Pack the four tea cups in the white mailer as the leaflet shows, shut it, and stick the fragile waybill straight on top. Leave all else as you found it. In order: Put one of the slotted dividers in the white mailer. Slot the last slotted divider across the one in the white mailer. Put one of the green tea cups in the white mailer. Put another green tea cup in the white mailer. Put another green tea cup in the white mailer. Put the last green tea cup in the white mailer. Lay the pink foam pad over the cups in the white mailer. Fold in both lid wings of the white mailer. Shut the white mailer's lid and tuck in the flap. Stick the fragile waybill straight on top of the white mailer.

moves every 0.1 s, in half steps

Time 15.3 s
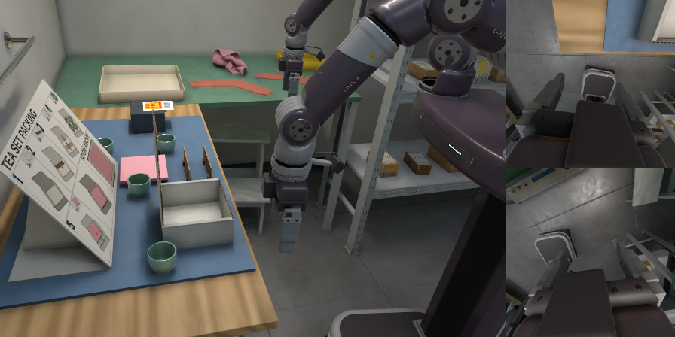C531 R538617568500600500491500600094e577510538 L522620395500600500491500600094e570512398

R501498498 L501498498
L513498495
L532498490
L555498482
R504496499 L571498472
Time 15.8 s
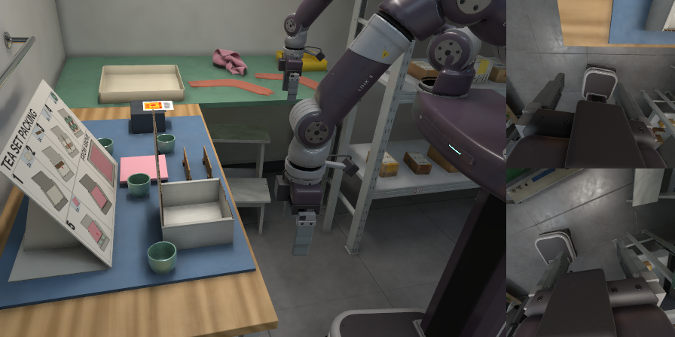C531 R538617568500600500491500600094e577510538 L528620393500600500491500600094e573508397

L582498467
L583500469
L570500476
L553498482
L534498489
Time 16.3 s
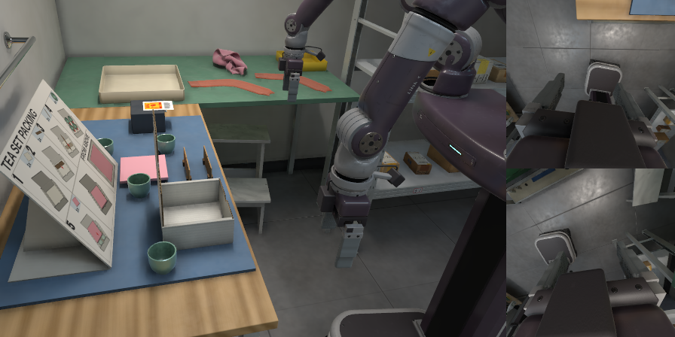C531 R538617568500600500491500600094e577510538 L547620387499600500491500600094e580501393

hold
hold
hold
hold
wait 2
L505498497
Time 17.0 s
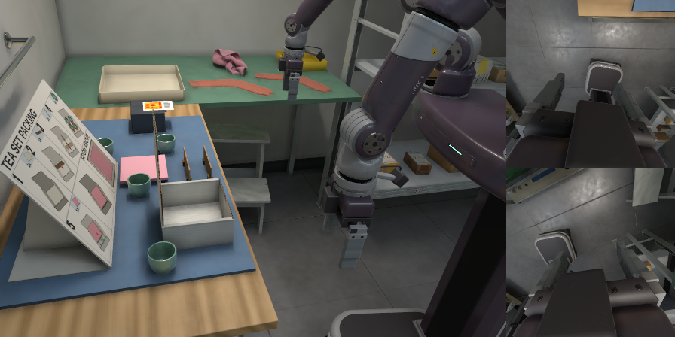C531 R538617568500600500491500600094e577510538 L548620387500600500491500600094e581501393

hold
hold
hold
B502498501
B507493503
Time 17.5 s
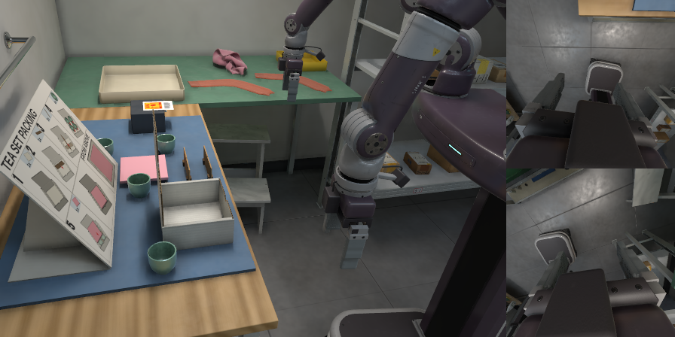C531 R538617568500600500491500600094e577510538 L548620386500600500491500600094e581501393

B515487505
B523480508
B529473510
B535468512
B541463514
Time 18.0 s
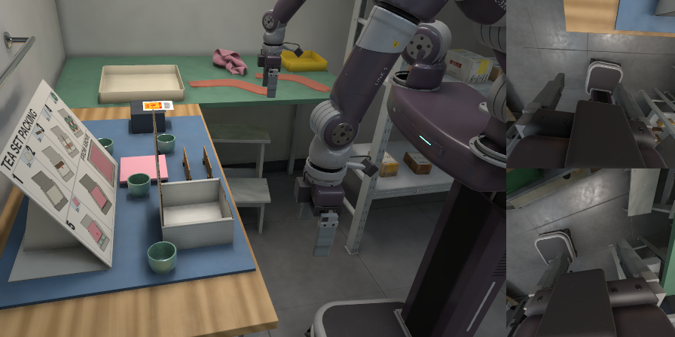C531 R518617576500600500487500599094e561510546 L535620394500600500487500599094e569501401

B547459516
B550456517
B552454518
B553453519
B553452519
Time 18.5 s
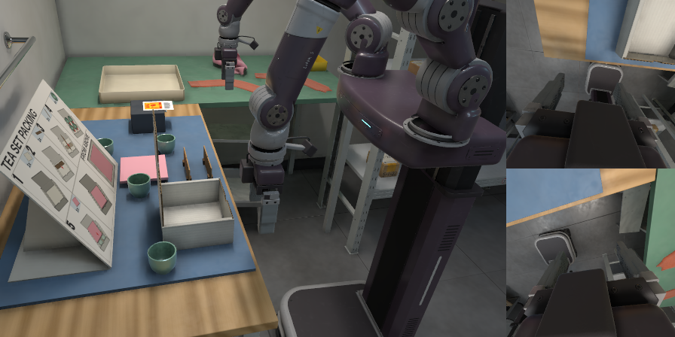C531 R481617588500600500481500598094e526510560 L510620408500600500481500598094e544501416

B551454518
B550455517
B546459516
B542462515
B537467513
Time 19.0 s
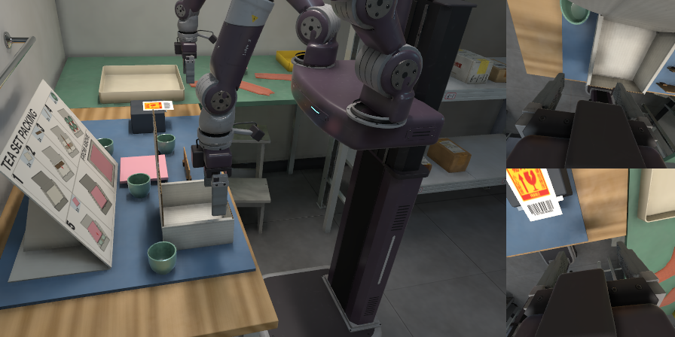C531 R447617597500600500475500597094e493510572 L486620419500600500475500597094e519501429

B530473511
B523479508
B517485506
B508493503
hold
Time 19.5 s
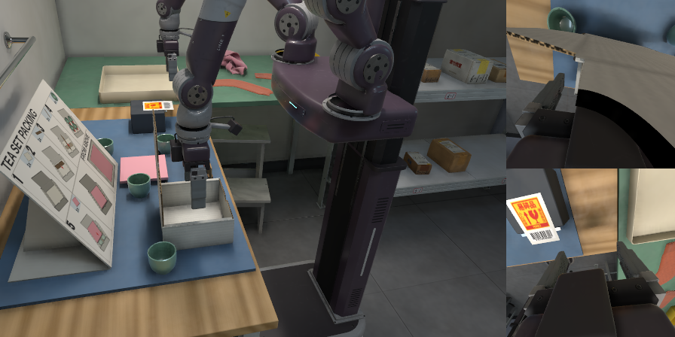C531 R433617599500600500473500596094e478510577 L477620423500600500473500596094e508500434

hold
hold
hold
hold
hold
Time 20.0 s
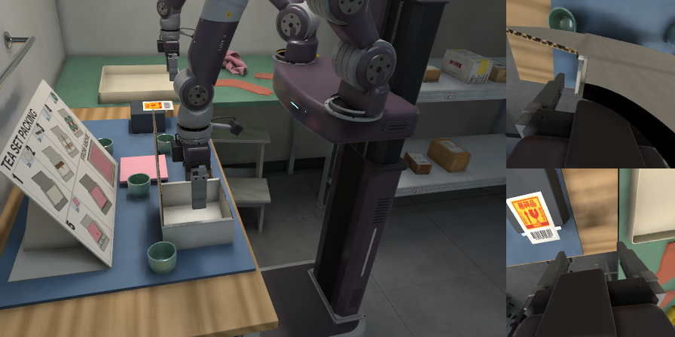C531 R434617599500600500473500596094e478510577 L477620423500600500473500596094e508501434

hold
hold
R515496479500486500460 L505500518500490502460
R523496456500472500460 L507502542500478504460
R534496438500456500460 L506506564500464506460
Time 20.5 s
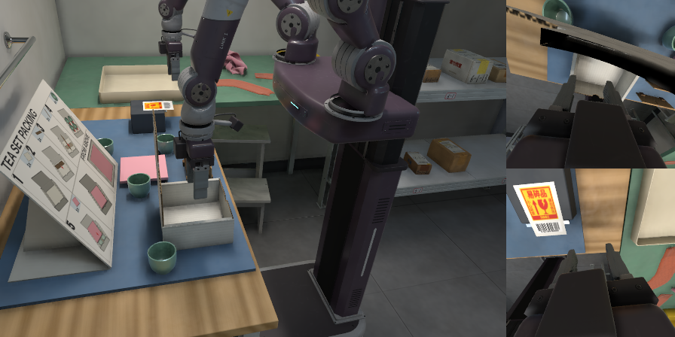C531 R436617595500600500464500593055e479508575 L478620427499600500466500594054e508500437

R541494427500446500473 L505510578500456506474
R547492419500440500500 L502512588500450504500
R547492415500438500500 L494512593502446502500
R543492417498438500500 L488514595504444500500
R541492419498438500500 L484512595504444500500
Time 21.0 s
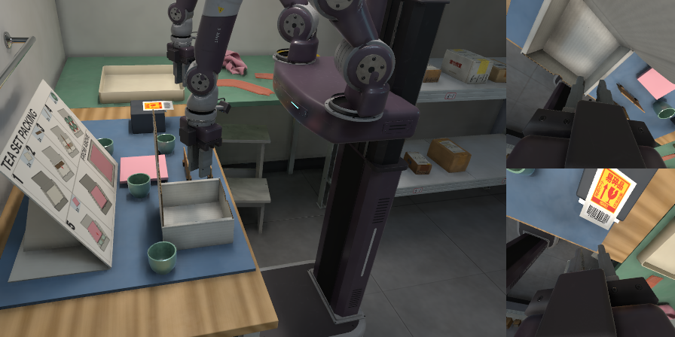C531 R448615573499600500418499557028e483499563 L475624452497600498424499565028e504501452

R541492423498438498500 L482512593504444502500
R539494427500440498500 L482514589504446502500
R539496425500438500500 L480516587504446500500
R539496425498438500500 L477520586504444500500
R540494429498440498500 L475522580504444500500
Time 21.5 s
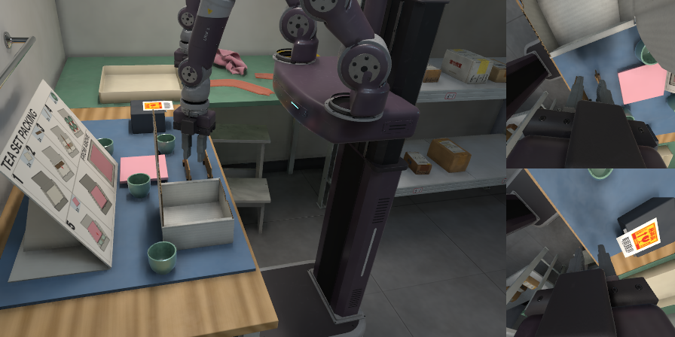C531 R458614554500600500400499506028e488494552 L469628475498600498402498521028e500507468

R538494435498442500500 L473524574504446500500
R531494448498452500500 L472524568504448498500
R522496463498466500500 L478522562502452498500
R511498479500482498500 L483518551502460500500
L486512537502470500500
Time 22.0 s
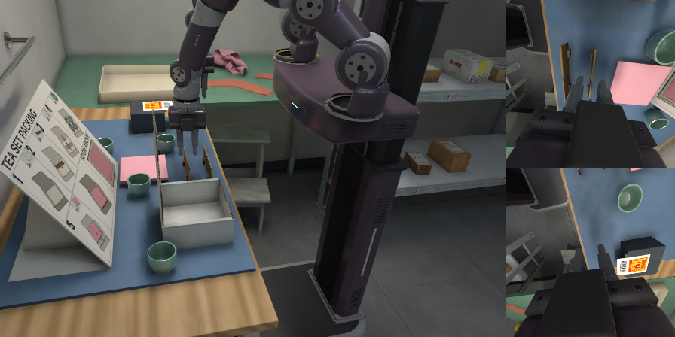C531 R463614544500600500403500474028e491492545 L463634491500600499402500479028e497516478

R502498498 L493506518502482500500
hold
hold
hold
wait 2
R504496498
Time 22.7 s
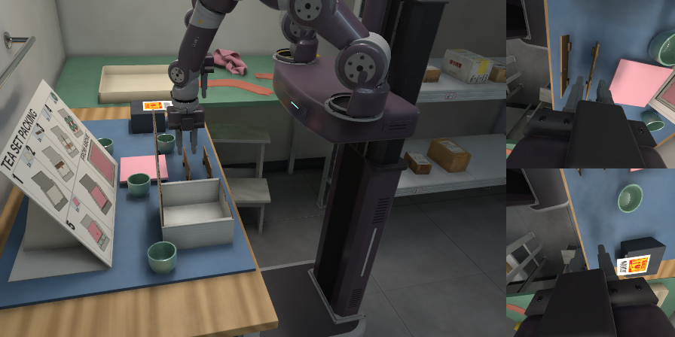C531 R463614544500600500403500474028e491492545 L462635492500600500404500474028e496518480

hold
hold
hold
L504512500
L504524500
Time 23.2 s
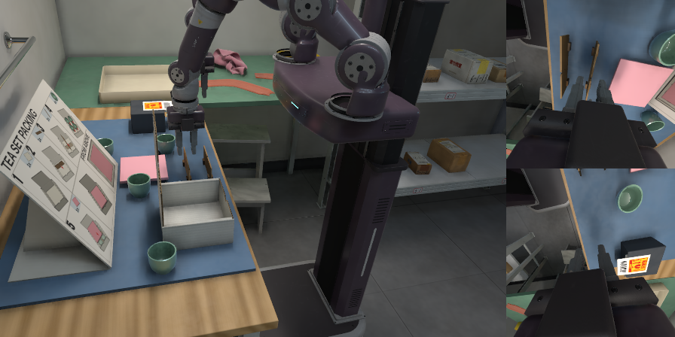C531 R464613544500600500403500474028e491492545 L462636492500600500403500474028e496519480

L502532498
L500532498
L500530498
L502526498500502502500
L502514498
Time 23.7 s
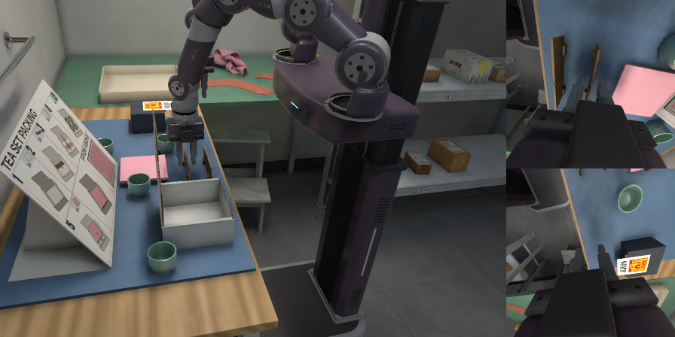C531 R464613544500600500403500474028e491492545 L462643492501600500403500474028e494526481

hold
hold
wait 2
L502498498500500500472
hold
hold
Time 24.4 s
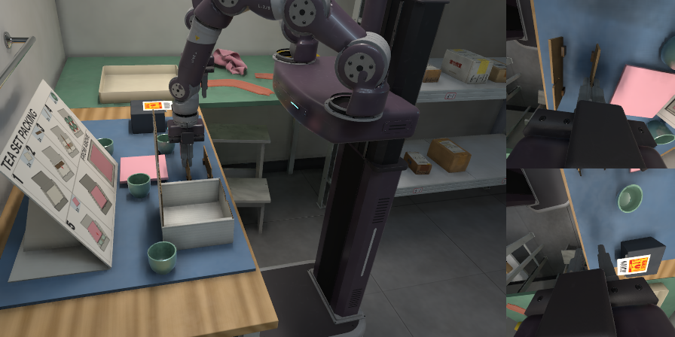C531 R464613544500600500403500474028e491492545 L462645492500600500403500475002e493526481

hold
hold
hold
L504488500
L504470500
L506456498
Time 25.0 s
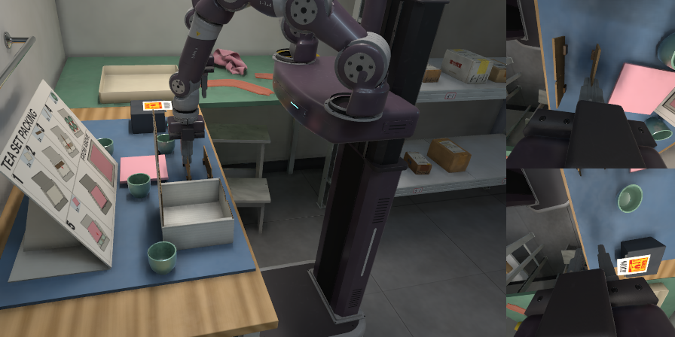C531 R464613544500600500403500474028e491492545 L462642492500600500403500475002e494524481

L507450492498504498500
L509444479496506498500
L510436463496506498500
R505502488 L515432445
R508510469 L518432431498502500500
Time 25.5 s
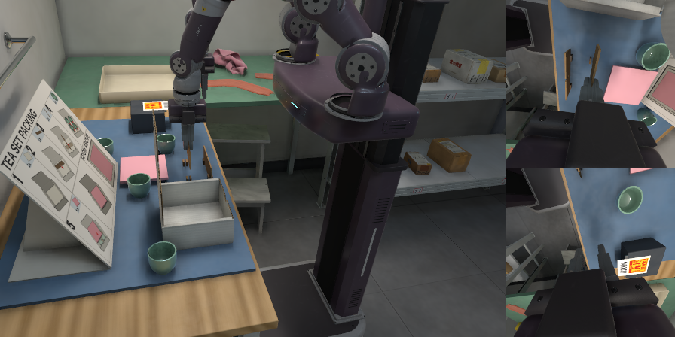C531 R464614543500600500403500474028e491492544 L465625483500600498402500478002e499511475

R515520447 L521438418
R521528424 L524454412500500502500
R528534410498498502500 L528472406504496502500
R528538404 L532488400504494502500
R528540398498498500500 L531496394502494504500
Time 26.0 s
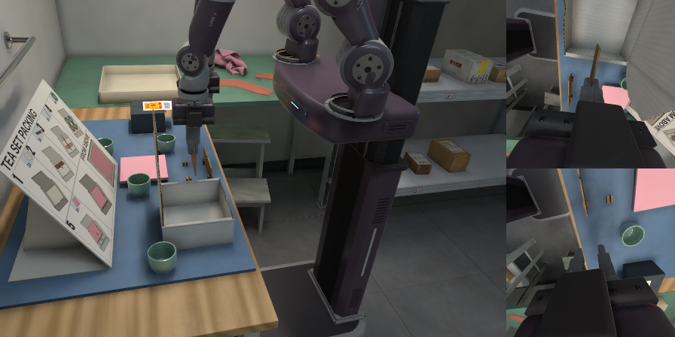C531 R469622524500600500404500473028e488497530 L471617463498600501403498477002e506499460

R527540394 L527502390500494504500
R528540398 L520508399500494502500
R528538408498502500500 L511510419498494500500
R525530424 L506516441496496498500
R518520445498502500500 L501522460496500496500
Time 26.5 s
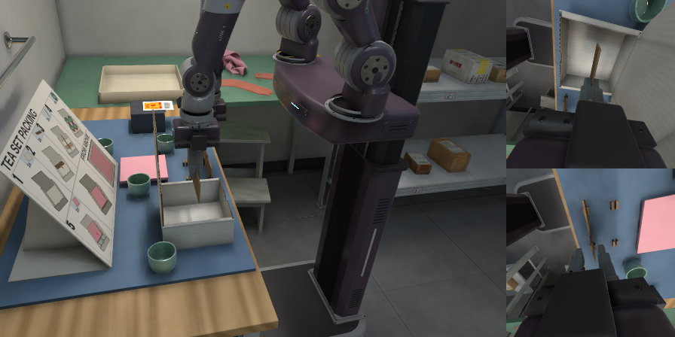C531 R476633499500600501403500474028e490507510 L475620439497600501404497472002e507499445

R512512467 L500532474498502496500
R505506486 L499538486498504496500
L500544494498504496500
R502498500 L500548498
L500548500
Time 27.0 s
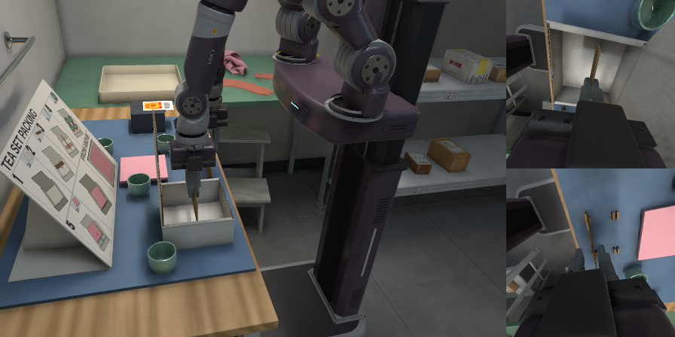C531 R477634496500600500403500474028e491509507 L474631436501600500403500475002e501508442

L502542500
L502530500
hold
hold
L502498502
hold
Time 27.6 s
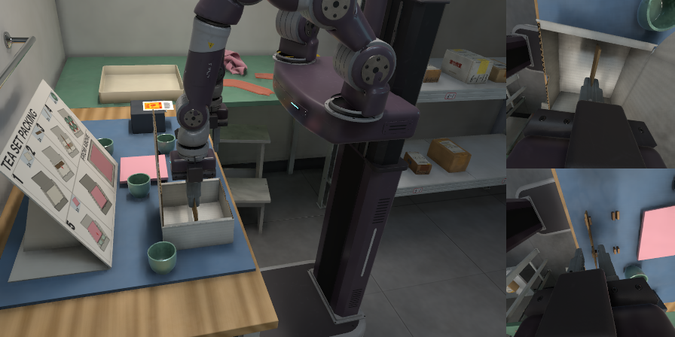C531 R477634496500600500403500474028e491509507 L475637435500600500403500475002e498514441

hold
hold
R500498504 L500498504
hold
L500498502
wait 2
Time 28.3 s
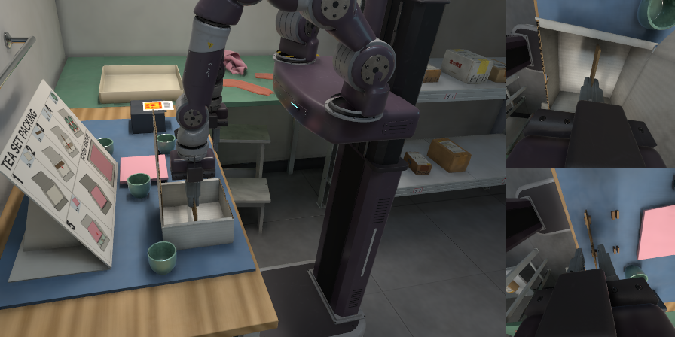C531 R477634496500600500403500474028e490509507 L474637436500600500403500475002e498514441

R500512502 L500508502
R498526502 L500520502
R498534500 L502528502
R500532500 L502526500
R502530500 L502524500
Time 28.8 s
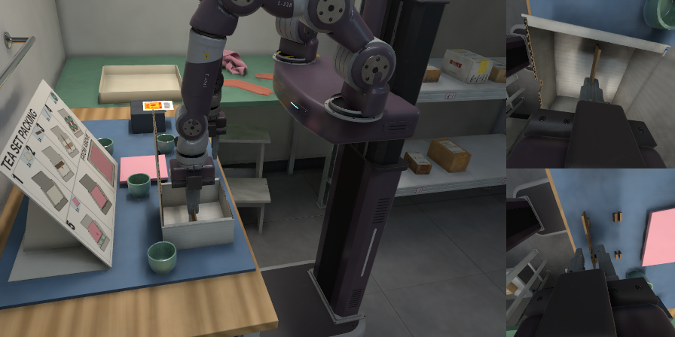C531 R477641496500600500403500474028e488514505 L474642436500600500403500475002e496518441

R502526502 L502520502
R500516502 L502512502
hold
hold
R500498500
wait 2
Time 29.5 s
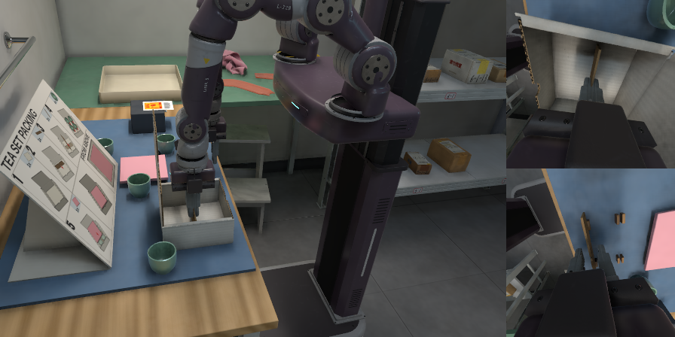C531 R476644496500600500403500474028e486518504 L474644436500600500403500475002e495520441

L500498500
hold
hold
hold
R504498502500500500472 L504498502500500500522
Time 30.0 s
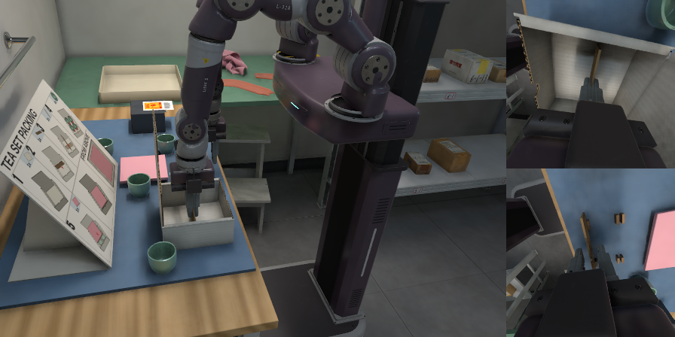C531 R476644496500600500403500474028e486518504 L474644436500600500403500475002e495520441

hold
hold
hold
hold
hold
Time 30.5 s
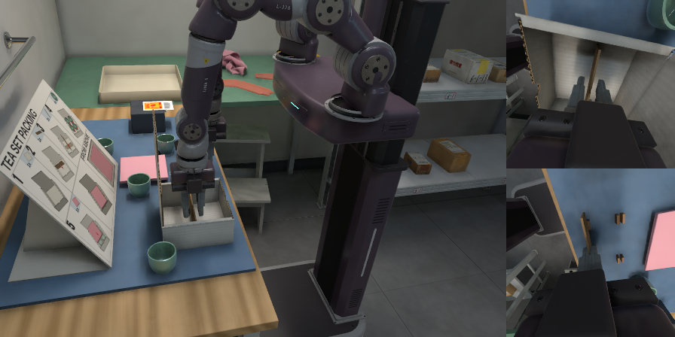C531 R477644496500600500403500474002e486518504 L474644436500600500403500475024e495520441

hold
hold
hold
R502484500 L502490502
R504466500 L502478502
R504454498496500506500 L504466502
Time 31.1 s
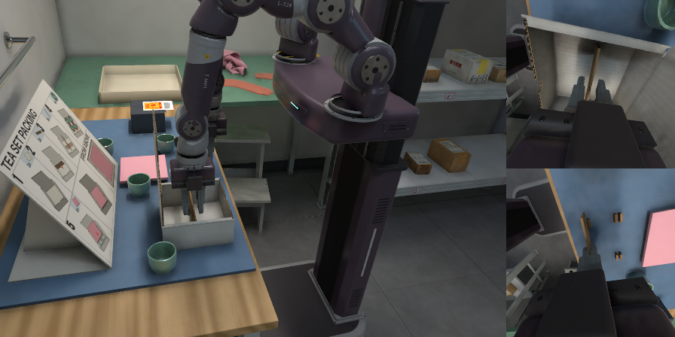C531 R477640496499600499403499474002e488515505 L474641436500600500403500475024e496518441

R504454496489498513500 L504458504
R501456488483494521500 L504450504499498508500
R499458482478490527500 L504440504497496518500
R496460476476490530500 L504434506498496528500
R498464476476490528500e514488503 L507436510496498530500e569448518
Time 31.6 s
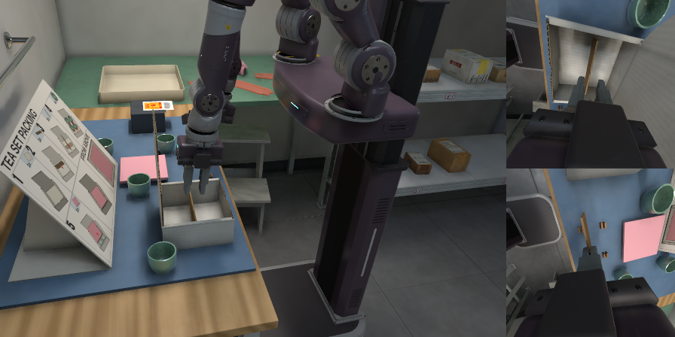C531 R476629491479596481408474471002e495505509 L475627437485599498405485473024e504505443

R498466474478490527500 L509440511494498530500
R500468476480492525500 L511444513494498530500
R498466476480492525500 L513448515494502532500
R501466478478492525500 L515454515494504530500
R499466478477492523500 L513458519496504530500
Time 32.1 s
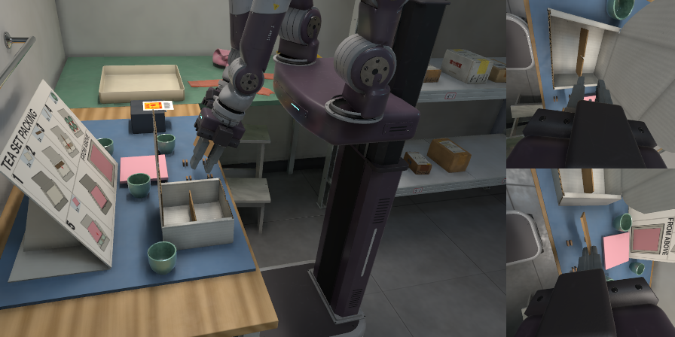C531 R476621486462585463418451471002e500503509 L477614440460591492412460475024e527498449

R498462474473488524500 L511460521500508532500
R502458470465480524500 L512462527510516537500
R508454467459474521500 L512466533520526537500
R510458469455466511500 L512472537530534532500
R510464473454462501500e450530563 L510480533536538526500e457510427
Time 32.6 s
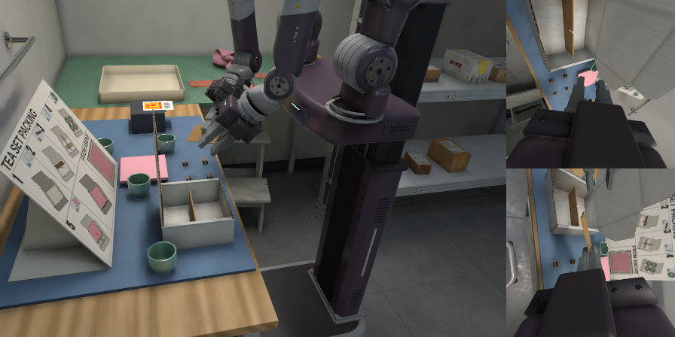C531 R477609477462559429434429477002e496506513 L481604448433573515426435483024e536495447

R509468477456460495500 L510486529537540522500
R507470482460462495500 L510488525537538520500
R505474484464464496500 L514488523535536518500
R503474486466468496500 L515486521533534516500
R501478490470474498500 L513486517531532516500
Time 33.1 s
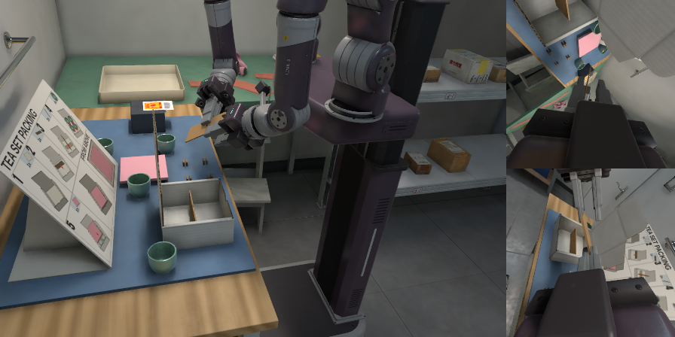C531 R478602472489532406437424482002e484514526 L483601454434551556432429485024e527502427

R500484496478482499500 L513488515529532516500
R500492500488490499500 L513490515527530516500
L513490515525528514500
L513490513523524511500
L511492509519518509500
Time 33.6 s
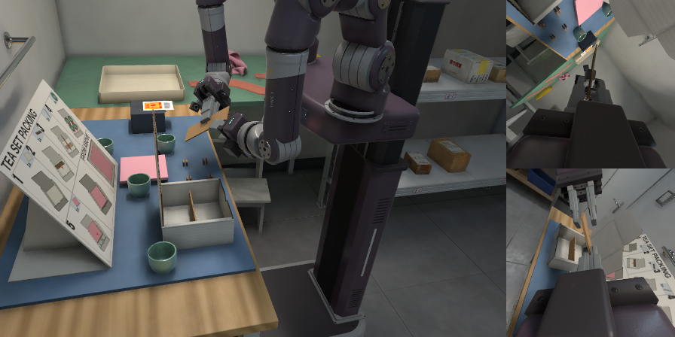C531 R478601471495524403438423484002e480518528 L486598458445529578437424484024e523513416

L506496506
L502498504
L500498502500500500500
hold
hold
R502498500 L491502517
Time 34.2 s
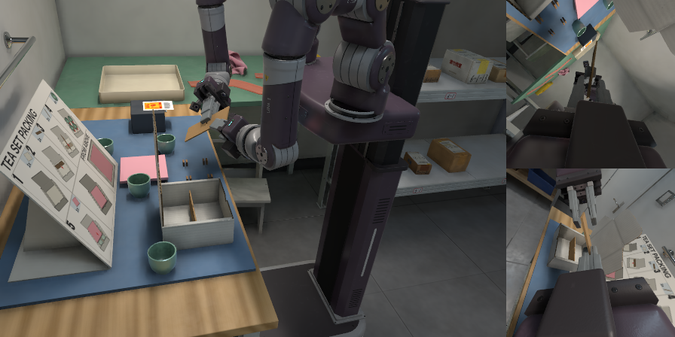C531 R478601471495525403438423484002e480518528 L487598458448525582438424484024e521515414

L482504531
L480506537
L484506533
L491504523
hold
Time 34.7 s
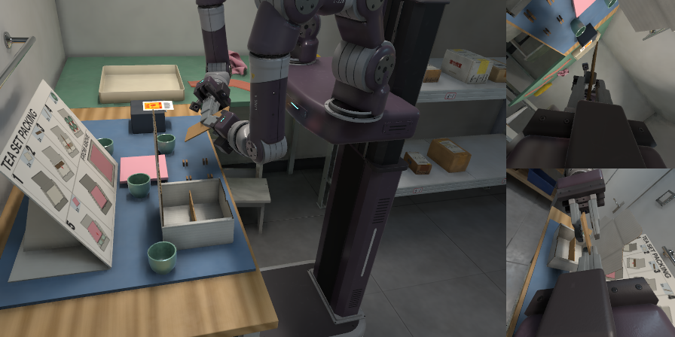C531 R478601471495525403438423484002e480518528 L482600466448525582438424484024e516517420

hold
hold
L502498500500500500476
hold
hold
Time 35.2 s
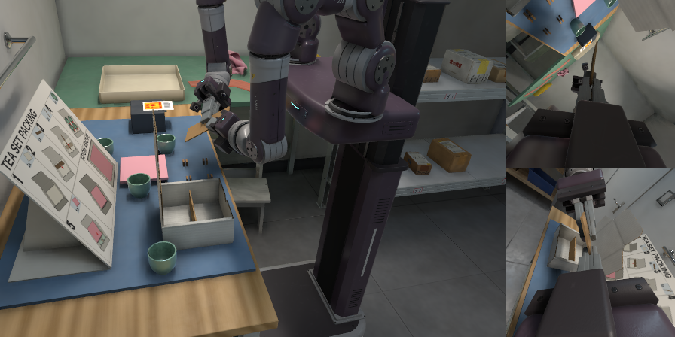C531 R478601471496525403438423483002e480518528 L482599466448525582438424483006e516517420

hold
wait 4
R500498502498500500514
hold
R502498502
hold
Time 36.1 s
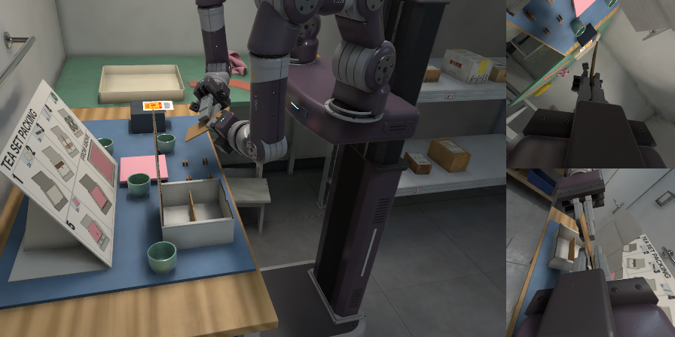C531 R478601471496524403438423484016e480518528 L482600466448525582438424483006e516517420

R503496512
R504492530
R503490542502502500500 L500502498494500504500
R501490544506504498500 L497506492483496513500
R493496541512506493500 L497512484469492522500
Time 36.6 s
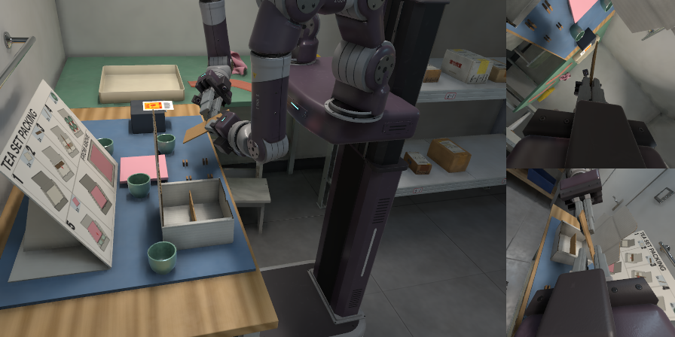C531 R478599480494527404436425483016e480516535 L481601464445528579443419489006e517516420

R480508539519510491500 L497518478458488527500
R462520534523516486500 L496520474452488527500
R442532532525520484500 L496522472450490525500
R430540527527520482500 L496522470447492523500
R429544515527518482500 L494522470449492519500
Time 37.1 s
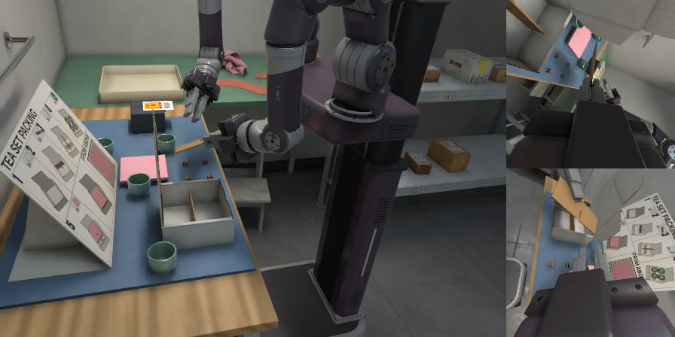C531 R464607488486548413424438478016e480511540 L480607457430544557463410524006e522513424

R432544498529514480500 L496518472451494515500
R433544480529508478500 L496516476453496513500
R429544462530504474500 L498514476455498511500e516490531
R427548449534502472500 L498514476454498509500e518492533
R428548440534502472500 L498514476456498507500e518492533
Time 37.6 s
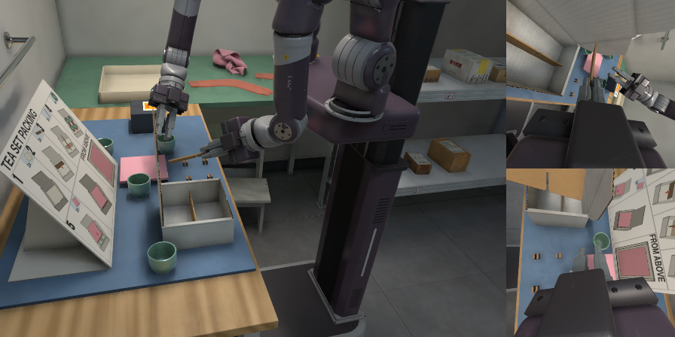C531 R446619479496572430412464469016e475513529 L479611450424555534470424558006e526510431

R434546434534500474500e479520461 L500514476456500505500e512494531
R448540435533498476500 L503514478458500501500
R464532436531498478500 L503514480460500501500
R481526449529498482500 L503512482462502498500
R496526466525500484500 L503510480464502496500
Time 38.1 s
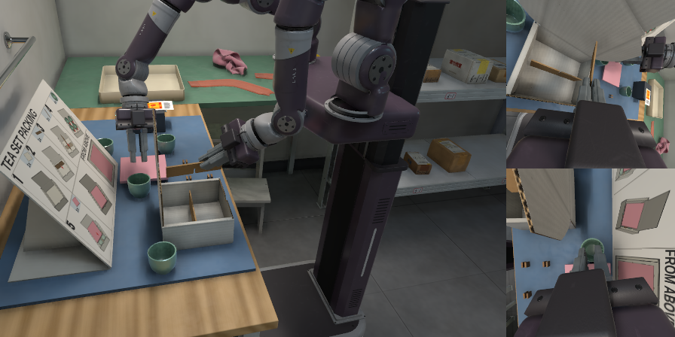C531 R436628465512586450408490461016e470526514 L479615445424563515472447580006e528509438

R501528482519502489500 L505510480464502496500e489496519
R504534494512504493500 L503510480464502494500
R502530500506502498500 L501510482466502494500
L499510484468502494500
L499512486468504494500
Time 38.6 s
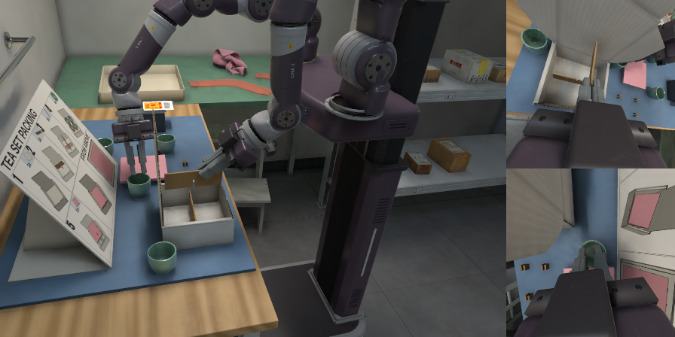C531 R436635462517590459408500462016e469533509 L479618439428569494472478594006e527509444

L499514486469504492500
L499516488472504494500
L499520492476504496500
L500528498482502497500
L500532500
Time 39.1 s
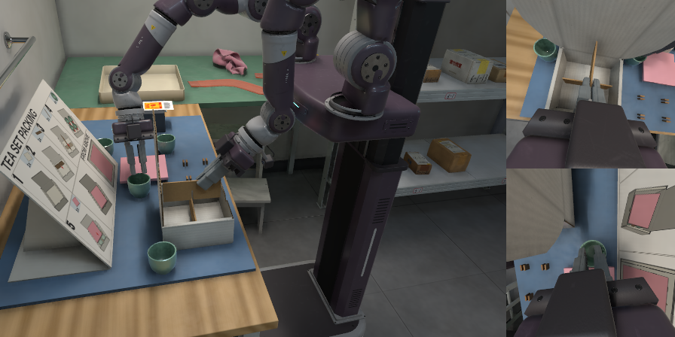C531 R436635462517590459408500462016e469533509 L478623437431570482475499597006e523514448

L502526502
L504512502
hold
hold
hold
L502500502
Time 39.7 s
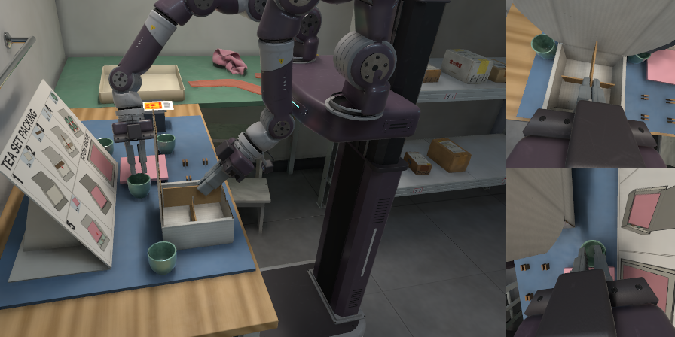C531 R436635462517590459408500462016e469533509 L478627437431570482474500597006e521518448

L502504500
L502508500500500498500
L502510500
L502510502
L502512502
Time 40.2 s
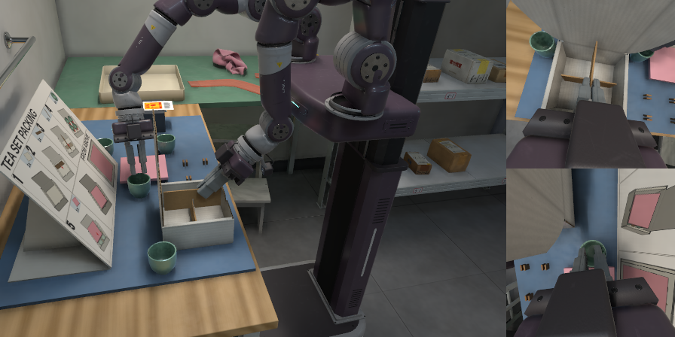C531 R436635462517590459408500462016e469533509 L479629436431570482474500597006e520520448

L502510502
L502510500
L502510500
L502510500
L502510502
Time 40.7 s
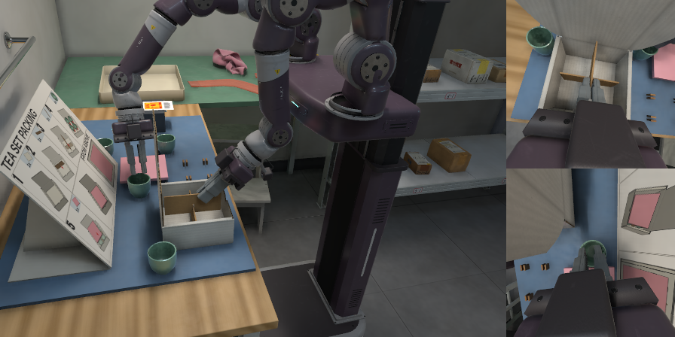C531 R436635462517590459408500462016e469533509 L479633436431570482474500597006e518523447

L502512502
L502512502
L502510502
Re502502500 L502510502e486512495
L500508500e486510495
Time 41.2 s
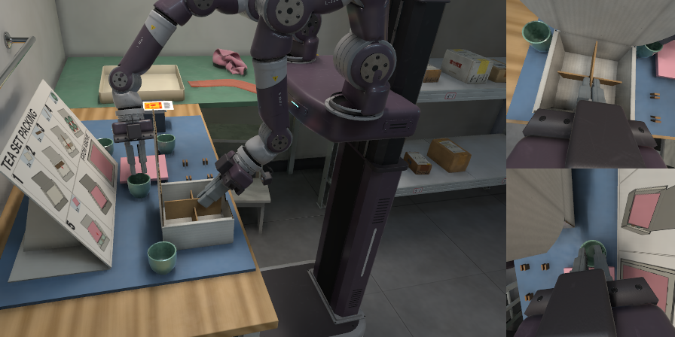C531 R436635462517590459408500462016e469533509 L479636437431570482475500597006e516527447

L500506500e488508495
L502504502e492508497
L502504502
L502504502
L502504500
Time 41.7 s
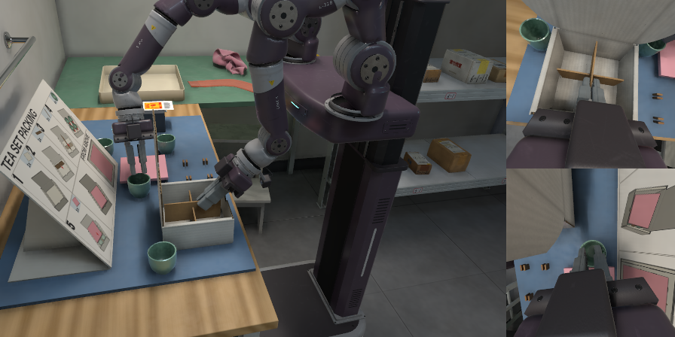C531 R436635462517590459408500462016e469533509 L478638436431570482474500597006e514528447

L502506500
L502506500
L502506502
L502506502
L502506502
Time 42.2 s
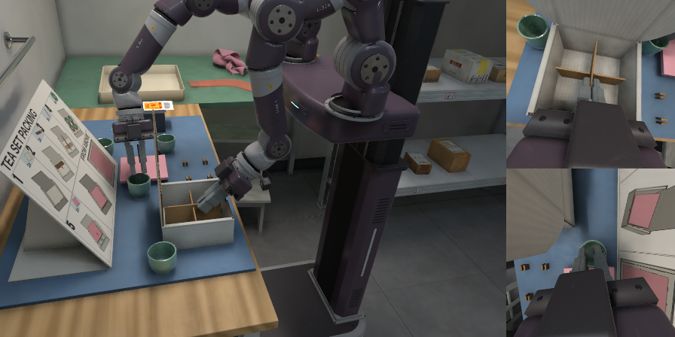C531 R436635462517590459408500462016e469533509 L479640436431570482474500597006e514531446

L502506502
L502506502
L502504502
L502498502
hold
hold
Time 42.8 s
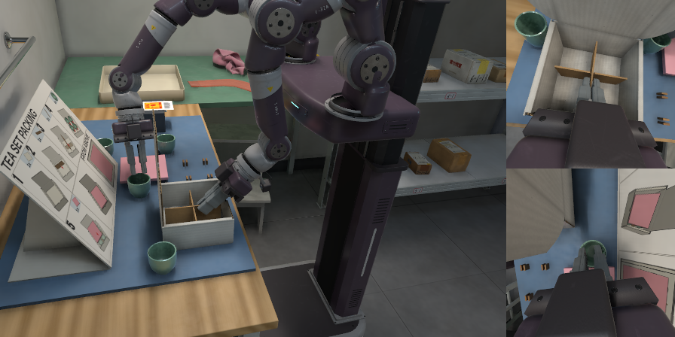C531 R436635462517590459408500462016e469533509 L479641437431570482474500597006e513532446

hold
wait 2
R498510500500500500491 L502498500500500500515
R496522500 L502496500500500500510
R498528502 L508482501
R500528502 L512466503
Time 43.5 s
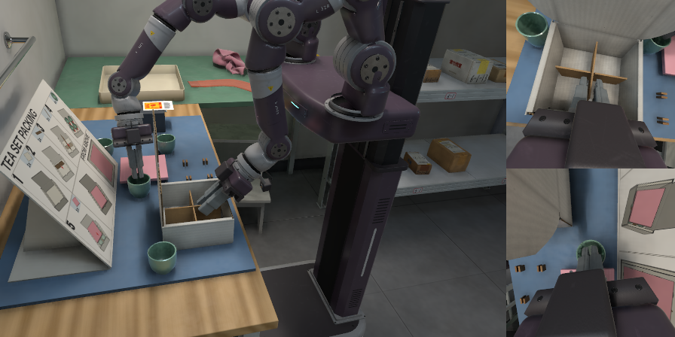C531 R435639462517590460408500462004e468537509 L479640436431570482474500597016e514530446

R502526502 L516458505
R502522502 L516458505
R502514502 L514460501500500498500
L514462493502496496500
L517464477502490496500
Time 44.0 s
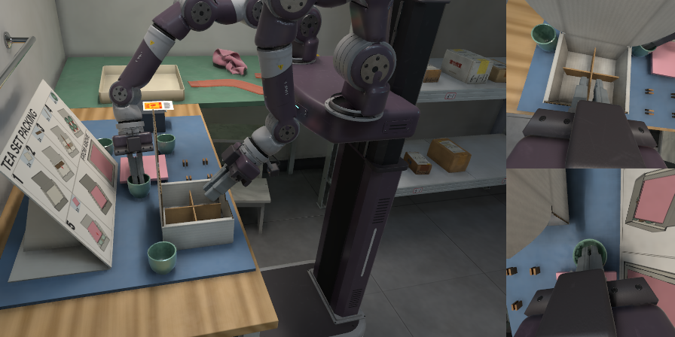C531 R435644462517590459408500462004e467542509 L483630437433572482474500596016e519519447

L521466457502482494500
L527468428502474494500
L534470406500466494500
L541474391500460496500
L545478387502458496500
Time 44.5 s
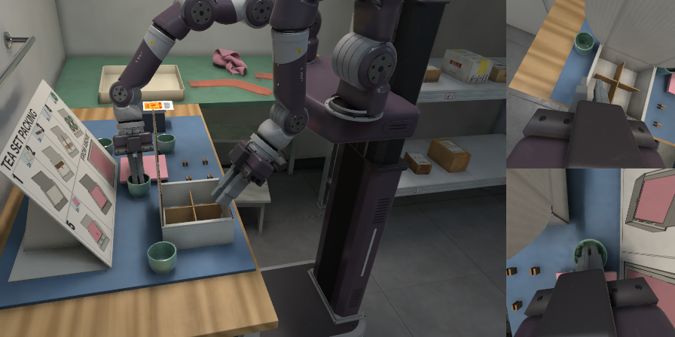C531 R435644462517590459408500462004e467542509 L491622417442575468451500587016e526509437

L549480387502458496500
L551484389500458496500
L553484388500460498500
L553484388500462498500
L553486388500464498500
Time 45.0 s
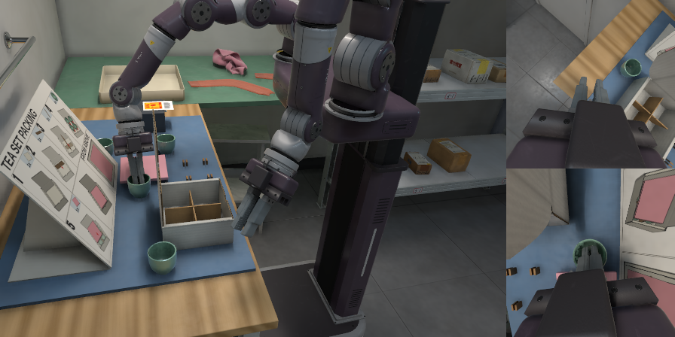C531 R435644462517590459408500462004e467542509 L504618388458577452424499566016e536505425

L549488389502468498500
L545488397502472498500
L540486409500476498500
L532486430500482498500
L523490452500488498500
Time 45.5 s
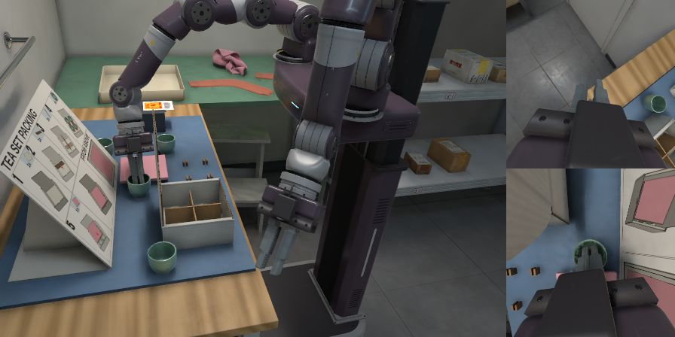C531 R435644462517590459408500462004e467542509 L514616365469579446412499548016e543504416

L512492475500492498500
L507496492
L502496500
hold
hold
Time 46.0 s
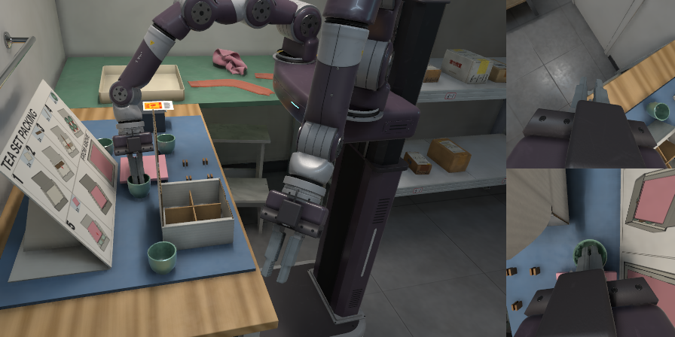C531 R435644462517590459408500462004e467542509 L516615360473579445410500544016e543504415

hold
R502498502500500500515
hold
hold
hold
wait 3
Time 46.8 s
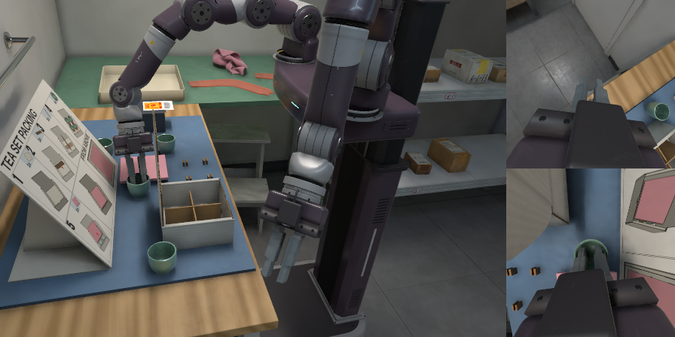C531 R435644462517590460408500462017e467542509 L516615360473579445410500544016e543504415

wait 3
R502490502
R502474504
R505462508500504500500
R509458513498508500500
R517462519498512500500
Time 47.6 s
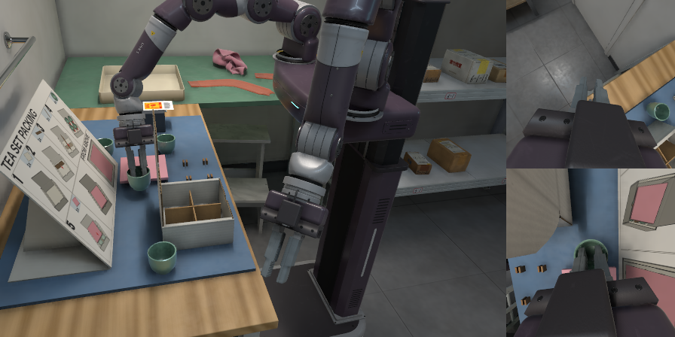C531 R436639463516590459407500464017e468535510 L516615360473579445410500544016e543504415

R530466526500516500500
R542470531502518500500
R550472533502518500500
R556474526502516498500
R557476516502512498500
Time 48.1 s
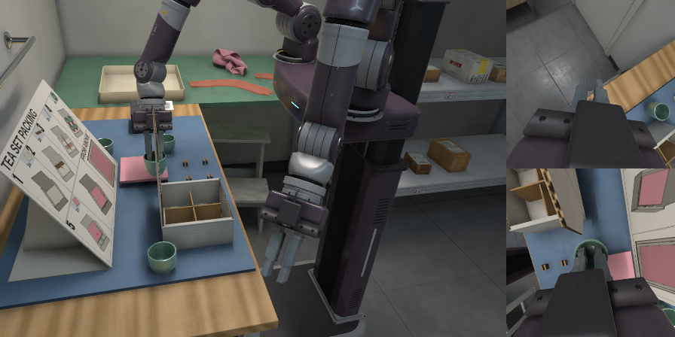C531 R447630470508590457402499480017e474519513 L516615360473579445410500544016e543504415

R558472500500508500500
R561466482500504500500
R564464464
R565464448
R562470436
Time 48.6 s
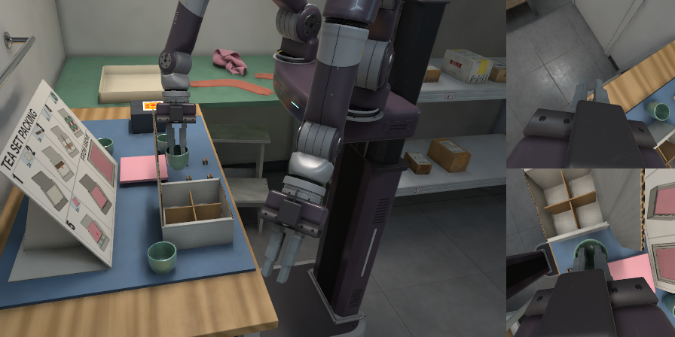C531 R462622464506590458401499484017e485509508 L516615360473579445410500544016e543504415

R556478430498498498500
R549486427
R549490421
R551496417500498500500
R550498411
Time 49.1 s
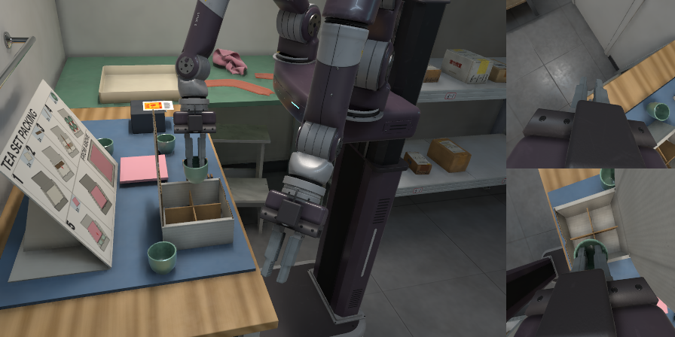C531 R476619444507590458401500483017e495508497 L516615360473579445410500544016e543504415

R547502419
R538508433498502498500
R525516454498506498500
R514522473498508500500
R505530488498506500500
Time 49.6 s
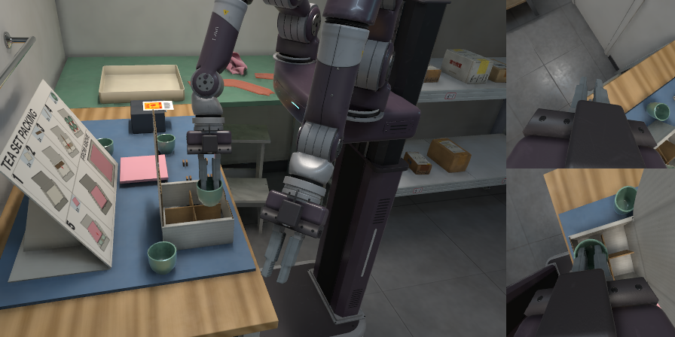C531 R485623428506590458401500486017e501514487 L516615360473579445410500544016e543504415

R504534496
R500528502498502500500
R500512504
hold
hold
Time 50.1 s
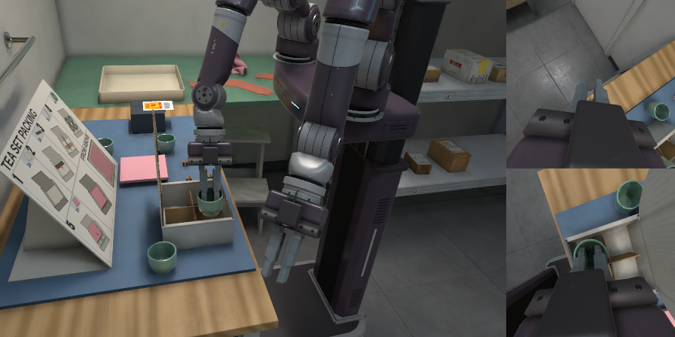C531 R485629428506590457401501488017e500518485 L516615360473579445410500544016e543504415

hold
hold
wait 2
R502510506
R500524506
R500532504
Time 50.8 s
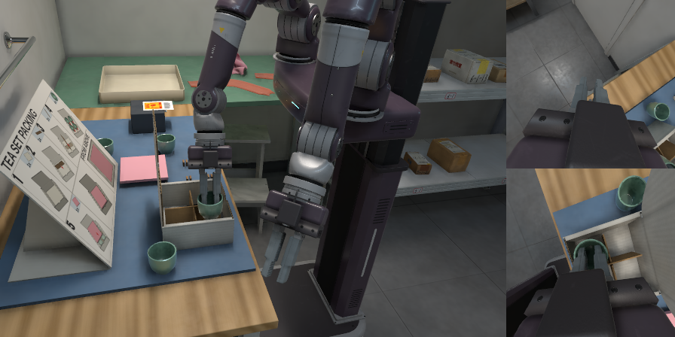C531 R485632428506590457401500488017e500520485 L516615360473579445410500544016e543504415

R500532504
R500534504
R502534504
R502534502
R502528502
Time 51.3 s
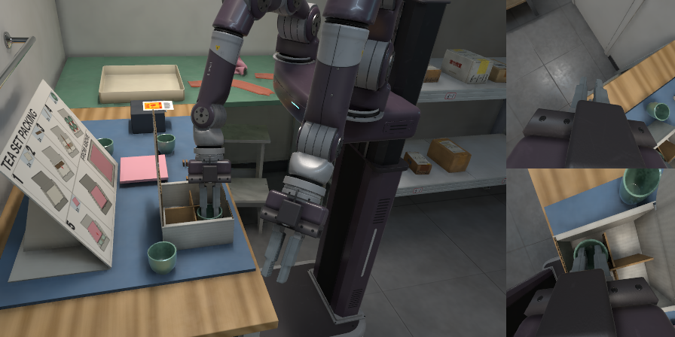C531 R485642428506590457401501488017e499528483 L516615360473579445410500544016e543504415

R502518504
R502504502
hold
hold
R502498502500500500492
hold
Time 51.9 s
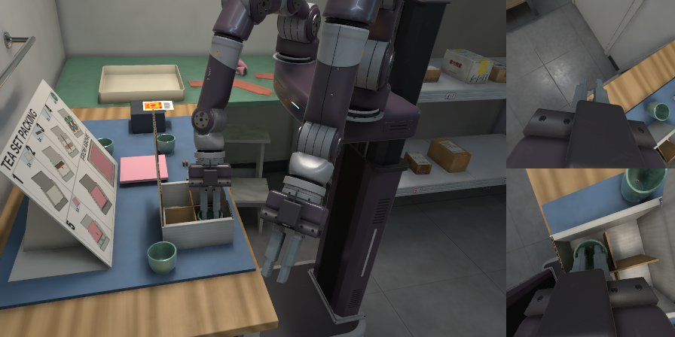C531 R485643428506590457401500488016e499531483 L516615360473579445410500544016e543504415

hold
hold
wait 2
R500494502500500502503
R500478502500500502503
R502460504498500500497
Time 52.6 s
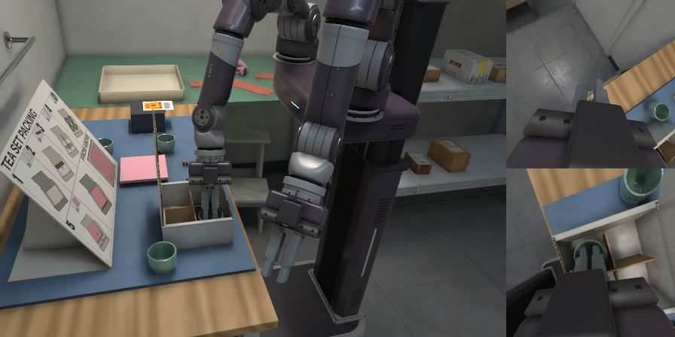C531 R485640428505590457401500488004e499529483 L516615360473579445410500544016e543504415

R502452506500498500500
R501454510
R495458518502498500500
R488462533502498502500
R476466556502500502500
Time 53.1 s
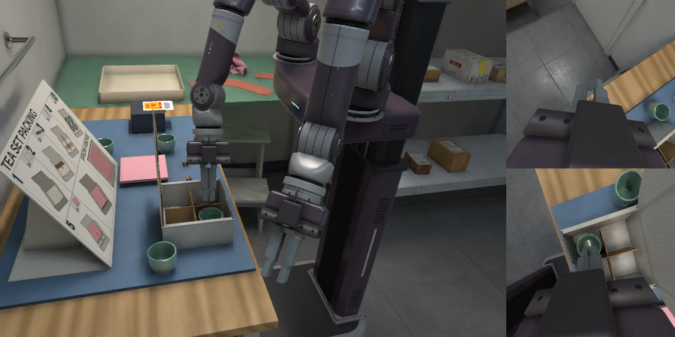C531 R483630433505590458401499486005e499518487 L516615360473579445410500544016e543504415

R463468577502504502500
R456474595502508502500
R453480607504512502500
R451488613504514502500
R451496615504514502500
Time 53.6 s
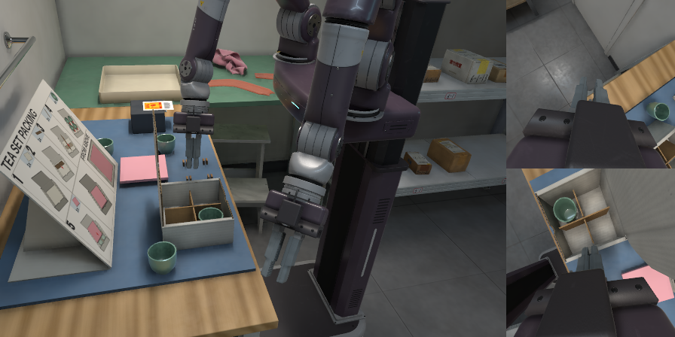C531 R470624458500591459400498495005e492509501 L516615360473579445410500544016e543504415

R453504613504514502500
R455508611504514500500
R455510611504516500500
R455510613506518500500
R453510617506518500500
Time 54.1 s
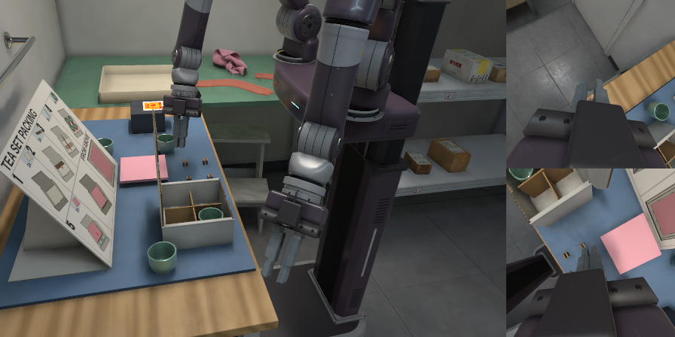C531 R457626486495592462400498509005e484508518 L516615360473579445410500544016e543504415

R453512615504520498500
R451512615502520498500e473510574 Le500500498
R451508609502520500500
R456508601504518500500
R463510587504514498500
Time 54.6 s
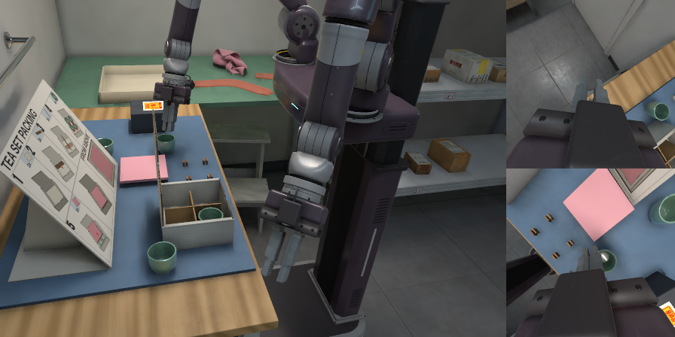C531 R445629513490593464403499525005e476510536 L516615361473579445410500544016e543504415

R474518566
R483522545
R492526525502500500500
R499528510
R500520502
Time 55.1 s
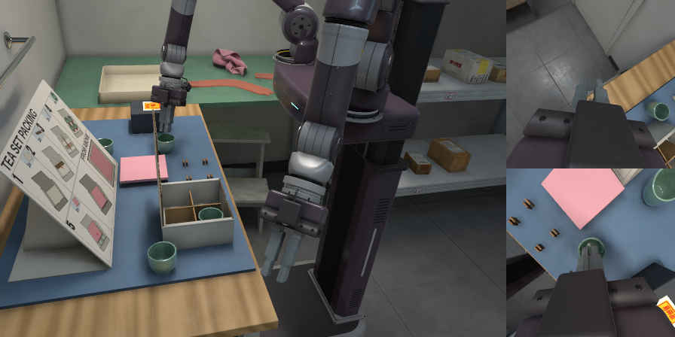C531 R441635521491593465404500527005e471515543 L516615361473579445410500544016e543504415

hold
hold
hold
R502516500
R502532500
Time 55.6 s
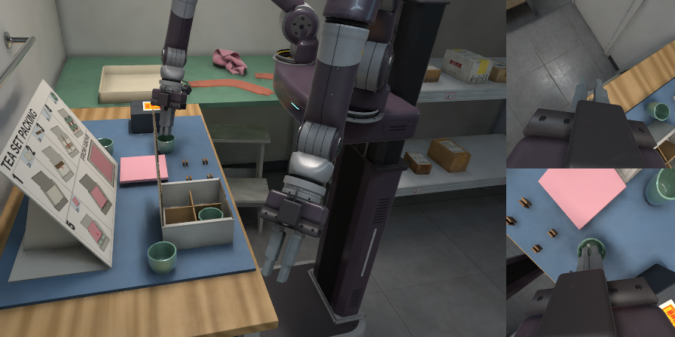C531 R441638521491593466404500527005e470518543 L516615361473579445410500544016e543504415

R500538502
R500534502
R502522502
hold
hold
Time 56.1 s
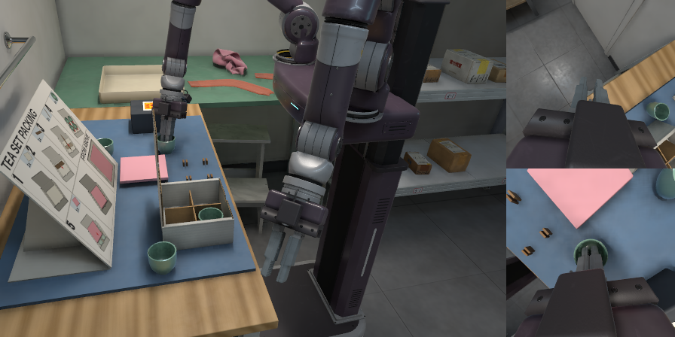C531 R441644521491593466404500527005e468524543 L516615361473579445410500544016e543504415

hold
R500498502500498500515
hold
hold
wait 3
R502496500
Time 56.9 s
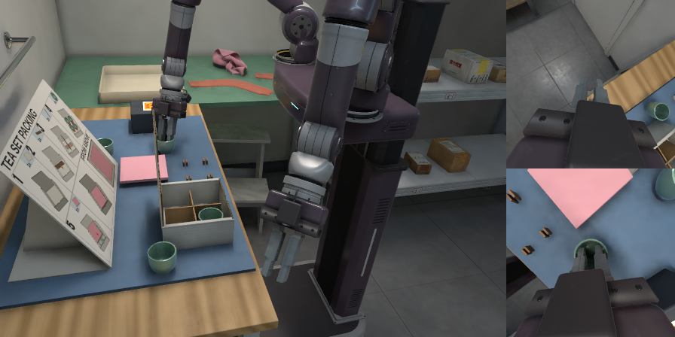C531 R441644521491593466403500526018e468524543 L516615360473579445410500544016e543504415

R502482502
R502468502
R508462495
R513464483
R522466463500496500500
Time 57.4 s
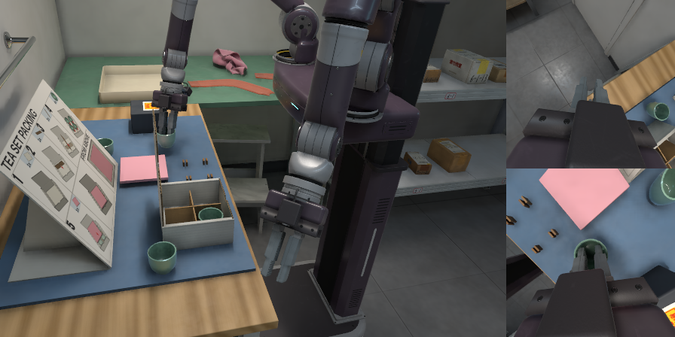C531 R442637520491593466403500526018e470517542 L516615361473579445410500544016e543504415

R531470446500490500500
R537474427500484500500
R541476415500480500500
R546474405498476498500
R550470401498474498500
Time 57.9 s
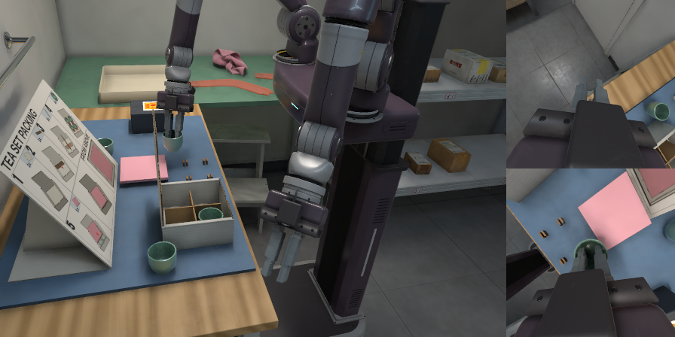C531 R452630500496594465401500512018e477511528 L516615360473579445410500544016e543504415

R552468398498476500500
R553468396498476500500
R553470396498476500500
R553470396500476498500
R552474400498478498500
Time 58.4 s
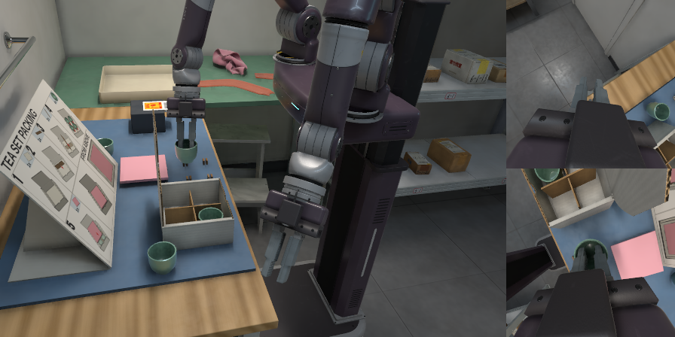C531 R464623476502594465400500492017e487505510 L516615360473579445410500544016e543504415

R548482407498480500500
R545486413498482500500
R543490419498484498500
R538498433498488498500
R531508450
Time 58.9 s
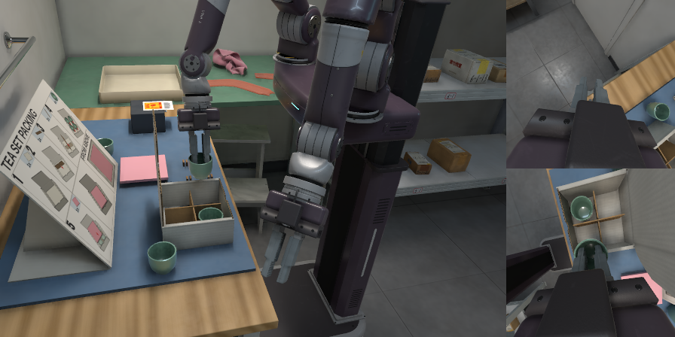C531 R477620453509594466403500476018e495506498 L516615360473579445410500544016e543504415

R520518465498498500500
R509526479
R503534492
R500536500
R500524504
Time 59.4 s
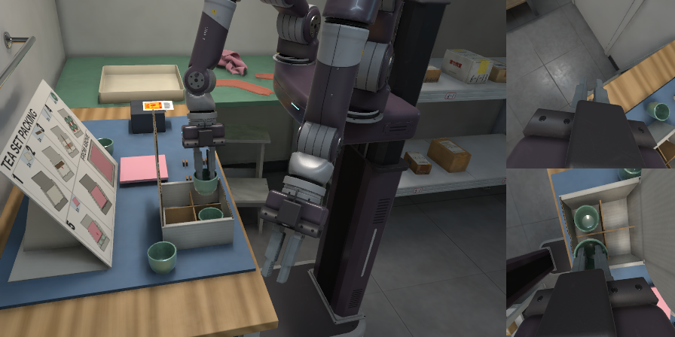C531 R480628446510594466403501474018e495513492 L516615360473579445410500544016e543504415

R500508502
hold
hold
R502512504
R502526504
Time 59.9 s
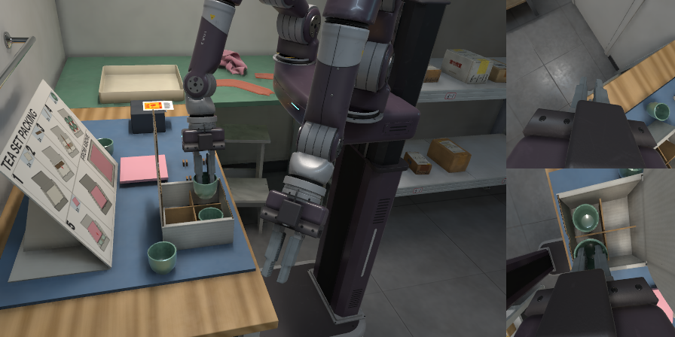C531 R480630446509593466403500475018e495515492 L516615360473579445410500544016e543504415

R502534502
R500532500
R500532502
R502532504
R502532504
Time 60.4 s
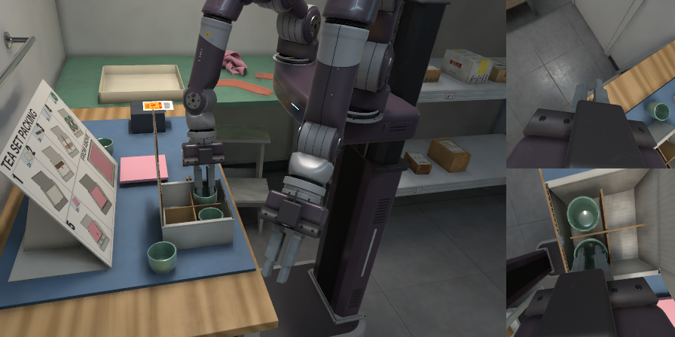C531 R480640446509593466403500474018e493523489 L516615360473579445410500544016e543504415

R502530504
R500516502
hold
hold
R500500502500500500491
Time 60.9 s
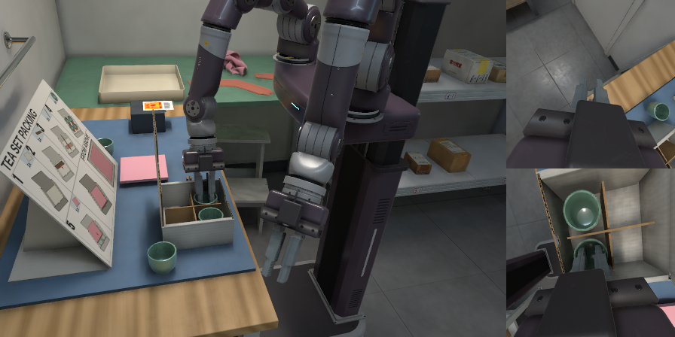C531 R480643446509593465403500474017e492526489 L516615360473579445410500544016e543504415

hold
hold
R502498502
hold
hold
R502496502500500500503
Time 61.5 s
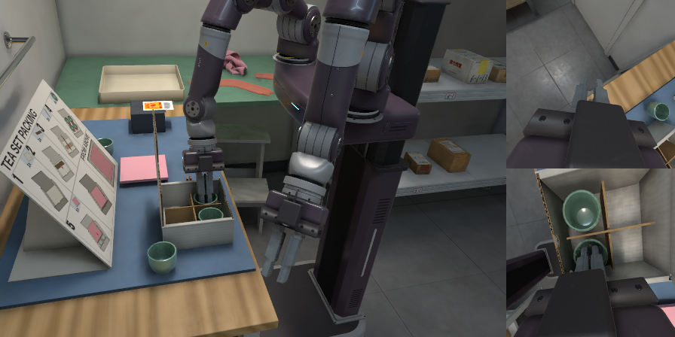C531 R480644446509593466403500474007e492526488 L516615360473579445410500544016e543504415

R502480502500500500503
R502462504500500500497
R500452506500504500500
R497450508498508502500
R491454515500514502500
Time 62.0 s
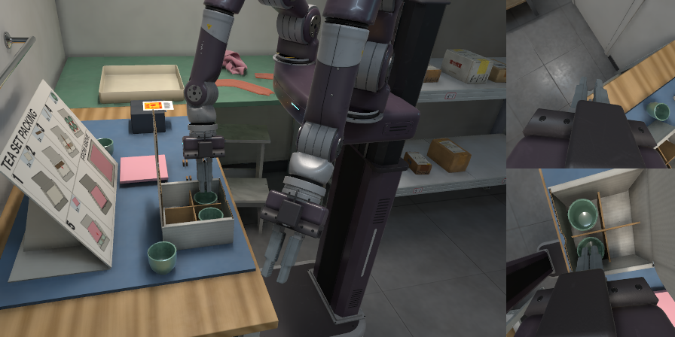C531 R480634447507593465402499478005e494518491 L516615360473579445410500544016e543504415

R485460523500520502500
R476464534500526504500
R465468544500534504500
R450474557500540504500
R438478570500546504500
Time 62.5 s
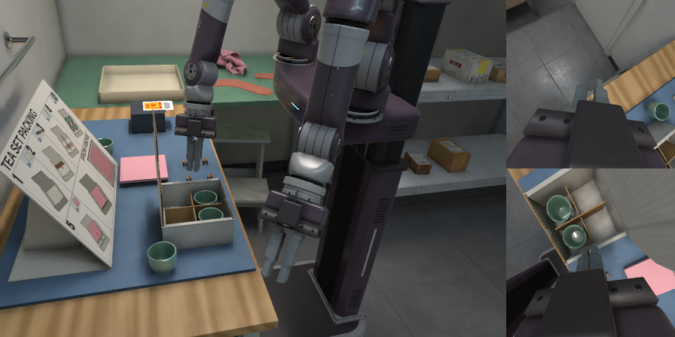C531 R472626455496593464400497503005e494509499 L516615360473579445410500544016e543504415

R429484581502552504500
R425490583502554506500
R421498581500556506500
R417502581500558506500
R411504582500560506500
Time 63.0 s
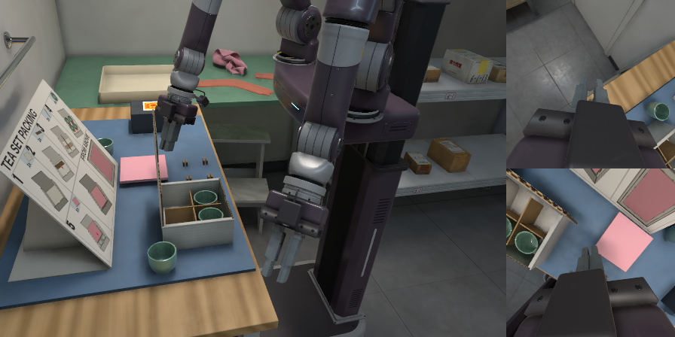C531 R451624475476593471414493550005e490509511 L516615360473579445410500544016e543504415

R407504580500560506500
R405504580498560506500
R403504580497558508500
R401504579497556508500
R402504570496554506500e459530521
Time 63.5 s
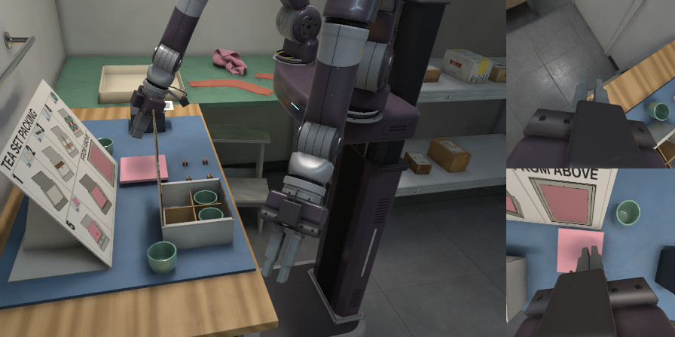C531 R426626495460591486450492586005e484515520 L516615360473579445410500544016e543504415

R398506561494552504500e443528512 Le502504506
R395508553494546502500
R403512546494542502500
R418512537494536502500
R441514524492530503500
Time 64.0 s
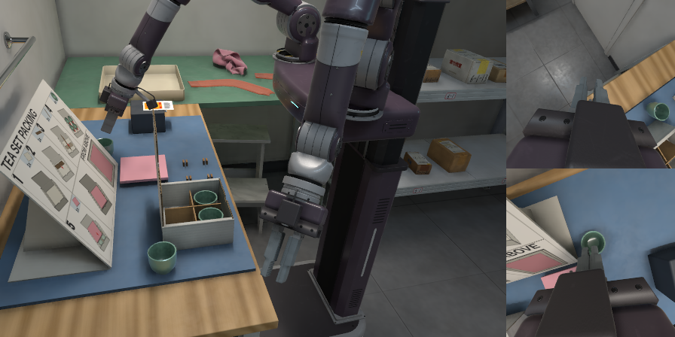C531 R400629508457590499491497600005e468523523 L516615360473579445410500544016e543505416

R463520514492524503500
R480526507496514502500
R490530505498506500500
R496520502
R498506502
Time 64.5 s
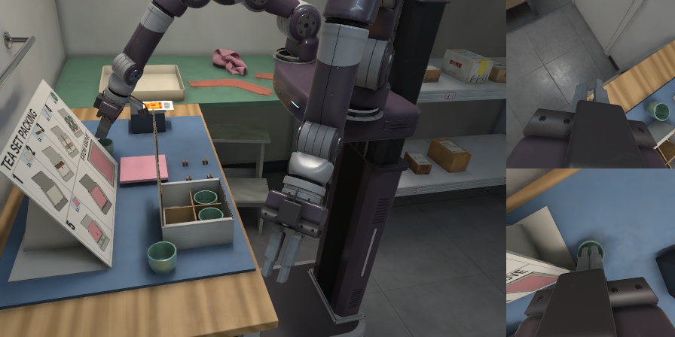C531 R396636509457590500500500600005e465531523 L516615360473579445410500544016e543505416

R502498502500500502500
R502498502
hold
R502502500
R502514498
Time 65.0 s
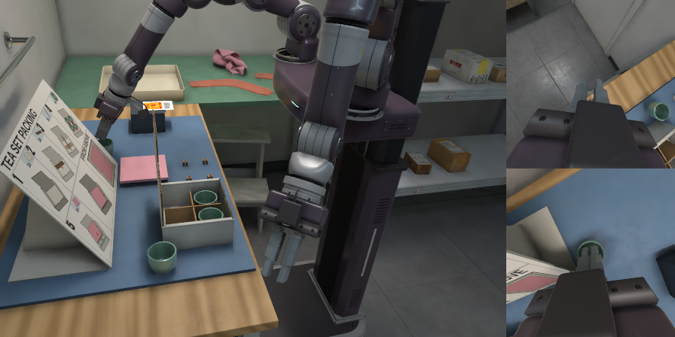C531 R396636509456590500500500600005e465531523 L516615360473579445410500544016e543505416

R504530498
R504538500
R502536502
R502520504
hold
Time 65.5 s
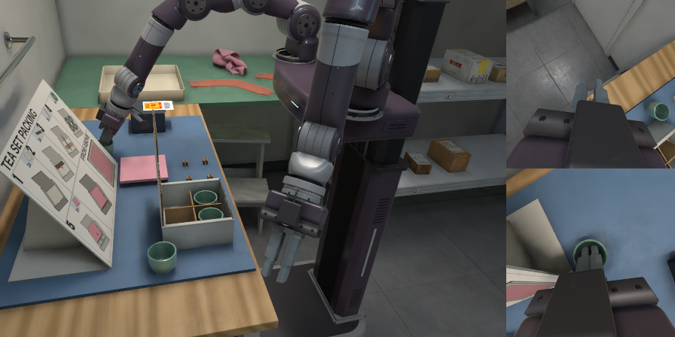C531 R397644509456590500500500600005e464538523 L516615360473579445410500544016e543505416

hold
R502498502
R502500500500500500515
hold
R502498502
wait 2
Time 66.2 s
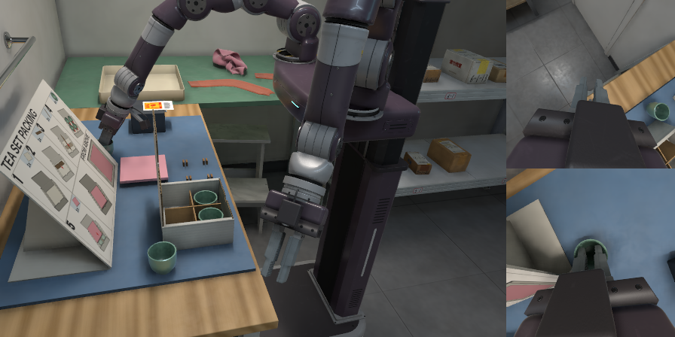C531 R397644509456590500500500600017e464538523 L516615360473579445410500544016e543505416

hold
R502496502
R502482504
R504464506
R512456505500502500500
R522456505500506500500
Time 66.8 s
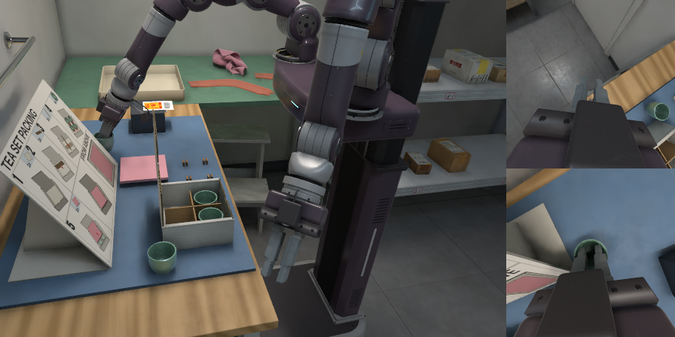C531 R397638510456590500501500600017e465533523 L516615360473579445410500544016e543505416

R534460498
R546464491500504500500e525454490 Le498500502
R565470482
R580474473500498500500
R594480464500494500500
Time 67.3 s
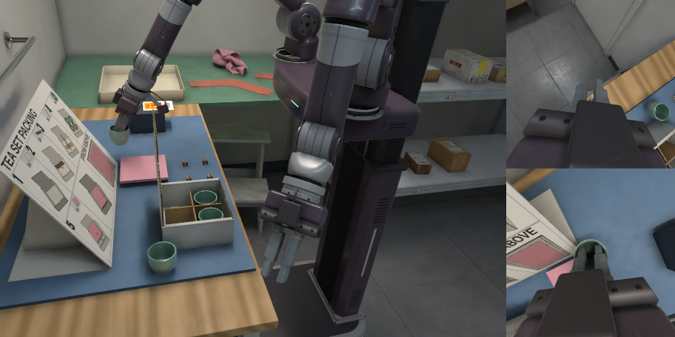C531 R413629505455590501503500600017e475522521 L516615360473579445410500544016e543505416

R599482454500490498500
R601484443500486498500
R598486434500484498500
R595486426500482498500
R593486422500480498500
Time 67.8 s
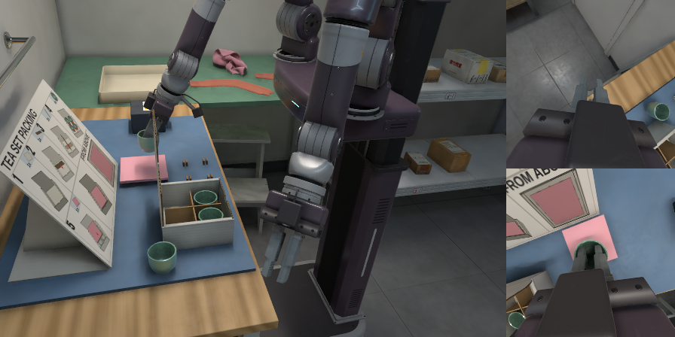C531 R438625489456590495489500599017e493516516 L516615360473579445410500544016e543505416

R591484420500478498500
R585484424500478498500
R580484429500478498500
R568484430498480498500
R553486424498482498500
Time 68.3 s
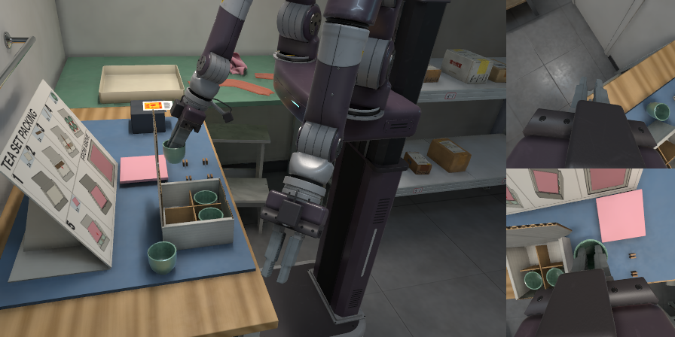C531 R458621469458590487471500596017e506512509 L516615360473579445410500544016e543505416

R539488419500484498500
R525490418500486500500
R515492419498488500500
R507496427498492500500
R502500438498494500500
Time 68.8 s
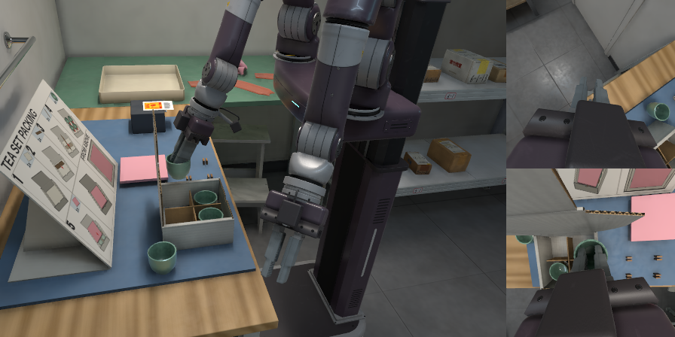C531 R463619449459590484462500593017e508513497 L516615360473579445410500544016e543505416

R501508452
R500512466
R499518478
R497524488500502500500
R498532494
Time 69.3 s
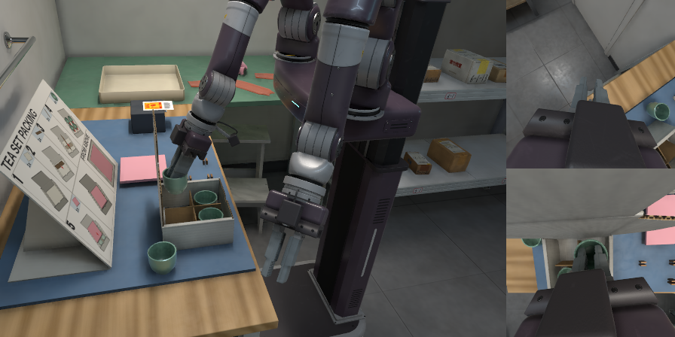C531 R462625442460590484462500593017e507519491 L516615360473579445410500544016e543505416

R500534500
R502522504
hold
hold
hold
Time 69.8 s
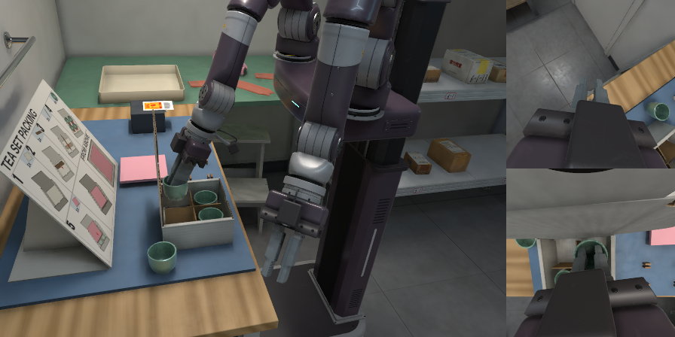C531 R462629441460590484462500593017e506523490 L516615360473579445410500544016e543505416

R500512502
R500526500
R500534502
R502534502
R502532504
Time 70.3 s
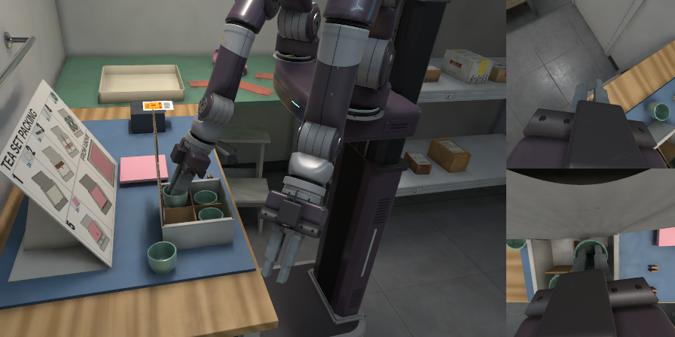C531 R462636441460590484462500593017e506529489 L516615360473579445410500544016e543505416

R502530504
R502528504
R502528502
R500516500
hold
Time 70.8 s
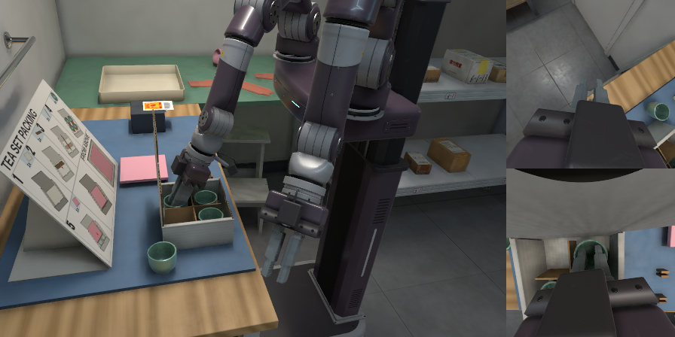C531 R462643441460590484462500593017e505536488 L516615360473579445410500544016e543505416

hold
R502496504
hold
hold
R502498502500500500490 L491502509502514496491
L477506516505528490500
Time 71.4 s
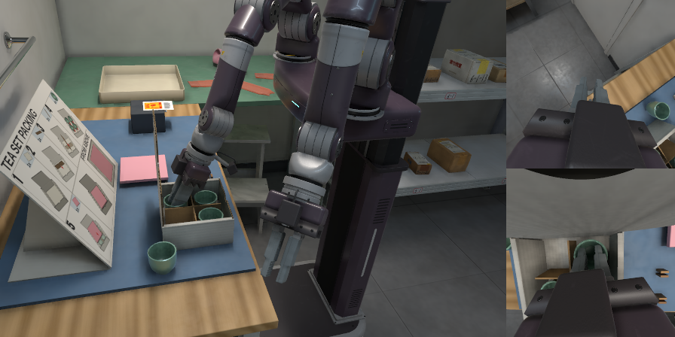C531 R462643441460590484462500593016e505535488 L516615361472580446412501547016e543505416

L465510522507542484500
R500496502e495490492 L462514527509552481500e492500495
R500480502 L458514529509560481500
R500462502 L458512529509560481500
R502454506 L456512531507560484500
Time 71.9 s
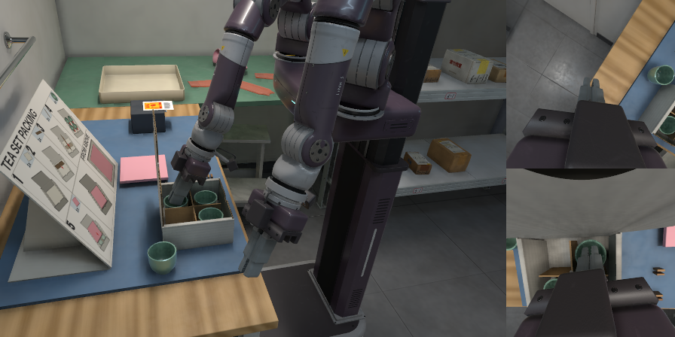C531 R462639441460590484462500593005e505531487 L505619367466588468443508582004e539505411

R503452510500500502500 L456512531507562486500
R503454516500498502500 L458512533507562490500
R506460524 L460512533507562492500
R507466540502498498500 L460510531507562492500
R504468556504498496500 L460510531507562492500
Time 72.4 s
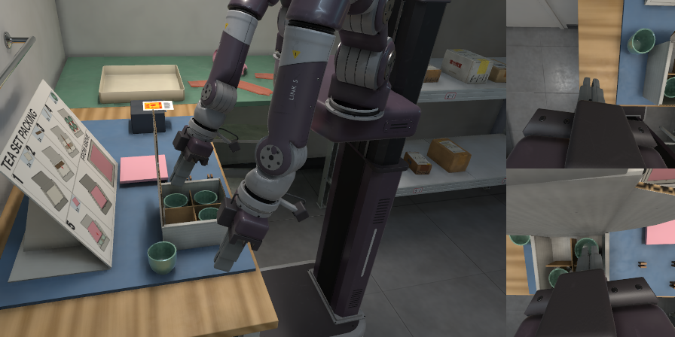C531 R463628446459590483461500592005e507521492 L493623374465593494496505600004e529505401

R499474576505500492500 L458510529508564495500
R492478591505502490500 L460508529508564497500
R476482600505504488500 L460508529508564497500
R464488602507506488500 L460510529508562499500
R452496601507508488500 L460510527510562501500
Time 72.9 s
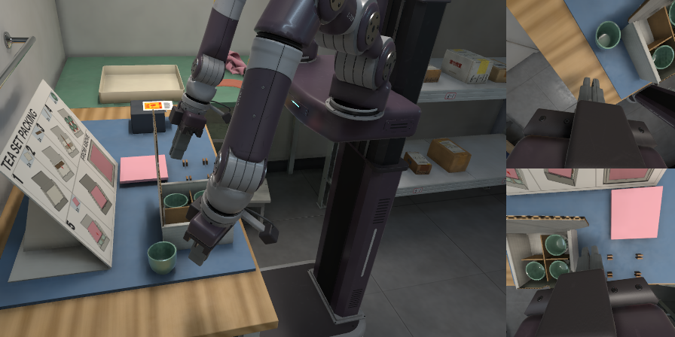C531 R458623468467594487462499593005e500510503 L482626381472594520551497586004e520512399

R444502600507510488500 L460508527510562503500
R434508598507510486500 L458506529510562505500
R430512593507510484500 L458506533512558507500
R424516593507510484500 L460504531513556509500
R422516589505510484500 L462504530513554509500
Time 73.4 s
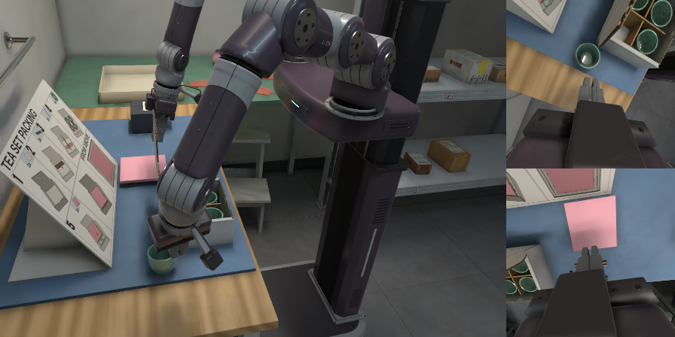C531 R440625492480598495470498595005e480507512 L471628388485590541589493546004e512525399

R429512579503508484500 L466502528513550509500
R438510570503506486500 L472502526515548509500
R453508553501504490500 L477504523514542507500
R468506536502502494500 L481508523514540507500
R485502519 L488510525514540507500
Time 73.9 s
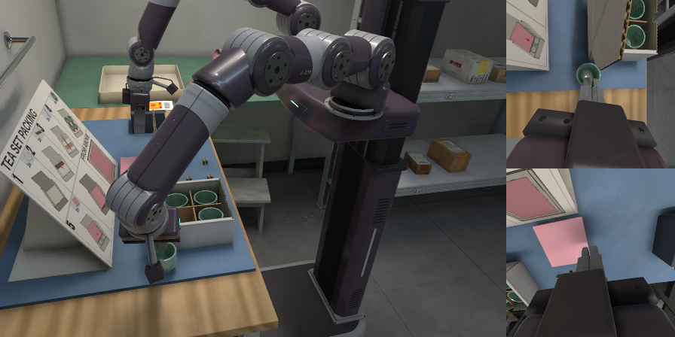C531 R425628507491600498474500597005e469515523 L463630394501583555600496504004e504541401

R497500508500500500500 L495514522512536507500
R502498502 L499522520508522503500
L503530518504508502500
L505522512
hold
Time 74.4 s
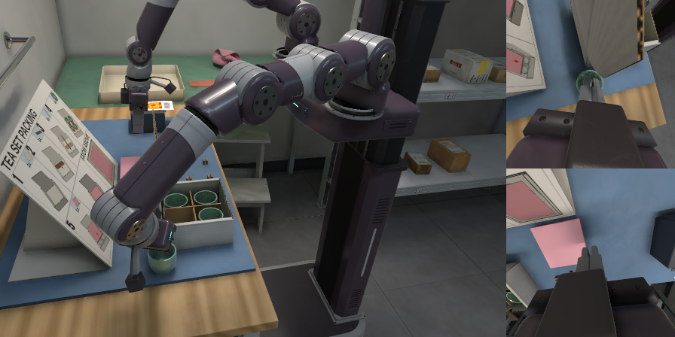C531 R425629508492600498474500597005e469515523 L463635398508580560599500487004e502553402

hold
hold
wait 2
L502496504
hold
hold
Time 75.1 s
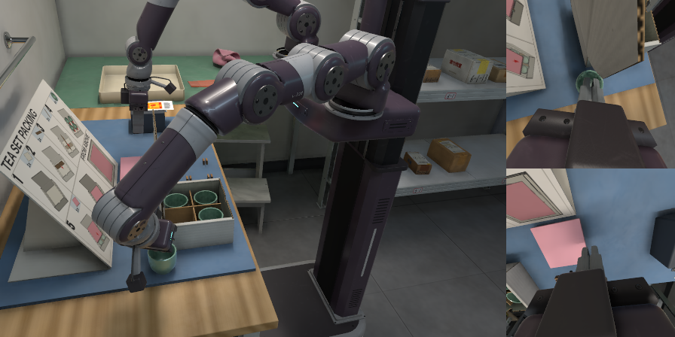C531 R425629508492600498474500597005e469515523 L463635398508580560599500487004e502552402

hold
L502508506
L503520508
L503528510
L503526508
L503524508
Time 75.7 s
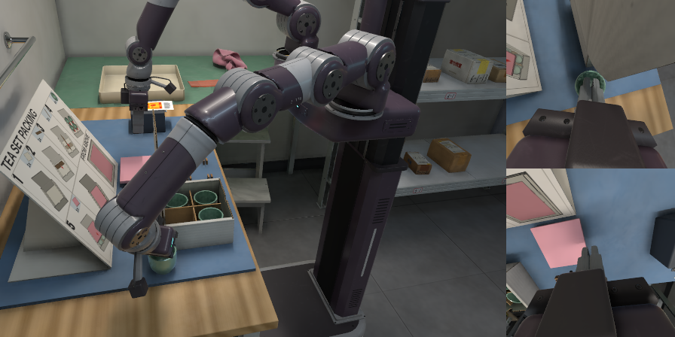C531 R425629508492600498474500597005e469515523 L463641400508580560599500487004e502557403

L505520510
L505512508
hold
hold
L502500504500500500515
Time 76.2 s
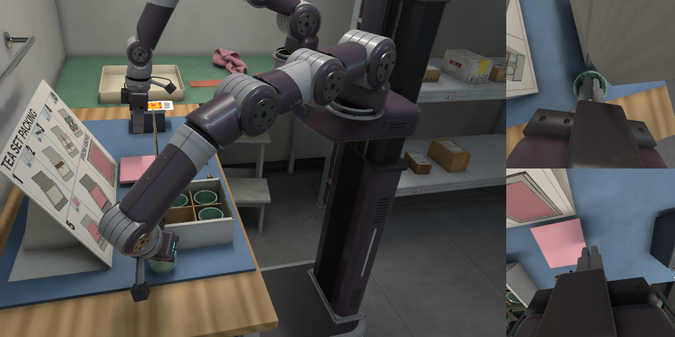C531 R425629508491600498474500597005e469515523 L463644400508580560599500487004e502559403

hold
hold
hold
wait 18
L504492498
L507480490
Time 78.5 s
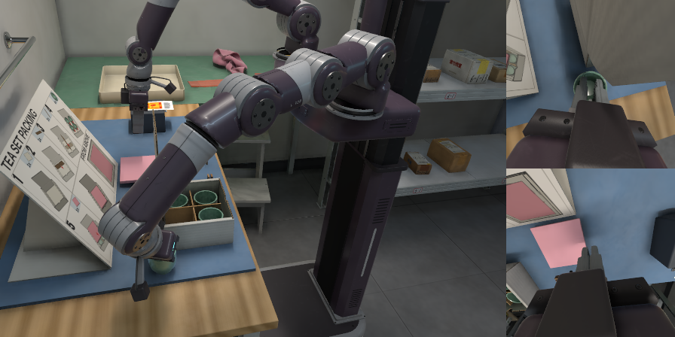C531 R425629508491600498474500597005e469515523 L463643401508580560599500487015e502558403

L509470483500492500500
L511472485498478500500
L515478491498468500500
L522482495498462500500
L528482498498458498500
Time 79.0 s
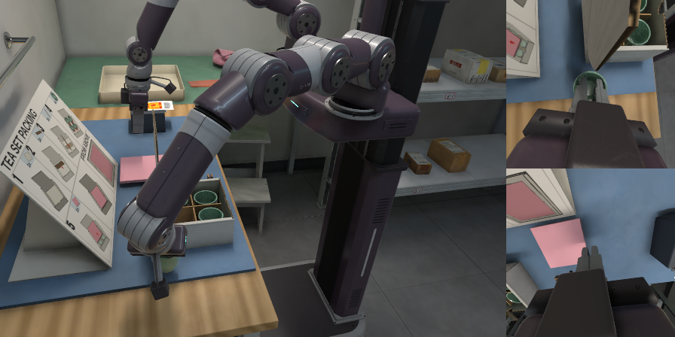C531 R425629508492600498474500597005e469515523 L466638397498580560600500504016e506545399

L530480502498456498500
L533476508500454500500
L531470516500454500500
L529462520500452500500
L526454524500452500500
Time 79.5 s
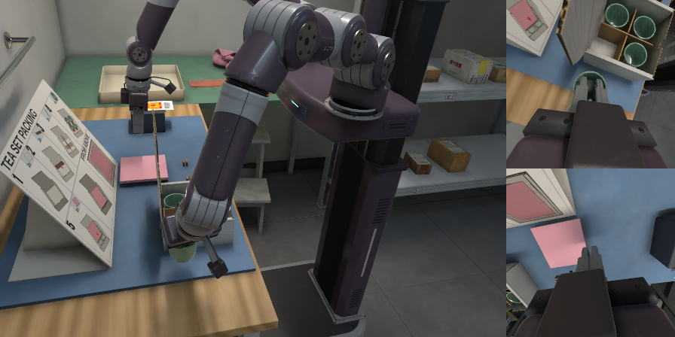C531 R425629508492600498474500597005e469515523 L473633399474581553589500545016e514526397

L520450531502454500500
L514450535502452500500
L505456542502454500500
L497466546500454500500
L487474551500454500500
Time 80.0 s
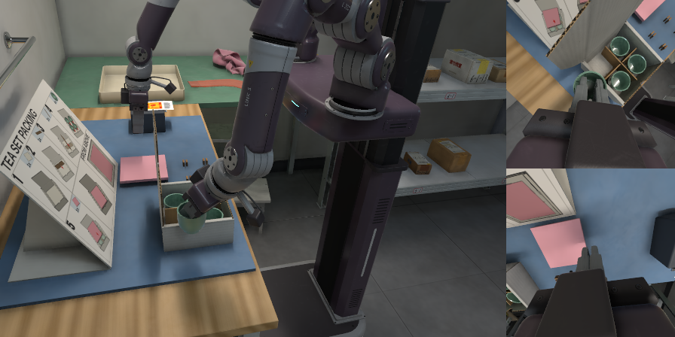C531 R425629508492600498474500597005e469515523 L476621407454581537562500578016e519508405

L484482555502454500500
Re502502500 L479490553502454500500e473482550
L477496550500456500500
L477502542500460500500
L478506533502462502500
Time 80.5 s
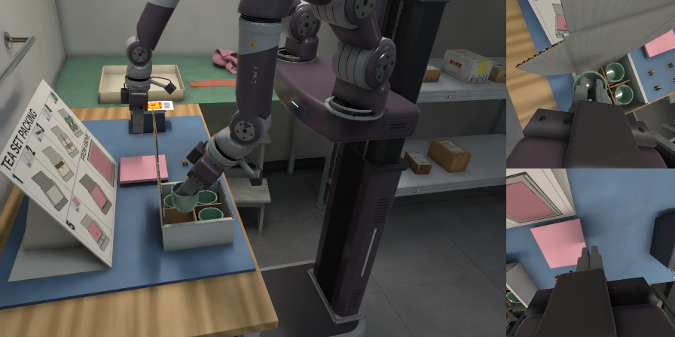C531 R425629508491600498474500597005e469515523 L470619421443581513522500598016e513504420

L481510523500464502500
L485512515500466502500
L488512507500468502500
L492518503500470502500
L496526500498478500500
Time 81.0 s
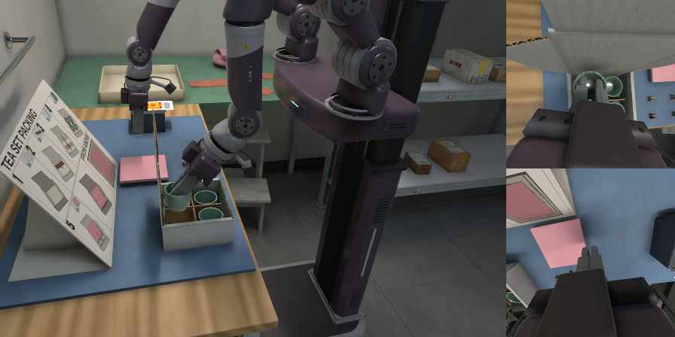C531 R425629508491600498474500597005e469515523 L466623424440580496492499600016e506508429

L500534500
L504530502
L504516502500500502500
hold
hold
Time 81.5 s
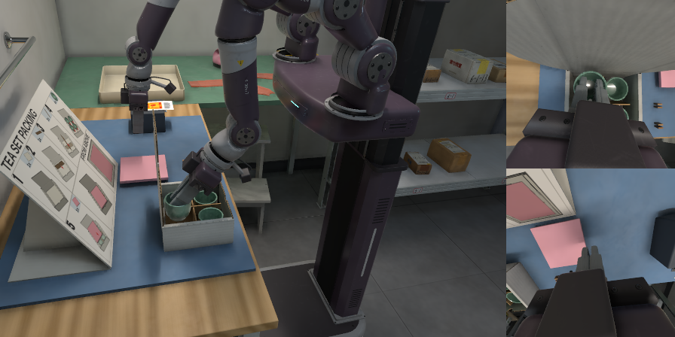C531 R425629508492600498474500597005e469515523 L466629424440580493487500599016e502513429

hold
L502512502
L504526500
L504532500
L502532502
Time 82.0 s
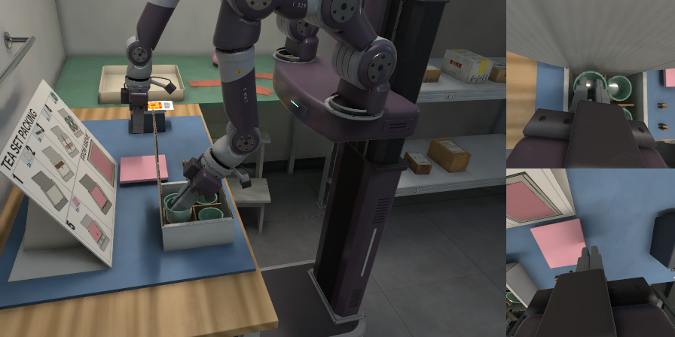C531 R425629508492600498474500597005e469515523 L466633424440580493488500599016e500518428

L500532502
L502530502
L504530502
L502528502
L500516502
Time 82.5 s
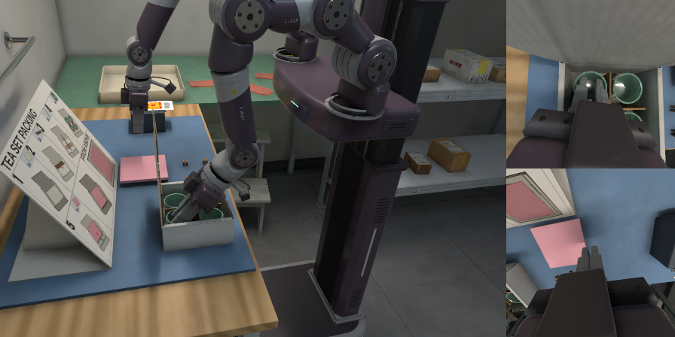C531 R425629508491600498474500597005e469515523 L466641424440580493487500599016e497527427

hold
hold
R500516500500500500495 L502500500500500500492
R500534500 L502500500500500500492
R502550500 L502500500500500500494
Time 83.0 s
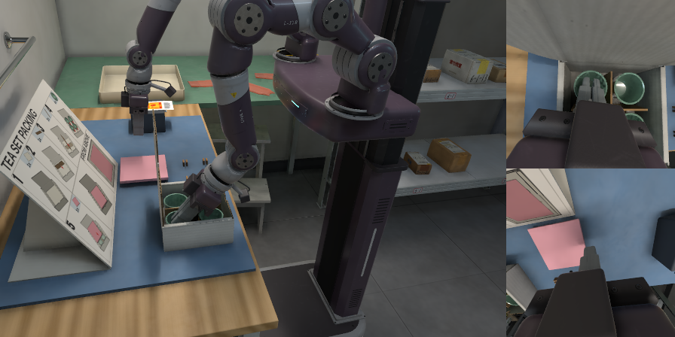C531 R425631508492600498474500597000e468518523 L466643424440580492487500599006e497528427

R504552502 L502496502
R504544500 L502480502
R502532500 L502462502
R504516500 L504450504502498498500
L505450508502498496500
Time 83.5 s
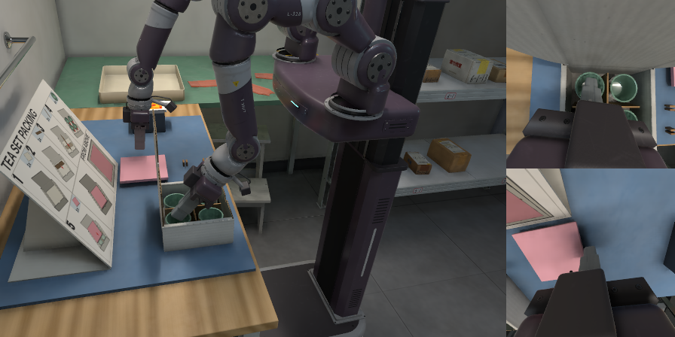C531 R425643508492600498474500597000e465526522 L466636425441580492487500599000e499521428

L505452518501498492500
L504456532499500490500
L501456554499504488500
L501456576501508486500
L498454594501514484500
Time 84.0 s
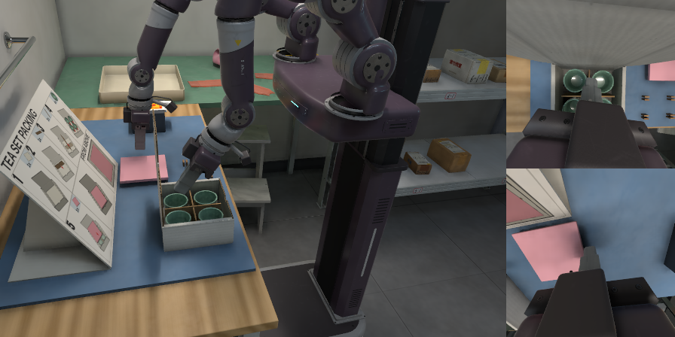C531 R425643508492600498474500597000e465526522 L467626433447585493488500599000e502506441

L495454605501520484500
L485458609501522484500
L477464608501522480500
L468470600503520478500
L461478587502516476500
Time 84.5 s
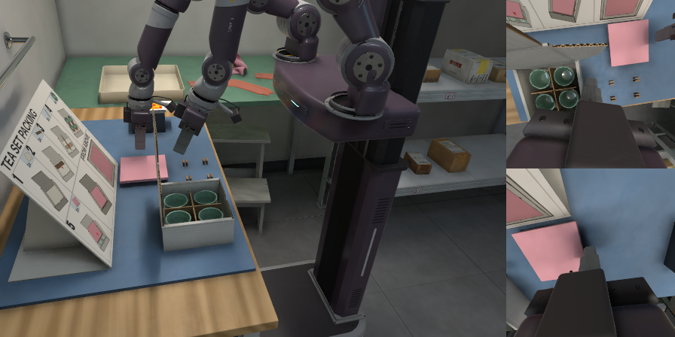C531 R425643508492600498474500597000e465526521 L461615462463593502506500600000e507496459

L456484567500510476500
L453492551499506478500
L448498539498502476500
L445506522498498474500
L444518508498492474500
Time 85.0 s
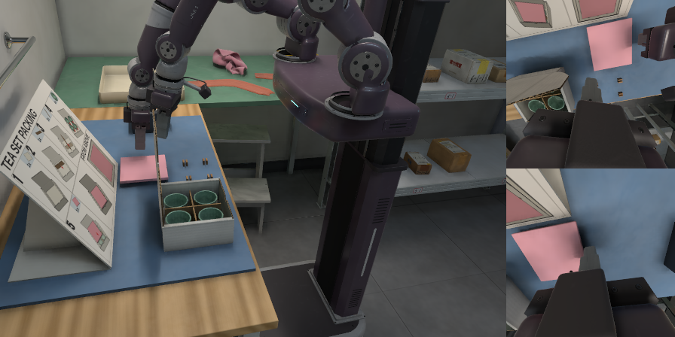C531 R425643508491600498474500597000e465526522 L448614474485599502510499599000e500503466

L446530497498488476500
L453540491499486480500
R502498500 L463548488499484484500
L475558486499478490500
L483566485498474496500
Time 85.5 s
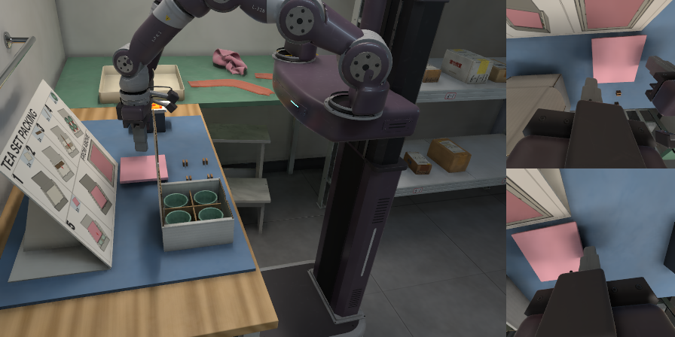C531 R425643508491600498474500597000e465526522 L437623472502600500498500600000e488523465

L491572489494470502500
L499574492494470506500
L504562496496478506500
L504544498498486506500
L504522500498494504500
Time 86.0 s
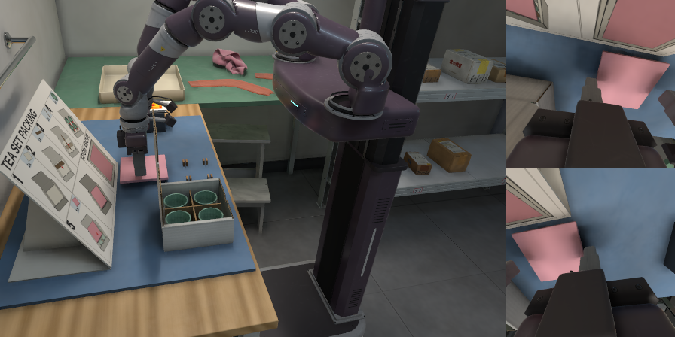C531 R425643508492600498474500597000e465526522 L435641470502600497476503597000e484537465

hold
hold
hold
L502498498
hold
R502498498 L502498498
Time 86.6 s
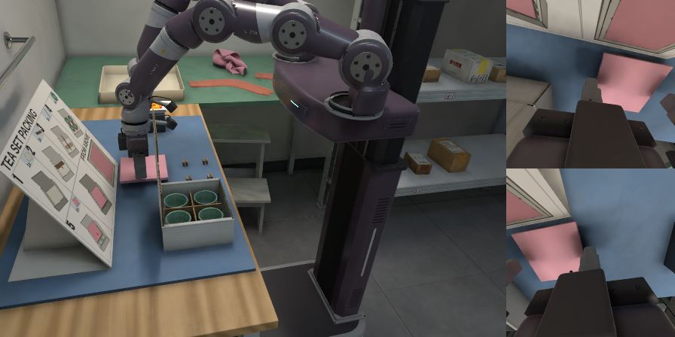C531 R425643508492600498474500597000e465526522 L435643470501600497474503597000e484537466

R502498496 L502498496
hold
hold
hold
R504508500 L504508500
R502520500 L502518498
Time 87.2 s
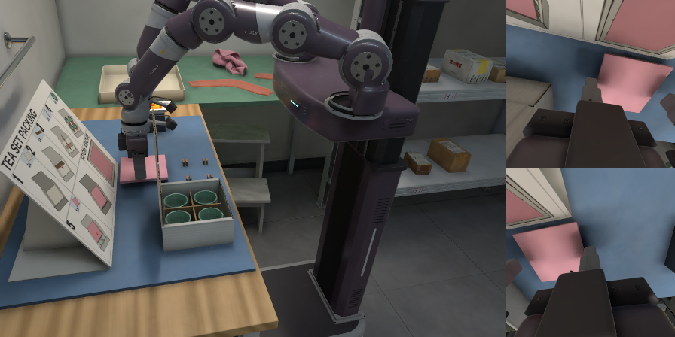C531 R425643508492600498474500597000e465527521 L435643469501600497474503597000e484537465

R500526500 L502526498
R498524498 L502524500
R502516494 L500516504
R503506492 L500506506
R505500492 L501500508
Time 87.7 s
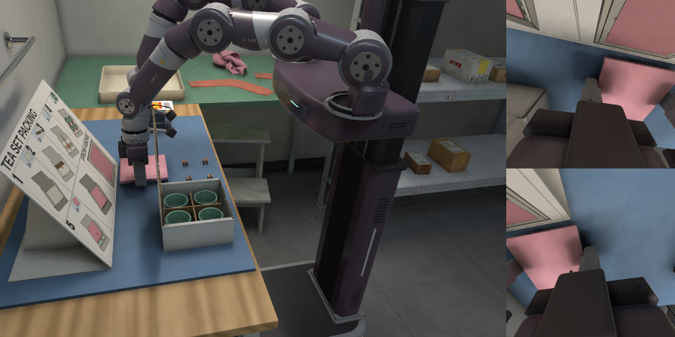C531 R425649507492600498474500597000e464532520 L435649470501600497474503597000e484542466

R505500492 L501500508
hold
R504500496
hold
hold
R502492500 L501492510
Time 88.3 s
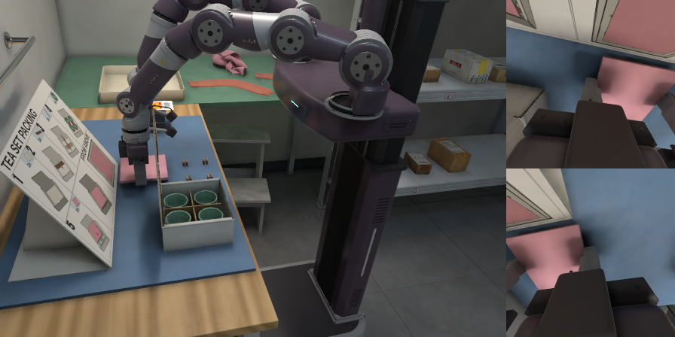C531 R425649506491600498474500597000e464532520 L434649471501600496474504597000e484543466

R500484506 L499484518
R499476510 L495476522
R501474514 L496474524
R505474518 L502472528
R511474519 L510472529
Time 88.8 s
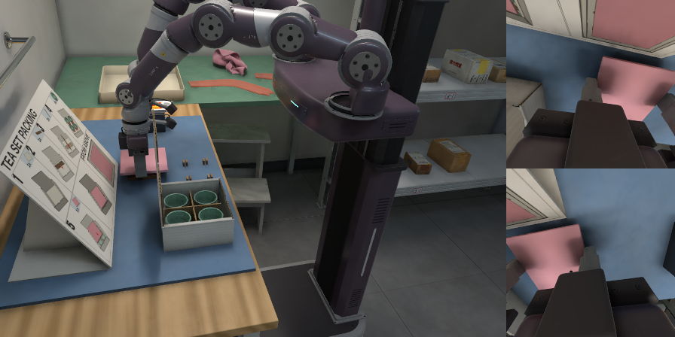C531 R425644510491600498474499597000e465527523 L434644475501600496474504597000e484540469

R525472516 L522470527
R537472512 L536470524
R547472507 L543472519
R550472503 L545472515
R550470501 L547472511
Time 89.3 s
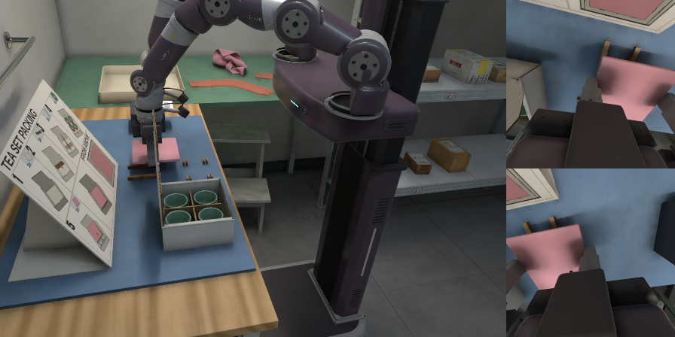C531 R433637515491600498474500597000e468518525 L443638479501600496474504597000e488528472

R552472499 L549472509
R552470497 L549472507
R552472493 L550472505
R551474483 L548474493
R548478469 L543476479
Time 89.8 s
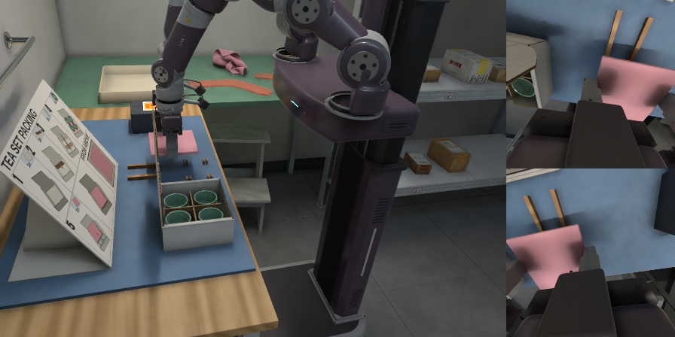C531 R444631515491600498474500597000e475508524 L454632480501600496474504596000e494516472

R543482457 L536478466
R537486448 L531482456
R530490440 L527488448
R528494436e515498477 L522494444e496482464
R526496432 L518496443
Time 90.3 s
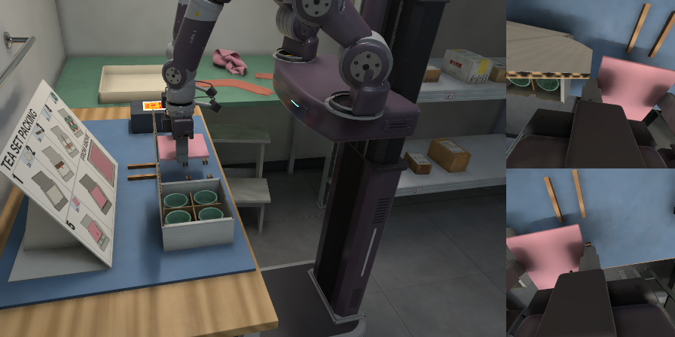C531 R453628504492600499474499597000e481506516 L463628469500600496474504597000e496509465

R522496430 L516498441
R519496427 L516496437
R519496425 L518496435
R519498425 L518498433
R519498425 L518498433
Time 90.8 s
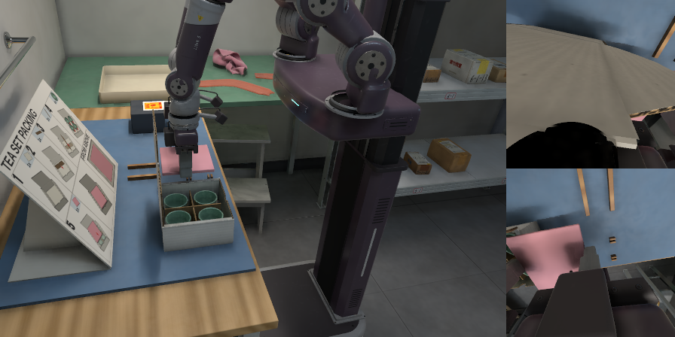C531 R459628485492600499474499597000e487507505 L468628450501600497474503597000e497507453

R517498425 L516498435
R517498425 L516500437
R517500425 L516500437
R515500425 L516498437
R513500429 L514500443
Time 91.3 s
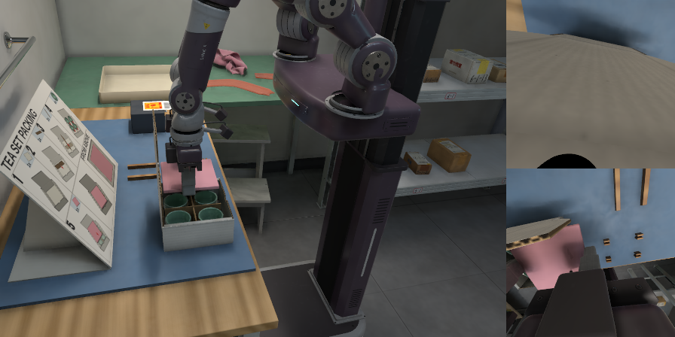C531 R463628469492600500474498597000e492512495 L472628434500600497474503597000e499506441

R514502433 L513504447
R514504441 L513508455
R513506447 L512510461
R509506455 L510508469
R508504463 L508506475
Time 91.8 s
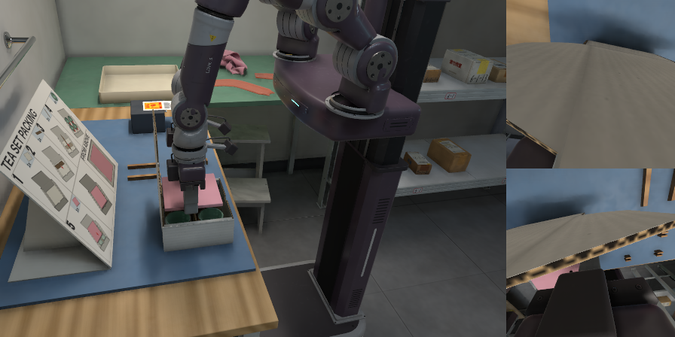C531 R466631455492600500474498597000e495517488 L475630419500600496474504597000e500509431

R504500476 L505502490
R503498488 L502500500
hold
hold
R500500494 L500504506
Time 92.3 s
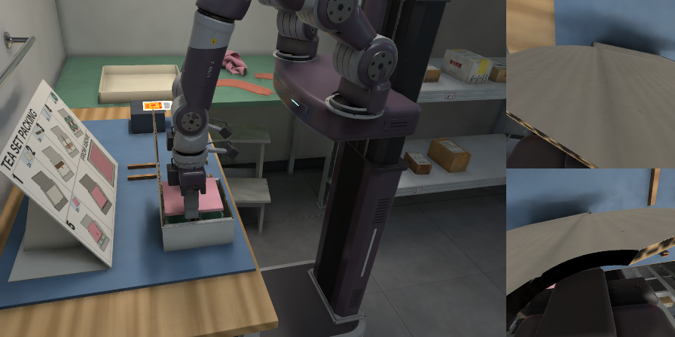C531 R467631452492600499474499597000e496518487 L476631417501600496474504597000e501509430

R499504492 L500508506
R499506492 L502510506502498500500
R500506494496498500500 L502506506
L502504506
R500498498 L502500504
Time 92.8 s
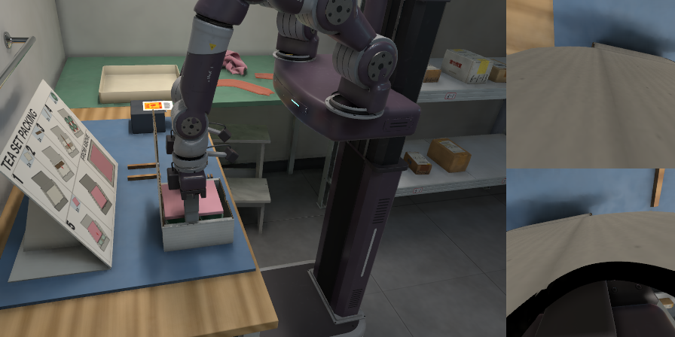C531 R466633452492600499474499596000e495520487 L476633417501600496474504596000e500511429

R500496500 L502498500
R500496504 L504498498
R501496508 L504498496
R499498508 L506498496
R498498506
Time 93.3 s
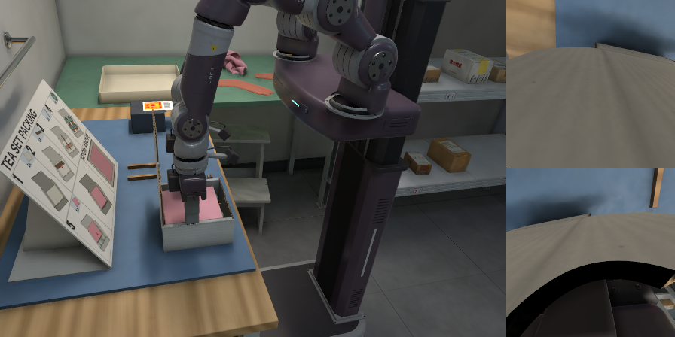C531 R466633453492600498474500596000e495520488 L476633415501600497474503596000e500511428

hold
hold
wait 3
R500498504 L500496506
R500498506
hold
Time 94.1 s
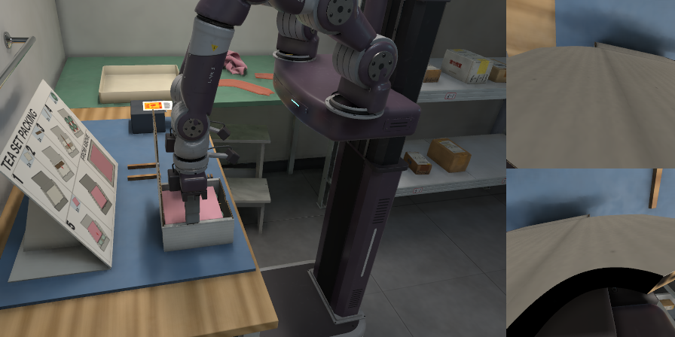C531 R466633453492600497474500596000e494519488 L476633416501600497473503596000e500511428

hold
R502498502
R502496502
R502486502 L502486502
R500474502 L502472502
R500476502 L500474502
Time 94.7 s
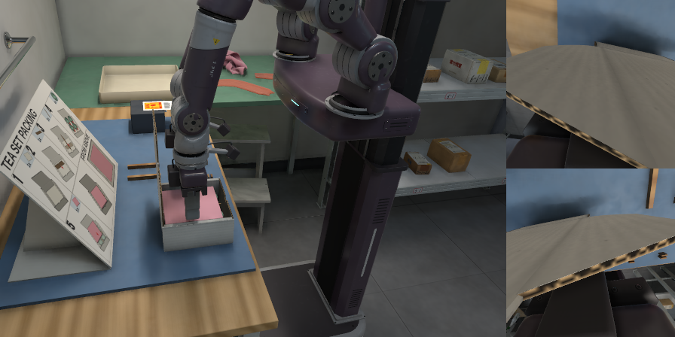C531 R465630453492600497473500596000e495517489 L476630416500600497473503596000e501509429

R502490504
hold
hold
hold
B494506499
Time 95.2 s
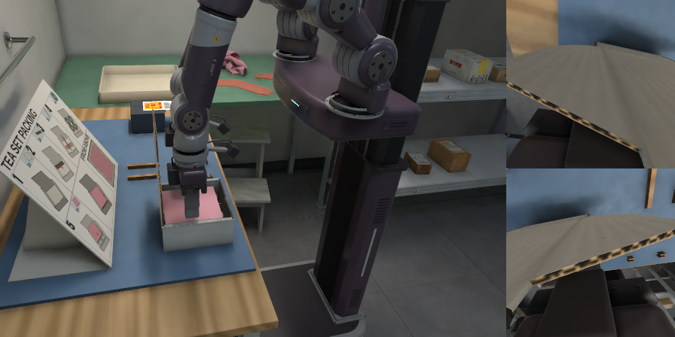C531 R465630453492600498474500596000e495517489 L476629416501600497473503596000e502508429

B484517497
B474527494
B469531493
B471530494
B479522496
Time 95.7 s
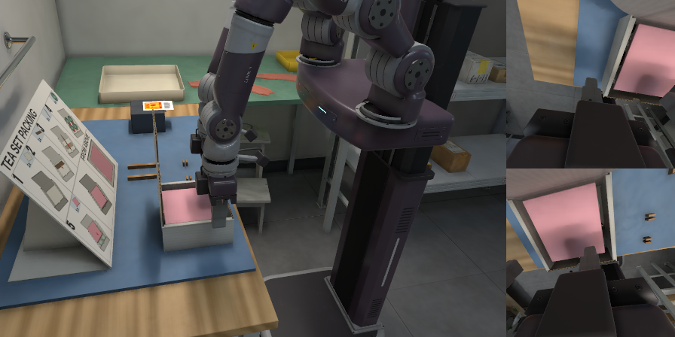C531 R483629445491600498475500597000e510516481 L493629407500600497475503597000e516508421

R490502505500500500500 B490510498
hold
hold
hold
hold
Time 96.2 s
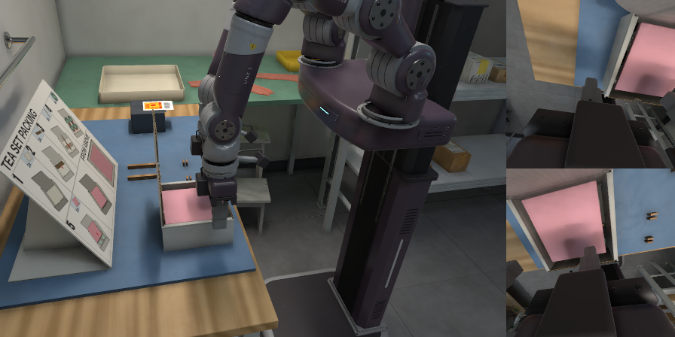C531 R482630445492600498476500597000e513517480 L492629408501600497476503597000e518508420

hold
hold
hold
hold
hold
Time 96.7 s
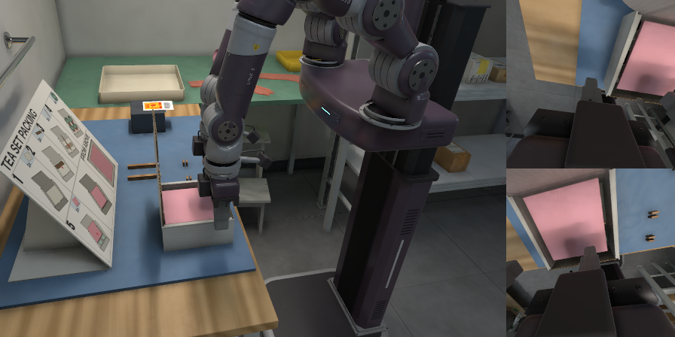C531 R482630445492600498476500597000e513517480 L492629407501600497476503597000e518508420

R500496504500498500528 L502496500500502500528
R493488511502486500500 L494490495502514500500
R482480522502472498500 L483482489502528502500
R469472531504458496500 L475476484504544502500
R461470537505452494500 L470472478504552502500
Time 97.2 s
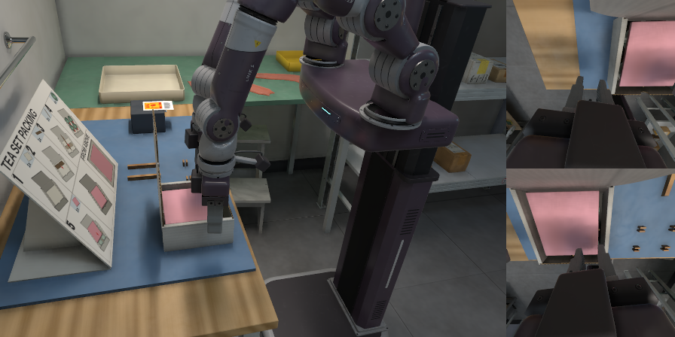C531 R479626448493600498458499591028e510514483 L489627405500600499494501600028e519507419

R457468540503450494500 L468472475506558501500
R457468538502450496500 L466472475506558503500
R459470540502450496500 L466472477504558504500
R461472541502452496500 L466472479504558506500
R464476545500454498500 L468472479504556506500
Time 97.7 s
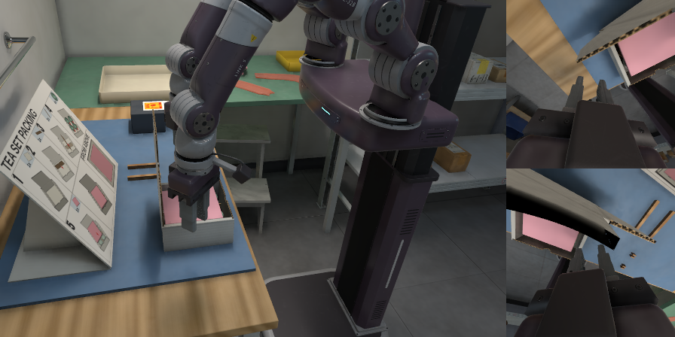C531 R466618459499600498420501560028e504511491 L479619397498600506550496587028e520507415

R464478547498454500500 L468472477503554506500
R464480549498452500500 L470472476503552506500
R462478551498452500500 L470472476503552506500
R458480546496454502500 L468472477503552508500
R453480538496452502500 L468472481503552508500
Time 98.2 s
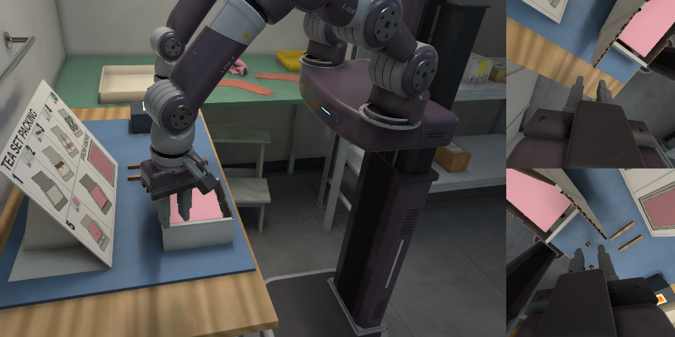C531 R455613471500600495402501521028e499508500 L471612390496599510585498553028e520510411

R450482526496452502500 L475478494505550508500
R453484514496452502500 L481484510504546506500
R466486499496450502500 L486490521502534504500
R483490489498454502500 L490494527500518502500
R496494478498468502500 L496498522
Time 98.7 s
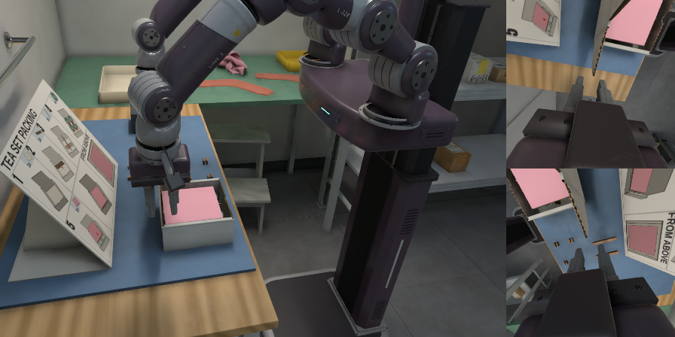C531 R446610471502600493402501479028e495512503 L466609394496599514597500526028e518511412

R504496474498482502500
R506498481
R503498494500498500500
hold
hold
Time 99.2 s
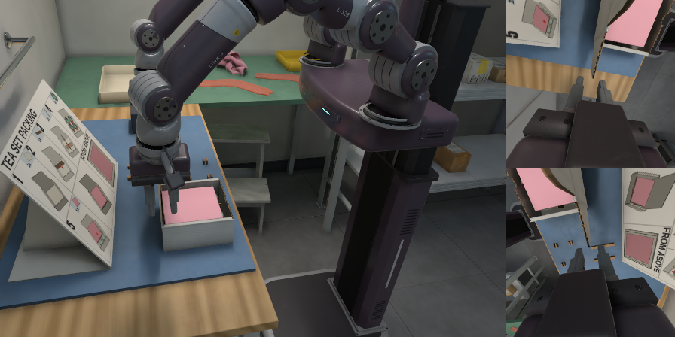C531 R446609468502600492403500474028e495513501 L466609394496599514597500526028e518511413

R505500492 L498498520e499508510
R508500477 L495498539
R511500469 L492498547
R511498469 L491496541
R512500471 L496498526
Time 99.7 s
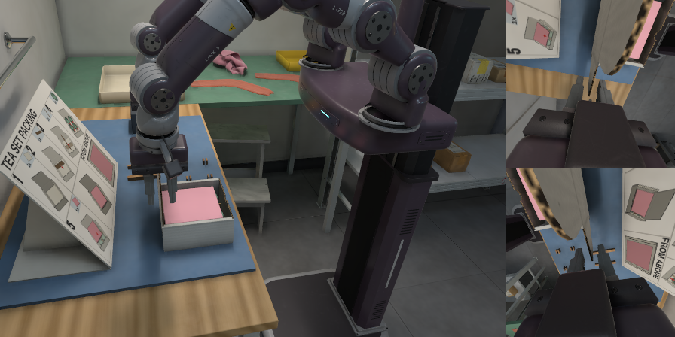C531 R448610461502600493403500474028e496515498 L464609403496599513596500526028e517511417

R508498475
R507498487 L502498504
hold
hold
hold
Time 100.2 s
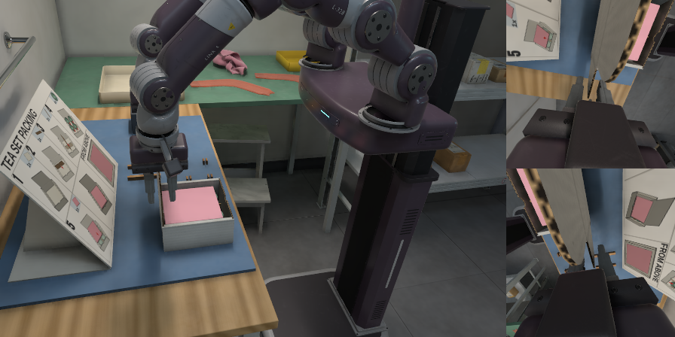C531 R449610458502600492403500474028e497516496 L464609403496599514596500526028e517510418

R500496502500500500472 L500498502500500500472
R500496502 L500498500
L502498500
R502498504498502500500
R504498504498508500500 L506498501500494500500
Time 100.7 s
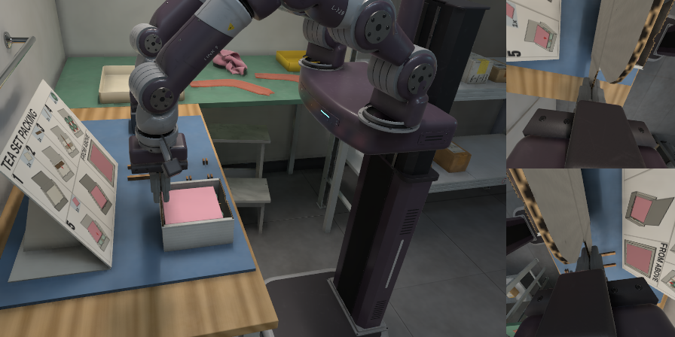C531 R449610458502600492403500475006e497516497 L463609403496599514596500527006e517511418

R508496505500516500500 L508498501500484500500
R510498505500524500500 L512498503500476500500
R515498507500530500500 L514498505500470500500
R515498507500534500500 L515498507500466500500
R516498505500536500500 L515498507500464500500
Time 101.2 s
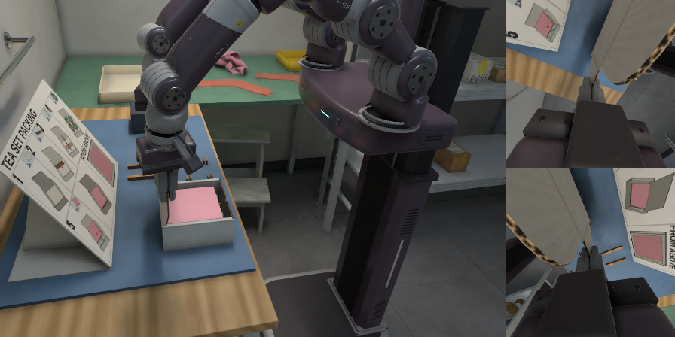C531 R451610459500600492400500496006e499513497 L466609404493599513589501546006e519508418

R516496503500538498500 L517498507500462498500
R516498501500540498500 L517498509500460498500
R516498499500542498500 L515498511500458498500
R518498498500544500500 L515498513500454498500
R518498496502546500500 L515498517500454500500
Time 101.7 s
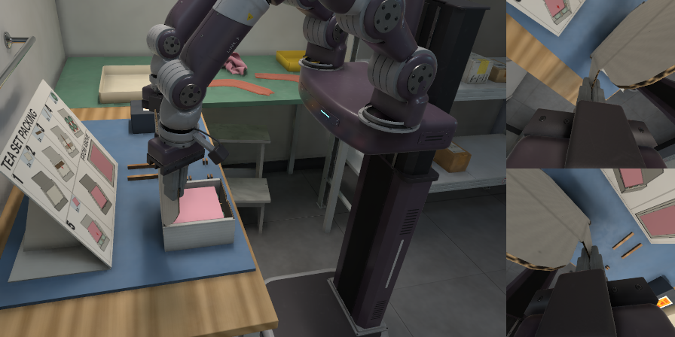C531 R456610458496600492407500537006e502510496 L469609406489599509562500578006e521504420

R518498494500546498500 L513498517500454500500
R515496493500546498500 L512498519502454498500
R515496493500546500500 L508498519502454498500
R515496491500546500500 L508498519500456500500
R515496487498544500500 L506498520500456500500
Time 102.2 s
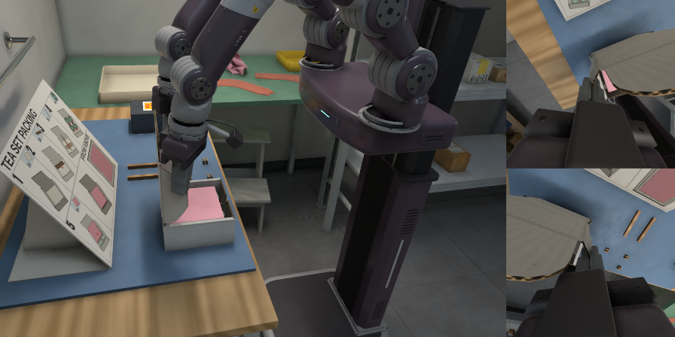C531 R459610457494600495427499569006e505509494 L471609410486599504529500596006e523501424

R513498485498542500500 L506498520500458500500
R511498485498540500500 L502498520500458500500
R509496487498538500500 L502498518500462500500
R507496487498536500500 L502498518500466500500
R507496487498532500500 L501498516500470502500
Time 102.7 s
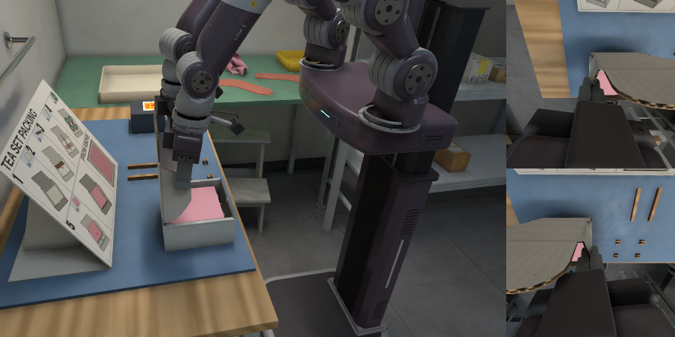C531 R461610453493600497460500592006e506509492 L472609414486599498490500599006e523499428

R507498489498528502500 L501498516500470502500
R509498491498524504500 L503500514500476504500
R512500495497518508500 L505502514501482508500
R516502499495512514500 L511504511499488514500
R518506502496506520500 L517506511496494518500
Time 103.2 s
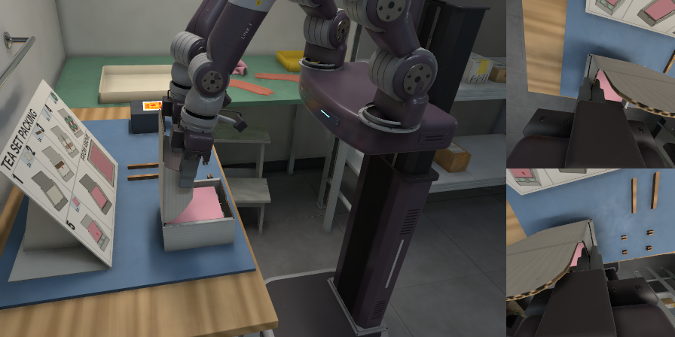C531 R464610452484599496477500597006e509508491 L473610416478597495471499596006e524498430

R523510506494502525500 L523512508494498525500
R527514508492500529500 L527514508492500529500
R529516508493498533500e520494496 L529518510493502533500e514508503
R529520508491500535500e517494490 L527522512491502535500e508520501
R531524505489500537500 L527526512491502537500
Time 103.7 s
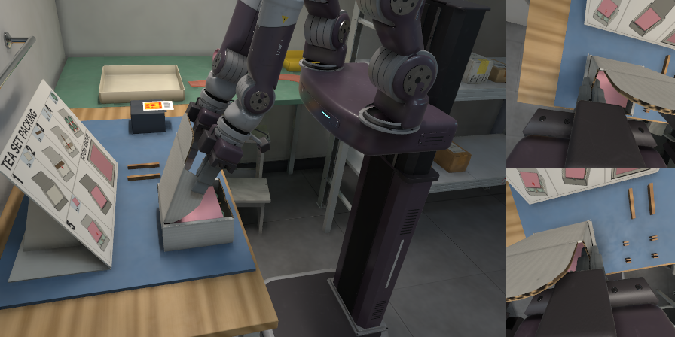C531 R470615454458590490477500597006e517504489 L479615418451586487472498596006e528498431

R531528505489500539500 L527530508491500537500
R529530506487498541500 L525532508489502539500
R525528506489498541500 L521532506489502537500
R518526504491498537500 L517530507489502533500
R514524505493498531500 L512526505490502529500
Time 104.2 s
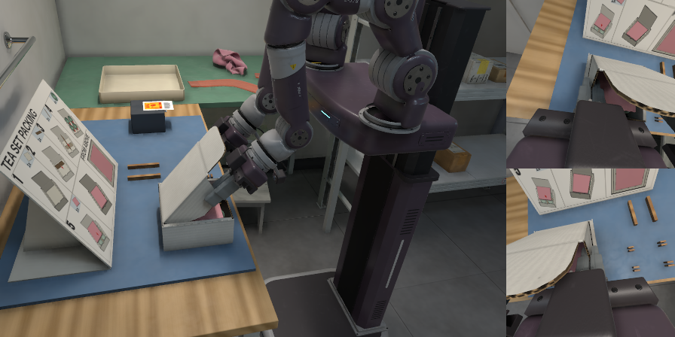C531 R476623455430569482475501597006e528517487 L485622420426565481473498596006e521514429

R510520505494498525500 L508524505492502525500
R508516503496498520500 L506520505494502519500
R506510501497500514500 L504512504495502510500
L502506504497502506500
R502500502500500502500
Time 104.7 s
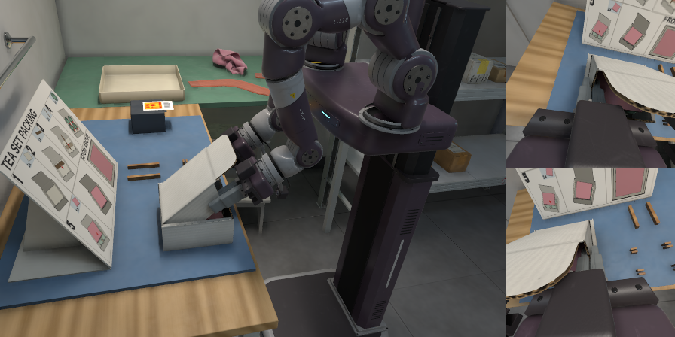C531 R477626455422559479475501597006e531525484 L486626420418554479474499597006e518528428

hold
hold
L500498502500500498515
hold
hold
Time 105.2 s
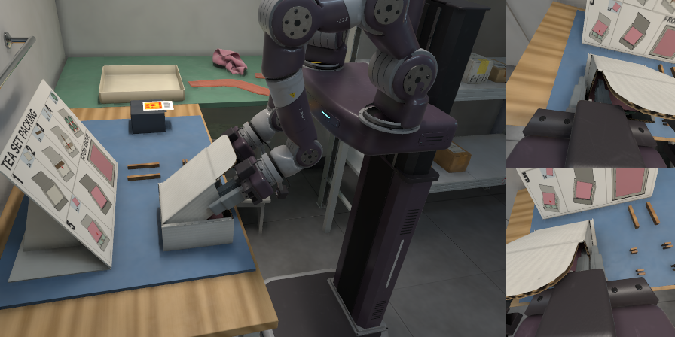C531 R477626455422559479474500597006e531525484 L486626420419555479474499597021e518527428

hold
L510494503
L525484506
L537476507
L543474506
L538476493
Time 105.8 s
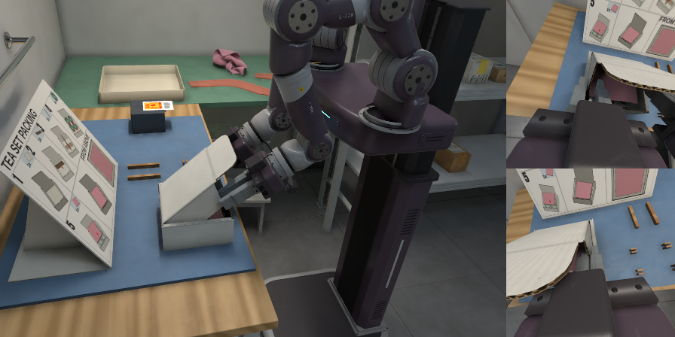C531 R477626455422559479474500597006e531525484 L491623421419555479474499597021e520525428

L528486474
L520496458
L514500451
L510500451
L510500453498502500500
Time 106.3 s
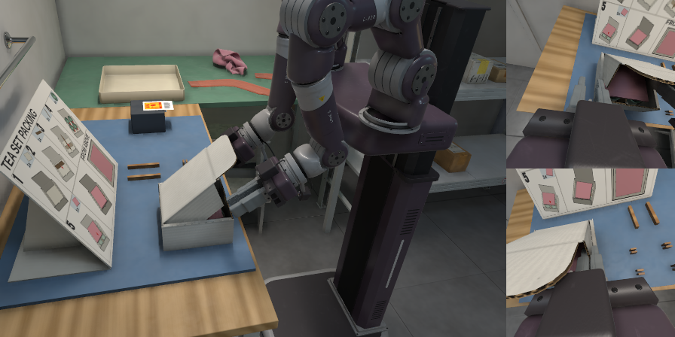C531 R477626455422559479474500597006e531525484 L497621411419554479474499597021e528523413

L507500463496514500500
L502496478494534499500
L499492494492550499500
L499486510490560501500
L498482520488562505500
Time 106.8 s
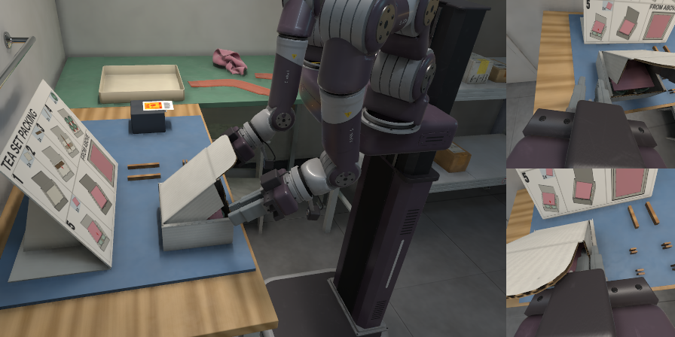C531 R477626455422559479475500597006e531525484 L497620406416554503506505600021e540520397

L496482524489562509500
L494482525489562513500
L496480522491560517500
L498480520492558521500
L500480518494556523500
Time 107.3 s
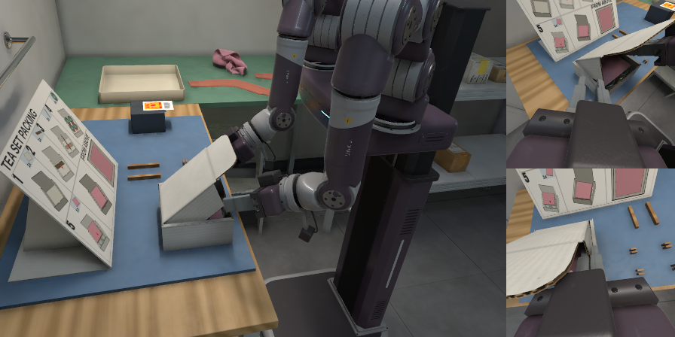C531 R477626455422559479474500597006e531525484 L496615411422546542555519582021e545520391

L499480516494554525500
L499480514496552528500
L499480514497552534500
L501478510499548536500
L501476506501546538500
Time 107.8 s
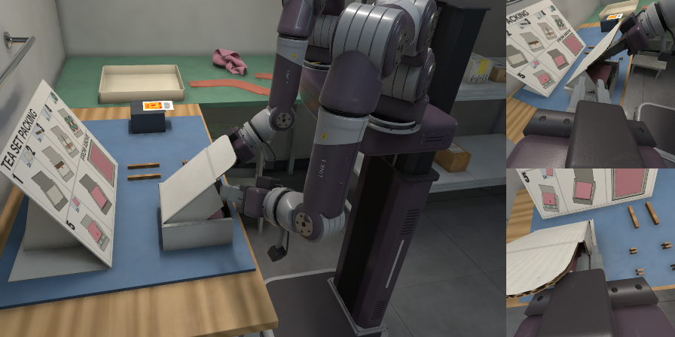C531 R477626455422559479474500597006e531525484 L496611414437532571577538551021e541527386

L502474504503544540500
L502476504506540542500
L501480510508538543500
L501482514510536541500
L502484520511534539500
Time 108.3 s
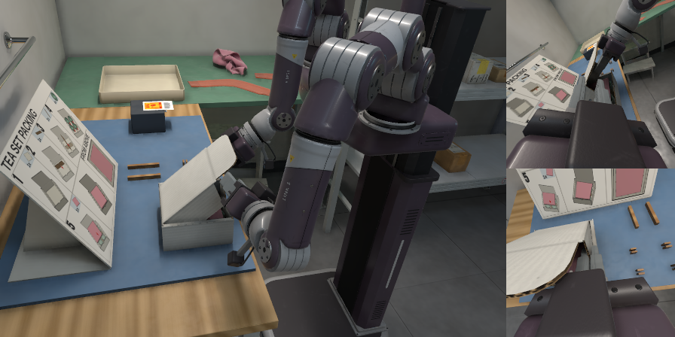C531 R477626455422559479474500597006e531525484 L496605415464508593571567522021e535538385

L500488526511526529500
L495494535505512516500
L495498531
L498498518
hold
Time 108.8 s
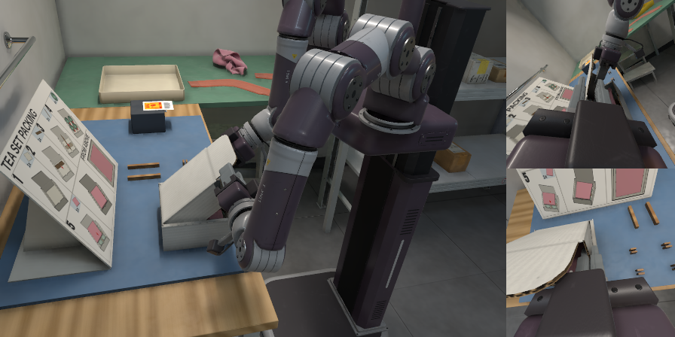C531 R477626455422559479474500597006e531525484 L495604421474500597563576517021e530542388

hold
hold
L495498516500502500500
L489496533500504500500
L487498541
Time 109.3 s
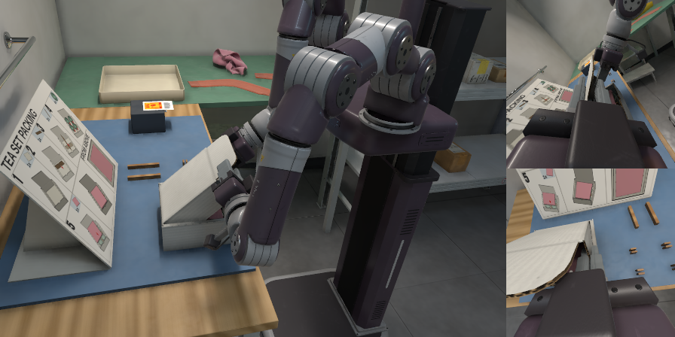C531 R477626455422559479474500597006e531525484 L493604425476500597564576516021e528542390

L489498537
L496500524
hold
hold
hold
hold
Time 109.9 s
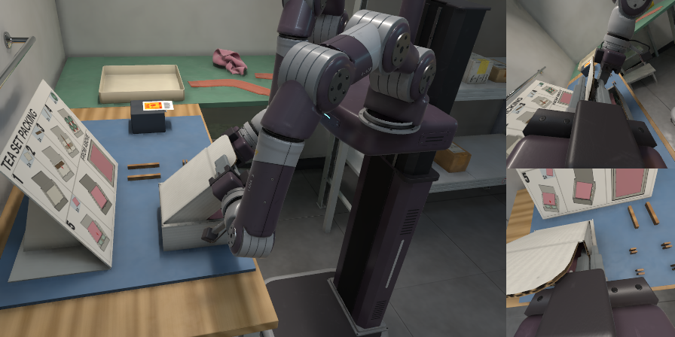C531 R477626455422559479474500597006e531525484 L492604429476500597564576516021e526541392

R500498502500500500514 L502498502500500500479
R502496502500500500511 L504498500
R514488505
R531478509e525482516 Le500500496
R538472517e532474525
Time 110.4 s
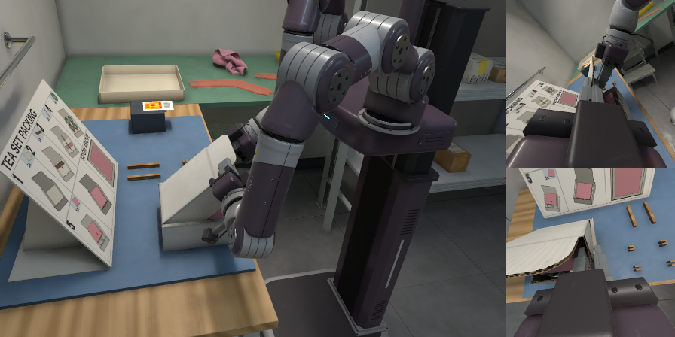C531 R480624456422559479474500597017e533523486 L493604429476500597564575516002e526541392

R534470521504498498500e527468530
R517478535509494491500e509464539
R500490546515492485500e492466547
R490498553517490483500e482470546
R488500551519488482500
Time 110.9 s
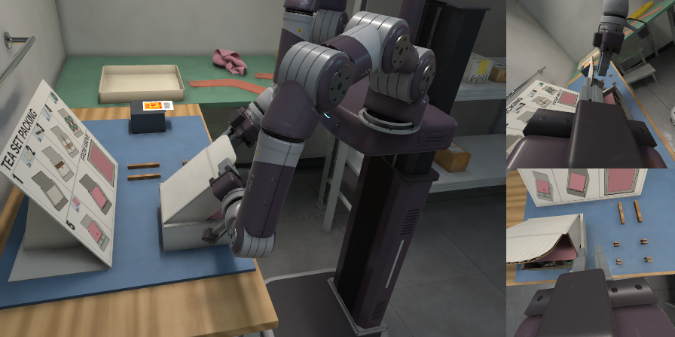C531 R483620466431569481467493594017e535515496 L493604429476500597564575516002e526541392

R486502551516490481500
R484500550510494481500
R482494548496510482500 L504500504499500506500
R479484540480528482500 L506502503497500514500
R474472526472540480500 L506504503494500525500
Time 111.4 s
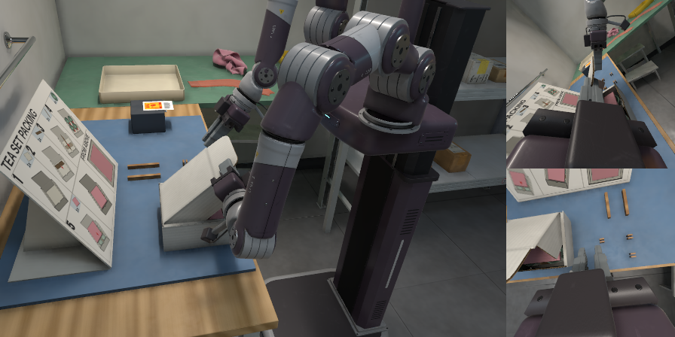C531 R477618477442580483474502597017e530509506 L493604429476500597558580515002e526541391

R471462513470544480500 L508508505491500535500
R467452489470546478500e493468515 L508514505488500547500
R461446465470548476500 L508518505487500555500
R457452443472550476500 L506520505485500563500
R454466432474554478500 L504520506484500568500
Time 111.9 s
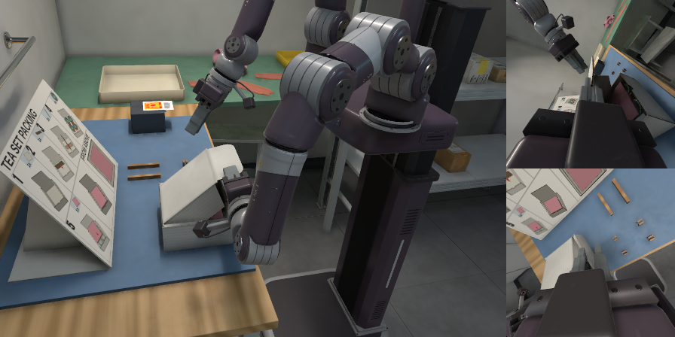C531 R468607469453587485521528594017e524499506 L495609430476500597515599504002e527545391

R454482426476556480500 L502522504482500572500
R453490424478556482500 L498524504482502574500
R459502423478558482500 L496524502482500572500
R465510425479558484500 L494520503484500570500
R473520422478558482500 L490518501484500568500
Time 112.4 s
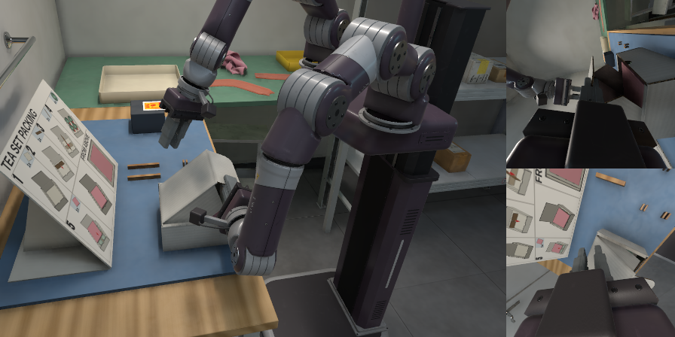C531 R457608449462592491569534564017e513503491 L494615429476500597452587489002e527551392

R483526423480556482500 L490516501485500561500
R495530438482554481500 L490514501488498551500
R504528457485550485500 L492510501489498541500
R512526479489536489500 L492506501493498531500
R518522496494522495500 L496502502496500520500
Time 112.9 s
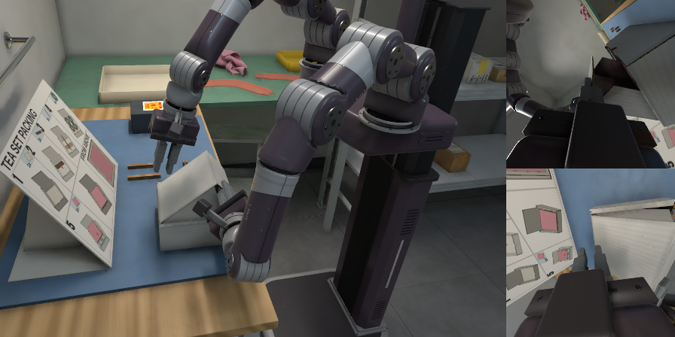C531 R457616436473596494593528526017e509517482 L492618429476500597424562481002e527556393

R521524506 L502496504500500502500
R523524508 L506492503505500484500
R525524508500500500500 L508488505507500465500
R523522506 L512484505512500453500
R517514507 L514482505513500447500
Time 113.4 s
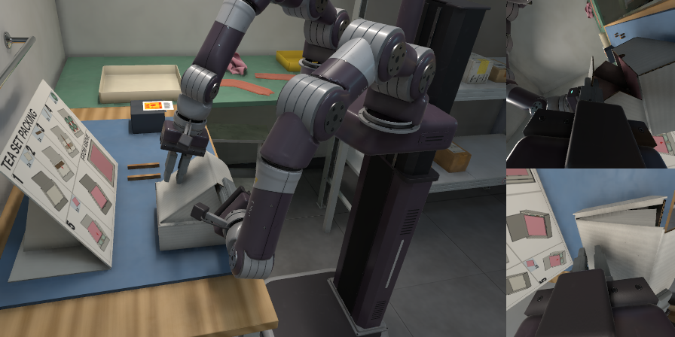C531 R463622438473596494593528523017e510519481 L494616429475500597443581486002e527553392

L512482505513502447500
L508484505510502457500
L506488503506502471500
L504492504503502486500
hold
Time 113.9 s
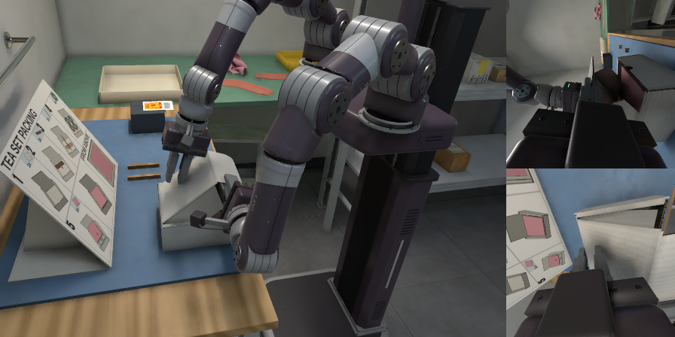C531 R463622438473596494593528523017e510518481 L495614430476500597469595492002e528550392

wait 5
L504496504
hold
hold
hold
R500502502 L505496494502502496516
R498502500 L507494483501502492500
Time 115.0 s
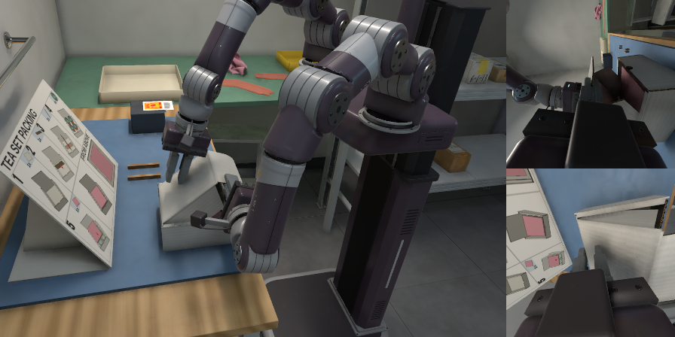C531 R463622438473596494593528523017e510518481 L495613430476500597469595492002e528550391

L510494471503500486500
L511494465504500482500
L511494469504500482500
L510490479502500482500
L511478493501500484500
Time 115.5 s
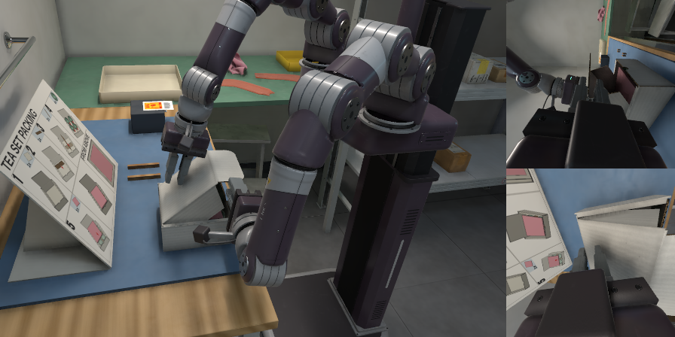C531 R463623437473596494593527523017e510519480 L498612421476500597485599496018e531550388

L514466499495500486500
R502500504 L514464503491500491500
R502502504 L511468509487500493500
L504480524488500495500
R502502504 L499494540490500499500
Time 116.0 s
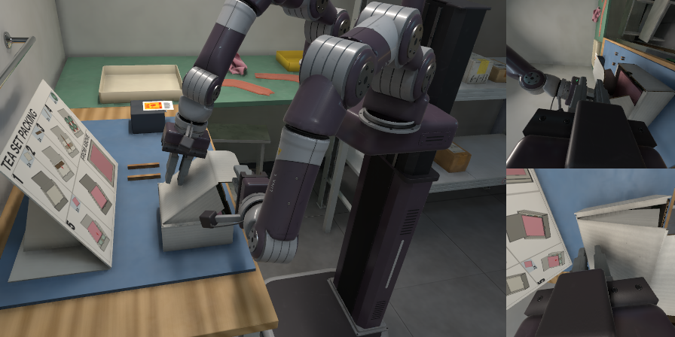C531 R463623437473596494593528523017e510519480 L500605423475510596494599488018e533536389

R502504504 L494502553490500501500
L493506559490500503500
R502504504 L496510549489500507500
L501516532489498515500
R502504504 L502526518491498533500
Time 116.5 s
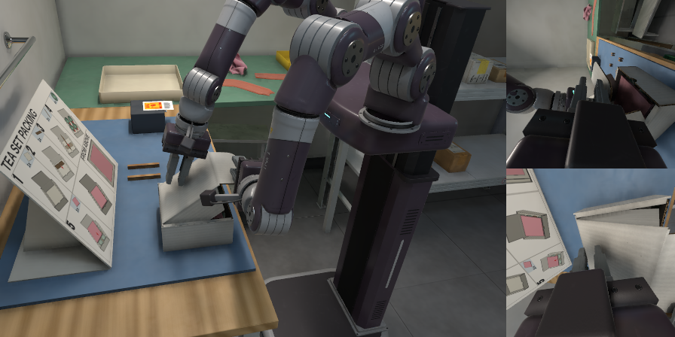C531 R463623438473596494593528523017e510519480 L499607435474517595489597479018e530532395

L503534510488500549500
R502504504 L503538506487500555500
R502502502 L502538504485500559500
L500536504485500561500
R502500504 L498532500483500564500
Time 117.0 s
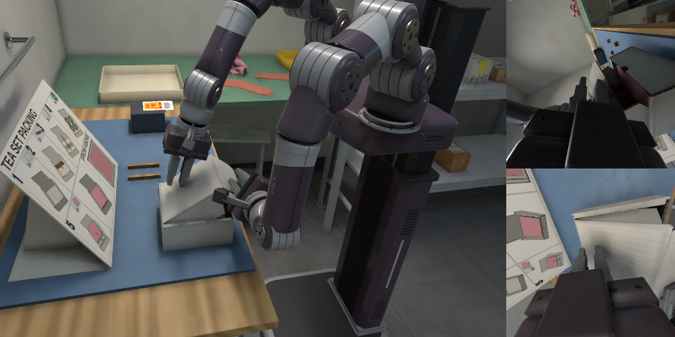C531 R464624438473596494593527523017e510520480 L499616436467514593449580469017e531543394

L492530501485500563500
L488526501485498559500
R502498502 L488522501487498555500
L490520501486498551500
R502500502 L494518501488500545500
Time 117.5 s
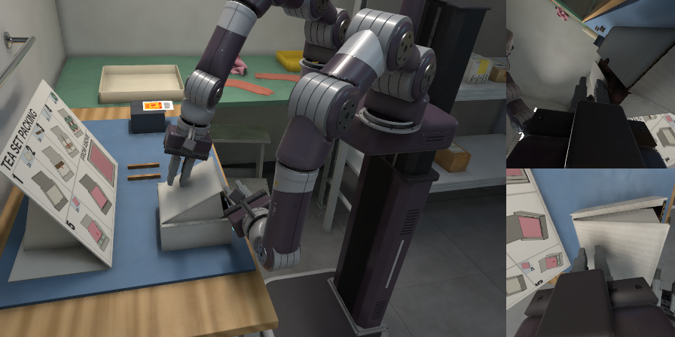C531 R464625438473596494593528523017e510520480 L497624435460506592414533461017e532554394

L496514502491500537500
R502502502 L496512502494500525500
R504502502 L498510502497498512500
R504504504 L500510504
R504504504 L502512504
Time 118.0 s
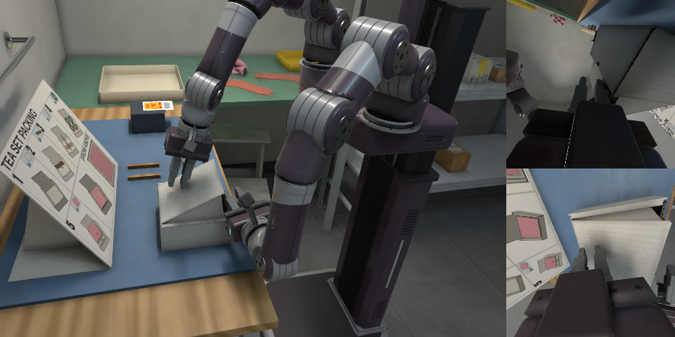C531 R464625438473596494593528523017e510520480 L496627435459502591410513459018e532560394

R504504504
R504504504 L500504502
R504506504 L502502502
R504506504
R504508504 L504500502
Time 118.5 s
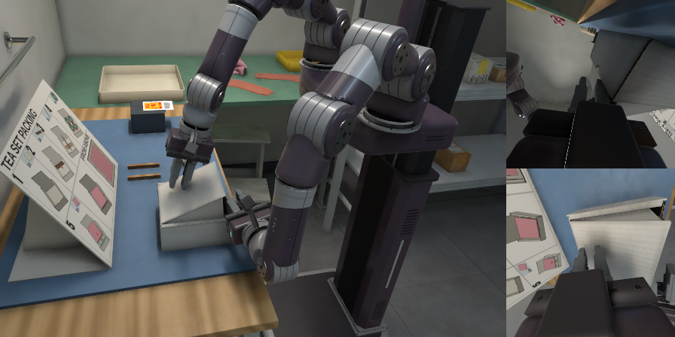C531 R465626438473596494593528523016e510521479 L497629435459502591410514459017e532561394

R506510503 L506498503
R506510503 L506498503
R504508504 L506496503
hold
L504498502
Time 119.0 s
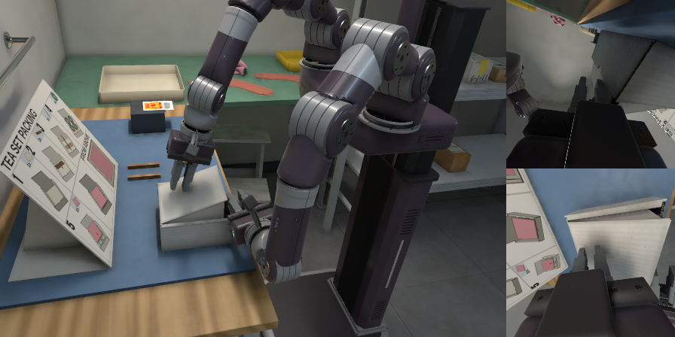C531 R465628438473596494593528523017e510521479 L498629436459502591410514459018e533561394

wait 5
L500498502
hold
hold
hold
R504504502 L504498504500500498500
R504506502 L508496505499500494500
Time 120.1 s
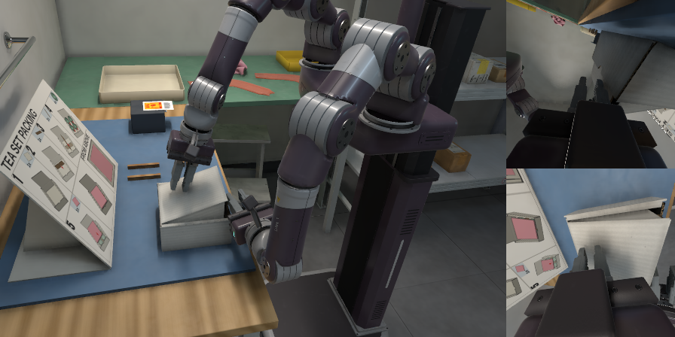C531 R465628438473596494593528523017e510521479 L498629436459502591410514459018e533561394

R504506502 L514494505501500490500
R504506504 L518494502503502490500
R504508504 L523492486503504488500
R504510504 L525488466505506488500
R504510504 L529486445505508486500
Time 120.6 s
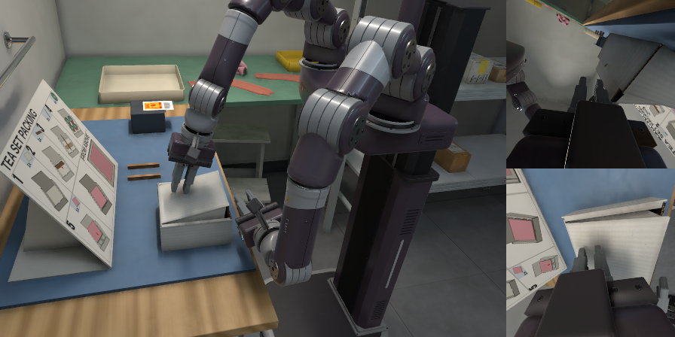C531 R466629438473596494593528523017e510522479 L504627431462504592411526462018e536558391

R504512502 L528488433505510486500
R504512502 L525488440505510488500
R504510502 L520490454505508492500
R504510504 L510494477
R504512504 L503496494
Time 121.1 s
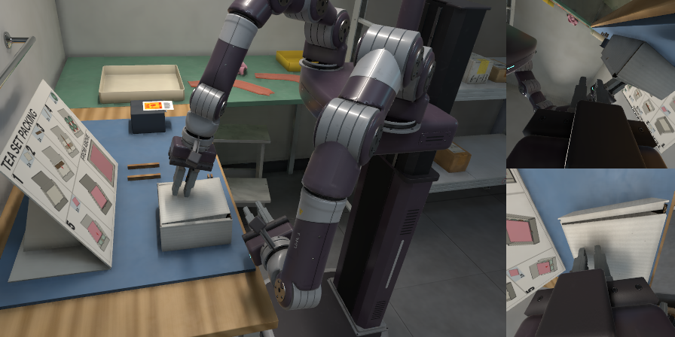C531 R466632438473596494593528523017e510524478 L508625419468503595412534468018e541559385

R502514504
R502514504 L502498502
R502510504
R502508504
hold
R502508504
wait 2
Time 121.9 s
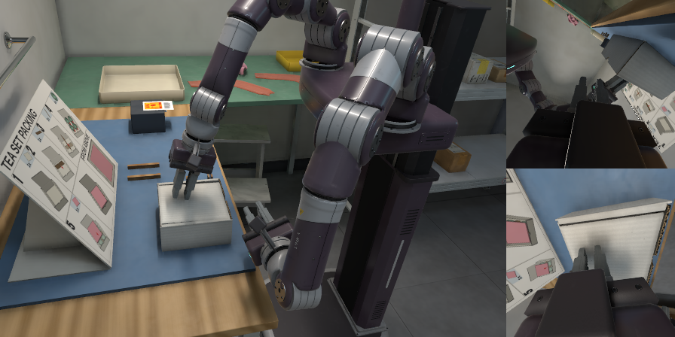C531 R466633438473596494593528523017e510525478 L509625419468503595411534469018e541559385

R502492504 L515484507
R502476504 L529468512
R502464504 L537460511
R502462504 L537464511
R502478504 L523478508
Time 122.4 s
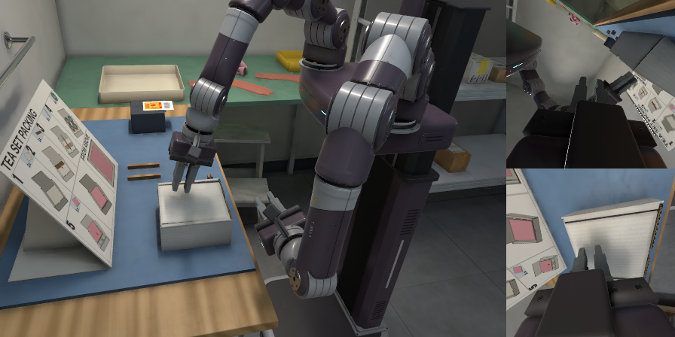C531 R466628439473596494593528523017e511521479 L515619421467504594412534468018e545551384

L508490503
hold
hold
R502498502 B500499500
B500492500
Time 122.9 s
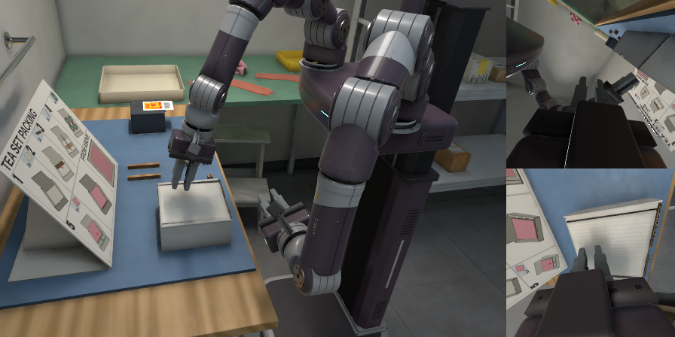C531 R466627439473596494593528523017e511520480 L516618421468503595411534469018e545550384

B501479500
B503464501
B504451501
B504443501
B503440501
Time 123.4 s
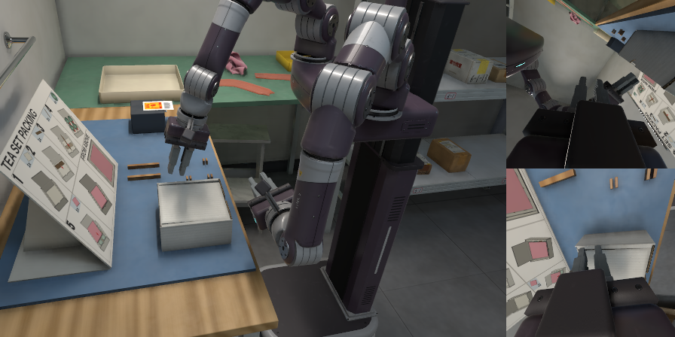C531 R460627458473596494593527523017e504520498 L509618440468504595412534468018e539550403

B503441501
B503448501
B503458501
B502470500
B501485500
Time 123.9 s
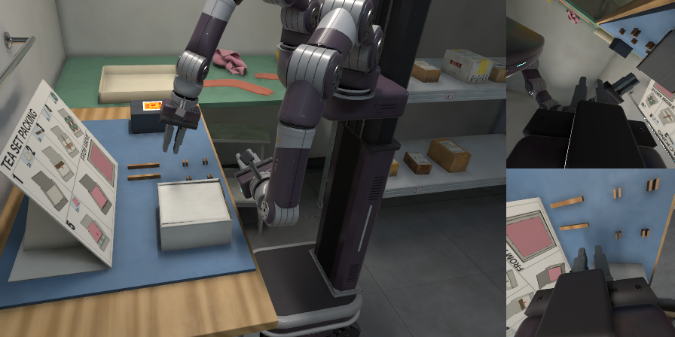C531 R452627481473596493593528524017e497520521 L502618464467504594412534468018e532551426

hold
hold
R504498498
hold
hold
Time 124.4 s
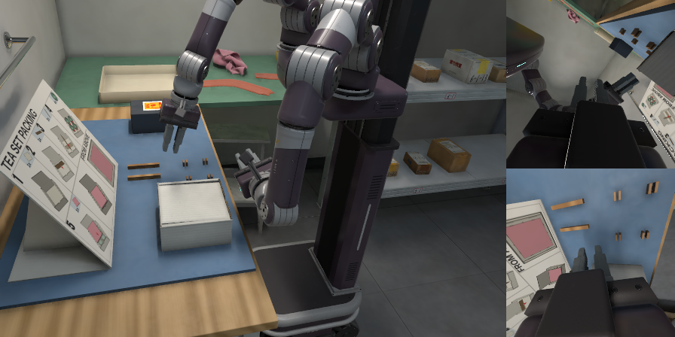C531 R453627481473596494593528524017e497520522 L502618464467503594412534468018e531550427

hold
hold
hold
hold
hold
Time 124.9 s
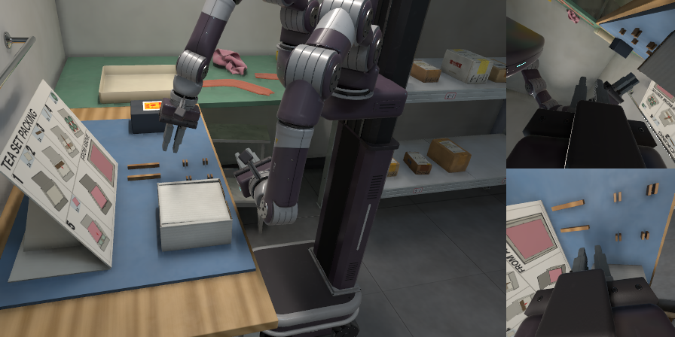C531 R452627481473596494593528524017e497520522 L502618464467503594412534468018e531550427

R500500524494496498505 L496500500493492489514
R500500548486490499500 L492502497488484475500
R500500570482488501500 L490502495483476467500
R500500580480488506497 L490502495483474463500
R500500574483492509500 L490502495485476467500
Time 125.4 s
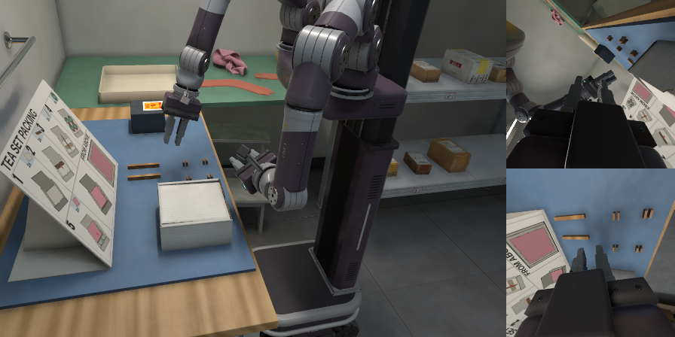C531 R452628494473594481591532528019e493514531 L500619463456520587427548452032e534541428

R503500558489496509500 L492502495488480475500
R506502546493500511500 L496500496491484483500
R507504544495500510500 L498500494493486485500
R507504544495500510500 L496500494493486485500
R505504544495500510500 L496500498493486485500
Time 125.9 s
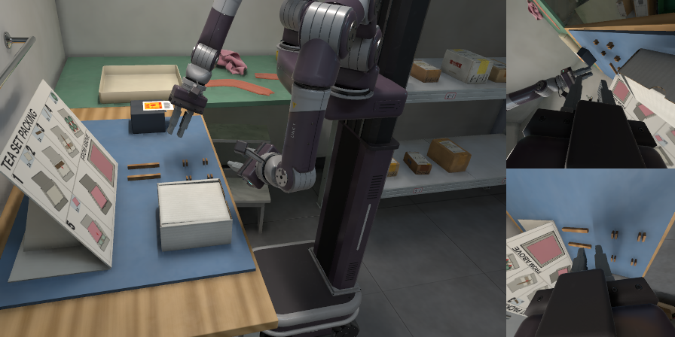C531 R452628506464589472587543526019e503519548 L498619461448536578445556438032e536532430

R504504546495502512500 L494500498493484485500
R503502540497502510500 L494500494490480481500
R504502522 L493500493488476477500
L494502494490478477500
R500502502500500500500 L496502496495486486500
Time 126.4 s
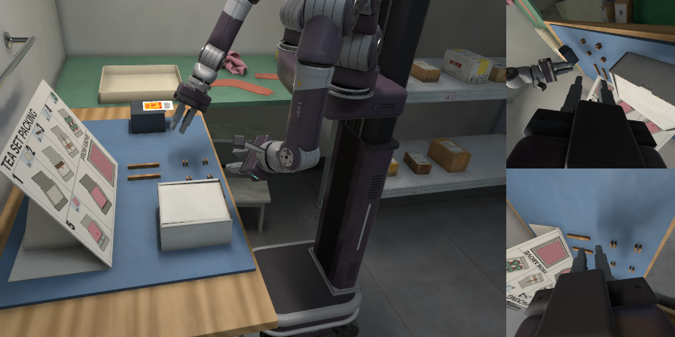C531 R452628512459586470584549524019e510524556 L496620459443551564468558425032e536523435

hold
hold
hold
R502506498488492501500 L498498500497488490500
R499516492478486502500 L494500494496476480500
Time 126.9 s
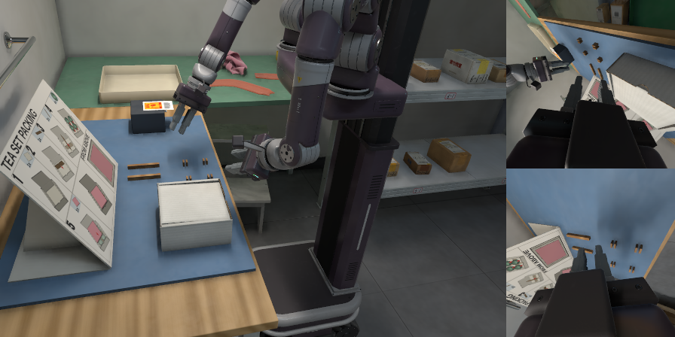C531 R451629512459585466583550524019e509525557 L495620458442555561475559423032e536521436

R497516492470482504500e475522510 L489504491494464474500
R496510494469482509500 L489504489494456470500
R490502503467486513500 L491504487493450468500
R487498513467490517500 L491504485492448471500
R486492523470494520500 L491502485492446473500
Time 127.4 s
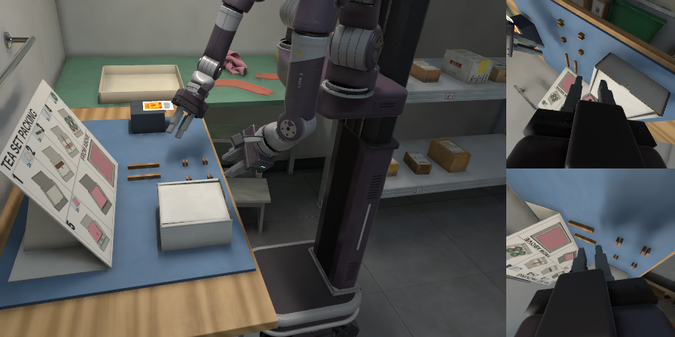C531 R449631511459569440575563520019e503531561 L492622455440573534522556420032e535512445

R483488535474500522500 L491502487492446475500
R487490559484508525500 L491502487492446477500
R497494585494514529500 L491500485492446481500
R508500606501518532500 L493498485493444483500
R520504619503522534500e472520548 L491498485495444484500
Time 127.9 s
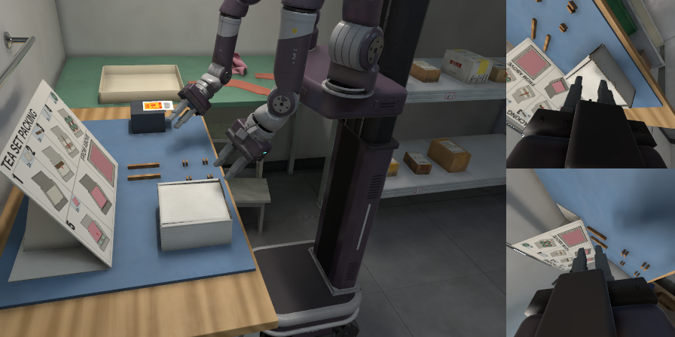C531 R447629528441549436559580507019e498535570 L490623450447585501568542440032e533506460

R522508627505526534500e462532555 L489496485499442486500
R518508625507528536500e461546563 L487494483501442490500e500498530
R516508625511532533500e466556571 L487494485507442491500
R514508623513536531500 L485492485513442493500
R511510609512534527500 L483492485520442496500
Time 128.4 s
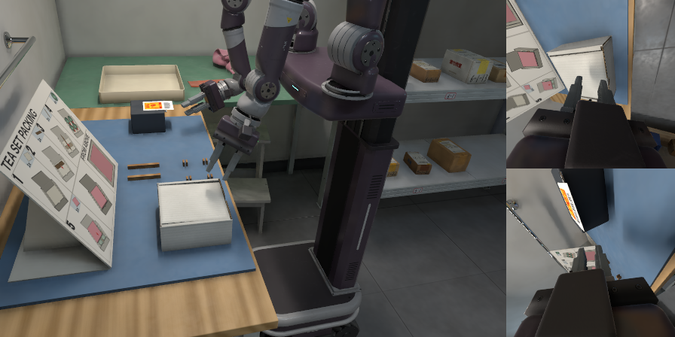C531 R451632561415531457534594502019e491545587 L486622446462590481592536485032e532506470

R505508588510528523500e486554555 L483490485524446500500e481494491
R497506558509520517500e476546532 L483492485524450500500e477494488
R487508535509514515500 L481494483522452498500e475494484
R479506516507510511500 L483494485520456498500
R478504502 L487492487518460499500
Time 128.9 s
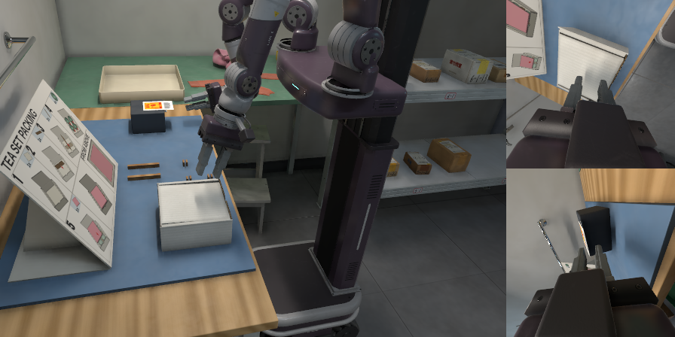C531 R449634575406520473520598504019e489556594 L481621443470594484589534531032e526504467

R479502494 L491492489516462499500
R483502493 L491494491514466499500
L491496493510474497500
L492496495508478497500
L494494494506480498500
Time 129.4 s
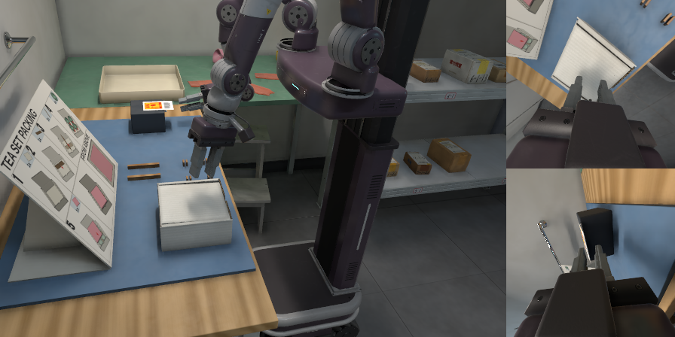C531 R444634574405519475519598505019e487556591 L478619441476596488575526561032e524504465

L494494496506480500500
L496496496508480499500
L490496495510470497500
R500498500 L483492489514456495500
L479490488515444493500
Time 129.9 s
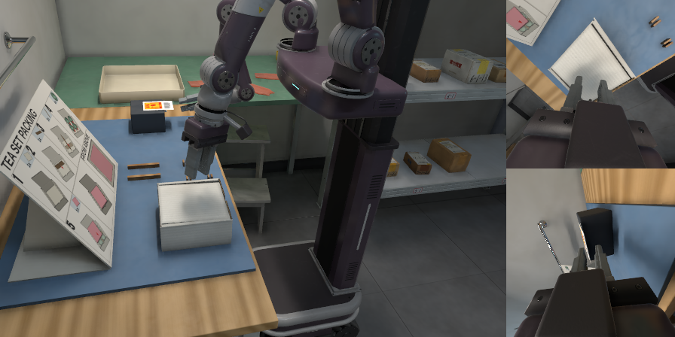C531 R444634574405519475519598505019e487556591 L475618439482598490556519581032e521505464

L481488487517440493500
L481490487515440493500
L479490488513440491500
L479490488511440489500
L477490488509440489500
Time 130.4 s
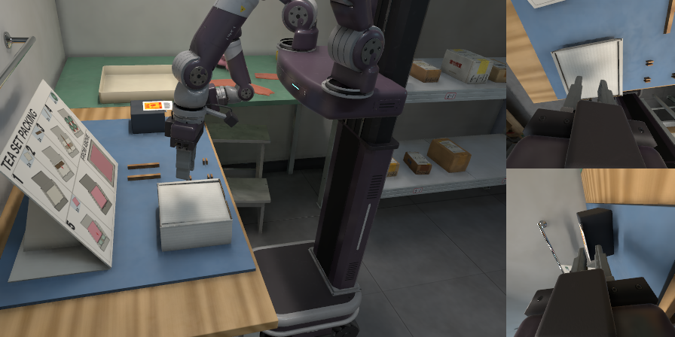C531 R444634574405519475519598505019e487556591 L469616435494600497506504600032e515508461

L481490487507450491500
L487492491506462494500
L494494494504476496500
hold
hold
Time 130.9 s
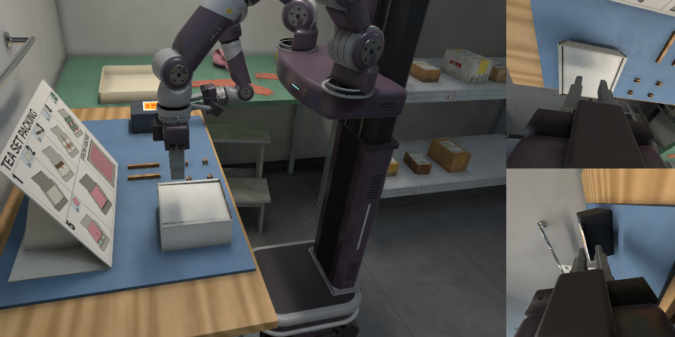C531 R444634574405519475519598505019e487556591 L466614433500600500476500597032e512511459

R500498500 L502498500
R490496495
R477494490
R469496488
R467496491
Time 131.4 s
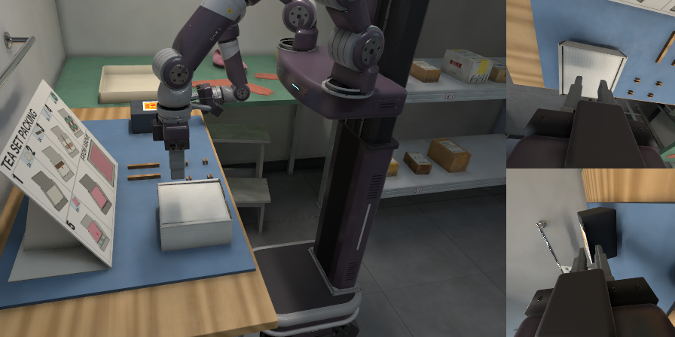C531 R441634572405519475519598505019e485555588 L466614433500600500476500597032e512511459

R471498492
R475498492
R484498495
hold
hold
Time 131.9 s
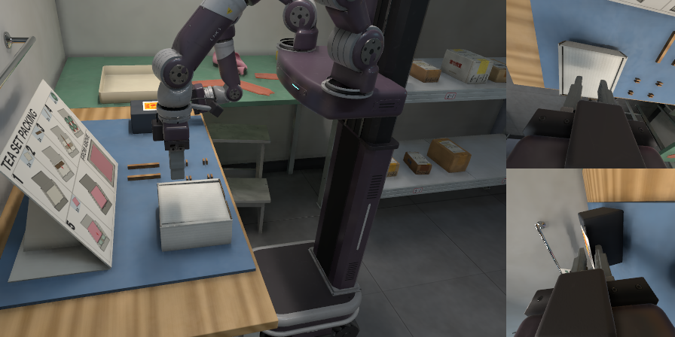C531 R434634570405519475519598505019e484554586 L466614433500600500476500597032e512511459

hold
R502498502500500500481
hold
R502498500
R502508500500500498500
hold
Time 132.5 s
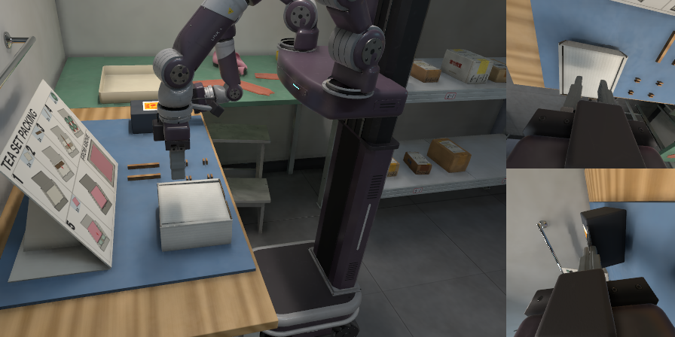C531 R434633570405518475517598505000e484554586 L466614433500600500476500597032e512512459

hold
R504498500
R504484500
R504468498
R504458498
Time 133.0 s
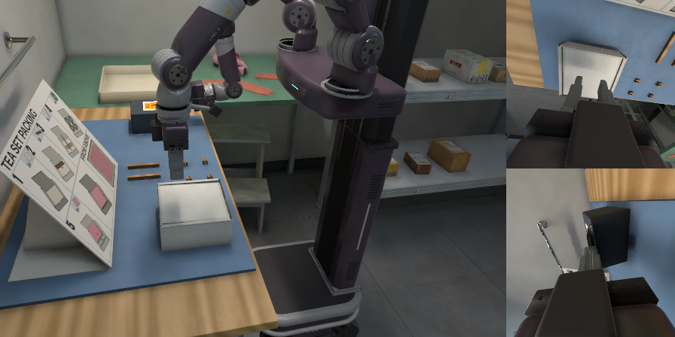C531 R434630570405519475518598505000e484550586 L465615433500600500476500597032e512511459

R506458500
R502460500
R500462500
R498464500
R500472500
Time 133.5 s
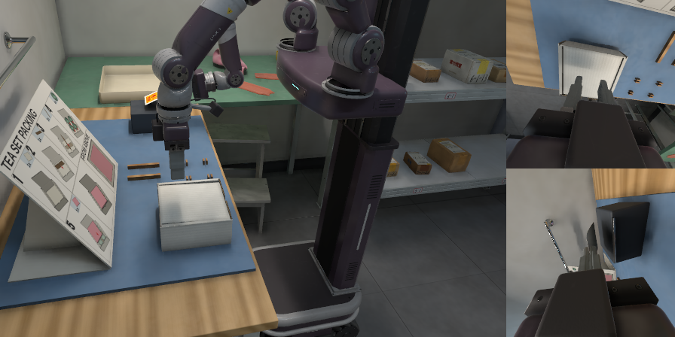C531 R434620570405519475519598505000e485540585 L466614433500600500476500597032e512511459

hold
hold
hold
hold
B498503500
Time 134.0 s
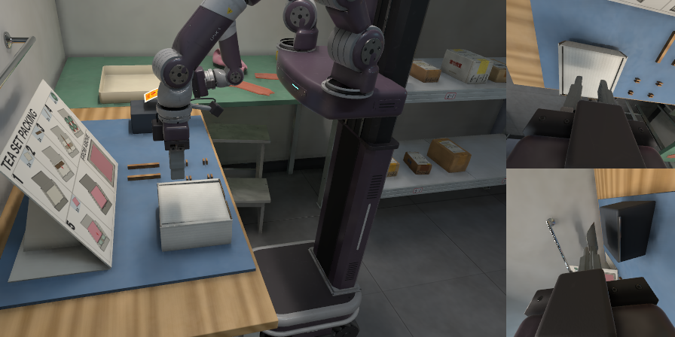C531 R434618570405519475519598505000e486539585 L466614433500600500476500597032e512511459

B493513500
B485527500
B479539500
R509492491 B475547500
B473550500
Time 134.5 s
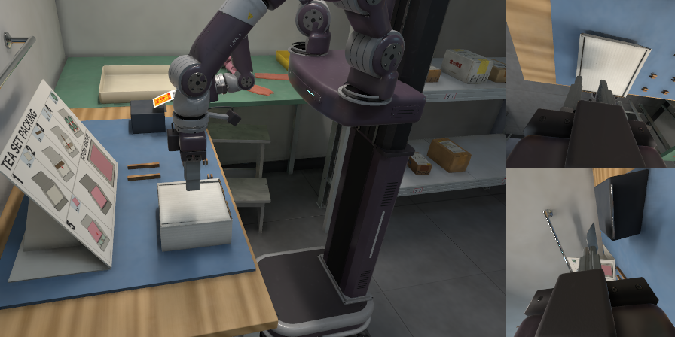C531 R446618557405519475518598505000e497539573 L478614421500600500476500597032e524511446

B473548500
B478540500
B484530500
B491516500
hold
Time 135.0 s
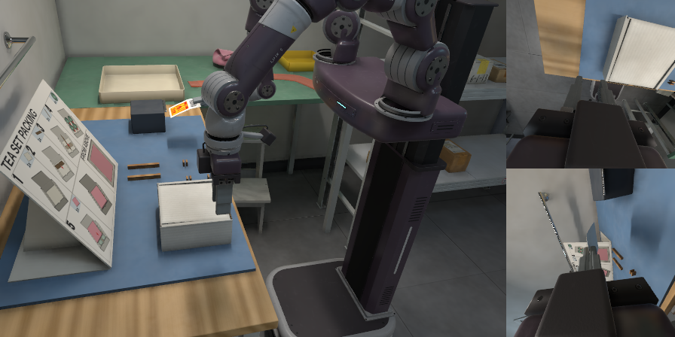C531 R460618542405519475518598505000e512539558 L492614405499600501476499597032e538512431

hold
hold
hold
hold
hold
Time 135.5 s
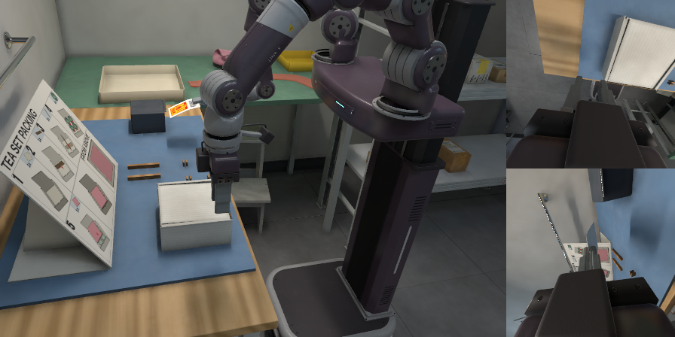C531 R460618543405519475519598505000e512539558 L492614406500600500476500597032e538511431

R502498500
hold
hold
hold
R508496479 L491498513
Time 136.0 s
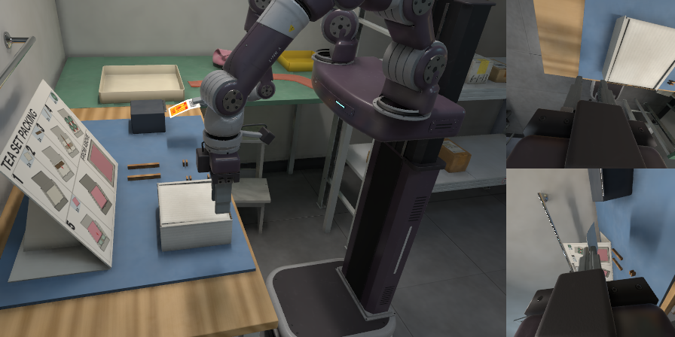C531 R460618542405519475519598505000e512539558 L492614406500600500476500597032e538511431

R516494453500498500500 L476496530
R520494420500494500500 L460498547
R522492398500494500500 L447500560
R527492383500494500500 L435502569500502502500
R528492379500492500500 L432502572
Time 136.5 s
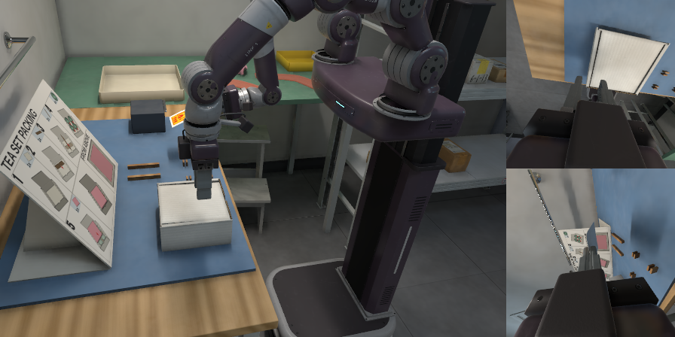C531 R464617525406520472519598505000e515537537 L482614416500600500476500597032e532515438

R530488377500492502500 L437500569500500502500
R531486381500492502500 L447498562500498502500
R529488383500494500500 L458498548500498500500
R527488383500494500500 L470498532
R527488381 L485498517
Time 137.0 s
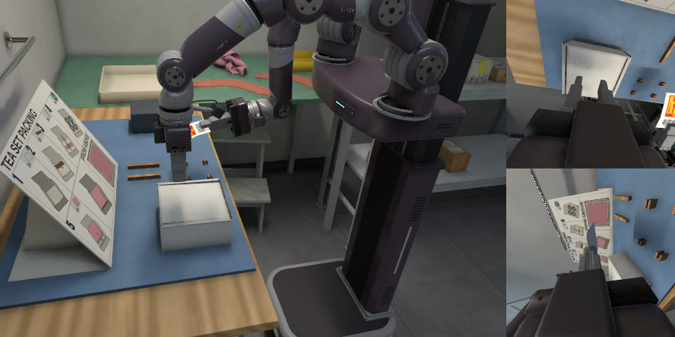C531 R473614490408519466518598507000e528535511 L467615432500600500476501597032e524521446

R529490381
R531492383
R531494387 L502498500
R528500397498498498500
R525508408
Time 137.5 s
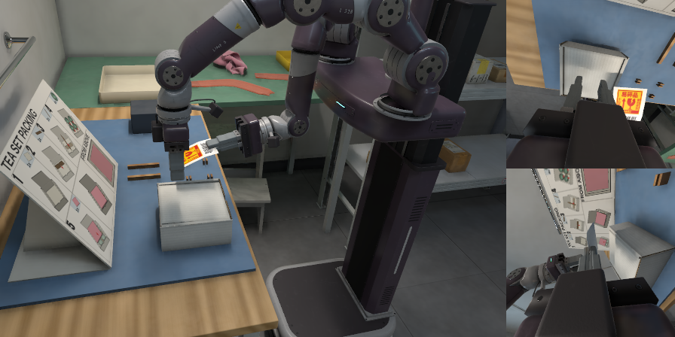C531 R480613460408519466518598506000e542536496 L466615432500600500476500597032e524521446

R521512416
R518512422500502498500
R513514437502504500500
R508516449502508500500
R501518466500512500500
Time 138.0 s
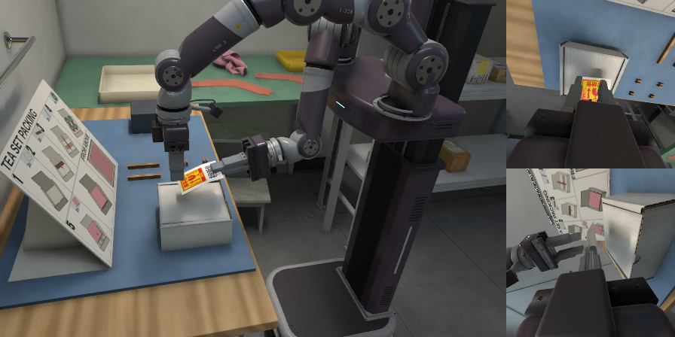C531 R484617441407519469518598506000e548544488 L466615432500600500476500597032e524521446

R496518478500514500500
R489522489500510500500
R484524497
R486516503
R494506504
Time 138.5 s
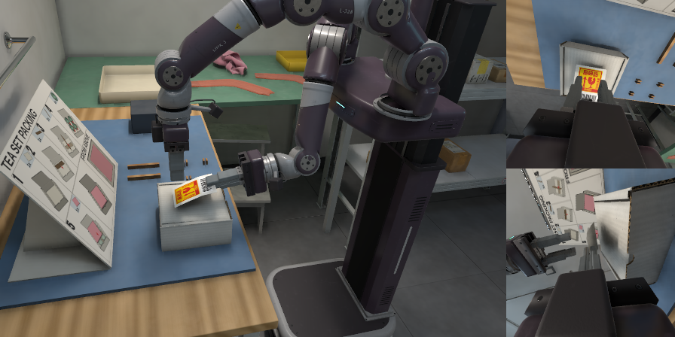C531 R481623437405519477519598505000e547553485 L466615432500600500476500597032e524521446

hold
hold
R502504502 L502514502
R502512502 L502530502
R500518502 L502546502
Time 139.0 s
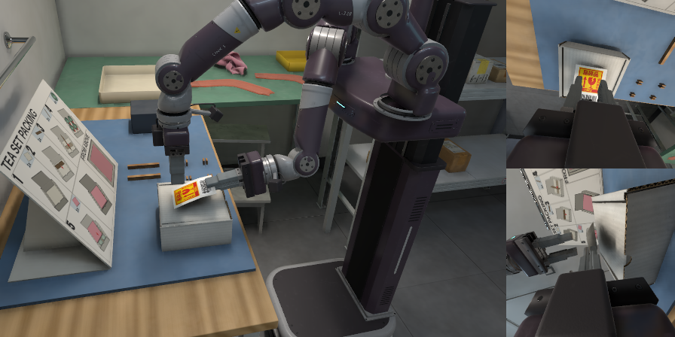C531 R481625437405519476519598505000e547554485 L466618432500600500476500597032e523523446

R500518502 L500552502
R502518502 L500548504
R502518502 L502542504
R502516502 L502534504
R502510502 L502528504
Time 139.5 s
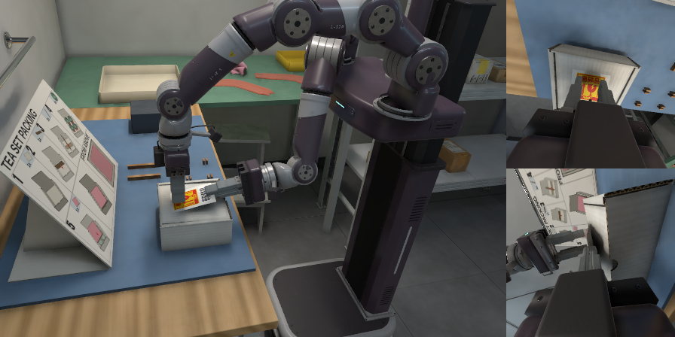C531 R481630437405519476519598505000e547559484 L466630433500600500476500597032e520532445

R502506502 L502520504
L502516502
L500510502
L500508502
L500510502
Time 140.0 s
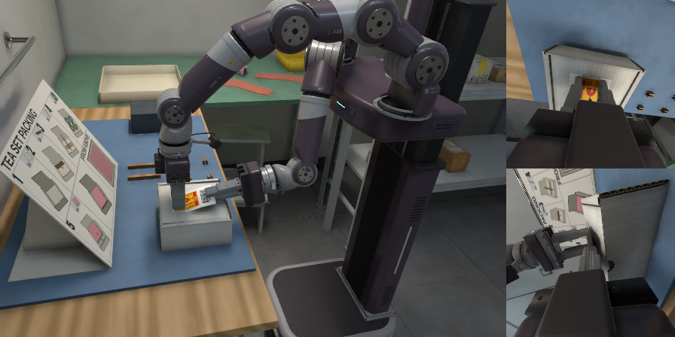C531 R481631437405519476519598505000e547561485 L466634433500600500476500597032e520534445

hold
hold
R502496502500500500514
R502494502
R502492502
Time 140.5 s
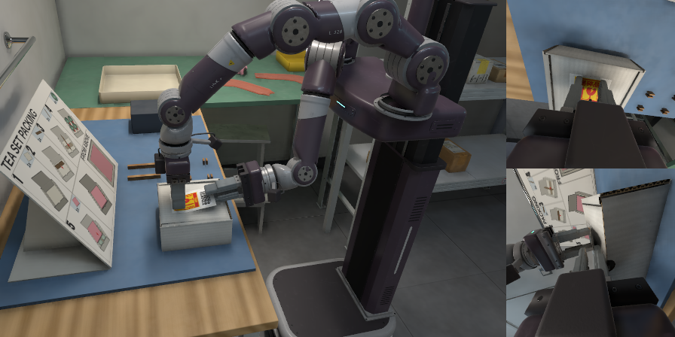C531 R481631437405519476519598505014e547560484 L466634433500600500476500597032e520535445

R502492502
R508492503
R518494505
R531498508
R537500509
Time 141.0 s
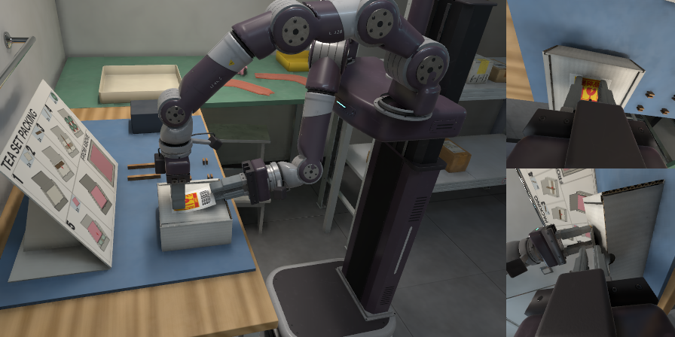C531 R485629438405519476519598505014e550558484 L466634433499600500476500597032e520535445

R535500511
R529498512 L502508502
R519494517 L502500502
R510490519 L504492504
R504486530 L512488505
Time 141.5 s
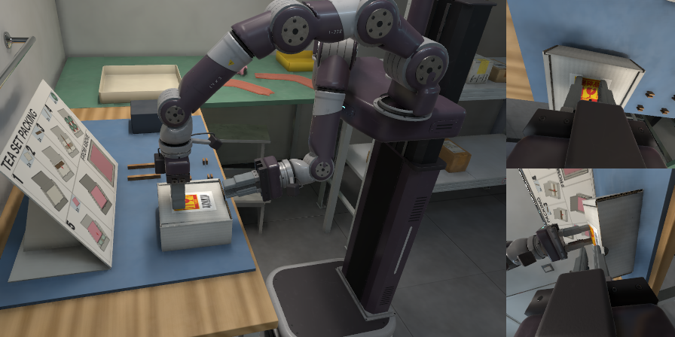C531 R492629441405520476519598505014e554555484 L466634433500600500476500597032e520534445

R503482538 L523486508
R502482544 L531494510
R498482548 L529502510
R491482561 L517514507
R484480576 L504518504
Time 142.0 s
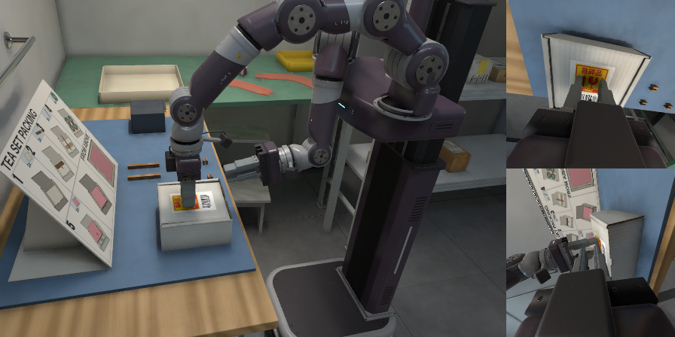C531 R491624453405519476519598505014e552548488 L471634434500600500476500597032e522530446

R479478588 L502512502
R477480590
R477482586 L502500502
R480484574 L504492502
R487486557500502502500 L514488505
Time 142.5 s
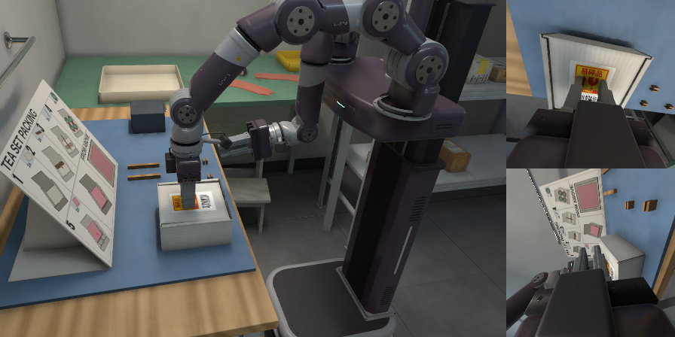C531 R485620474405520476519598505014e544540497 L471634434500600500476500597032e522530446

R495490539 L527488506
R500494522 L531494508
L529504506
L516514505
L506518504
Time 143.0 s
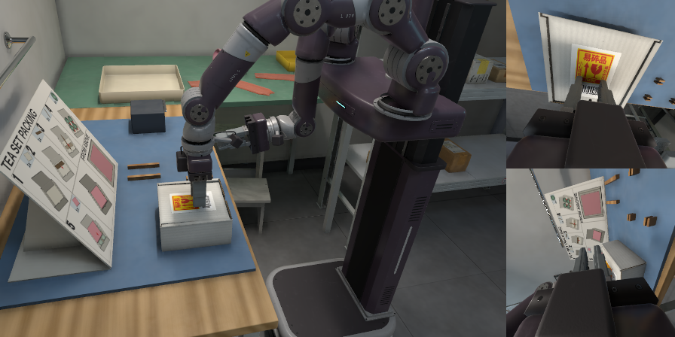C531 R484618479405519476518598505014e543539499 L477634435500600500476500597032e524527446

L500512502
L500510502
L500500502
L502492502
L512488505
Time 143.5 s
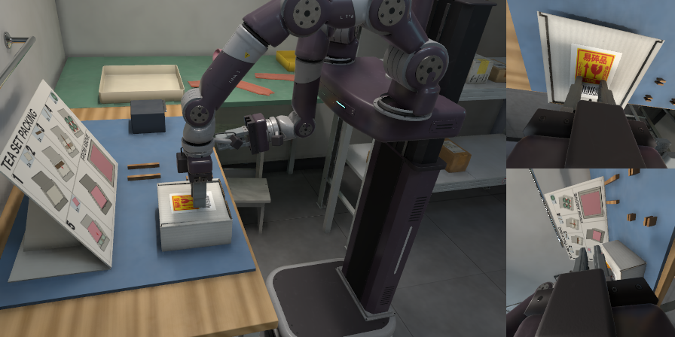C531 R484619479405519476518598505014e543539498 L477634435500600500476500597032e524526446

L525488508
L531494508
L529504508
L516512505
L506518504
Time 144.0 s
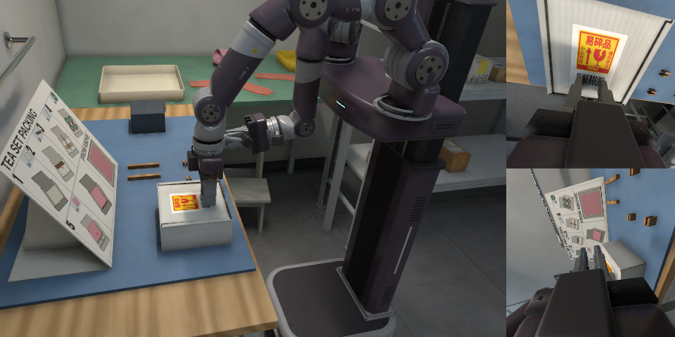C531 R484618479405519476518598505014e543539498 L483634437500600500476500597032e526523447

L502514502
L502508502
L502498502
L502482502
L502460502
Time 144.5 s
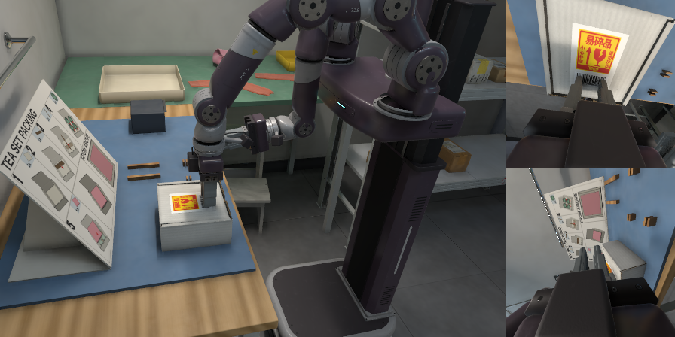C531 R484619479405519476518598505014e543539498 L483634437500600500476500597032e527523447

L504440504
L508426505
L512422505
L516426505
L518440505
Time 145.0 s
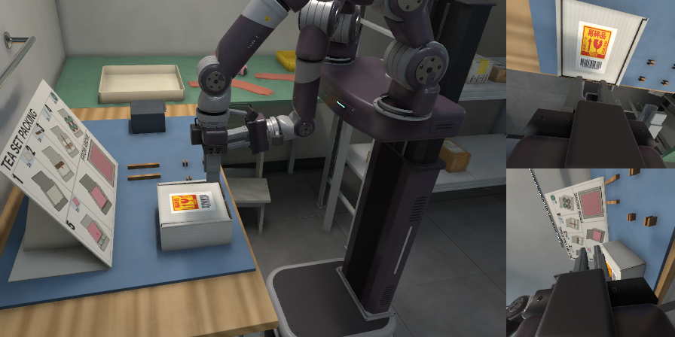C531 R484618479405519476518598505014e543539498 L484618437499600500476500597032e534510449

L514464503
R502498502
hold
L500498502
hold
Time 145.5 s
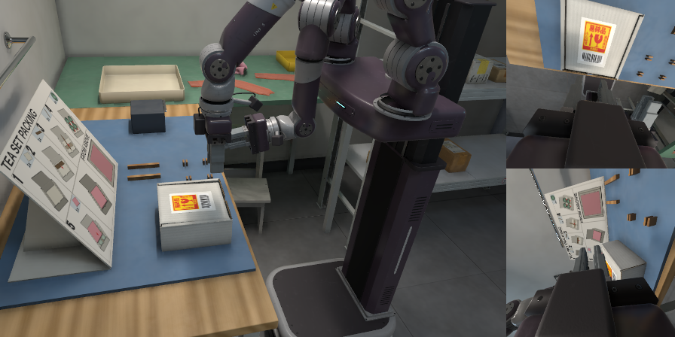C531 R484618479405519476518598505014e543539498 L486612438500600500476500597032e536506449

hold
hold
hold
hold
hold
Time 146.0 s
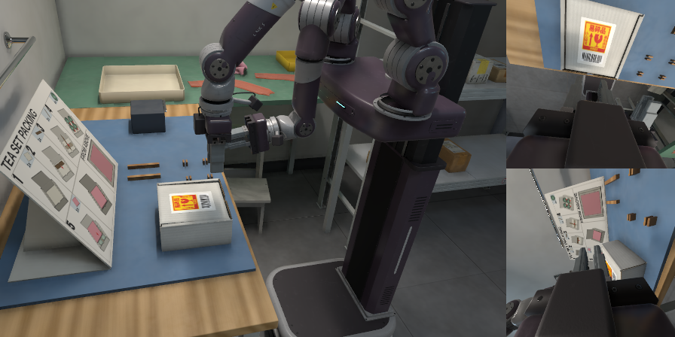C531 R484618479405519476518598505014e543539498 L486612438500600500476500597032e536506449

hold
hold
hold
hold
hold
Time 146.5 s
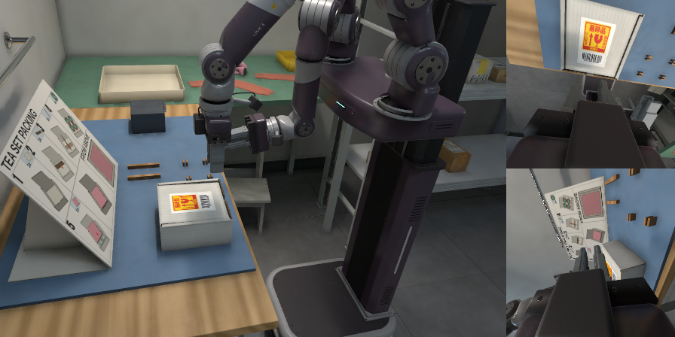C531 R484618479405519476518598505014e543539498 L486612438500600500476500597032e536506449

done
